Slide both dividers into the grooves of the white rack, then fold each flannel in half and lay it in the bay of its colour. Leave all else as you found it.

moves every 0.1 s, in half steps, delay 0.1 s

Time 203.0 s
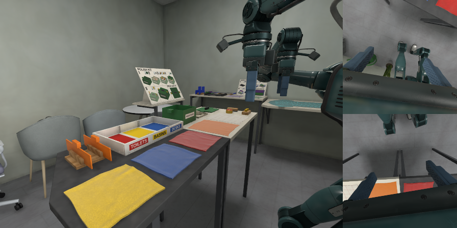C514 R613520415498600500453499412110e632498481 L556518363499600499547501588110e578460292

hold
R500496500 L500496500
R500482500e500482500 L500482500e500482500
R500466500e500466500 L500466500e500464500
R500454500e500454500 L500454500e500456500
R500448500e499452498 L500448500e502456501
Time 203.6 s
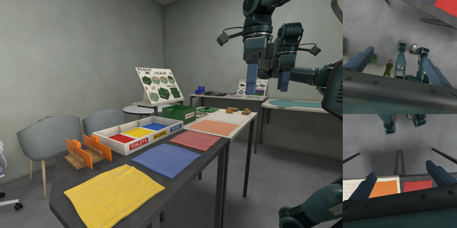C514 R613515415498600500453499412110e632494481 L556512363499600499547501588110e578456292

R500452500e499456498 L500452500e502458499
R500458500e500460500 L500458500e500460500
R500462500e500460500 L500462500e500460500
R500462500e500460500 L500462500e500460500
R500464500e500462500 L500464500e498462501
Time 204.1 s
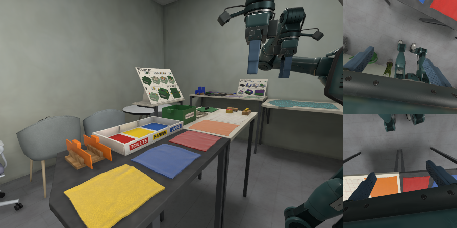C514 R613503415498600500453499412110e632482480 L556500363500600499547501588110e579444292

R500472500e501468502 L500472500e496464499
R500486500
L500498500
hold
hold
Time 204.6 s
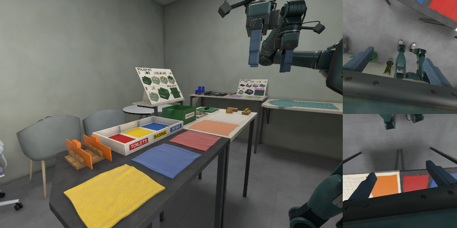C514 R613498415498600500453499412110e632476481 L556496363500600499547501588110e578438291

hold
hold
B501502500
B504506499
B507510498
B510514497
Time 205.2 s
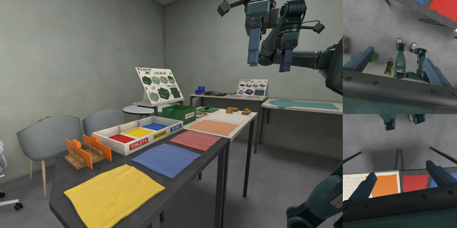C514 R612498414498600500453499412110e631476480 L555495363499600499548502588110e577437291

B512518496
B515522495
B517526495
B519529495
B521531494
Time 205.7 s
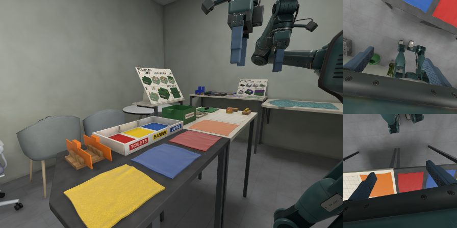C514 R600498409498600500451499413110e621476475 L542495358499600499549502587110e565437287

B523533493
B524535493
B525537493
B526537493
B526537493
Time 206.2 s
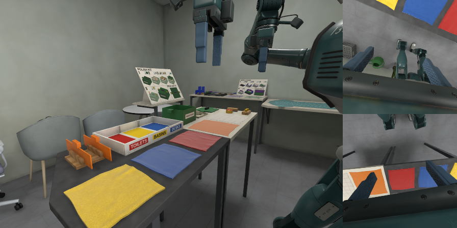C514 R581498400498600500449499414110e604476466 L521495351499600499551501586110e543437279

B526537492
B525537492
B524536493
B523534494
B521532494
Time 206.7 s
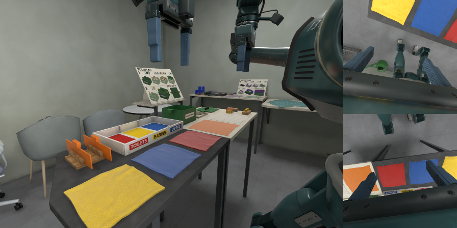C514 R560498391498600500447499415110e585476456 L499495344499600499554501584110e518437271

B519529494
B518526494
B516522495
B513519496
B510516497
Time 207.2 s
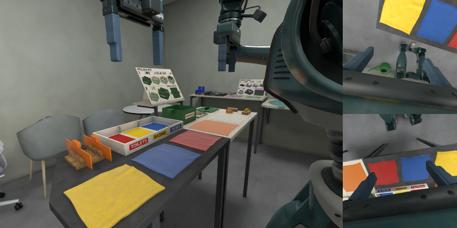C514 R545498386498600500445499416110e571476449 L483495339500600499555501583110e500437266

B508511498
B505507499
hold
hold
B501501500
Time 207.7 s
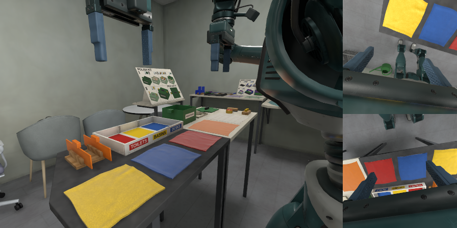C514 R540498384498600500445499417110e565476447 L478495338499600499556501583110e493437264

B502502500
B502503499
B502504499
B503505499
B503505499
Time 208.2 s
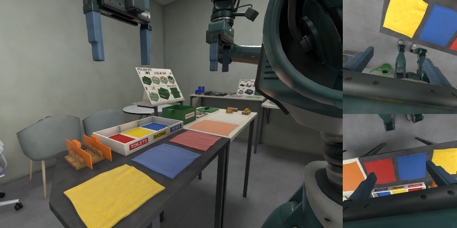C514 R539498383498600500444499417110e565476447 L477495337499600499556502583110e492437264

B504505499
B504506499
B504507499
B505507499
B505507498
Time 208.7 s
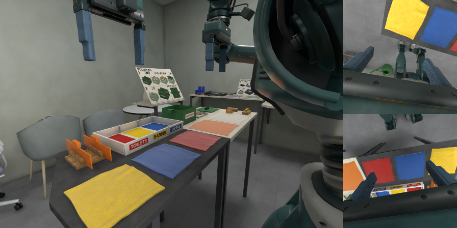C514 R536498382498600500444499417110e561476445 L474495336499600499556501583110e488437263

B505508498
B506508498
B506508499
B506509499
B506509498
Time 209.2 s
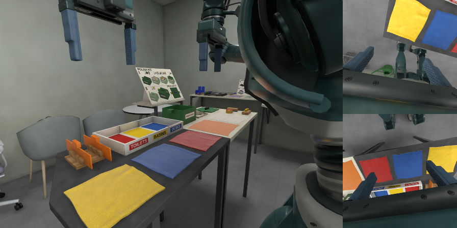C514 R531498380498600500444499417110e557476444 L468495335499600499557501582110e483437261

B506509498
B506509498
B506509498
B506508498
B506508499
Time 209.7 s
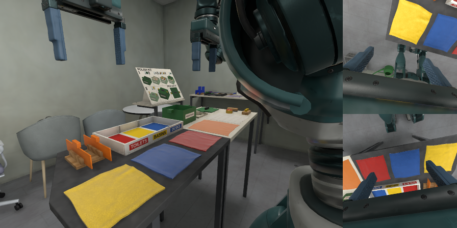C514 R526498379498600500443499418110e553476442 L463495334499600499557501582110e477437260

B505508499
B505508498
B505508498
B505507499
B504506499
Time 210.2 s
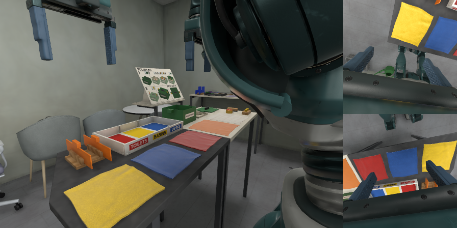C514 R521498377498600500443499418110e548476440 L458495333499600499558501582110e472437259

B504506499
B504506499
B503505499
B502504499
B502503499
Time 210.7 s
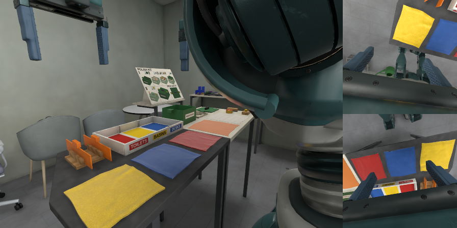C514 R518498376498600500442499418110e545476438 L455495332499600499558501581110e468437258

hold
B501501500
hold
hold
hold
hold
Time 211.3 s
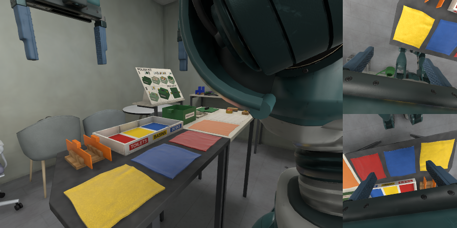C514 R518498376498600500442499418110e544476438 L454495331499600499558501581110e467437257

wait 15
B500499503
B500495513
B501490529
B502484544
B503480556
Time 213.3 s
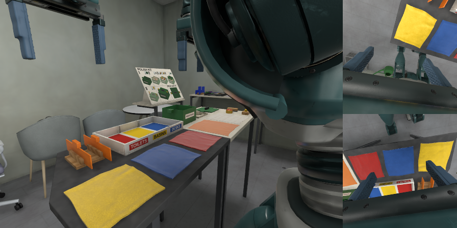C514 R516498375498600500447499415110e541476439 L455495327499600499553501585110e471437255

B504476565
B504475569
B504475569
B504477566
B503479559
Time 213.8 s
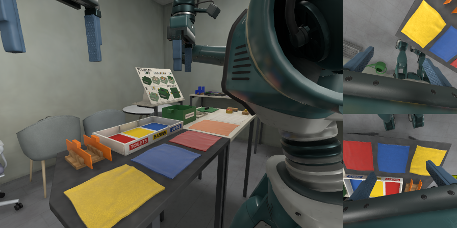C514 R509498374498600500470499405110e518476442 L462495313500600499531501595110e494438246

B502483548
B502488535
B501494519
hold
hold
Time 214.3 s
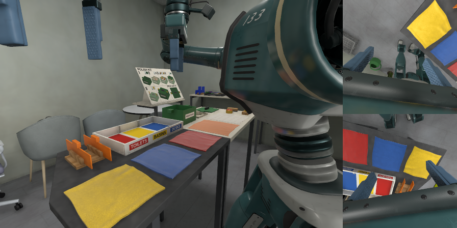C514 R505498372498600499483499401110e503476440 L467495305500600499518501598110e510438243

hold
hold
hold
R482512509501504502496e510496514
R463524516503508505492e517490526
R450532524504510507500e525484531
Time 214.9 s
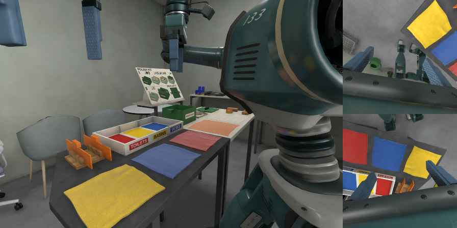C514 R504499372498600499482499402109e503476441 L467495305500600499518501598110e510437243

R445536525504510507494e527480532
R437540527505510509500e529474530
R431542529503512512494e525472522
R426546532503514512500
R421550536505514511493e505514509
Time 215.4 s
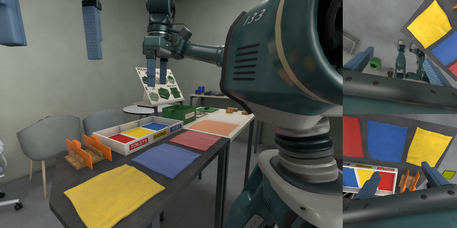C514 R488509379490599504472501404090e510470449 L467495305500600499518501598110e510437243

R419556537505516511500
R416556535506516513494
R416556535506516513500
R414554536506516513493
R414554536506516513500
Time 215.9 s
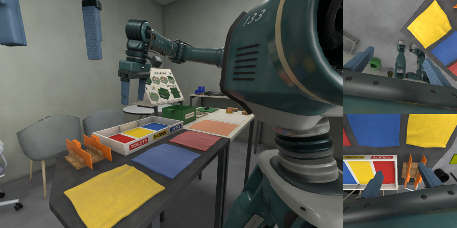C514 R466524389481598511458502409077e510476450 L467495305500600499518501598110e510438243

R416554535506516513494
R418556535506516513500
R422554534506514513494
R426550532506514513500
R430546531505514511495
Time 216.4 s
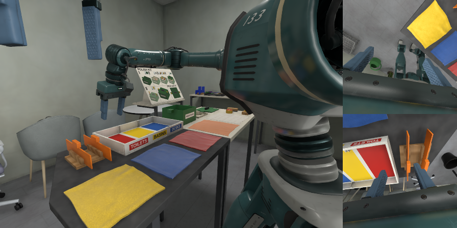C514 R444538399473594520445502416058e506483446 L467495305500600498518502598110e510438243

R435544528505512509500
R440538524503510510497
R448534520503510510500
R456526514502508508500
R475516507501504504500
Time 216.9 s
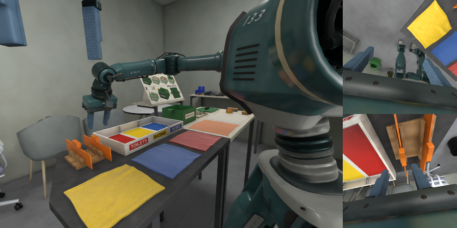C514 R426549407468591527436500423050e501490439 L467495305500600498518502598110e510438243

hold
hold
hold
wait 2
R499502498
hold
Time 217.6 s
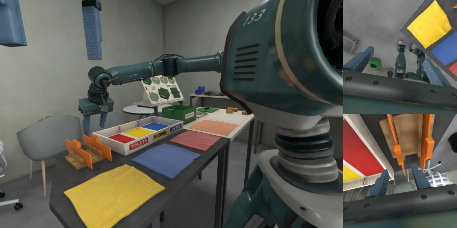C514 R423551408467590528435499424050e500491437 L467495305500600499518501598110e510438243

R499500498
hold
hold
R500512500500500500497
R498526501500500500493
R496538501
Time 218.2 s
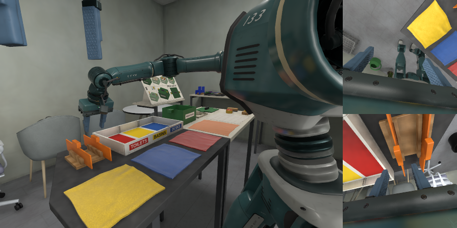C514 R423552408467590528435499424049e500491437 L467495305500600499518501598110e510438243

R496540501500500500496
R497542503
R495542503500500500497
R495538503
R496530501
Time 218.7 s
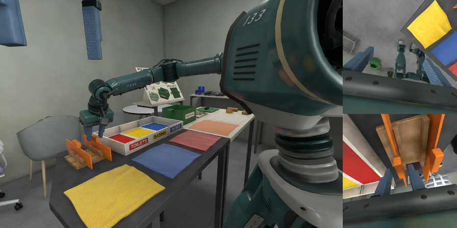C514 R422563408467590528435499424036e499497435 L467495305500600499518501598110e510438243

R498516501
R500506500
hold
R500500500500500500464
hold
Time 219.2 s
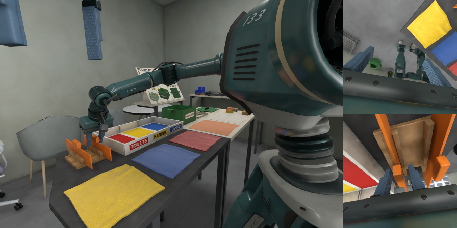C514 R422567408467590528435499424036e499499434 L467495305500600499518501598110e510438243

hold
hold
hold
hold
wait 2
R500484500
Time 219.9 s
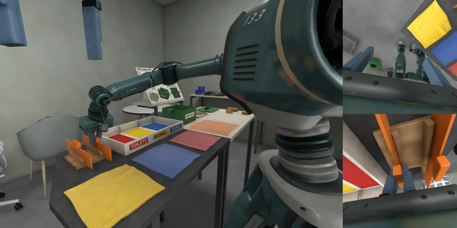C514 R421567408467590528435499424013e499499434 L467495305500600499518501598110e510438243

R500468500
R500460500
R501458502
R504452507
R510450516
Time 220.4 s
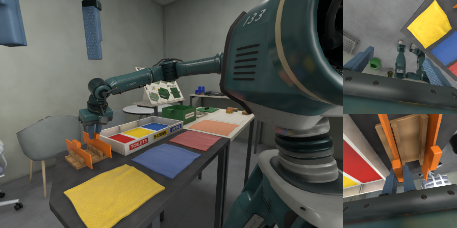C514 R422560409467590528435499424014e499495435 L467495305500600499518501598110e510438243

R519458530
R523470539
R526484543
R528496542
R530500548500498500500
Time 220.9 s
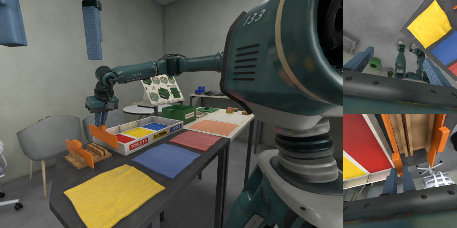C514 R427550417467590528435499424013e505490445 L467495305500600499518501598110e510438243

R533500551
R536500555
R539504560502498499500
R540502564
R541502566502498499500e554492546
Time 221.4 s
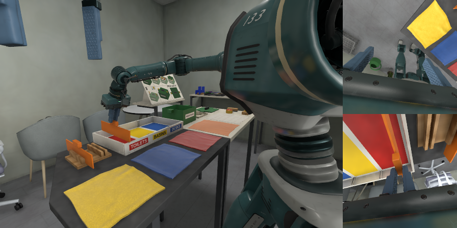C514 R436550431466590527436499423013e515489457 L467495305500600499518501598110e510438243

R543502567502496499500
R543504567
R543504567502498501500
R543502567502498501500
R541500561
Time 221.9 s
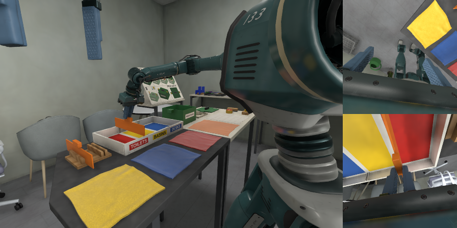C514 R448550449466590527437499422013e531488469 L467495305500600499518501598110e510437243

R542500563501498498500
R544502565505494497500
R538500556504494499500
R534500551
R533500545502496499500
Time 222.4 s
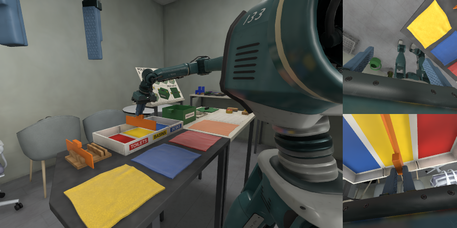C514 R459551465465590526438499421013e547489475 L467495305500600499518501598110e510437243

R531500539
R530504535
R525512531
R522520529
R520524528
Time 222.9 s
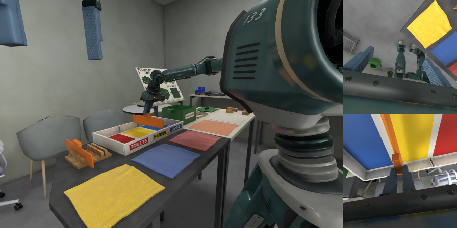C514 R467552476465590526440500420013e557489477 L467495305500600499518501598110e510437243

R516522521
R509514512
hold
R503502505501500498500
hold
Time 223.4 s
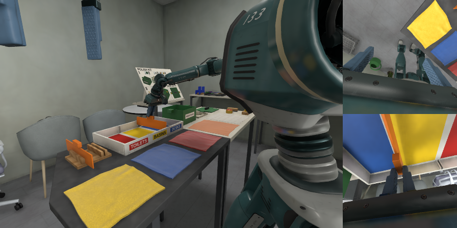C514 R470556480464590525440498420013e561490478 L467495305500600499518501598110e510437243

hold
R502506501
R502514499
R499518498
R499516498
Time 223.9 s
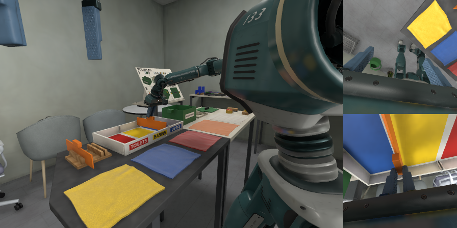C514 R470557479464590525440499420013e560490478 L467495305500600499518501598110e510437243

R499516496
R497514497
R499508496
R499504498498500501515
R499502498498500501507
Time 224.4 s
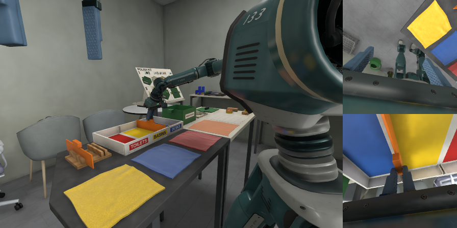C514 R470561479465590527439500420013e559491478 L467495305500600499518501598110e510437243

hold
hold
R500502500
R500510500
R500518500
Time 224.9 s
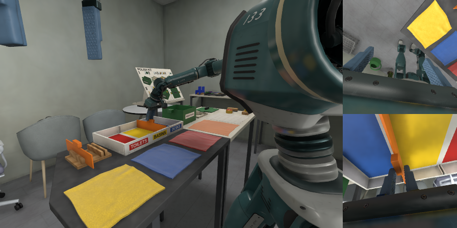C514 R469561479465590526439499420020e559491478 L467495305500600499518501598110e510437243

R500524500
R498526499
R498526499
R500522500
R500514500
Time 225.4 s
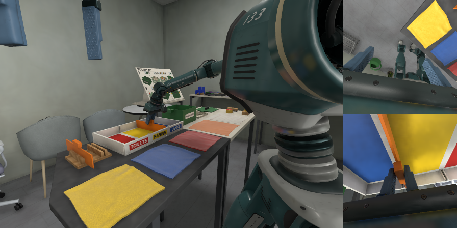C514 R469567479465590526440499420020e557493477 L467495305500600499518501598110e510437243

hold
hold
hold
R502500501500500500480
hold
hold
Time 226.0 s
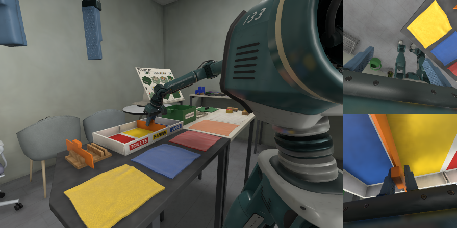C514 R469569479465590526439499420017e556493477 L467495305500600499518501598110e510437243

hold
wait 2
R501496502
R501494502
R500488500
R499484498
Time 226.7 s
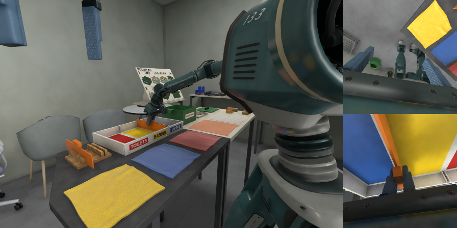C514 R469568479465590526440499420013e557493477 L467495305500600499518501598110e510437243

R500480500
R500478500
R500474500
R500472500e502488501
R500472500
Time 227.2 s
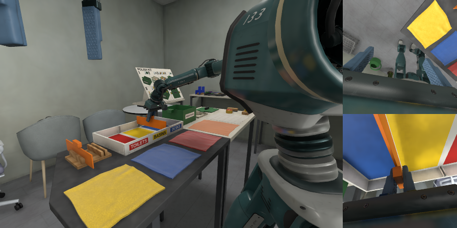C514 R470562479464590526439499420013e558492478 L467495305500600499518501598110e510437243

R500472500
R500476500
R501478502
R501484504
R503492505
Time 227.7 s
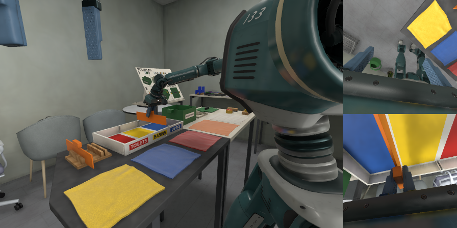C514 R470556479465590526439499420013e560490478 L467495305500600499518501598110e510437243

R506502507
R506506507
R503506505
hold
hold
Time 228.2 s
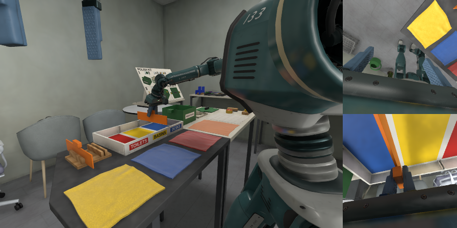C514 R471556480465590526439499420013e561490478 L467495305500600499518501598110e510437243

hold
R500502500
R502506499
R502510501
R501512502
R500512500
R499510498
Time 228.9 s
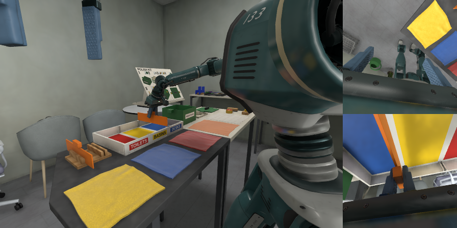C514 R471558481465590526439499420013e561490478 L467495305500600499518501598110e510437243

R499510498
R500510500
R500510500
R500510500
R500512500
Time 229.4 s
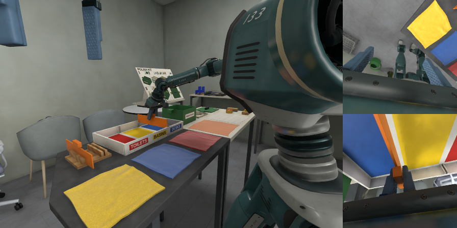C514 R471561481465590526439499420013e560491478 L467495305500600499518501598110e510437243

R500512500
R500512500
R501510502
R501510502
R500510500
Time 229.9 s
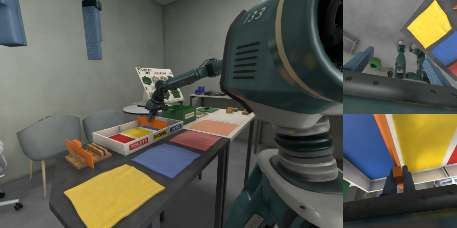C514 R471564481465590526440499420013e559491478 L467495305500600499518501598110e510437243

R500510500
R500510500
R500512500
R502510499
R500510500
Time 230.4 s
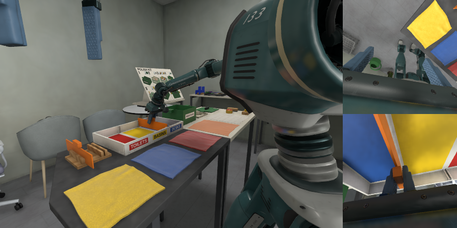C514 R471567481464590526440499420013e559492478 L467495305500600499518501598110e510437243

R500510500
R500508500
R500504500
hold
hold
R500500500
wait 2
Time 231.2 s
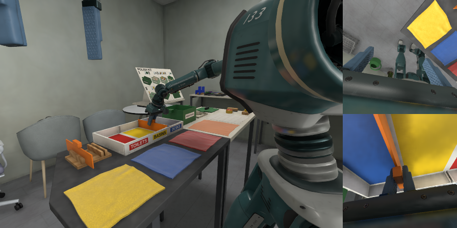C514 R471569481465590526440499420013e558493477 L467495305500600499518501598110e510437243

hold
R500500500500500500523
hold
hold
hold
hold
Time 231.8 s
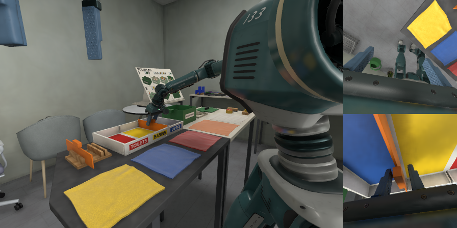C514 R471569481465590526440499420036e558493477 L467495305500600499518501598110e510437243

hold
R502492499
R501472498
R501454498500500500504
R503448497
R501452489
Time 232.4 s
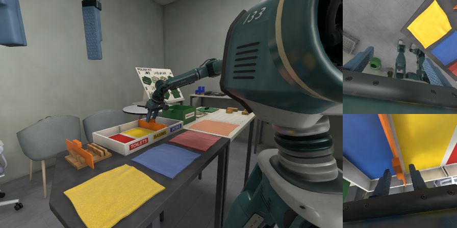C514 R471562480465590526439499420040e560491478 L467495305500600499518501598110e510437243

R489458474
R476464457
R462470438
R453478426
R449488425
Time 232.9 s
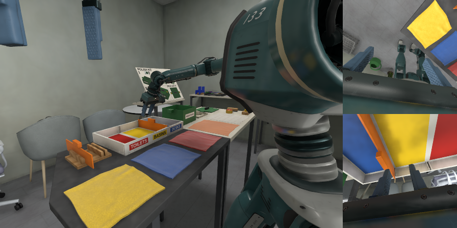C514 R465552469465590526440499420040e556490477 L467495305500600498518502598110e510437243

R450498429e426496481
R449502425500502500500
R446500423500504500500
R444500422
R443502420500502500500
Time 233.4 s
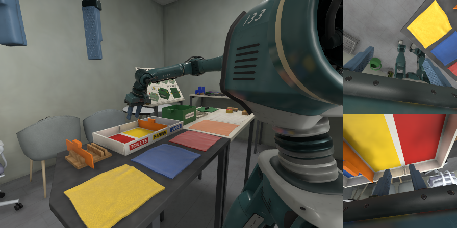C514 R451551448465590527438499422040e536490471 L467495305500600498518502598110e510438243

R443500420500502500500
R441498421500502500500
R439498421
R440500423500502500500
R442500424
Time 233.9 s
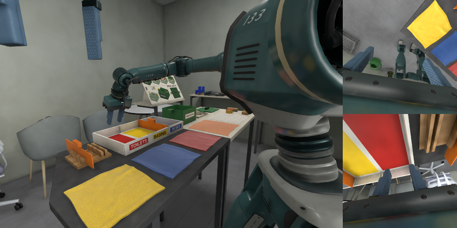C514 R435551427466590527436500423040e515491457 L467495305500600498518502598110e510438243

R445500426501502502500
R445500428
R446502430498502501500
R446504432498502501500
R449512433
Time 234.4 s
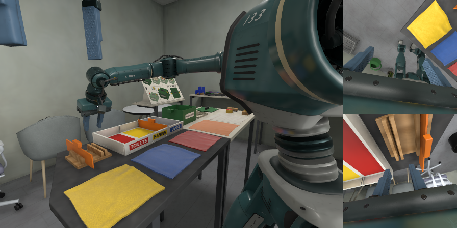C514 R420552407467590528435499424040e500493436 L467495305500600498518502598110e510438243

R455524442
R466536457501500502503
R480544480
R493550496501500502493
R498552501
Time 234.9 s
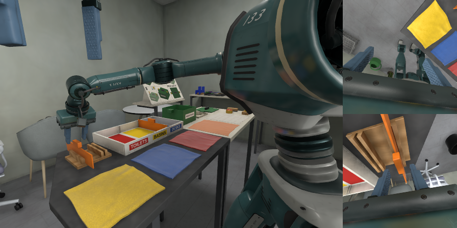C514 R411560396467590528434499425043e493498416 L467495305500600498518502598110e510438243

R502546499
R502526499500498500500
hold
hold
hold
hold
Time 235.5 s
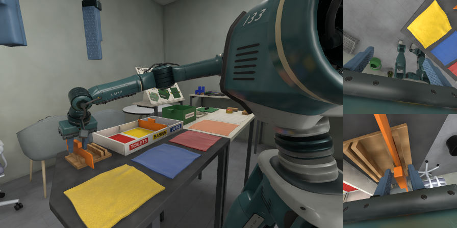C514 R411568396466590528435499424036e493502414 L467495305500600499518501598110e510438243

hold
hold
hold
R499500502
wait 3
R499498498500500500492
R499498496500500500464
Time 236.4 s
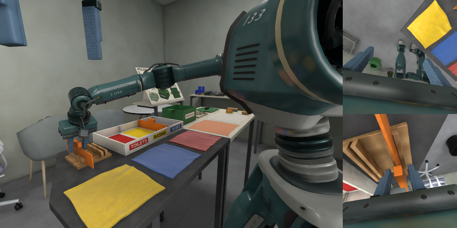C514 R411568396466590528435499424036e493502414 L467495305500600499518501598110e510438243

hold
hold
hold
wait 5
R498498501
R498494501
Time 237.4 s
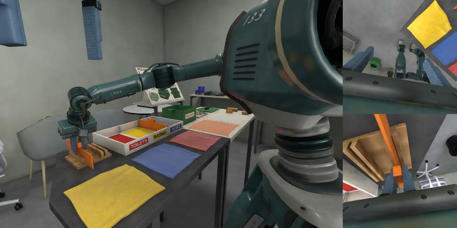C514 R411568396467590528435499424013e493502414 L467495305500600499518501598110e510438243

R500488500
R500484500
R500482500
R500478500
R500474500
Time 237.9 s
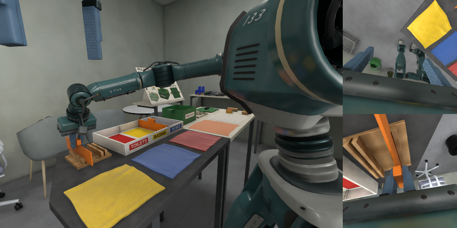C514 R410565396466590528435499424013e493500414 L467495305500600499518501598110e510438243

R500472500
R500470500
R501470504
R506468509
R512470515
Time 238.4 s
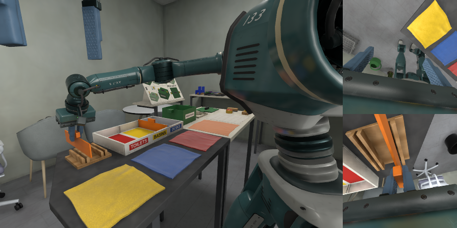C514 R410557396466590528435499424013e493496416 L467495305500600499518501598110e510438243

R518476522
R519482526500498500500
R523492531
R527498538
R529498544499498498500
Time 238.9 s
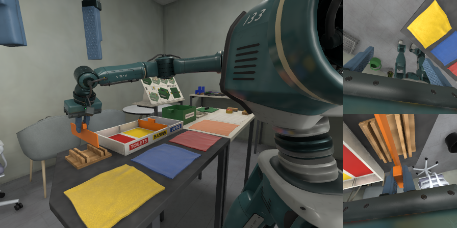C514 R415551402466590528435499424013e496493427 L467495305500600499518501598110e510438243

R531498547
R533500553500498500500
R534500557
R537498560500498500500
R538498562
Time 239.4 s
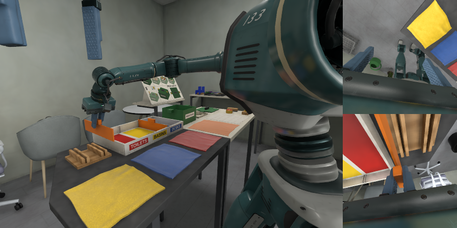C514 R424551416465590527437499423013e503492443 L467495305500600499518501598110e510438243

R538500562499498498500
R538502562
R538500562500498500500
R538500558
R537500554502498499500
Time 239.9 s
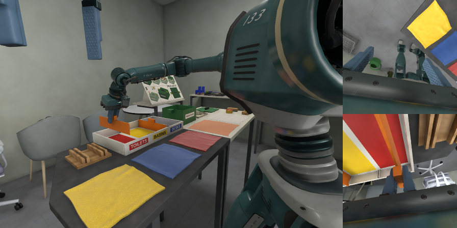C514 R434551433465590526438499421013e516491457 L467495305500600499518501598110e510438243

R536500550
R535502546500498500500
R532504541
R531510537
R527518532
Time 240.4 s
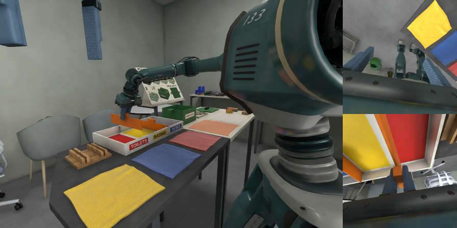C514 R444551446464590526440499420013e528491467 L467495305500600499518501598110e510438243

R522522529
R519518524
R512510513
hold
hold
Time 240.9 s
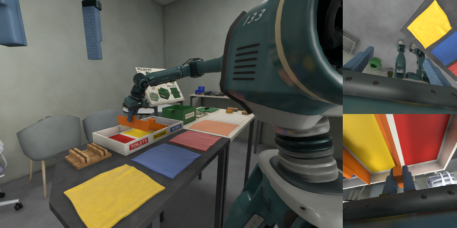C514 R450556453465590526440499420013e534492470 L467495305500600499518501598110e510438243

hold
R499504498
R498508499
R498510499
R500510500
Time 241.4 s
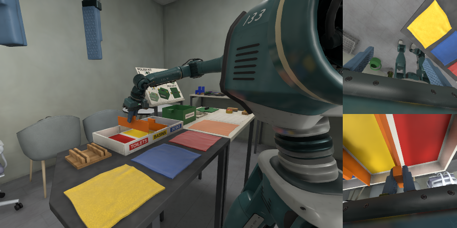C514 R449557453465590526439499420013e534492470 L467495305500600499518501598110e510438243

R500510500
R500510500
R500510500
R500510500
R500514500
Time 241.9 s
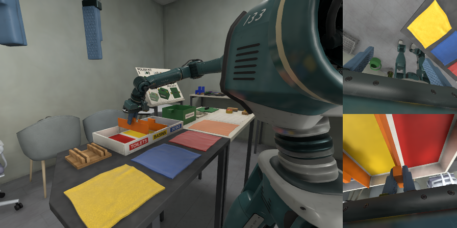C514 R449559453464589526439499420013e534493470 L467495305500600499518501598110e510438243

R501518502
R499500502499500498500
R499496502497500497500
hold
hold
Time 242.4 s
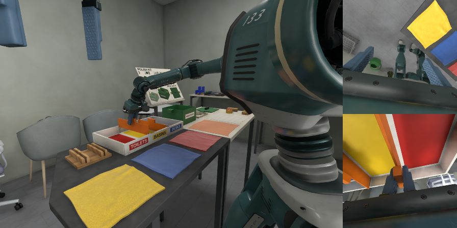C514 R450560452465590526440499420013e534493470 L467495305500600499518501598110e510438243

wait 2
R498500501
R498502501500500500500
R500504500
R500508500
R501512502
R500512500
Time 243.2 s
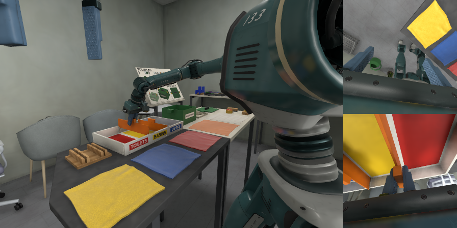C514 R450560452465590526440499420013e534494470 L467495305500600499518501598110e510438243

R500510500
R500510500
R498510501
R498510501
R500510500
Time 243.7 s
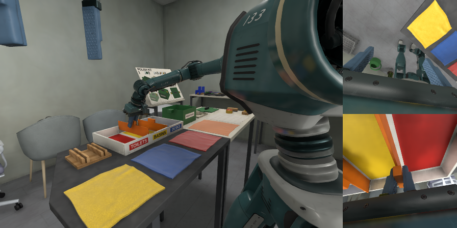C514 R450563452465590526440499420013e533495470 L467495305500600499518501598110e510438243

R500512500
R500512500
R500510500
R498508501
R498510501
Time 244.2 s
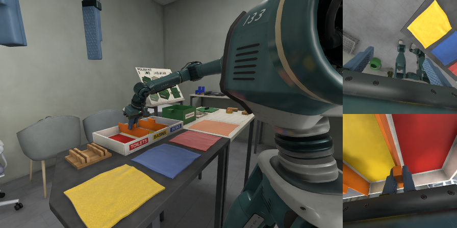C514 R450566453465590526440499420013e533496469 L467495305500600499518501598110e510438243

R500510500
R500510500
R500510500
hold
hold
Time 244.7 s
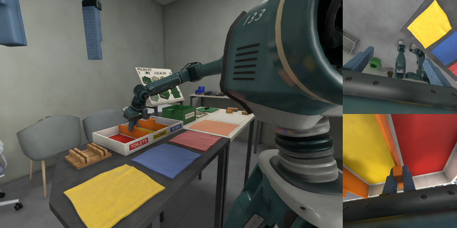C514 R449569452465590525440499420013e532497469 L467495305500600499518501598110e510438243

R500504500502500501523
R500498500501500502524
R502480499
R505458497501500502515
R510450491
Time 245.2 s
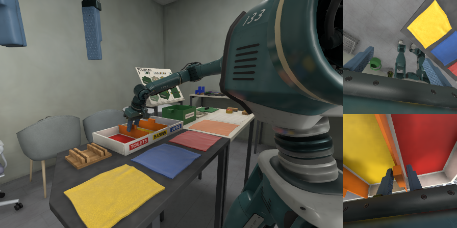C514 R450567452465590525440499420034e533496469 L467495305500600498518501598110e510438243

R513454488499500498504
R523462479497500495500
R532468466494502491504
R545476451493502489500
R552480438492502488504
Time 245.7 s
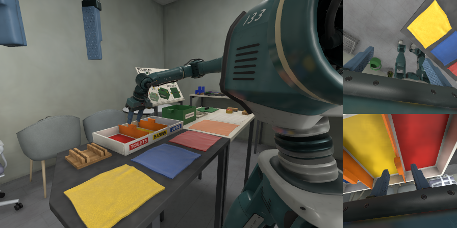C514 R455556447468592523439499421048e536492471 L467495305500600499518501598110e510438243

R556490433491502488500
R556498433491502488500
R558506430490500486500e493496498
R557508427490500486505
R556510425490500486500
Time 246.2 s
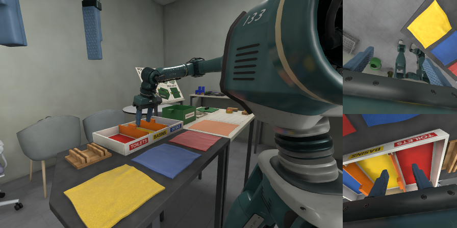C514 R470553430478596516438499421052e536491471 L467495305500600498518502598110e510438243

R556512425488500487500
R553512430488500487500
R551514434490500486503
R548518439491500488500
R544524447491500490500
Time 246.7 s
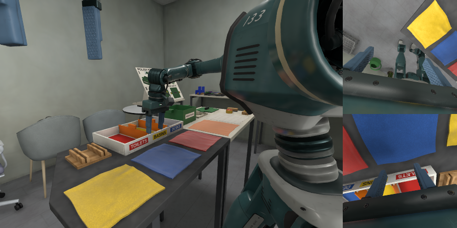C514 R485556410490599507438499421060e531493468 L467495305500600498518501598110e510438243

R543536451494500491500
R538546457494500493500
R527550468495500495500
R516552483e491520490
R507548494499502498500
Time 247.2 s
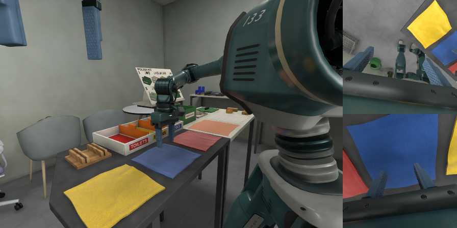C514 R495567398497600501438499422060e526500465 L467495305500600499518501598110e510438243

R502542499
R500524500
hold
R500500500
R500500500
R500502500
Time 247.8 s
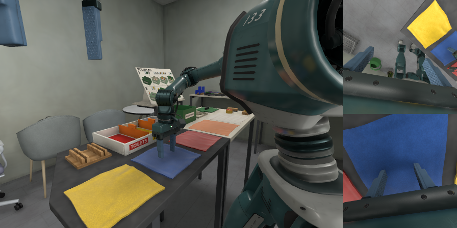C514 R496575397498600501437499422060e525503464 L467495305500600499518501598110e510438243

R500508500
R500514500
R501516502
R501514502
R500510500
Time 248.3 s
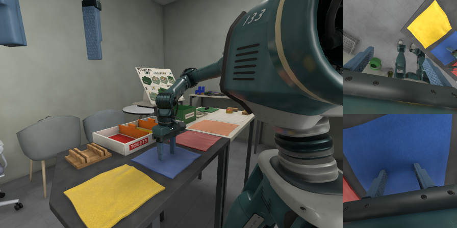C514 R496578397498600501437499422060e526504463 L467495305500600499518501598110e510438243

R500508500
hold
hold
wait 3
R500506500500500500494
R500504500
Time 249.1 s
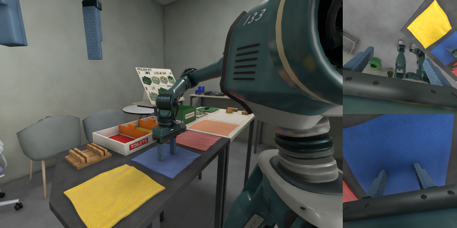C514 R496579397498600501437499422058e526505463 L467495305500600499518501598110e510438243

R502504501499500498500
R502506501
R501506502500500500496
hold
R502506501499500498495
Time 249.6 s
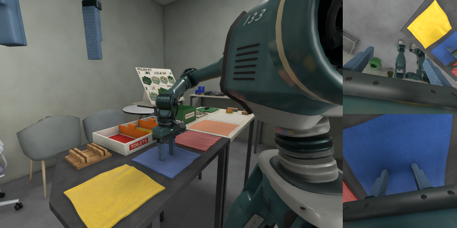C514 R496579397497600500437498422051e526505463 L467495305500600499518501598110e510438243

hold
R502506501502500499495
hold
R500506500499500498495
R502506501499500498500
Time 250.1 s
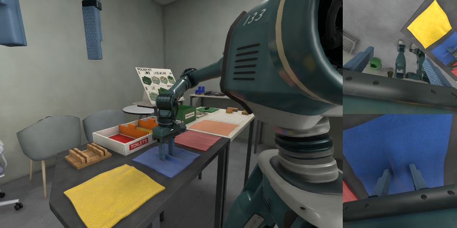C514 R496579397498600500437499422038e526505463 L467495305500600499518501598110e510438243

R502506501500500500495
hold
R502506501499500498495
hold
R501506502502500499495
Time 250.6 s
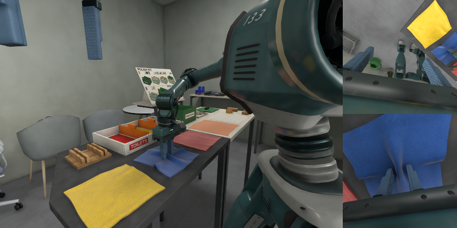C514 R496579397498600500438498422029e526505464 L467495305500600499518501598110e510438243

hold
R501504502500500500495
R502506501
R502506501499500498495
hold
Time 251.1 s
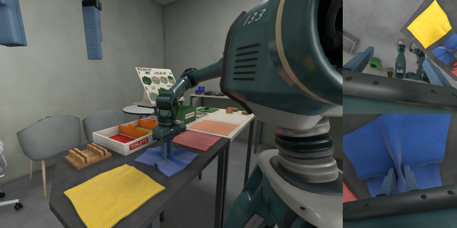C514 R496579397497600500438498422017e526505464 L467495305500600499518501598110e510438243

R501506502502500499495
hold
R502506501500500500496
hold
R502506501499500498497
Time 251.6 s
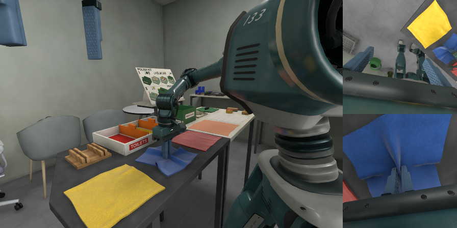C514 R496579397497600500438498422008e526505463 L467495305500600499518501598110e510438243

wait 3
R503506503
hold
hold
R503506503501502498490
hold
hold
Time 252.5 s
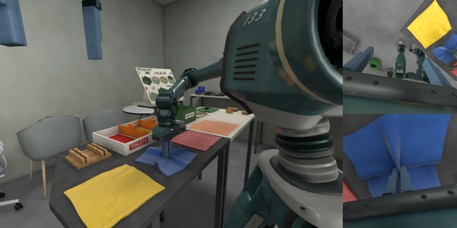C514 R496578397498600499437498422005e526505464 L467495305500600499518501598110e510438243

R503508503502500499500
hold
R503506503
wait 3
R500500500500500500500
hold
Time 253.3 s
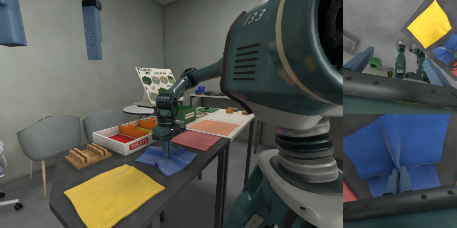C514 R496578397497600500438498422005e526505463 L467495305500600499518501598110e510438243

hold
R501504502
R500500500
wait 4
R500500500
hold
hold
hold
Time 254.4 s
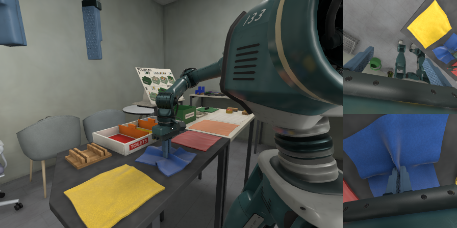C514 R496577396497600500438498422004e526504463 L467495305500600499518501598110e510438243

R500502500500500500514
R500502500500500500508
hold
R500500500500500500497
R500500500500500500494
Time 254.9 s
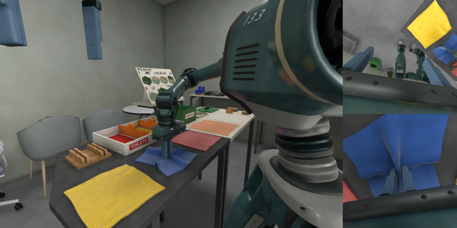C514 R496578397497600500438498422009e526505463 L467495305500600499518501598110e510438243

hold
R500500500500500500506
hold
hold
hold
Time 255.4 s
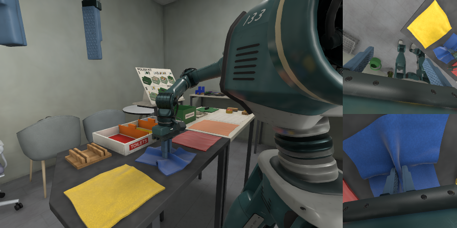C514 R496578397497600500438498422012e526505463 L467495305500600499518501598110e510438243

R500500500500500500507
hold
R500500500500500500506
hold
R500500500500500500506
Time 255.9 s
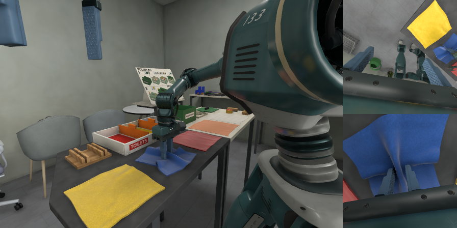C514 R496578397497600500438498422025e526505463 L467495305500600499518501598110e510438243

hold
R500500500500500500506
hold
R500500500500500500507
hold
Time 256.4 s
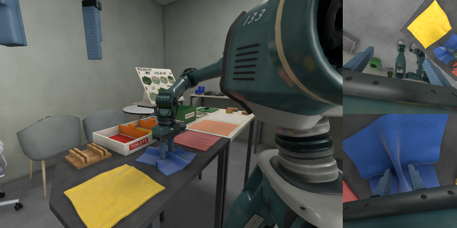C514 R496578397497600500438498422041e525505463 L467495305500600499518501598110e510438243

R500500500500500500506
hold
R500500500500500500506
hold
R500500500500500500506
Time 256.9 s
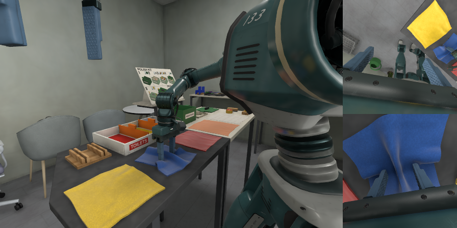C514 R496578396497600500438498422056e525505463 L467495305500600499518501598110e510438243

hold
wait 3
R501498504
R503488505501500498500
R503470503
R500452500500500500500
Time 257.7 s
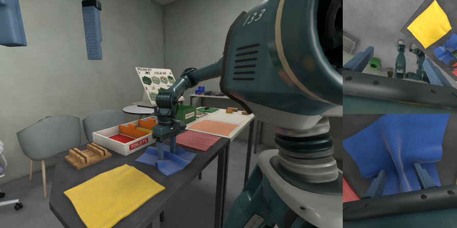C514 R496577397498600500437499422062e526504464 L467495305500600499518501598110e510438243

R500440500
R500436500
R500438500
R498450501
R498474501
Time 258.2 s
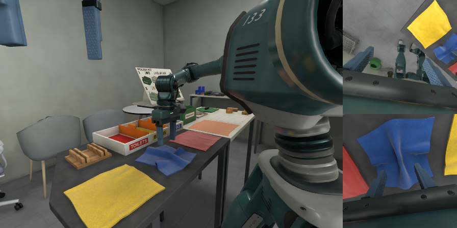C514 R496561397498600500437499422062e527497465 L467495305500600499518501598110e510438243

hold
hold
hold
B501498493
B502493478
B502487460
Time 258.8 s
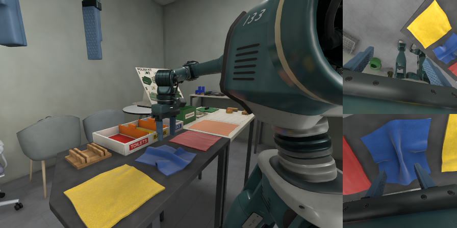C514 R496558398498600500437499422062e527496466 L467495306500600499518501598110e509438244

B503483446
B503480438
B504479435
B503480439
B503484448
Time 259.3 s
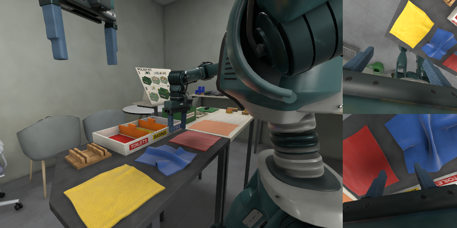C514 R509558421498600501423499436062e553496482 L462495336500600499538501593110e492438267

B502489463
B501494481
hold
hold
hold
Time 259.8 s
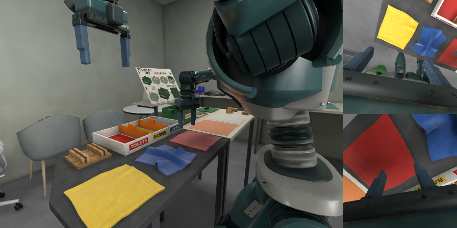C514 R519558433498600501416499446062e570496488 L462495355499600498548502588110e484438283

R500500500
hold
hold
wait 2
L498500499
L494498491501496502500
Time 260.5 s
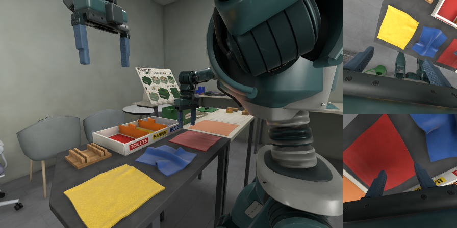C514 R519558433498600501416499446062e570496488 L462495355499600499548501588110e484438282

L489498482501492502500
L485498475503490503500e511502478
L481498468503488503500
L476498459503484503500e520506468
L474498451503482505500
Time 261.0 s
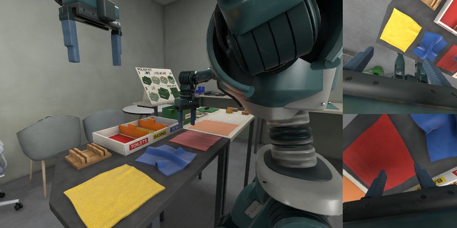C514 R519558433498600501416499446062e570496488 L458495348497600500540501592110e486439278

L473500445505480505500e525514456
L473504439507478504500
L475508436507476502500e526522450
L476514434507476502500e528526451
L480520435510476499500e527536447
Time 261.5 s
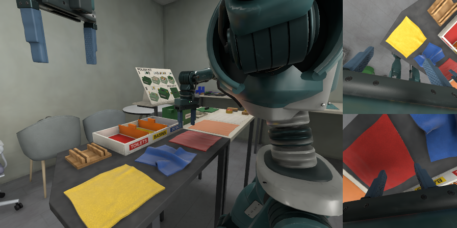C514 R519558433498600501416499446062e570496488 L451496332493600506520496598110e492444265

L485528438512476499500e525548448
L489536443512478497500e522554451
L493544452513480494500e517560454
L495550466515482494500
L499556482514486492500
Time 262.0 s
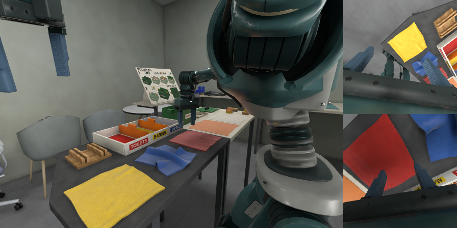C514 R519558433498600501416499446062e570496488 L447505317494598517500483599110e499457251

L505562495514492490500
L508564512514496490500e492574486
L510564530514500492500e480582495
L514560544514504490500e474580503
L518554559512508491500
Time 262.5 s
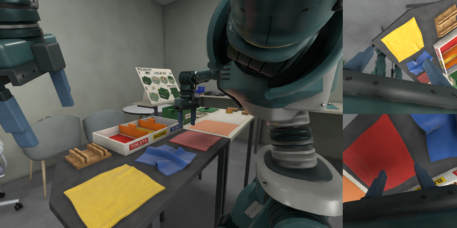C514 R519558433498600501416499446062e570496488 L449522320501595531493469595110e497479245

Re498502501 L521552571509514494500e457568524
L526544580507518496500e453550533
L528536590506522498500e447542541
L532532589502524501500e445536550
L535524584499524504500e446524554
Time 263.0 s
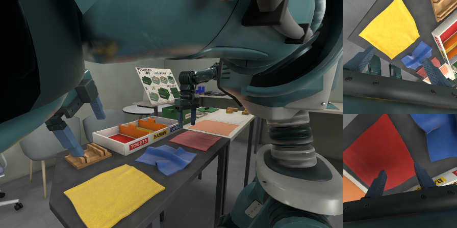C514 R519558433498600501416499446062e570496488 L456534341511592536506463593110e485495253

L538520579497526505500e447512556
L536516573496526507500e448500560
L535512567494526510500e452490561
L534510557491526513500e456482560
L531510545490524515500e462476558
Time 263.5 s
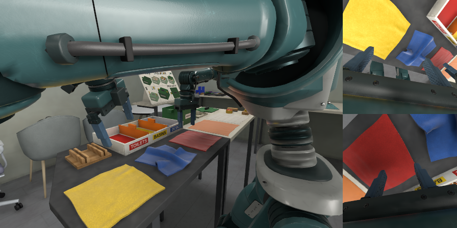C514 R519558433498600501416499446062e570496488 L466539361513595529531468590110e471498269

L527508538490522517500e468470556
L521508532490520517500e472464551
L516508522490518517500e478464547
L510506516490516515500e484464542
L508504512490514515500e486464541
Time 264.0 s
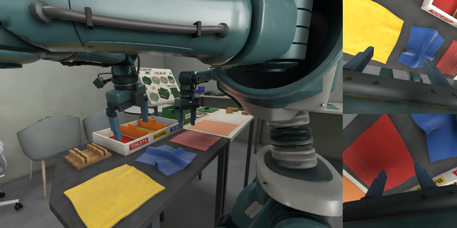C514 R519558433498600501416499446062e570497488 L472541370502598517552484584110e462489283

L506504509490512515500e489466536
L503504505491510513500e493470529
L499504502492508510500e496476524
L498502501494506510500
L500500500496504507500e497484513
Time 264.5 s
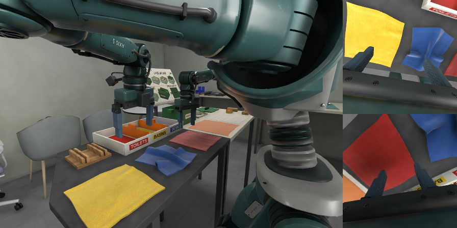C514 R519558433498600501416499446062e570497488 L472543372491599509561498579110e459481292

L500500500497502503500
hold
hold
hold
R497500503500516500503 L502508499500502500495
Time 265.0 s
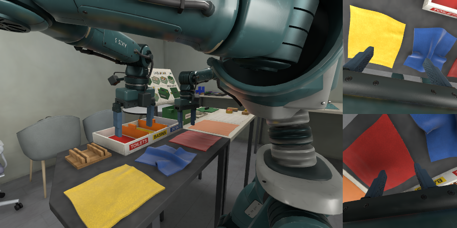C514 R519558433498600501416499446062e570496488 L472543372489599507562501578110e459479294

R491500505500530500500 L502516499500502500490
R488500503500534500500 L502520499500500500500
R488500503500536500493 L502518499500500500495
R490502503501536502500 L502516499
R490502503501536502500 L502516499500500500495
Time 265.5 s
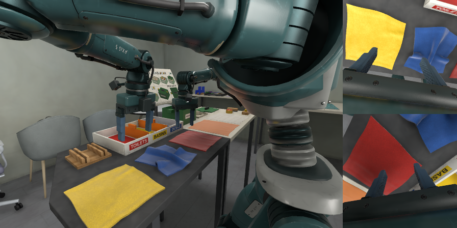C514 R516558434498600501404499471058e569497488 L473547371489599507563501578095e459481295

R488500501500536500500 L504518499
R485500500500534500500 L504516499499500498496
R487502497501534502500 L504516499
R487502499501536502497 L503516497500500500496
R487502499500536500507 L505514497
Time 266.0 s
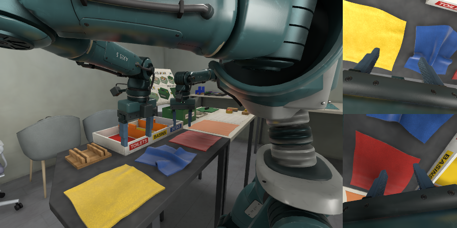C514 R513558434498600502400498504057e567498487 L474551371490599507563501578082e459483295

R487502497500534500500e484498496 L506514498498500501496
R486502495501534502500 L504514499e499500504
R487500497501536502500 L504514499500500500496
R487500497501536502500 L506512498
R488502495501534502497 L506514498499500498496
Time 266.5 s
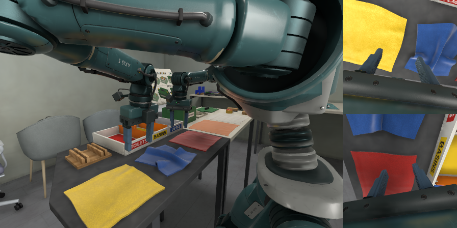C514 R509559433498600503407497537055e563499486 L475555371489599507563502578074e458484296

R488502493500534500500 L506514498
R486502493500536500497 L506512498500500500496
R486502493501536502500 L506512498
R488502493501534502500 L508512498500500500497
R486502493501534502500 L508512498
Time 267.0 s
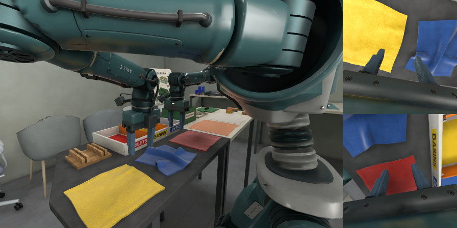C514 R506559431498600504425496566050e560501484 L477559370490599506563502578063e458486297

R485502492501536502500 L506512498500500500497
R484502488499536502500 L508510498
R484504488499538502497e483500490 L510510497500500500497
R482504486501538504500 L510510499
R481502484501538504500 L511510501500500500497
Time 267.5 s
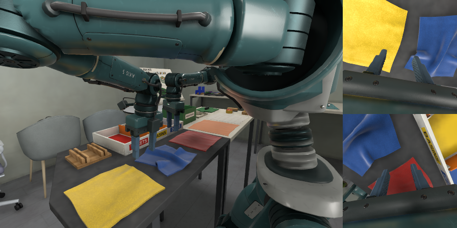C514 R502560429498600504452495588047e556502482 L479562370490599506563502578057e458488297

R481502484499536502500 L513510503
R481502484499536502497 L518508504500500500496
R480504480501538504500 L519508503
R478504481501538504500 L522508504
R478504481499536502500 L522508506
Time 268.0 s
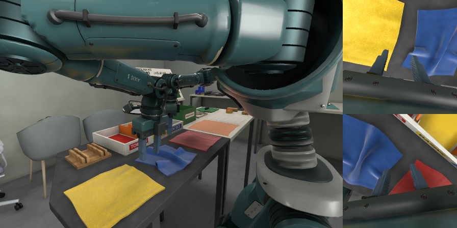C514 R496561424497600506486494599044e549504478 L483564370490599506563502578050e457489300

R480504480499536502500 L523508508500500500495
R481504482499536504500 L525508510
R481504482499534504497 L527506509
R483506482499532502507 L526506512
R484506479499530502500 L524506512500500500496
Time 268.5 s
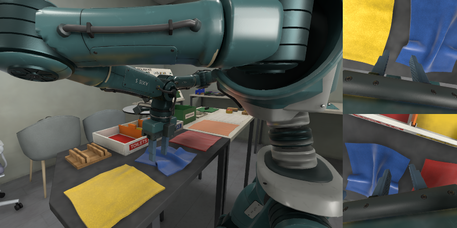C514 R491562419496600506519495598041e544507474 L490566373490599506563502578045e457491306

R485504481499530502500 L524506512
R485504483499528502500 L524504512
R485506483499528502500 L523504515
R487508483499528502503 L523506515
R487508483498528501500 L521506515
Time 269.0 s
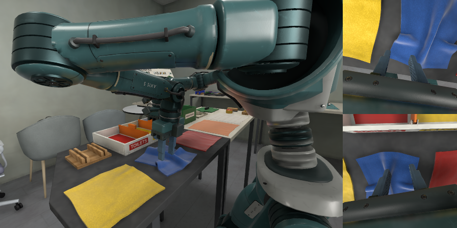C514 R487563414495600506546497589044e539510469 L497568376490599506563502578041e457494314

R488508485498526501494 L519504518500498500503
R488508485499522502500 L517504518
R491508488499514502500 L519504518500500500495
R493508489 L519504518
R494508491500502500500 L519502518
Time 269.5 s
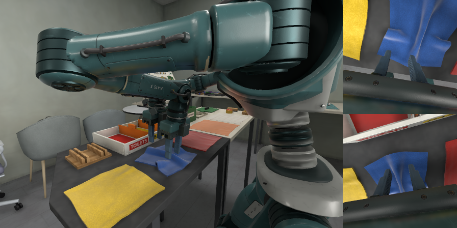C514 R484566410495600505562499579038e536512465 L502569381490599506562502578039e457496322

R494508493 L519502518
R494508493 L520504520
R497510495 L520502521
R499510496 L518500520
L509500512
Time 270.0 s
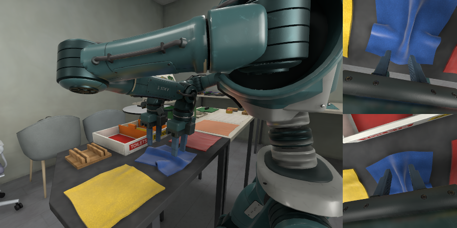C514 R482568408495600505562499578038e534513463 L507569386489599506562502578039e459498331

hold
L500500500
hold
R500502500500500500504 L500502500
R501508498 L501508502
R501514496501500502500 L501514502502500501504
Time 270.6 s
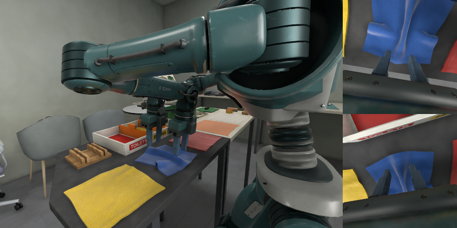C514 R482569408495600505562499578042e534514463 L508570387490599506562502578039e460499333

R501518496 L501518502503500503500
R501518498502500501500 L501518502503500503500
R501518498502500501500 L501518502
R503518497 L501518502503500503500
R503518497501500502500 L499518502
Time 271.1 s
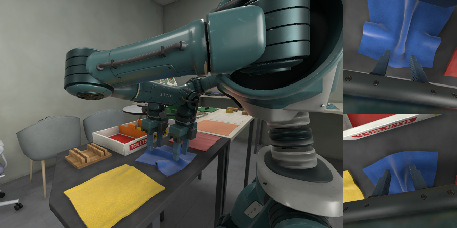C514 R483574407494600507562499578042e535516462 L508575388487599508562501578043e460501334

R501516498501500504500 L500516500
L500510500501500502500
hold
R500500500
hold
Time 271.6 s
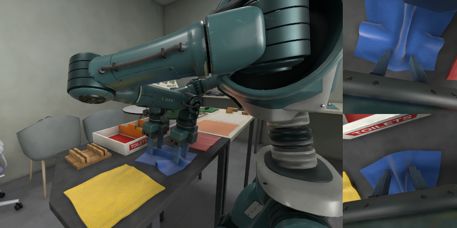C514 R483576407492599507562499578042e535518461 L508577388486599509562502578043e461503334

hold
R500502500 L500502500
R500504500 L500504500
R500506500 L498506501
R500508500 L498506501
R498508501 L500506500
R498506501 L500506500
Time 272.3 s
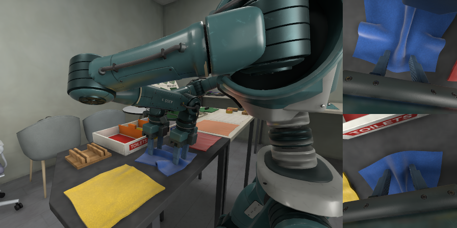C514 R483578407492599507562499578042e535518461 L508579388485599509562502578043e461504334

R498506501 L500504500500500500497
R500506500 L500504500500500500496
R500506500 L498506501
R498508501500500500494 L498506501500500500497
hold
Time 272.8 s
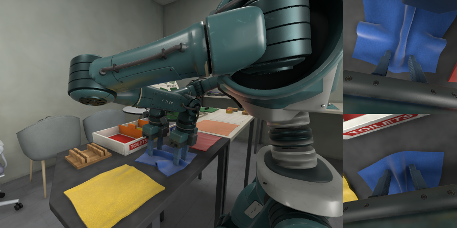C514 R483578407492599507562499578042e535519461 L508579388485598509562502578037e461504334

R500506500
hold
hold
L498504501
R501506502499500498496 L498504501500500500496
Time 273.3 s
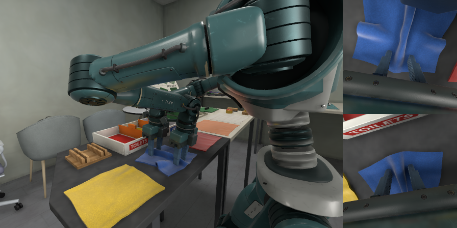C514 R483578407492599507562499578036e535519461 L508579388485598510562502578037e461504334

hold
hold
L498506501
R499506502500500500495 L498506501500500500495
hold
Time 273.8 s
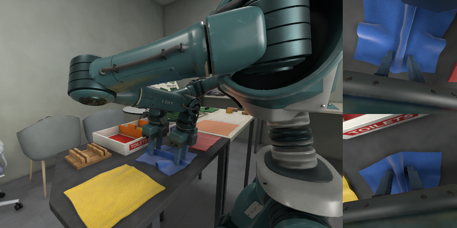C514 R483578407493599507562499579029e535519461 L508579388486598510562501578029e461504334

R501506502502502499495 L498504501500500500495
hold
R500508500500500500495 L500506500500500500495
hold
R501506502500500500496 L500504500500500500496
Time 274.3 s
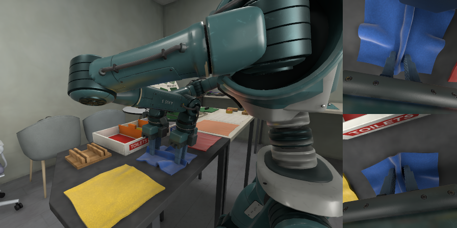C514 R483579407492599507562499578020e535519461 L508579389485598510562501578020e461504334

hold
R501506502500500500494 L498506501500500500494
hold
R501508502500500500497 L498506499500500500497
hold
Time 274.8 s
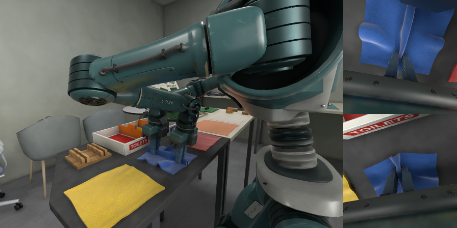C514 R483578407492599507562499578009e535519461 L508579389485598510563501578008e461504334

R501506504501500498496 L500504500500500500497
hold
R501508502 L498506501
hold
R501506502
L500506500498500499490
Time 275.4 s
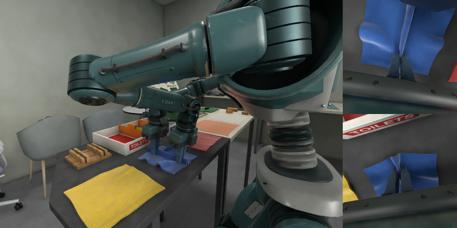C514 R483579407493599507562499579007e535519461 L508579388485598510563501578005e461504334

hold
L498506501500500500500
R501508502
L500504500
hold
R501506502
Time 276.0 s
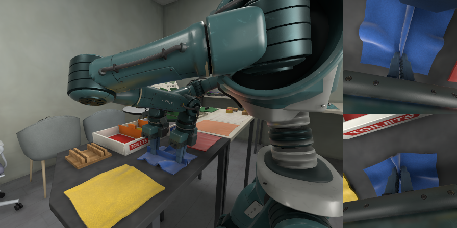C514 R483579407493599507562499579007e535519461 L508579389486598510563501578004e461504334

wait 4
R501504502 L498502501
hold
R501500504 L498498501
R499496504 L498496501
R497492505501502502500 L496492501
R497488505 L494488502
R495484505 L495484503
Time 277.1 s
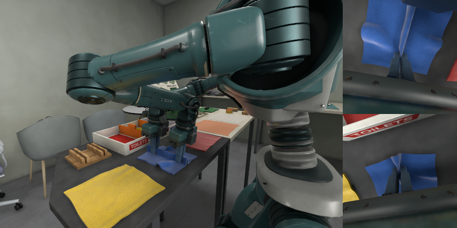C514 R483577407492599508562499578006e535518461 L507578389486599510562501578004e461504334

R495482505 L495484505
R493480506502500501500 L495482505
R493478506 L493478504500498500500
R491476506501500502500 L493476504
R491476506501500502500 L493476506
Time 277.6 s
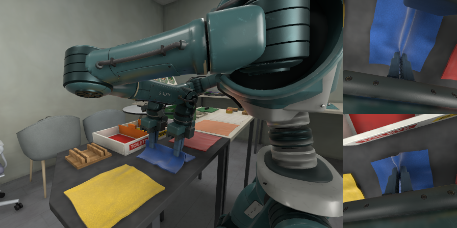C514 R481572409491599509562499578006e534515462 L506572390486599510562501579004e460500333

R493476506 L493476506498500501500
R493476506501500502500 L493476504
R492476508 L493476506
R492474508502500501500 L493476506
R492474508 L491476506
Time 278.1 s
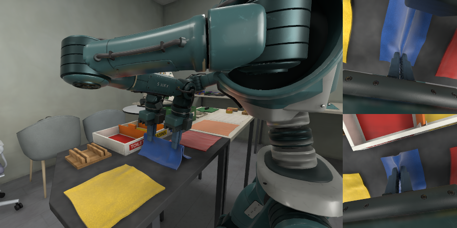C514 R479565411490599509563499578006e534512463 L504566391486599509562502579004e459496333

R494476508 L491476506
R494476508 L493474506
R494474508501500502500 L493474506
R494472508 L493472506
R492470508 L493472506
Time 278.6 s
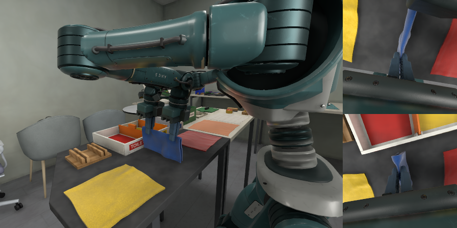C514 R477558413489599510562499578006e533508464 L502559393486599509562502579004e459492333

R492470508 L494470508
R492470508 L494470508
R494468508 L494468508
R494468508 L493466506
R492466508502500501500 L494466508
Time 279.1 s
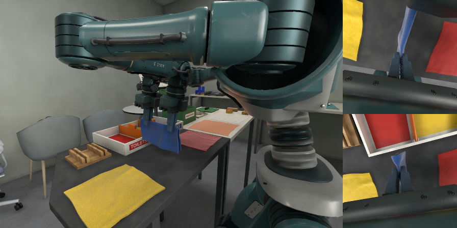C514 R475549415489599510562499578006e533504465 L500550395486599509562502579004e459487332

R492468508 L494468508
R495482505 L497480505
R499494502
hold
hold
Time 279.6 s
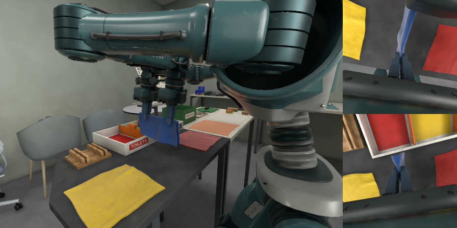C514 R474544416488599511562499578006e532501465 L499545396486599509562502579004e459484332

hold
hold
hold
hold
hold
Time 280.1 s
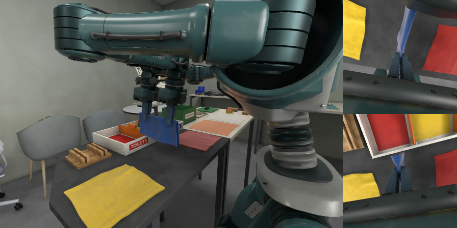C514 R474544416488599511562499578006e532501465 L499545396486599509562502579004e459484332

hold
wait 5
B500500498
B500500487
B500499469
B501498452
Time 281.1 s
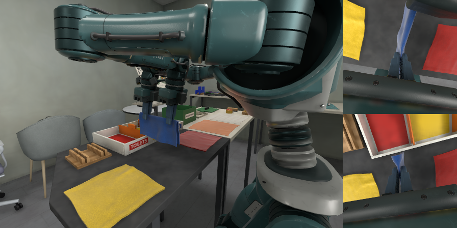C514 R475544418488599511563498577006e534501465 L500545397486599509563502578004e459484334

L501500502 B501498443
B501499443
B501499452
B500499467
B500499486
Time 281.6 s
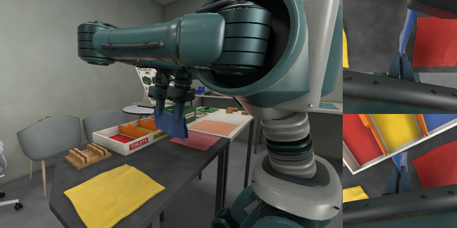C514 R489544436491599513577499564006e555501472 L509545412488599512576502564004e457484357

hold
hold
hold
hold
hold
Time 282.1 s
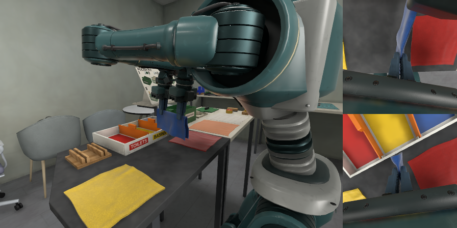C514 R491544438491599514579499562006e558501472 L510545413488599512578502563004e457484360

hold
hold
hold
hold
hold
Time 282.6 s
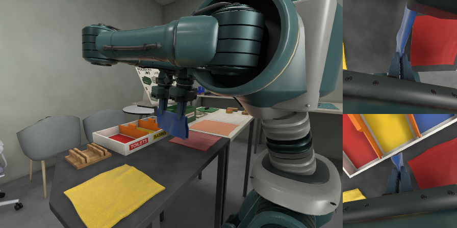C514 R491544439491599514579499562006e558501472 L510545413488599512578502563004e457484360

hold
hold
hold
hold
hold
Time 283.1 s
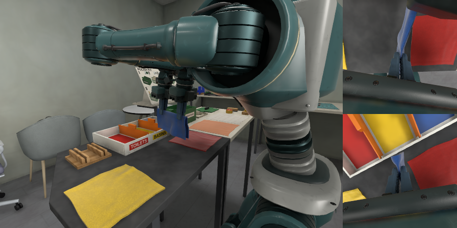C514 R491544439491599514579499562006e558501472 L510545413488599512578502563004e457484360

hold
hold
hold
hold
hold
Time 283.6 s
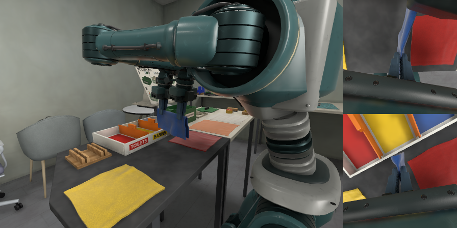C514 R491544439491599514579499562006e558501472 L510545413488599512578502563004e457484360

hold
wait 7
R491490519500498500500 L493492521502498499500
R483482538501494502500 L489482542502496501500
R480480547501492502500 L487480553504494501500
R482480548502492501500 L489482553504494501500
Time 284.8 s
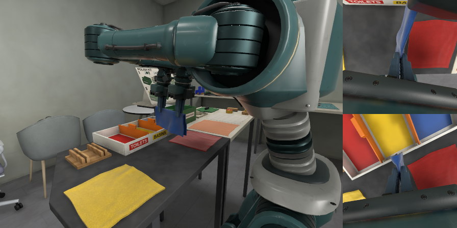C514 R488542444490599514577499564006e559499473 L509542419487598513576501564004e458483362

R482480548502494501500 L489484551506494500500
R483482550502494501500 L489486553508494500500
R481486553502494501500 L488488557508494500500
R482488555502492501500 L489490559508494498500
R482492555502492501500 L491494558508494498500
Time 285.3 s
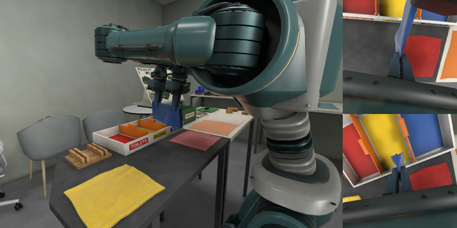C514 R483537457489598514573498569006e560496474 L505539434486597518572498569004e461482367

R482496555502494501500 L491496560510494499500
R483498559502494501500 L491500565512494499500
R482500565504492501500 L488502570514492496500
R481500569504492501500 L487504576515492496500
R479500574502492501500 L489504582518490497500
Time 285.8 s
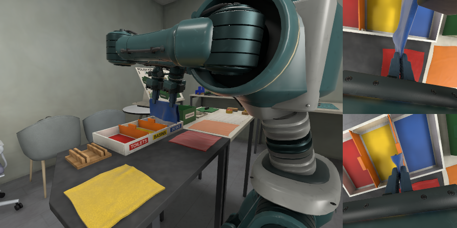C514 R479536474487598516568497574006e561494475 L502538452487596526567490573004e466483374

R481500574502492501500 L489506582520490497500
R484502573504492501500 L491506581521490494500
R486502570504494501500 L492506577519492495500
R488500563502494501500 L494506570515492496500
R492500554502496501500 L497506559514494496500
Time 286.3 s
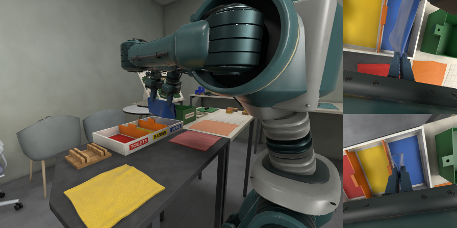C514 R474537493486598517562496578006e557492473 L499540474487591540561475576004e473487382

R497502544502498501500 L500506548510496497500
R502506537 L504510536
R504508530 L508514531
R505514526 L509518527
R506520523 L508520523
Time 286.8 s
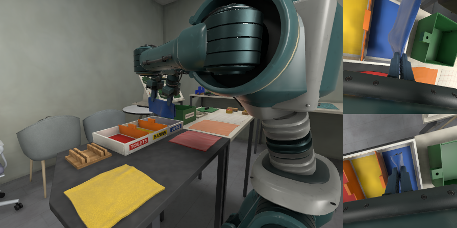C514 R474538504485597517561495579006e555492471 L499542485487589544558471576004e482490388

R505526519 L507524519
R505528517 L507528517
R504530514 L506530513
R505530511 L507530511
R504518507 L503518505
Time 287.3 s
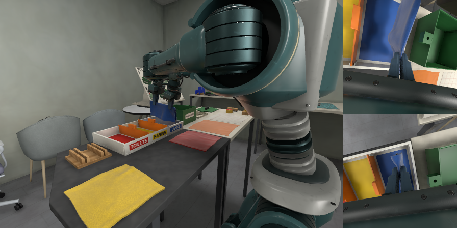C514 R476545509485597518561495579006e555495471 L501549490487589544558471576004e488494392

R501506502 L502506501
hold
hold
hold
hold
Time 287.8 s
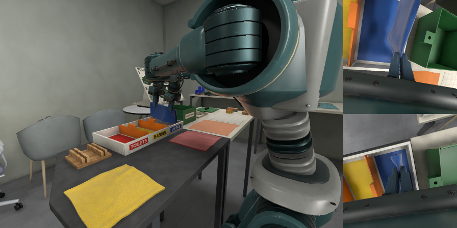C514 R476547509485597518561495579006e555496471 L501551490487589544558471576004e489496392

hold
hold
hold
hold
hold
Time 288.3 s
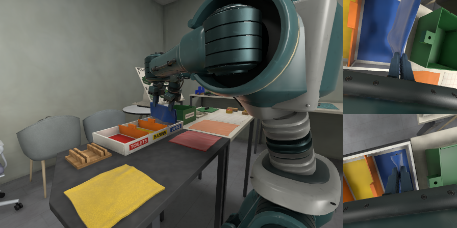C514 R476547509485597518561495579006e555496471 L501551490487589544558471576004e489496392

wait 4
R503510505 L498506499499500498500
R506520509501500498500 L497514495
R506522509 L497518495498500499500
R503520505502498499500 L497516497
R503520505 L499514496
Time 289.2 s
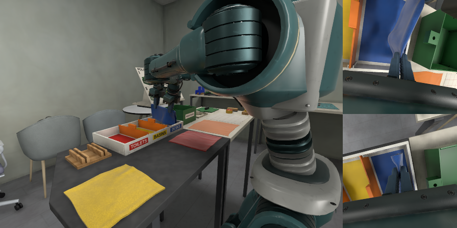C514 R477550510486597518561494579006e555497470 L500554489488590543558471576004e489497392

R503520503502500499500 L497514497500500500500
R500518500 L497514497
R498516499 L499514498
R498516499 L499514498
R498516499 L499512498
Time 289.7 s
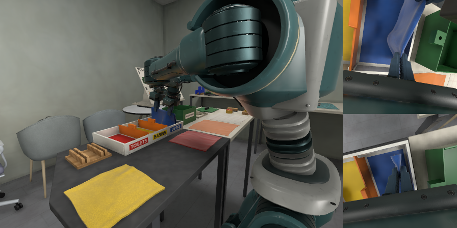C514 R477555511486597519561493579006e555499470 L500558489488590543559472576004e489499392

R495512495498500501500 L497510497500500500500
R494510491 L496510493498500501500
R491510488499500502500 L493510489
R488510487 L493510489498500501500
R486510485 L493510489
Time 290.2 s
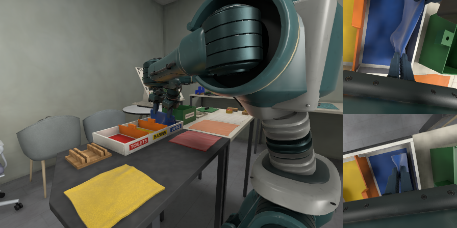C514 R476559509485597518561495579006e554501469 L498560487487590542559473576004e488500391

R485512483501500502500 L492510488
R487514483 L491512488
R487514483502500501500 L491516488
R485516483501500502500 L490518486
R485518483 L490516486498500501500
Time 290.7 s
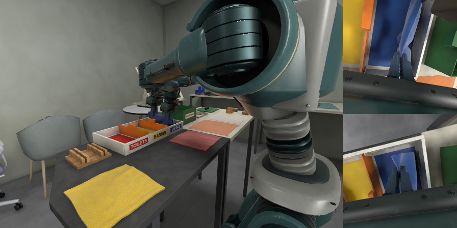C514 R472562504484597519561495579006e552503467 L496564484487590541559474576004e485502389

R488518485499500502500 L489516489
R488518487499500502500 L491518488498498501500
R488518487 L493518489
R488518487501498502500 L493518489
R491516490 L493518489499500498500
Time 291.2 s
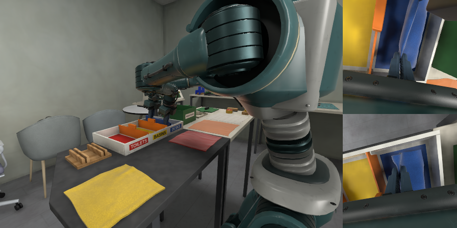C514 R469567500483597518561497579006e549505464 L494569481486591540559475577004e482503387

R493514489501500502500 L494516491
R494512491 L494512493
R495512495 L495510495
R497510497 L497508497
R497508497 L497508497
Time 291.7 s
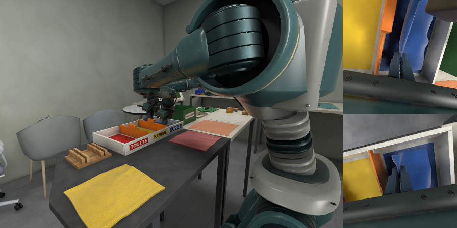C514 R467571498482597518561497579006e547507462 L492573479487591539559475577004e481505385

hold
hold
L500500500
hold
R500502500500500500504 L500500500500500500514
L500500500500500500506
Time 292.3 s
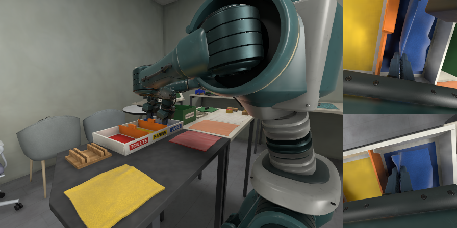C514 R467572497482597518561497579006e547507461 L492573478487591539559475577005e480506385

R497500497500500500507 L500500500498500501507
hold
R499498496500500500503 L500498500499500502510
R499500498
hold
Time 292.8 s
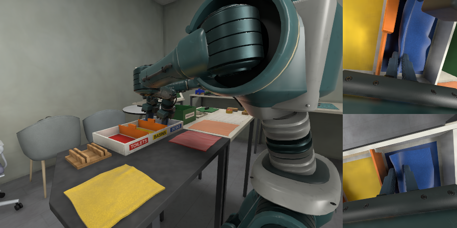C514 R466572497482597518561497579020e547507461 L492573478486591538559477577015e481506385

hold
R499500498
R498496499 L499498498
R497494497 L497494497498500501500
R497490495 L495488495
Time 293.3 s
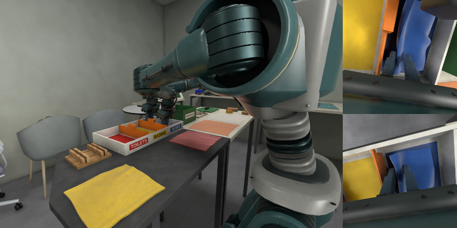C514 R466571496482597518561497579020e546507460 L492573478486591538559477577020e481505385

R497486495 L495484495499500502500
R495482497 L497480495
R495480497498500501505 L497478495498500501505
R495478497499500502500 L498474494496500501500
R498474499 L501470496
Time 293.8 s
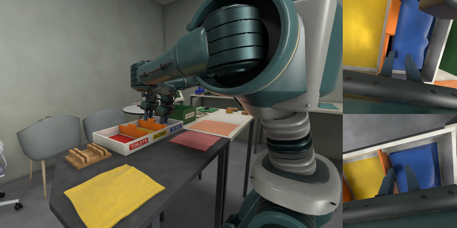C514 R465567495481597517561498579025e546505461 L490568477484592537560479578025e479503385

R502470499498500501500 L503468497
R504468499 L503466497498500501500
R506464498498500499500 L505462495
R507460496499500496505 L508460492498500499505
R509456494499500496500 L509458489496500499500
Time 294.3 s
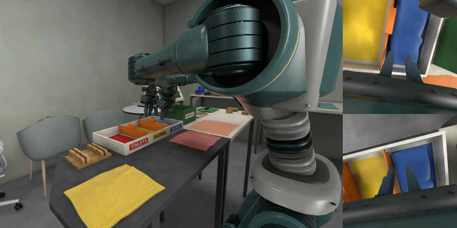C514 R465558495481597516561499579026e548502464 L492558475484592535560481578025e477497385

R511456495497500497500 L511460489
R507472496 L509474494498500499500
R501490498
hold
hold
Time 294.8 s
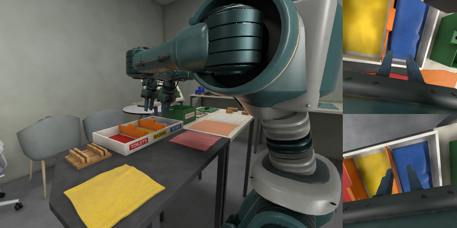C514 R467551494483597515561499579030e550498466 L493552474485593533560482578030e476493384

hold
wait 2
R525500479499500498505 L526502481498502499505
R553500459497500497504 L553504459496502499504
R566502451497500497500 L561506450494500500500
R561502450497500497500 L558506453492500500500
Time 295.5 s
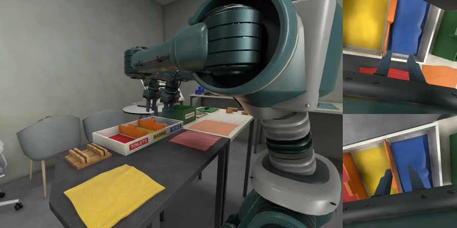C514 R472551489484598514561498579035e556499471 L499552469486594532560483578034e475492383

R557504451497500495500 L554510454491500498500
R558506455497500495503 L556510456493500498503
R557508458497500497500 L553512459493500498500
R553508459497500497500 L552512461494502500503
R550508462495500495500 L548512462492502500500
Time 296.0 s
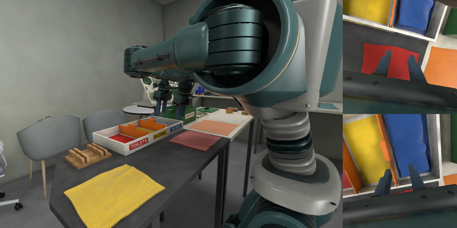C514 R488552477487598512561498579037e571501479 L514554457486596526560487579037e475492383

R548508464497500495503 L546512465494500500500
R546508465497500497500 L543514466494500500500
R543508466 L541514468494500500500e513514509
R541512468497500497500 L541514468494500500500
R542516470 L540516471494500500503
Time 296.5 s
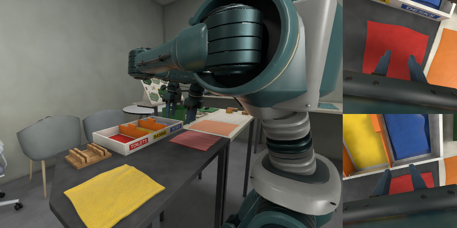C514 R501554467489599510561499579040e580503482 L526558447486597520561492579039e478494385

R540520471 L538518471492500500500
R540526471498500499503 L538520473492500500500
R538528471497500497500 L536522474494502500500
R536530474 L533524475494502502500
R531532475 L529524476494500502500
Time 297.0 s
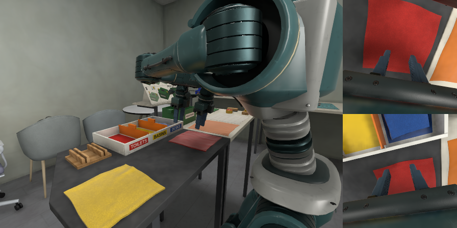C514 R512560459491599508561499579043e587506483 L537563440487598514561497579042e483497389

R528532480499500498500 L526524481494500502500
R521530484 L521522486496500501505
R514526490 L514520490
R511524493 L511520493498500499497
R507522494 L507520496
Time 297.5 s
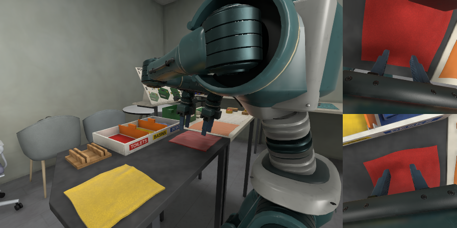C514 R518568454492599508561498579043e591510483 L543569435485598510561501579047e487500391

R503522497 L503520497
R501520498 L501518498
R501518498 L501518498
R501516498 L502516499
R500510500 L500510500
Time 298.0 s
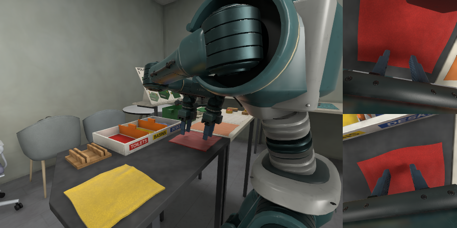C514 R519574453492599508561498579043e591513482 L544575434486599509561502579044e488503391

L500504500
hold
hold
R500504500 L500504500
R501510502 L501510502
R501514502 L503514503
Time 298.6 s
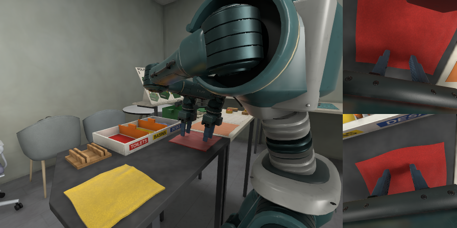C514 R519575453492599508561498579043e591514482 L544576434486599509561502579044e489504391

R501514502 L503514503
R501512502 L501512504
R500510500 L499508502
R500508500 L499506502
L499506502
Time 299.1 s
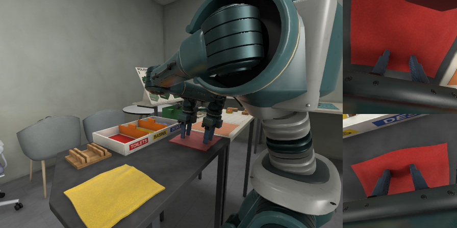C514 R519578453492599508561498579043e592515482 L545579435486599509561502579044e490505391

hold
R501508502 L499506502
hold
R500506500
R500506500500500500494 L499504502502500499494
hold
L498506501
hold
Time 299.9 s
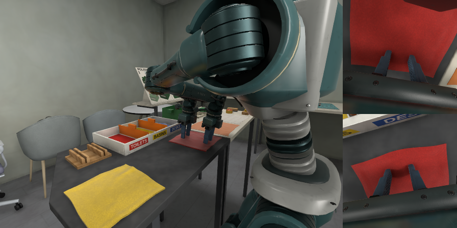C514 R519578453492599508561499579038e592515481 L545579435486599510561501579038e490505391

R501506502499500498496 L498506501500500500495
hold
hold
hold
R501506502500500500495 L498504501498498501495
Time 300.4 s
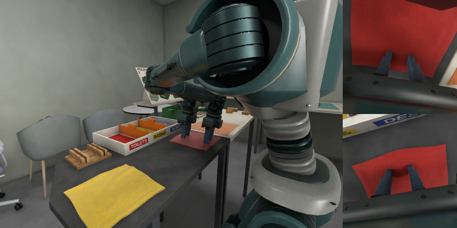C514 R519578453493599508561498579034e591515481 L545579435486599510561501579034e490505391

hold
L500506500500500500500
hold
R502506501500500500495 L498506501500500500496
hold
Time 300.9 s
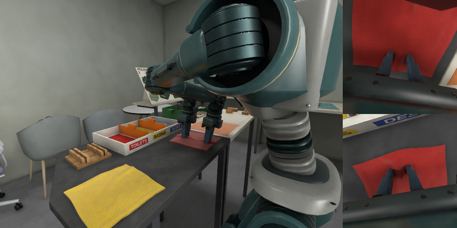C514 R519578453493599508561498580026e592515481 L545579435486599510561501579026e490505391

R501508502
hold
R502506501500500500495 L498506501500500500494
hold
hold
hold
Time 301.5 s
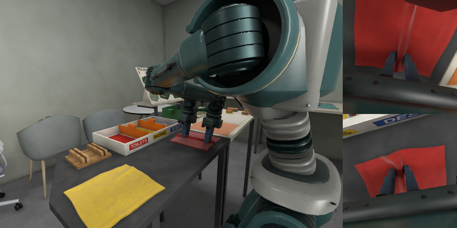C514 R519578454492599508560499580021e592515482 L545579435486599510561501579021e490505391

R501508502499500498495 L498504499500500500495
hold
R500506500 L500506500
hold
R502506501500502500495 L498506501498500501496
hold
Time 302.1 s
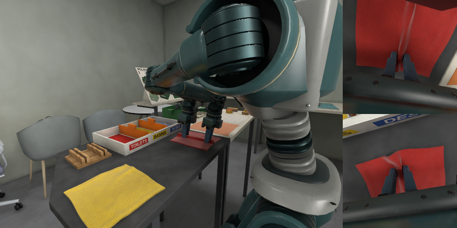C514 R519579453493599507560499580017e592515481 L545579435486598510561501579016e490505391

R502506501500500500500
hold
R501508502499500498496 L498506501500500500496
hold
hold
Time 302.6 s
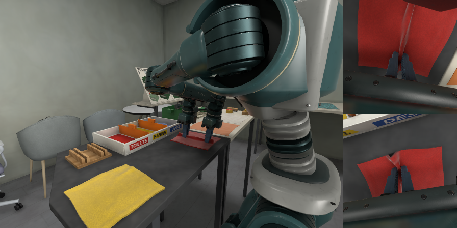C514 R519579454493599507561499579009e592515481 L545579435486599510561501579010e490505391

R502506501500500500500
R502506501500500500497 L498506499500498500496
R500506500500500500497
R500508500
hold
R500506500
L500506500498500501490
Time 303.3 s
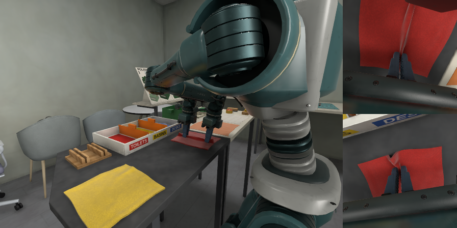C514 R519579454492599507561499579008e592515481 L545579435486599510561501579005e490505391

hold
hold
L499506498500500500500
hold
hold
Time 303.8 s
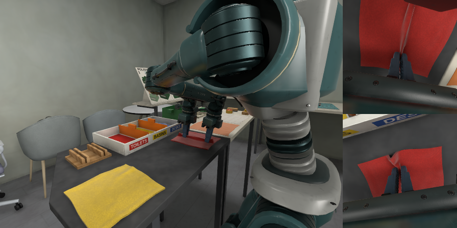C514 R519579454492599507561499579007e592515481 L545579435485598510561501579004e490505391

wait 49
R501504502 L499502498
R501500502 L500500500
R500498500 L498498501
R498494501 L498494501
R498490501 L496490501
R496486501 L496488501
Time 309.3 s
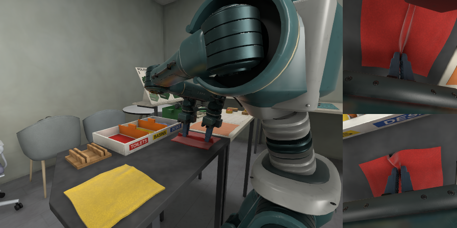C514 R519577454493599507561499579007e592515482 L544578435486599509561501579004e490505391

R497484503 L497484503
R495482503 L495482503
R493480504 L493482504
R493478504 L493480504
R493478504500498500500 L493478504
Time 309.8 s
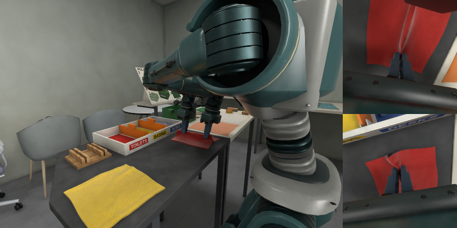C514 R518573454492599507561499579007e591513482 L543574436486599509561501579004e488502391

R493476506 L493476504
R491474505 L492476502
R491474505 L490476503498498501500
R491474505 L491474505
R491474505 L493474504
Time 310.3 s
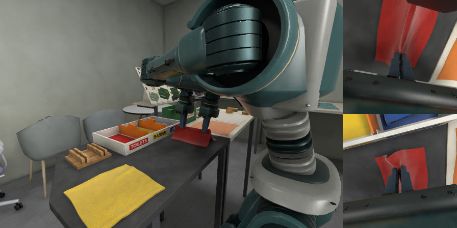C514 R516566456492599507560499580007e589510483 L541567437485599509560502580004e486499390

R491474505 L490474503
R489472505 L488472503
R488470503 L488470503
R488468503 L488468503
R486466502 L488466501
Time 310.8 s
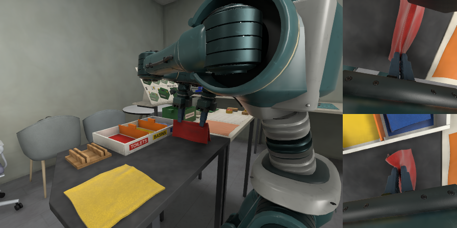C514 R513558457492599507560499580007e587507483 L538559438485599509560502580004e484494390

R486464502 L486466502
R484462502 L484462502
R485462504 L484462502
R484462502 L484460502
R484462502 L484462502500500500500
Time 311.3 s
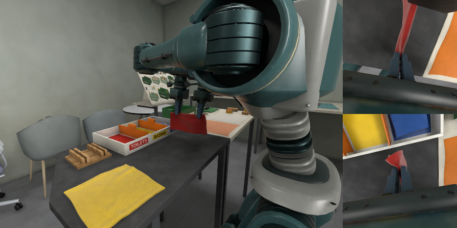C514 R509548457492599507560499580007e583503483 L534549439485599509560502580004e481489388

R490476501 L490476501
hold
R500500500 L502500499
hold
L500500500
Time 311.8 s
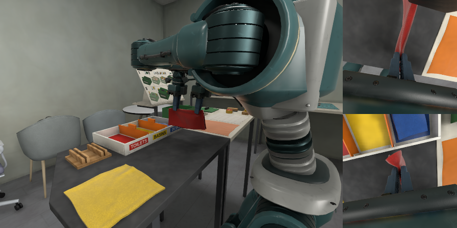C514 R507543458492599507560499580007e581500483 L532545439486599509560502580004e480486387

hold
hold
hold
hold
hold
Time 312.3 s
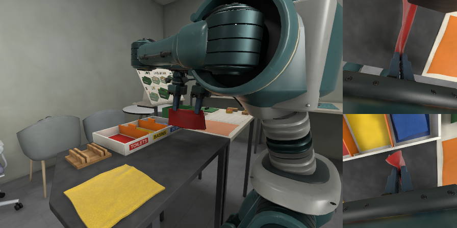C514 R507543457492599507560499580007e581500483 L532545439486599509560502580004e480486387

hold
hold
hold
hold
hold
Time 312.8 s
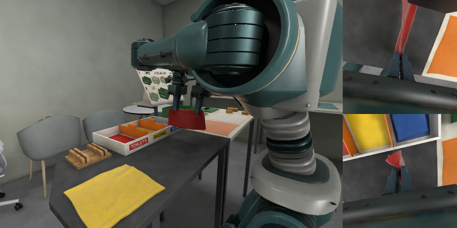C514 R507543457492599507560499580007e581500483 L532545439486599509560502580004e480486387

hold
hold
hold
hold
hold
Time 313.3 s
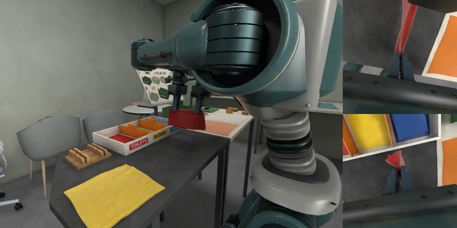C514 R507543458492599507560499580007e581500483 L532545439486599509560502580004e480486387

hold
hold
hold
hold
hold
R489496511500504500500 L486496508500504500500
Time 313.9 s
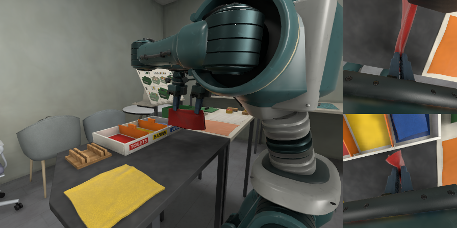C514 R507543458492599507560499580007e581500483 L532545439486599509560502580004e480486387

R479490520499506502500 L474492517502506499500
R474488526499508502500 L466490520502508501500
R474490526499508502500 L466490520502508501500
R472490526499508502500 L468492519501508502500
R472490526499508502500 L468492519501508502500
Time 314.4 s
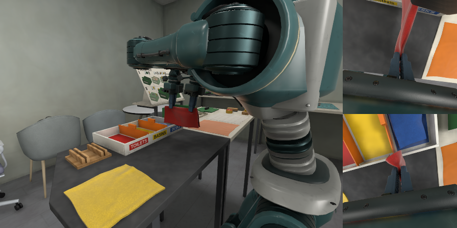C514 R501541463491599506565501576007e578499482 L525543443486598511565501576004e477485385

R474490526501508502500 L467492517502508501500
R474490526501508504500 L468490519502508501500
R474490526499510504500 L468490519502510501500
R474490526499510502500 L468490519502508501500
R472488526499508502500 L468492519501508504500
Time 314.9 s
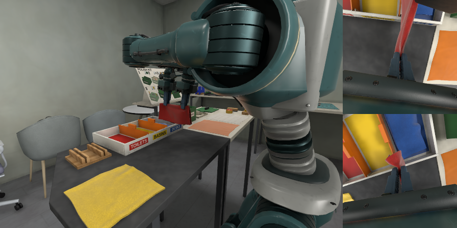C514 R494538470490599506571503570007e574498481 L516540448485598514571500571004e475484383

R472488526499508504500 L468492519501508504500
R474490526499508504500 L468492519502508501500
R476492525501506502500 L471492516502508501500
R484494517501504502500 L482494509
L495498503500502500500
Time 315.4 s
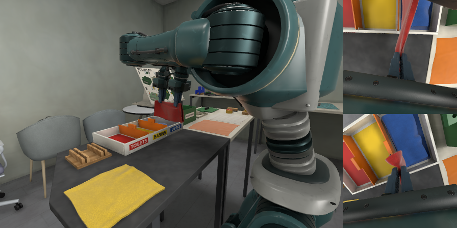C514 R487536477488599506575505566007e569496479 L508538453484597517575501566004e473483381

hold
L502500499
hold
hold
hold
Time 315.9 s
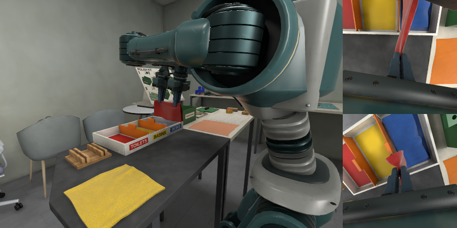C514 R487536477487599506576506565007e569496479 L507538453485597517576501566004e473483381

B500500505
B500501518
B500501533
B500502547
B499502558
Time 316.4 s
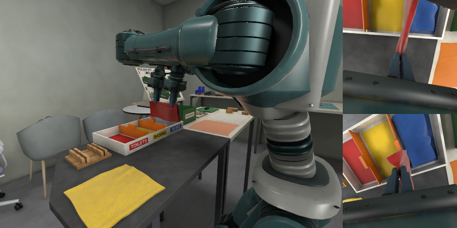C514 R479536471487599505571506570007e562496478 L501538448483597516571501571004e472483376

B499502566
B499502569
B500503569
B500503567
B499502559
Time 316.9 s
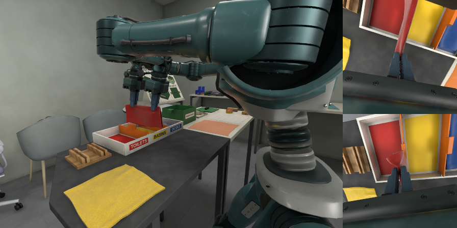C514 R453536443486599502551505586007e533496471 L480538426480597511551501586004e470483349

B499501548
B500501534
B500501520
hold
hold
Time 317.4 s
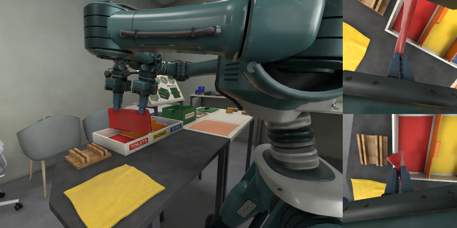C514 R442536424486599500539505592007e515496462 L471538412479597508539501592004e472483332

hold
hold
hold
hold
hold
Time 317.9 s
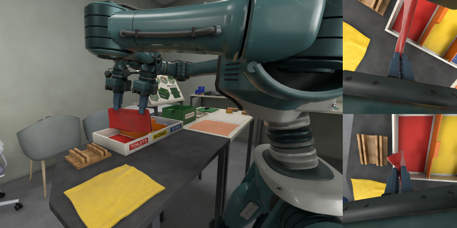C514 R442536425486599500539505592007e515496462 L471538412479597508539501592004e472483332

R500500500 L500500500500500500500
hold
hold
hold
hold
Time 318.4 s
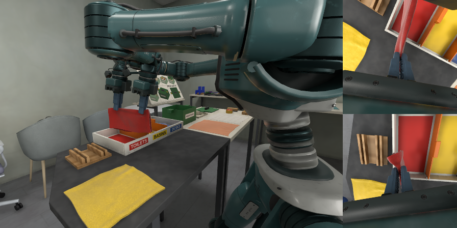C514 R442536425486599500539506592007e515496462 L471538412479597508540501592004e472483332

hold
hold
hold
hold
hold
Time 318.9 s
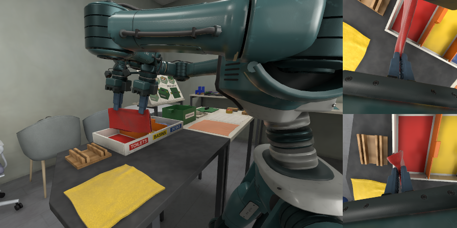C514 R442536425486599500539505592007e515496462 L471538412479597508540501592004e472483332

hold
hold
hold
hold
hold
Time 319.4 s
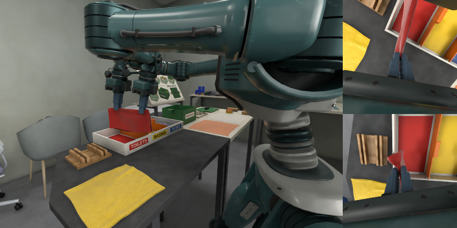C514 R442536425486599500539505592007e515496462 L471538412479597508540501592004e472483332

hold
hold
hold
hold
hold
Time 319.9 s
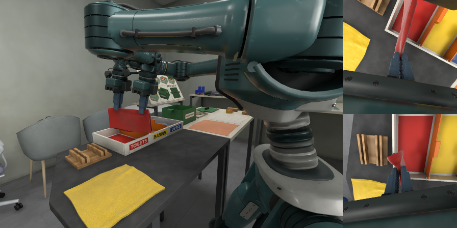C514 R442536425486599500539505592007e515496462 L471538412479597508540501592004e472483332

hold
hold
hold
hold
hold
R482500517499506502500 L478500510502506499500
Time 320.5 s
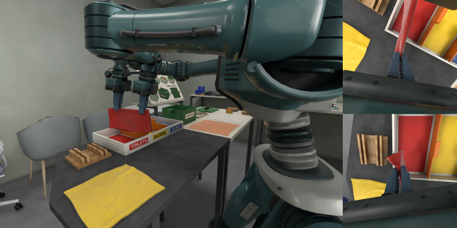C514 R442536425486599500539505592007e515496462 L471538412479597508540501592004e472483332

R464500535499514504500 L456502520501512498500
R457502541497516505500 L446504523501514498500
R459504538497514505500 L450502522502514499500
R463504533497514505500 L456502520504514499500
R467506530497512505500 L460504519504514499500
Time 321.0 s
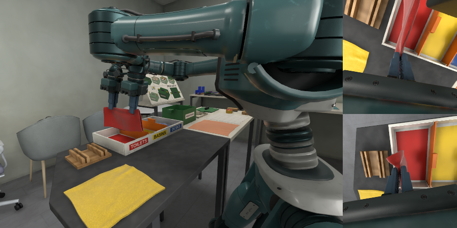C514 R433536433483598500549509587007e513495460 L460538417482598512550499587004e473484334

R470506527499510504500 L462506514502512499500
R475506521499510504500 L466506511502510499500
R479508516499508502500 L471506508502508499500
R485510512499506502500 L476506504500506500500
R488510509501506502500 L482508503
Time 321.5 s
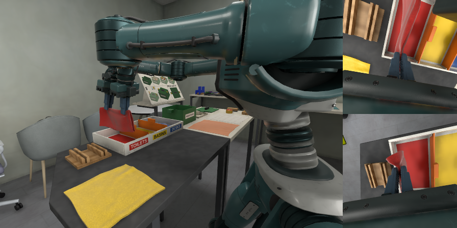C514 R426538440480598500557512582007e511495457 L451540420484598515558497582004e474487337

R490510509500504500500 L485510500501504502500
R491514506500504500500 L487514499
R493518504 L487518497500504500500
R492520502500502500500 L489520499498504501500
R494522502498502501500 L491522498
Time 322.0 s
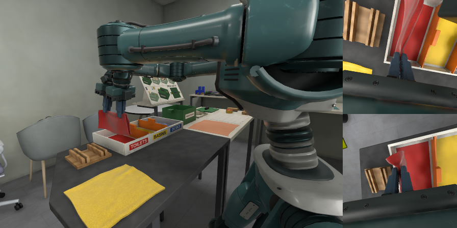C514 R424542441480598500559512580007e510496455 L447544420484597516560497580004e475489338

R494524500 L493524496
R496522499500502500500 L495522495500502500500
R498514499 L497514497
hold
hold
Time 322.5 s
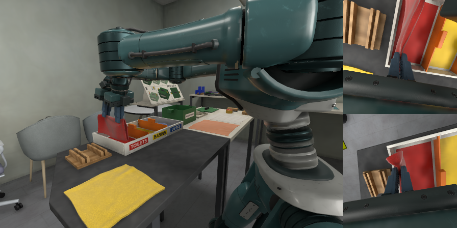C514 R423547441480598500560512579007e509499453 L445549420484598515561498579004e475492338

hold
L500500500
hold
hold
hold
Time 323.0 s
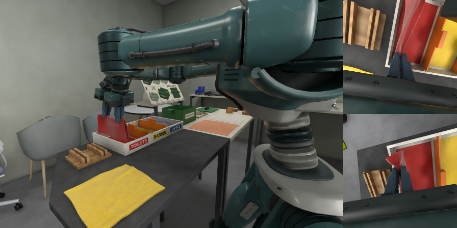C514 R423547441480598500560513579007e509499453 L445549420484598515561498579004e475492338

hold
hold
hold
hold
hold
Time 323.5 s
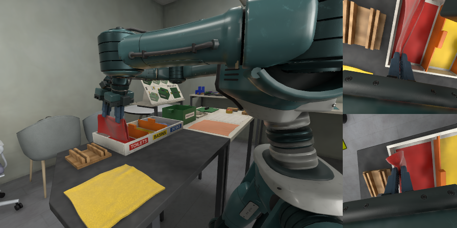C514 R423547441480598500560513579007e509499453 L445549420484598515561498579004e475492338

hold
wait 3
R500508500 L499508498
R499514498 L497514495
R498518499 L494518493
R498518499 L494518493
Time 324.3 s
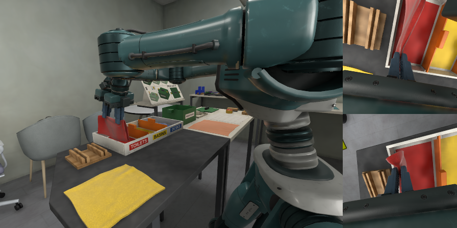C514 R423548441480598500560513579007e509499453 L445550419484598515561498579004e475492338

R497518495 L496516493
R494516493 L494516491
R494514493 L494516491
R495514495 L496514493
R498514499 L499514498
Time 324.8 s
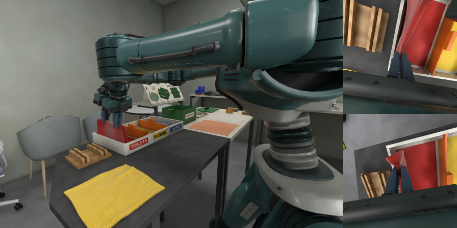C514 R421553440480598500560513579007e508501451 L443555417484598515561498579004e474495337

R503514503 L503514503
R506514509 L506514507
R507512511 L509514510
R507512511 L509514512
R510514514 L510512516
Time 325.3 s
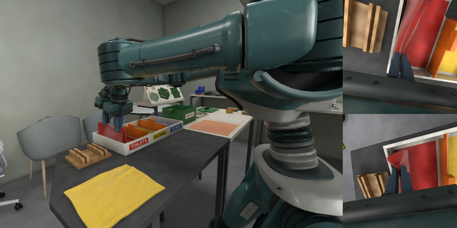C514 R422557441480598500560513579007e509503452 L444559418484598515561498579004e475497338

R512516515 L515512519
R512516515 L518512520
R512516515 L515514519
R512516515 L515516519502500501500
R511516518501500498500 L516518521504500501500
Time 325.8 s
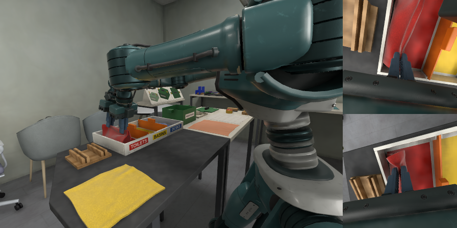C514 R425561444480598500560513579007e512505456 L448562423484598515561498579004e478499343

R513516517 L518518520
R512518515501500498500 L517518518502500499500
R513520517501500498500 L518516520
R513518517501500498500 L513516519
R513518517501500498500 L513516517
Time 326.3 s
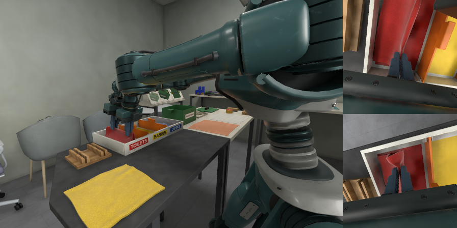C514 R429566449482598501561510579007e514507458 L453567428484597517561496579004e481502347

R512516515 L512516515
R510514514499500498500 L512514513
R509512510 L509512510
R506512509 L509510510
R506510507 L507510511
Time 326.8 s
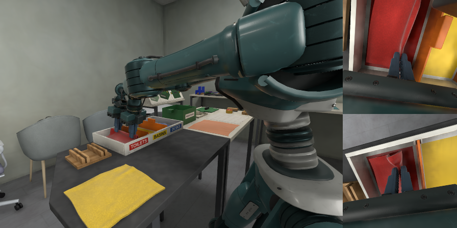C514 R432570453483599501561509579007e516509460 L456571432484597517561496579004e484504351

R503508505 L506510509
R503506503
hold
hold
hold
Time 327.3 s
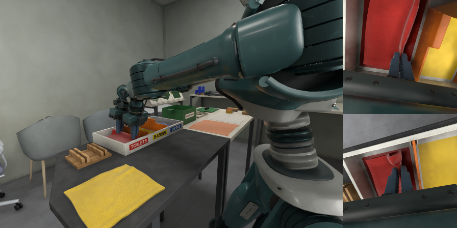C514 R433572454483599501561509579007e517510461 L457573434484597517561496579004e486505353

R501496502 L502498501
R501494504499500502500 L503494505
R501492504 L506494507
R503496503 L503494505
R502496501
R502498501498500501505 L501498502500500500515
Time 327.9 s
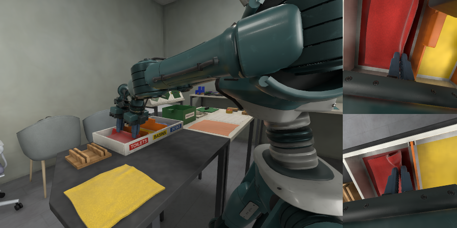C514 R433570455482598501560510579007e518510463 L458572435484597517561496579004e487504354

L502500501500500500505
R500500500500500500507 L502500499500500500505
hold
R500500500500500500504 L498500501500500500503
hold
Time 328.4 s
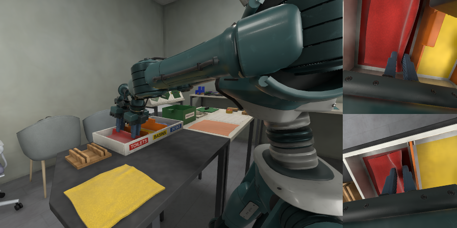C514 R434570455482598500560511579014e519510463 L458572435484597517561496579015e487504354

hold
R500498500 L502496501
R502494501 L502490501
R502488501 L503486503
R502484501 L503482505500500500504
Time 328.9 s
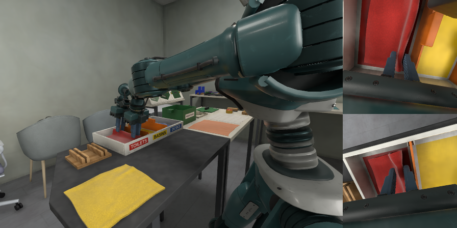C514 R434570455482598500560511579018e519509464 L458571436484597517561496579018e487504354

R501482502 L503480505
R501480502500500500505 L503478503
R501476502 L504476501
R501474502 L504474499
R502472499 L503470495
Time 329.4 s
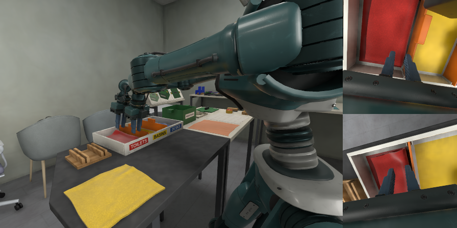C514 R434564456482598500560511579023e519507465 L459565437484597517561496579022e486501354

R503468495 L504468491500500500504
R501464489502500499500 L503466487
R502462483501500498507 L505464482500500500504
R502460479501500498500 L504460476
R502460479 L506462476
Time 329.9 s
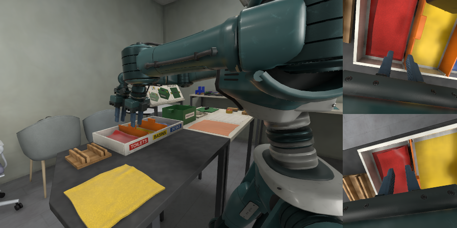C514 R435555454483598501561510579029e519503466 L460556434483597517561496579030e482495350

R502476485 L505476486
R501492496 L503492495
L500500500
hold
R501500496500500500505 L501500496500502500503
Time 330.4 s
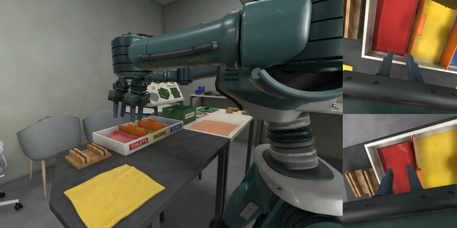C514 R435550451483599501561509579030e519501466 L461551430483597517561496579030e479492345

R504500468502500499500 L502500468
R507500440 L505502441
R507500426501500498500 L505502426498500501500
R509502425501502498500 L506502424498500501504
R509504427 L507504426498500501500
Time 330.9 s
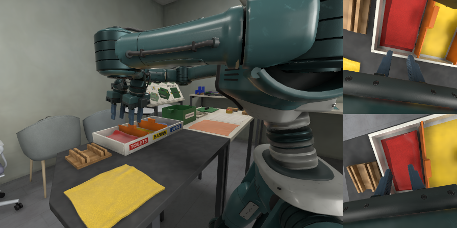C514 R436550440484599502561508579035e517502464 L462551420483597517561497579033e473491335

R508504429502500499504 L507506428498502501500
R508502431 L508506429498502501500
R508502431499502498505 L506506432498502501504
R509504435 L507506434
R509506435501502498500 L507506434498500501500
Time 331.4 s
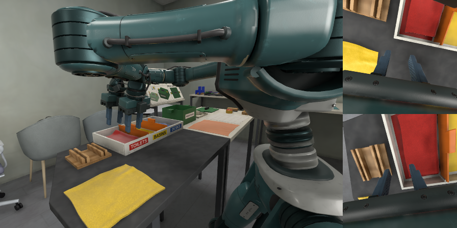C514 R439551421485599504562507578041e512503457 L464552400482597517562498578041e468490316

R510506437 L507506436
R509506440502502499503 L508508438498502501503
R509506442 L509510440
R510506439 L509510440498502501500
R511508441501502498500 L509510442496502501500
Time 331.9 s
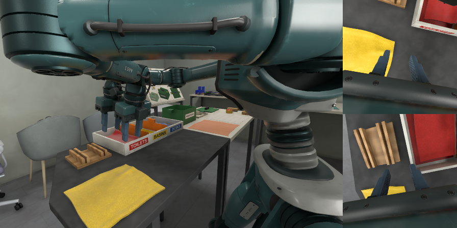C514 R441552404486599505563505577044e507504449 L466554383481597516563499577044e467490299

R513510441501502498503 L509512442496502501503
R512514439501502498500 L508516438498502501500
R512518439501502498500 L510518437498502501500
R514524438502502499500 L512520437498502501500
R515528440502502499500 L510524437498502501500
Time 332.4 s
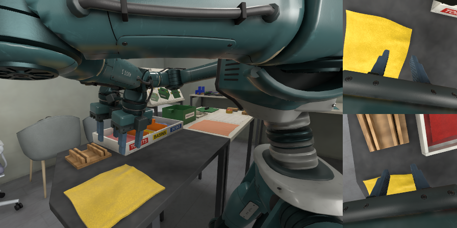C514 R444555387488599507565503576047e503506438 L469558366481597515565501576047e469491284

R513528442501504498500 L509524442498504501500
R512528445501504498503 L510526444498504501503
R512528451 L509526450
R511528458 L507526457
R509528464500502500500 L507526465500502500500
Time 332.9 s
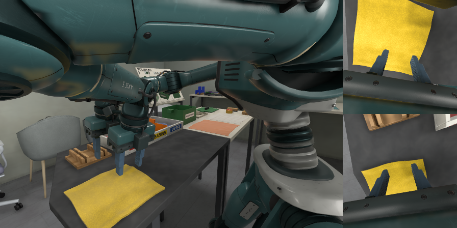C514 R448563372489599509567500574050e501509426 L471564350480597514567503574050e475494269

R507526471 L507524473
R505524480 L507522479
R507522486 L504520484
R505522488 L503520489
R503520489 L504522491
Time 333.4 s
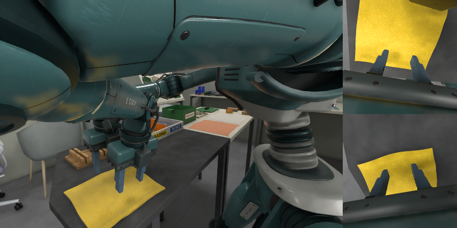C514 R450570365490599509567500574050e501513420 L473571343480597514567503574050e479497263

R502520493 L502522491
R501518496 L502518493
R499512498 L501510498
R500504500
hold
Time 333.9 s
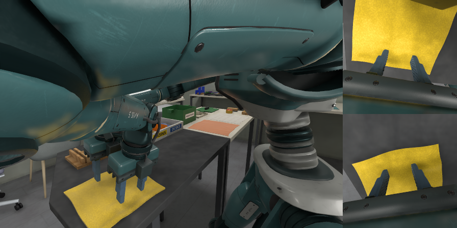C514 R450575363490599509567500574050e502515418 L474576341480597514567503574050e480499261

hold
R500504500502500499500 L501504502
R498510499 L501510502
R497516497 L499514502
R497516497502500499500 L499514502502500499500
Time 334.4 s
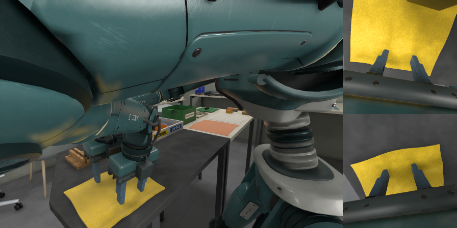C514 R450576363490599510567500574050e502515417 L474577342480597514567503574050e480499262

R498512499 L501512502
R498508501 L500508500
R501508502 L499506502
L498506501
L498506501
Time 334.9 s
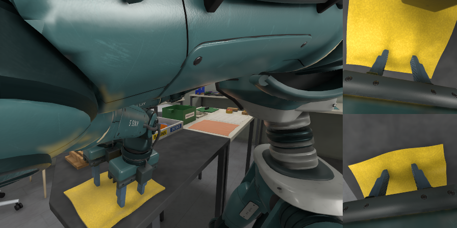C514 R450578363490599511567499574050e502516415 L474579342481597515567502574050e480501263

R498506501499500498500
hold
hold
R499508502500500500493 L498504501499500498494
hold
R501506502
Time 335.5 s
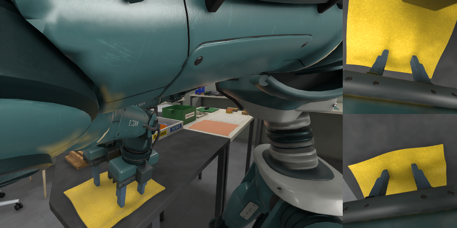C514 R450578363491599510567499574050e502516415 L474579342481597515567502574046e480501263

R501506502
R500506500500500500496 L500506500500500500495
R500508500
hold
hold
R501506502500500500494 L500504500500500500495
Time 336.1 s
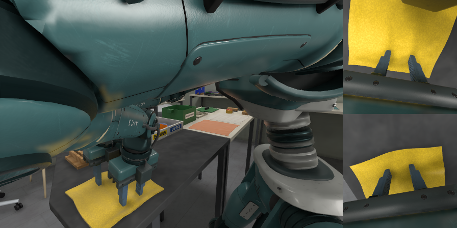C514 R450578363490599510567499574040e502516415 L473579342481597515567502574040e480501263

L500506500
hold
hold
R498508501500500500496 L500506500500500500495
hold
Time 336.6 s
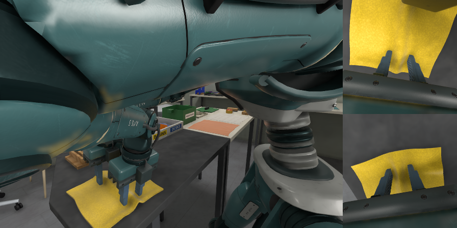C514 R450578363490599510567499574035e502516415 L474579342481597515567502574035e480501263

hold
hold
R501506502500500500494 L498506499499500498495
hold
hold
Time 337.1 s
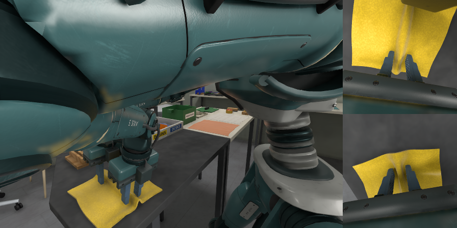C514 R450578363490599510567499574026e502516415 L474579343481597515568501574026e480501263

R499508502
R499508502501502498496 L499506498500500500495
hold
R501508502500500500500 L500506500
hold
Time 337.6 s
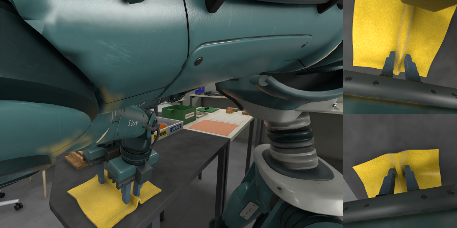C514 R450578362491599510567499574022e502516415 L473579342481597515567501574022e480501262

R501506502500500500494 L500506500498500501495
R501508502
hold
hold
R501508502502500499495 L500506500500500500495
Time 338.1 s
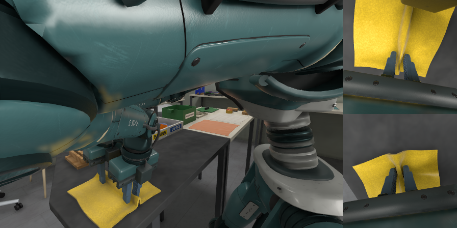C514 R450578362490599510567499574017e502516415 L473579342481597515567502574017e480501263

hold
hold
hold
R501506502499500498496 L499506498499500498496
hold
R499508502
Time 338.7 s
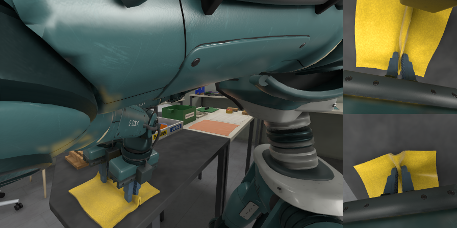C514 R450578363490599510567499574010e502516415 L473579343481597515567502574009e480501263

hold
R501508502500500500496 L500506500500500500497
hold
R501506502
hold
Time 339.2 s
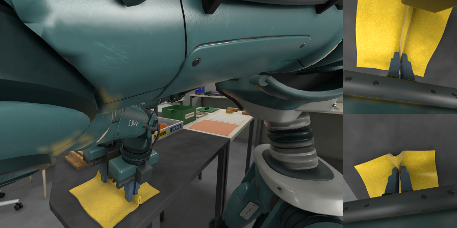C514 R450578362490599510567499574006e502516415 L473579343481597515567502574005e480501263

R499508502
L500506500499500498490
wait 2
L500506500500500500500
hold
R501506502
hold
R499508502
hold
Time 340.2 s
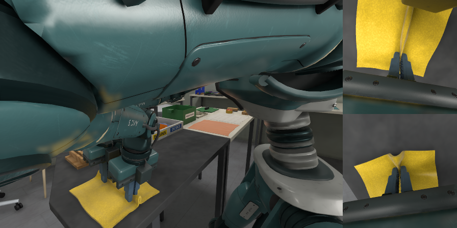C514 R450578362490599510567499574006e502516415 L473579342481597515567502574004e480501263

hold
hold
hold
hold
hold
hold
R501506502
hold
R499508502
hold
hold
hold
hold
hold
hold
hold
R501506502
hold
R499508502
hold
hold
hold
hold
hold
hold
hold
R501506502
hold
R499508502
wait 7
R501506502
hold
R499508502
hold
hold
hold
hold
hold
R501506502
L500504500
R499504502 L500502500
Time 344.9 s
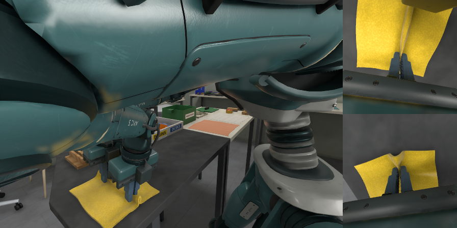C514 R450578362490599510567499574006e502516415 L473579342481597515567502574004e480501263

R499502502 L500500500
R499498502 L500496500
R499494502500502500490 L500492500
R499488502 L501488502
R499482502501500502500 L501484502
R499480504 L499480502
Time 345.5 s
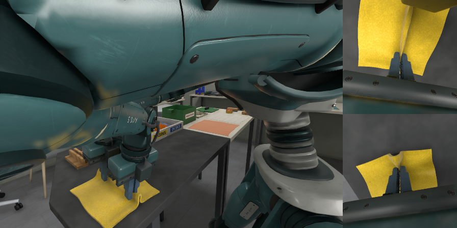C514 R450577363491599510567499574004e502515416 L473577343481597515567502574004e480500263

R497478505 L499478502500498500500
R497476503 L499476502
R497474503500498500500 L499474502498498501500
R497472505 L497472503
R497470505 L497472505
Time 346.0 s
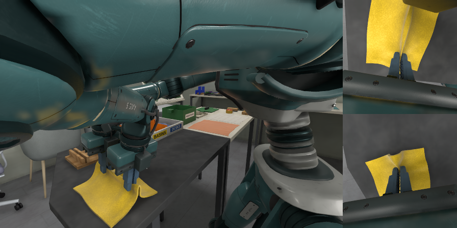C514 R449570364490599510567499574004e501512417 L473571343481597514566502575004e479497262

R497470505 L497472505
R495470505 L497472505500498500500
R496470507500498500500 L496468507
R497466511 L496466509500498500500
R495462514500498500500 L497462513500498500500
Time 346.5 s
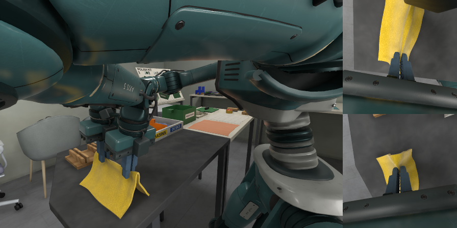C514 R448562365490599510566499575004e500508419 L472563345480597514566502575004e479494263

R494458516500496500500 L496460518500496500500
R493456521 L496458524
R492456525500496500500 L495460526499496498500
R492458525500496500500 L495460528501496498500
R493460527502496499500 L496462530502496499500
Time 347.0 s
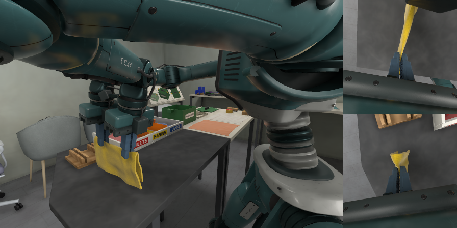C514 R447551370490599510564499577004e499502424 L471552350480597514564502577004e476489268

R493466527502496499500 L496466532500496500500e486476531
R491472527500494500500 L496472532500494500500
R490476532500494500500 L495476535502494499500
R492478533 L495480536502494499500
R493482537500496500500 L496482540
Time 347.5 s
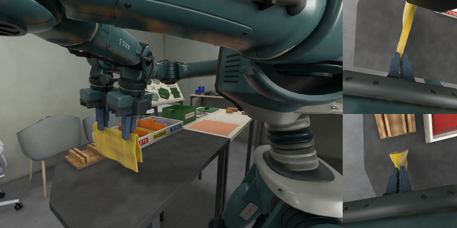C514 R445542378489599510561499580004e499498429 L469543359480597514560501580004e472484276

R493482541500494500500 L496482547500494500500
R492482546500494500500 L497482551502494499500
R492482548500494500500 L496484555502494499500
R493484552500492500500 L497486557502494499500
R492488556500492500500 L497488559502492499500
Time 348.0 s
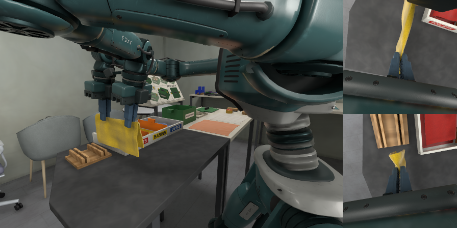C514 R443536389489599509557498582004e501495437 L468538372480597514557500582004e469482289

R491488558500492500500 L496490563502492499500
R491490558498494501500 L497492565504494499500
R490492563499494502500 L498494569504494501500
R491496560501492502500 L497496565502492501500
R494498539 L499498542
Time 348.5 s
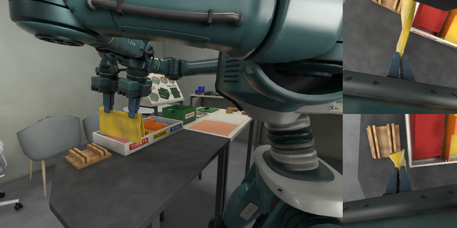C514 R441534405488599508552499586004e505494448 L467536389480597515551498586004e467481306

L500500515502498499500
hold
hold
hold
hold
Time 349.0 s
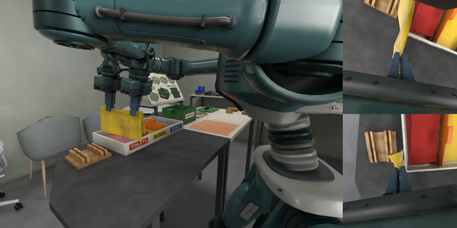C514 R440533410488599508550499587004e507494450 L467536395479597515550497587004e468481311

hold
hold
hold
hold
hold
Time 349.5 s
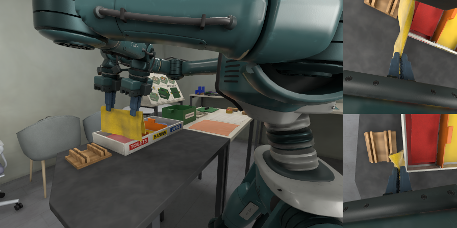C514 R440533410488599508550499587004e507494450 L467536395479597515550497587004e468481311

hold
hold
hold
hold
hold
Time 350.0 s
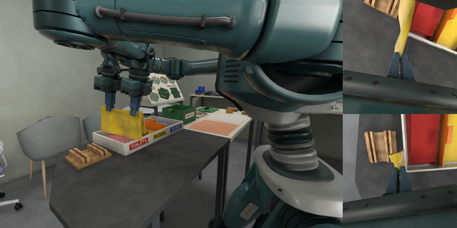C514 R440533410488599508550499587004e507494450 L467536395479597515550497587004e468481311

hold
hold
hold
hold
hold
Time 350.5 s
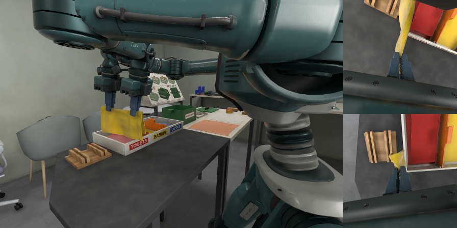C514 R440533410488599508550499587004e507494450 L467536395479597515550497587004e468481311

B500500498
B500500487
B500499469
B500498453
B500498443
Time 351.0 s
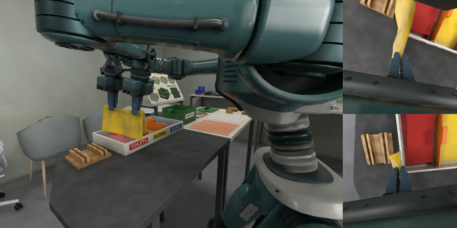C514 R442533415488599509554499584004e511494453 L469536399480597516553497585004e466481316

B500498440
B500498445
B500499457
B500499474
hold
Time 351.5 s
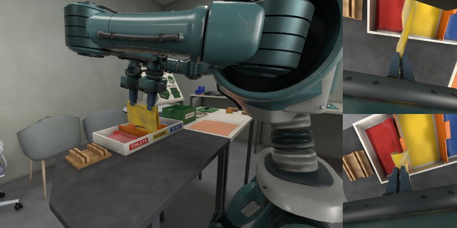C514 R458533442490599510569499572004e532494464 L480536420483597519569498573004e460481339

hold
hold
hold
hold
R500500500500500500500 L500500500500500500500
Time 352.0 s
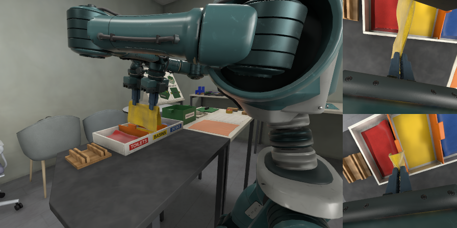C514 R459533443490599511570499571004e534494465 L481536422484597520570497571004e460481341

hold
hold
hold
hold
hold
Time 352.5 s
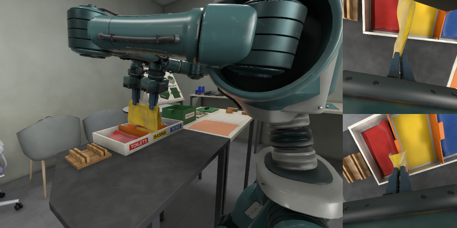C514 R459533443490599511570499571004e534494465 L481536422484597520570497572004e460481341

hold
hold
hold
hold
hold
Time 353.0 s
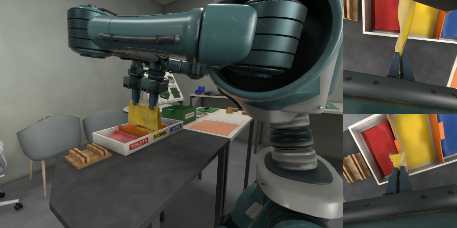C514 R459533443490599511570499571004e534494465 L481536422484597520570497572004e460481341

hold
hold
hold
hold
R495500528500498500500 L498500530504498499500
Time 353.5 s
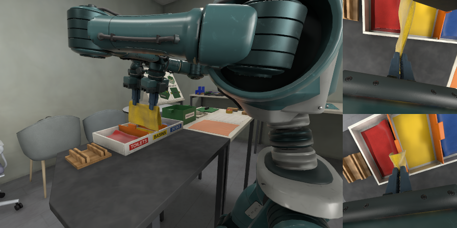C514 R459533443490599511570499571004e534494465 L481536422484597520570497572004e460481341

R490500555502494499500 L495498559508496498500
R489502565502494499500 L494500570508494500500
R490502561502496499500 L494502568508494500500
R490500556504496501500 L494502562510494499500
R491500552504494501500 L495502557510494499500
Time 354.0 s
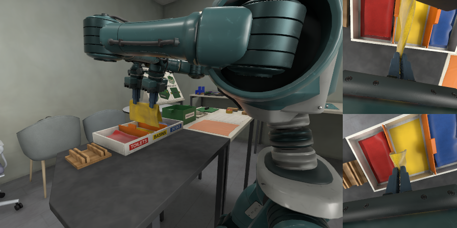C514 R457534456491599511567498574004e535493466 L480536435483596524566493574004e464482350

R493500550 L496502555508496498500
R492500548502496499500 L498502552506496498500
R493500543502496499500 L499502548506496498500
R496500538502496499500 L499502544506496498500
R499502534502496499500 L500502537
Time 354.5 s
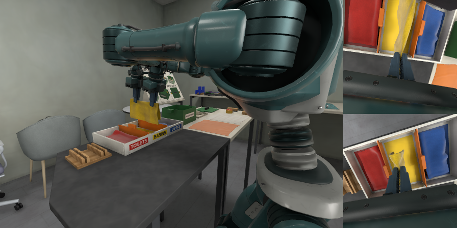C514 R455534469490599513564496577004e535492467 L479536450483594529563488577004e470484360

R500504531 L503504532504498499500
R502506529500498500500 L504508530
R500510525 L503512526502498499500
R502518522500498500500 L504518524
R501526520 L504524522
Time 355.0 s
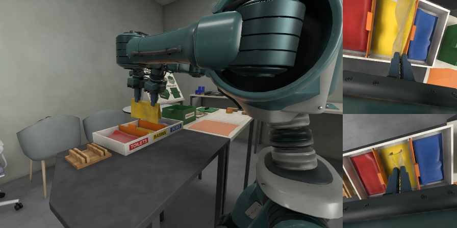C514 R455535477490599513562496578004e535492467 L479538458483594530561486578004e475486367

R501530518502498501500 L503530520500498500500
R502534516 L505534517
R504538514500498500500 L506536513
R503536510 L505536509502500499500
R501522504 L502522506
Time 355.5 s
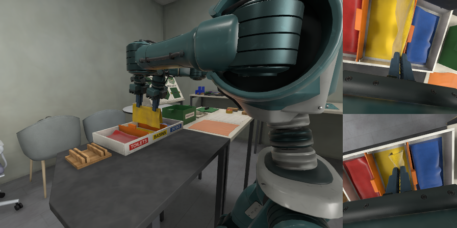C514 R455544482490599513561495579004e537496468 L480546463483594530560486578004e480491372

L502508501
L502500499
hold
hold
hold
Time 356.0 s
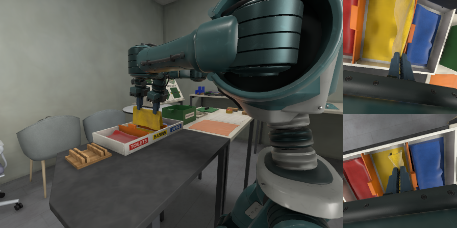C514 R456547482490599513561495579004e537497468 L480549464483594530561486578004e481493372

hold
hold
hold
hold
hold
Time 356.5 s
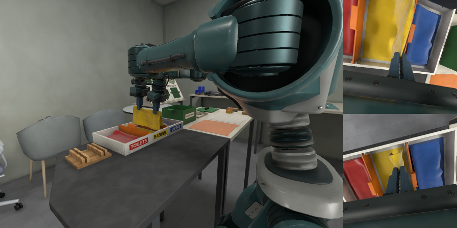C514 R456547482490599513561496579004e537497468 L480549464483594530561486578004e481493372

hold
hold
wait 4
R503508505 L500506500
R507518511 L500512500
R507522511 L501516502
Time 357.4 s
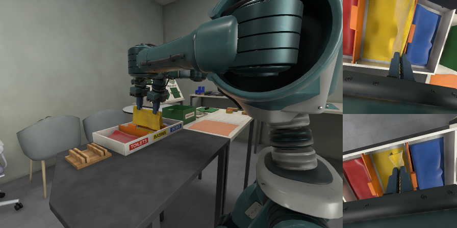C514 R456547483490599513561496579004e537497468 L480550464483594530560486578004e481493372

R506520509 L501514502
R505518505 L502514499
R503516505 L502514499
R501514504 L500514500
R501514502 L500512500
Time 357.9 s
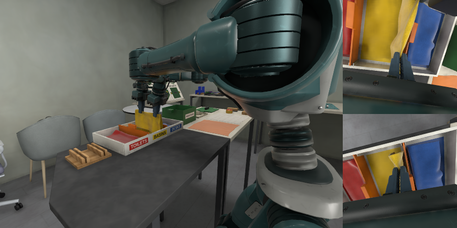C514 R458552485490599513561496579004e539500469 L481554464483594530560486578004e481495372

R498514499 L499510498
R494512493 L497510495
R491510490 L494510491
R490510486 L493510489
R488512485 L491512488
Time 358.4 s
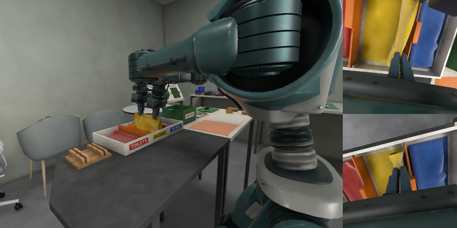C514 R457556484490599513561496579004e538501468 L480557463483594530561486578004e481496372

R488512487 L490514484498500501500
R486514485 L490514484
R485514483 L488514485
R485516483 L488516485
R485518483501500502500 L490518486500500500500
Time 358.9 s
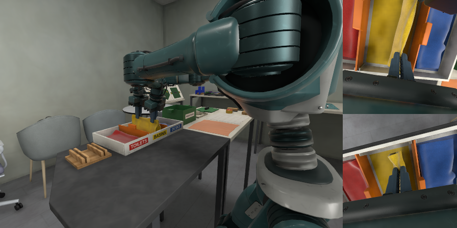C514 R453559479490599513561496579004e534503464 L477561460482594530561487578004e478498369

R485518483501500504500 L488518487
R485518481499498504500 L488518487
R485520483 L490518484498498501500
R487520483501500502500 L490518484
R488518485 L490518486498500501500
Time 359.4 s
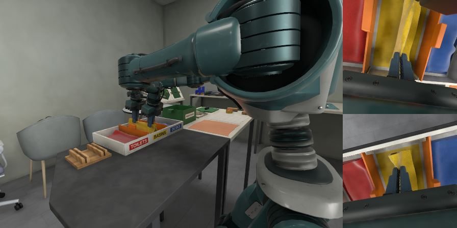C514 R449564475488598513561497579004e531505460 L474566456482594529561488579004e475500366

R488518487 L491518488
R491516488 L493516489
R493516489 L493516489
R494514491 L494514491
R494512493 L494512493
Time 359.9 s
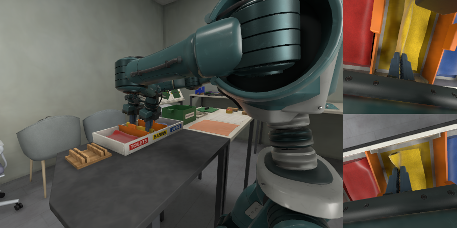C514 R447569471487598513561497579004e529507456 L471570452481594528561489579004e474502363

R494510493 L497510495
R494510493 L497510495
hold
hold
hold
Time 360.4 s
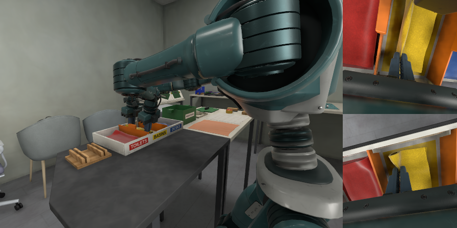C514 R445572469488598513561497579004e527508453 L470573451481594528561489579004e473503362

R500500500500500500514 L500500500500500500515
R498502499500500500513 L500500500500500500513
R497502497
L499500498500500500504
R499500498500500500503
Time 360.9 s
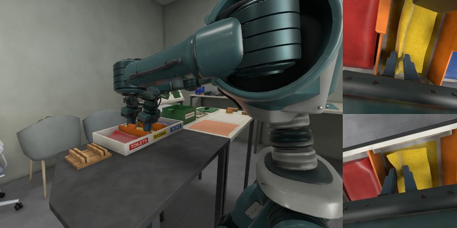C514 R445572469487598513561497579017e527508452 L470573451481594528561489579017e473503362

hold
hold
hold
R499496498 L498496499
R497492497 L497492497
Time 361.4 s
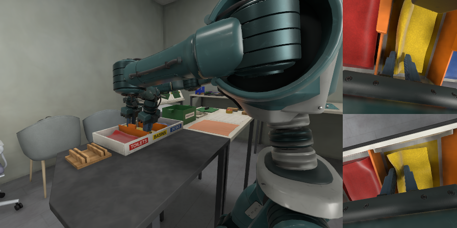C514 R445572469487598513561497579020e526508452 L470573451481594528561489579020e473503362

R495488497 L497488497
R495486495 L497484497
R497482497 L498480494
R499478496 L498478494500500500505
R499474498500500500505 L498474494
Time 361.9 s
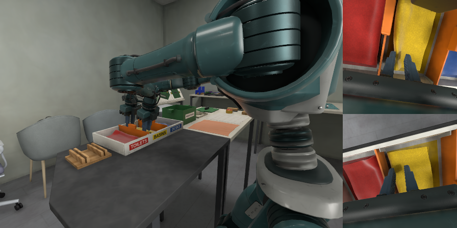C514 R444568468487598513561497579020e526506452 L469569450481594528561489579020e471501361

R498472501499500498504 L499472496500500500504
R500472500 L503472497
R504470499500500500503 L507470496
R507470502498500501500 L509468495
R509468502498500501504 L514468496499500498506
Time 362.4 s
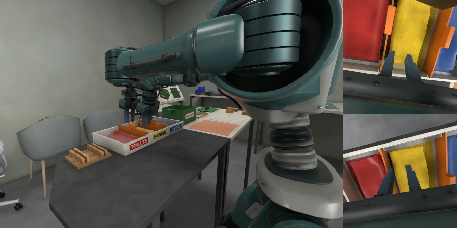C514 R444560468488598513561497579027e526503454 L470561448481594528561489579024e469497359

R513466501498500501500 L515466496
R516464498498500499504 L518464497498500501505
R518462499498500499500 L522462498498500501500
R517462502 L524464498499500498500
R511478501498500501500 L514478498499500498500
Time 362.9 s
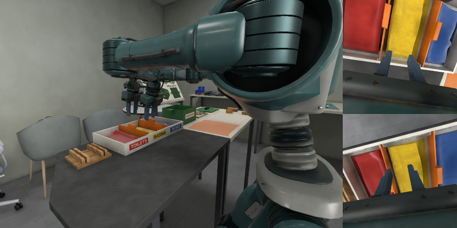C514 R448550468488599511561498579035e530499461 L475551448482594527561489579035e469491359

hold
R500500500 L500500500
R500500500
R504498499500500500508 L501498498500500500507
R520494497 L502494483498500501500
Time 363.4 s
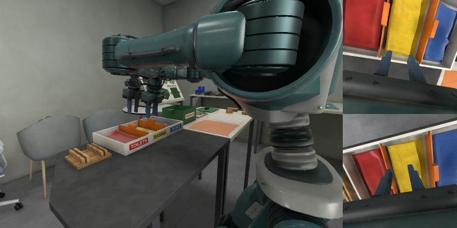C514 R449548468488599511561499579035e532498463 L476549447483595527561489579036e469490358

R538488494499500498513 L503490464496500501510
R545486490 L504488455496500501500
R545486490498500499507 L504488455496500501507
R547486491497500497500 L505488457496500499500
R547486491497500497508 L505488457496502499508
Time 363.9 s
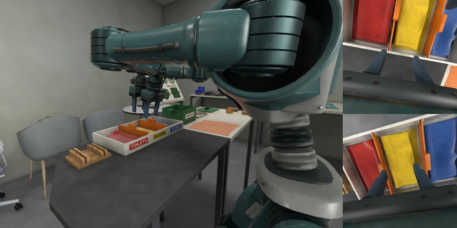C514 R459545466489599510561499579057e540498470 L477546437482595524561491579057e465487352

R545486490 L505488457496502501500
R545486490499500498507 L505488457496500501507
R545486492 L505488457496500501500
R547486491499500498508 L505488457496500499508
R547486491497500497500 L505488457494500500500
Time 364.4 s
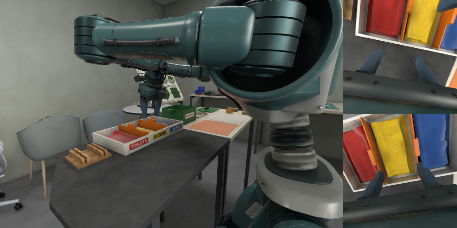C514 R472541463490599509561499579077e549498478 L479543426481596522562494579077e461484344

R545486492497500497507 L504488455494500502507
R545486492 L504488455
R547486491499500498508 L506488455496502501508
R545486492 L507486457496502499500
R545486492498500499507 L505486457496500499507
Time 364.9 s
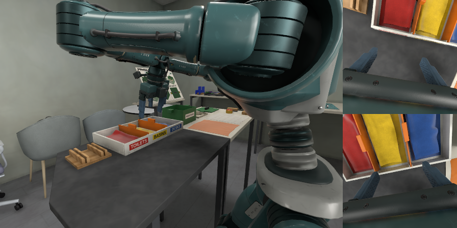C514 R485537461491599508561499579095e558497483 L480539413481596518562498578095e458481336

R545486492497500497500 L505488457496500501500
R547486491499500496508 L505488457496500501508
R547484491499500498500 L505488457494500500500
R543486490498500499500 L504488460
R526492495 L504494476498500501500
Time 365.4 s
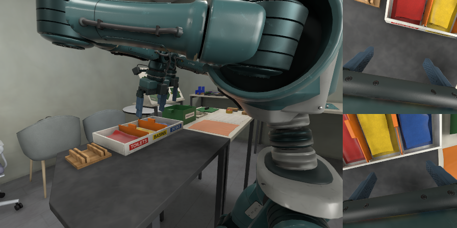C514 R497533458493600507561499580110e567496486 L482536402481597514562501578110e457478327

L500498492
R500500500
hold
hold
hold
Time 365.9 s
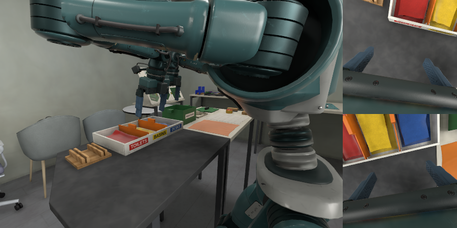C514 R500532458493600506561499579110e570496487 L482535400480597514562501578110e457478325

hold
hold
hold
hold
hold
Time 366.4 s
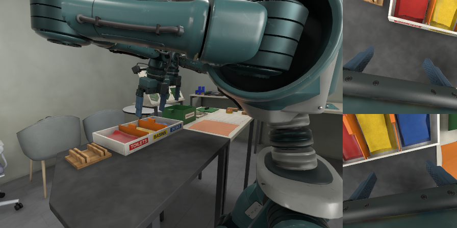C514 R500532458493600506561499579110e570496487 L482535400480597514562501578110e457478325

done
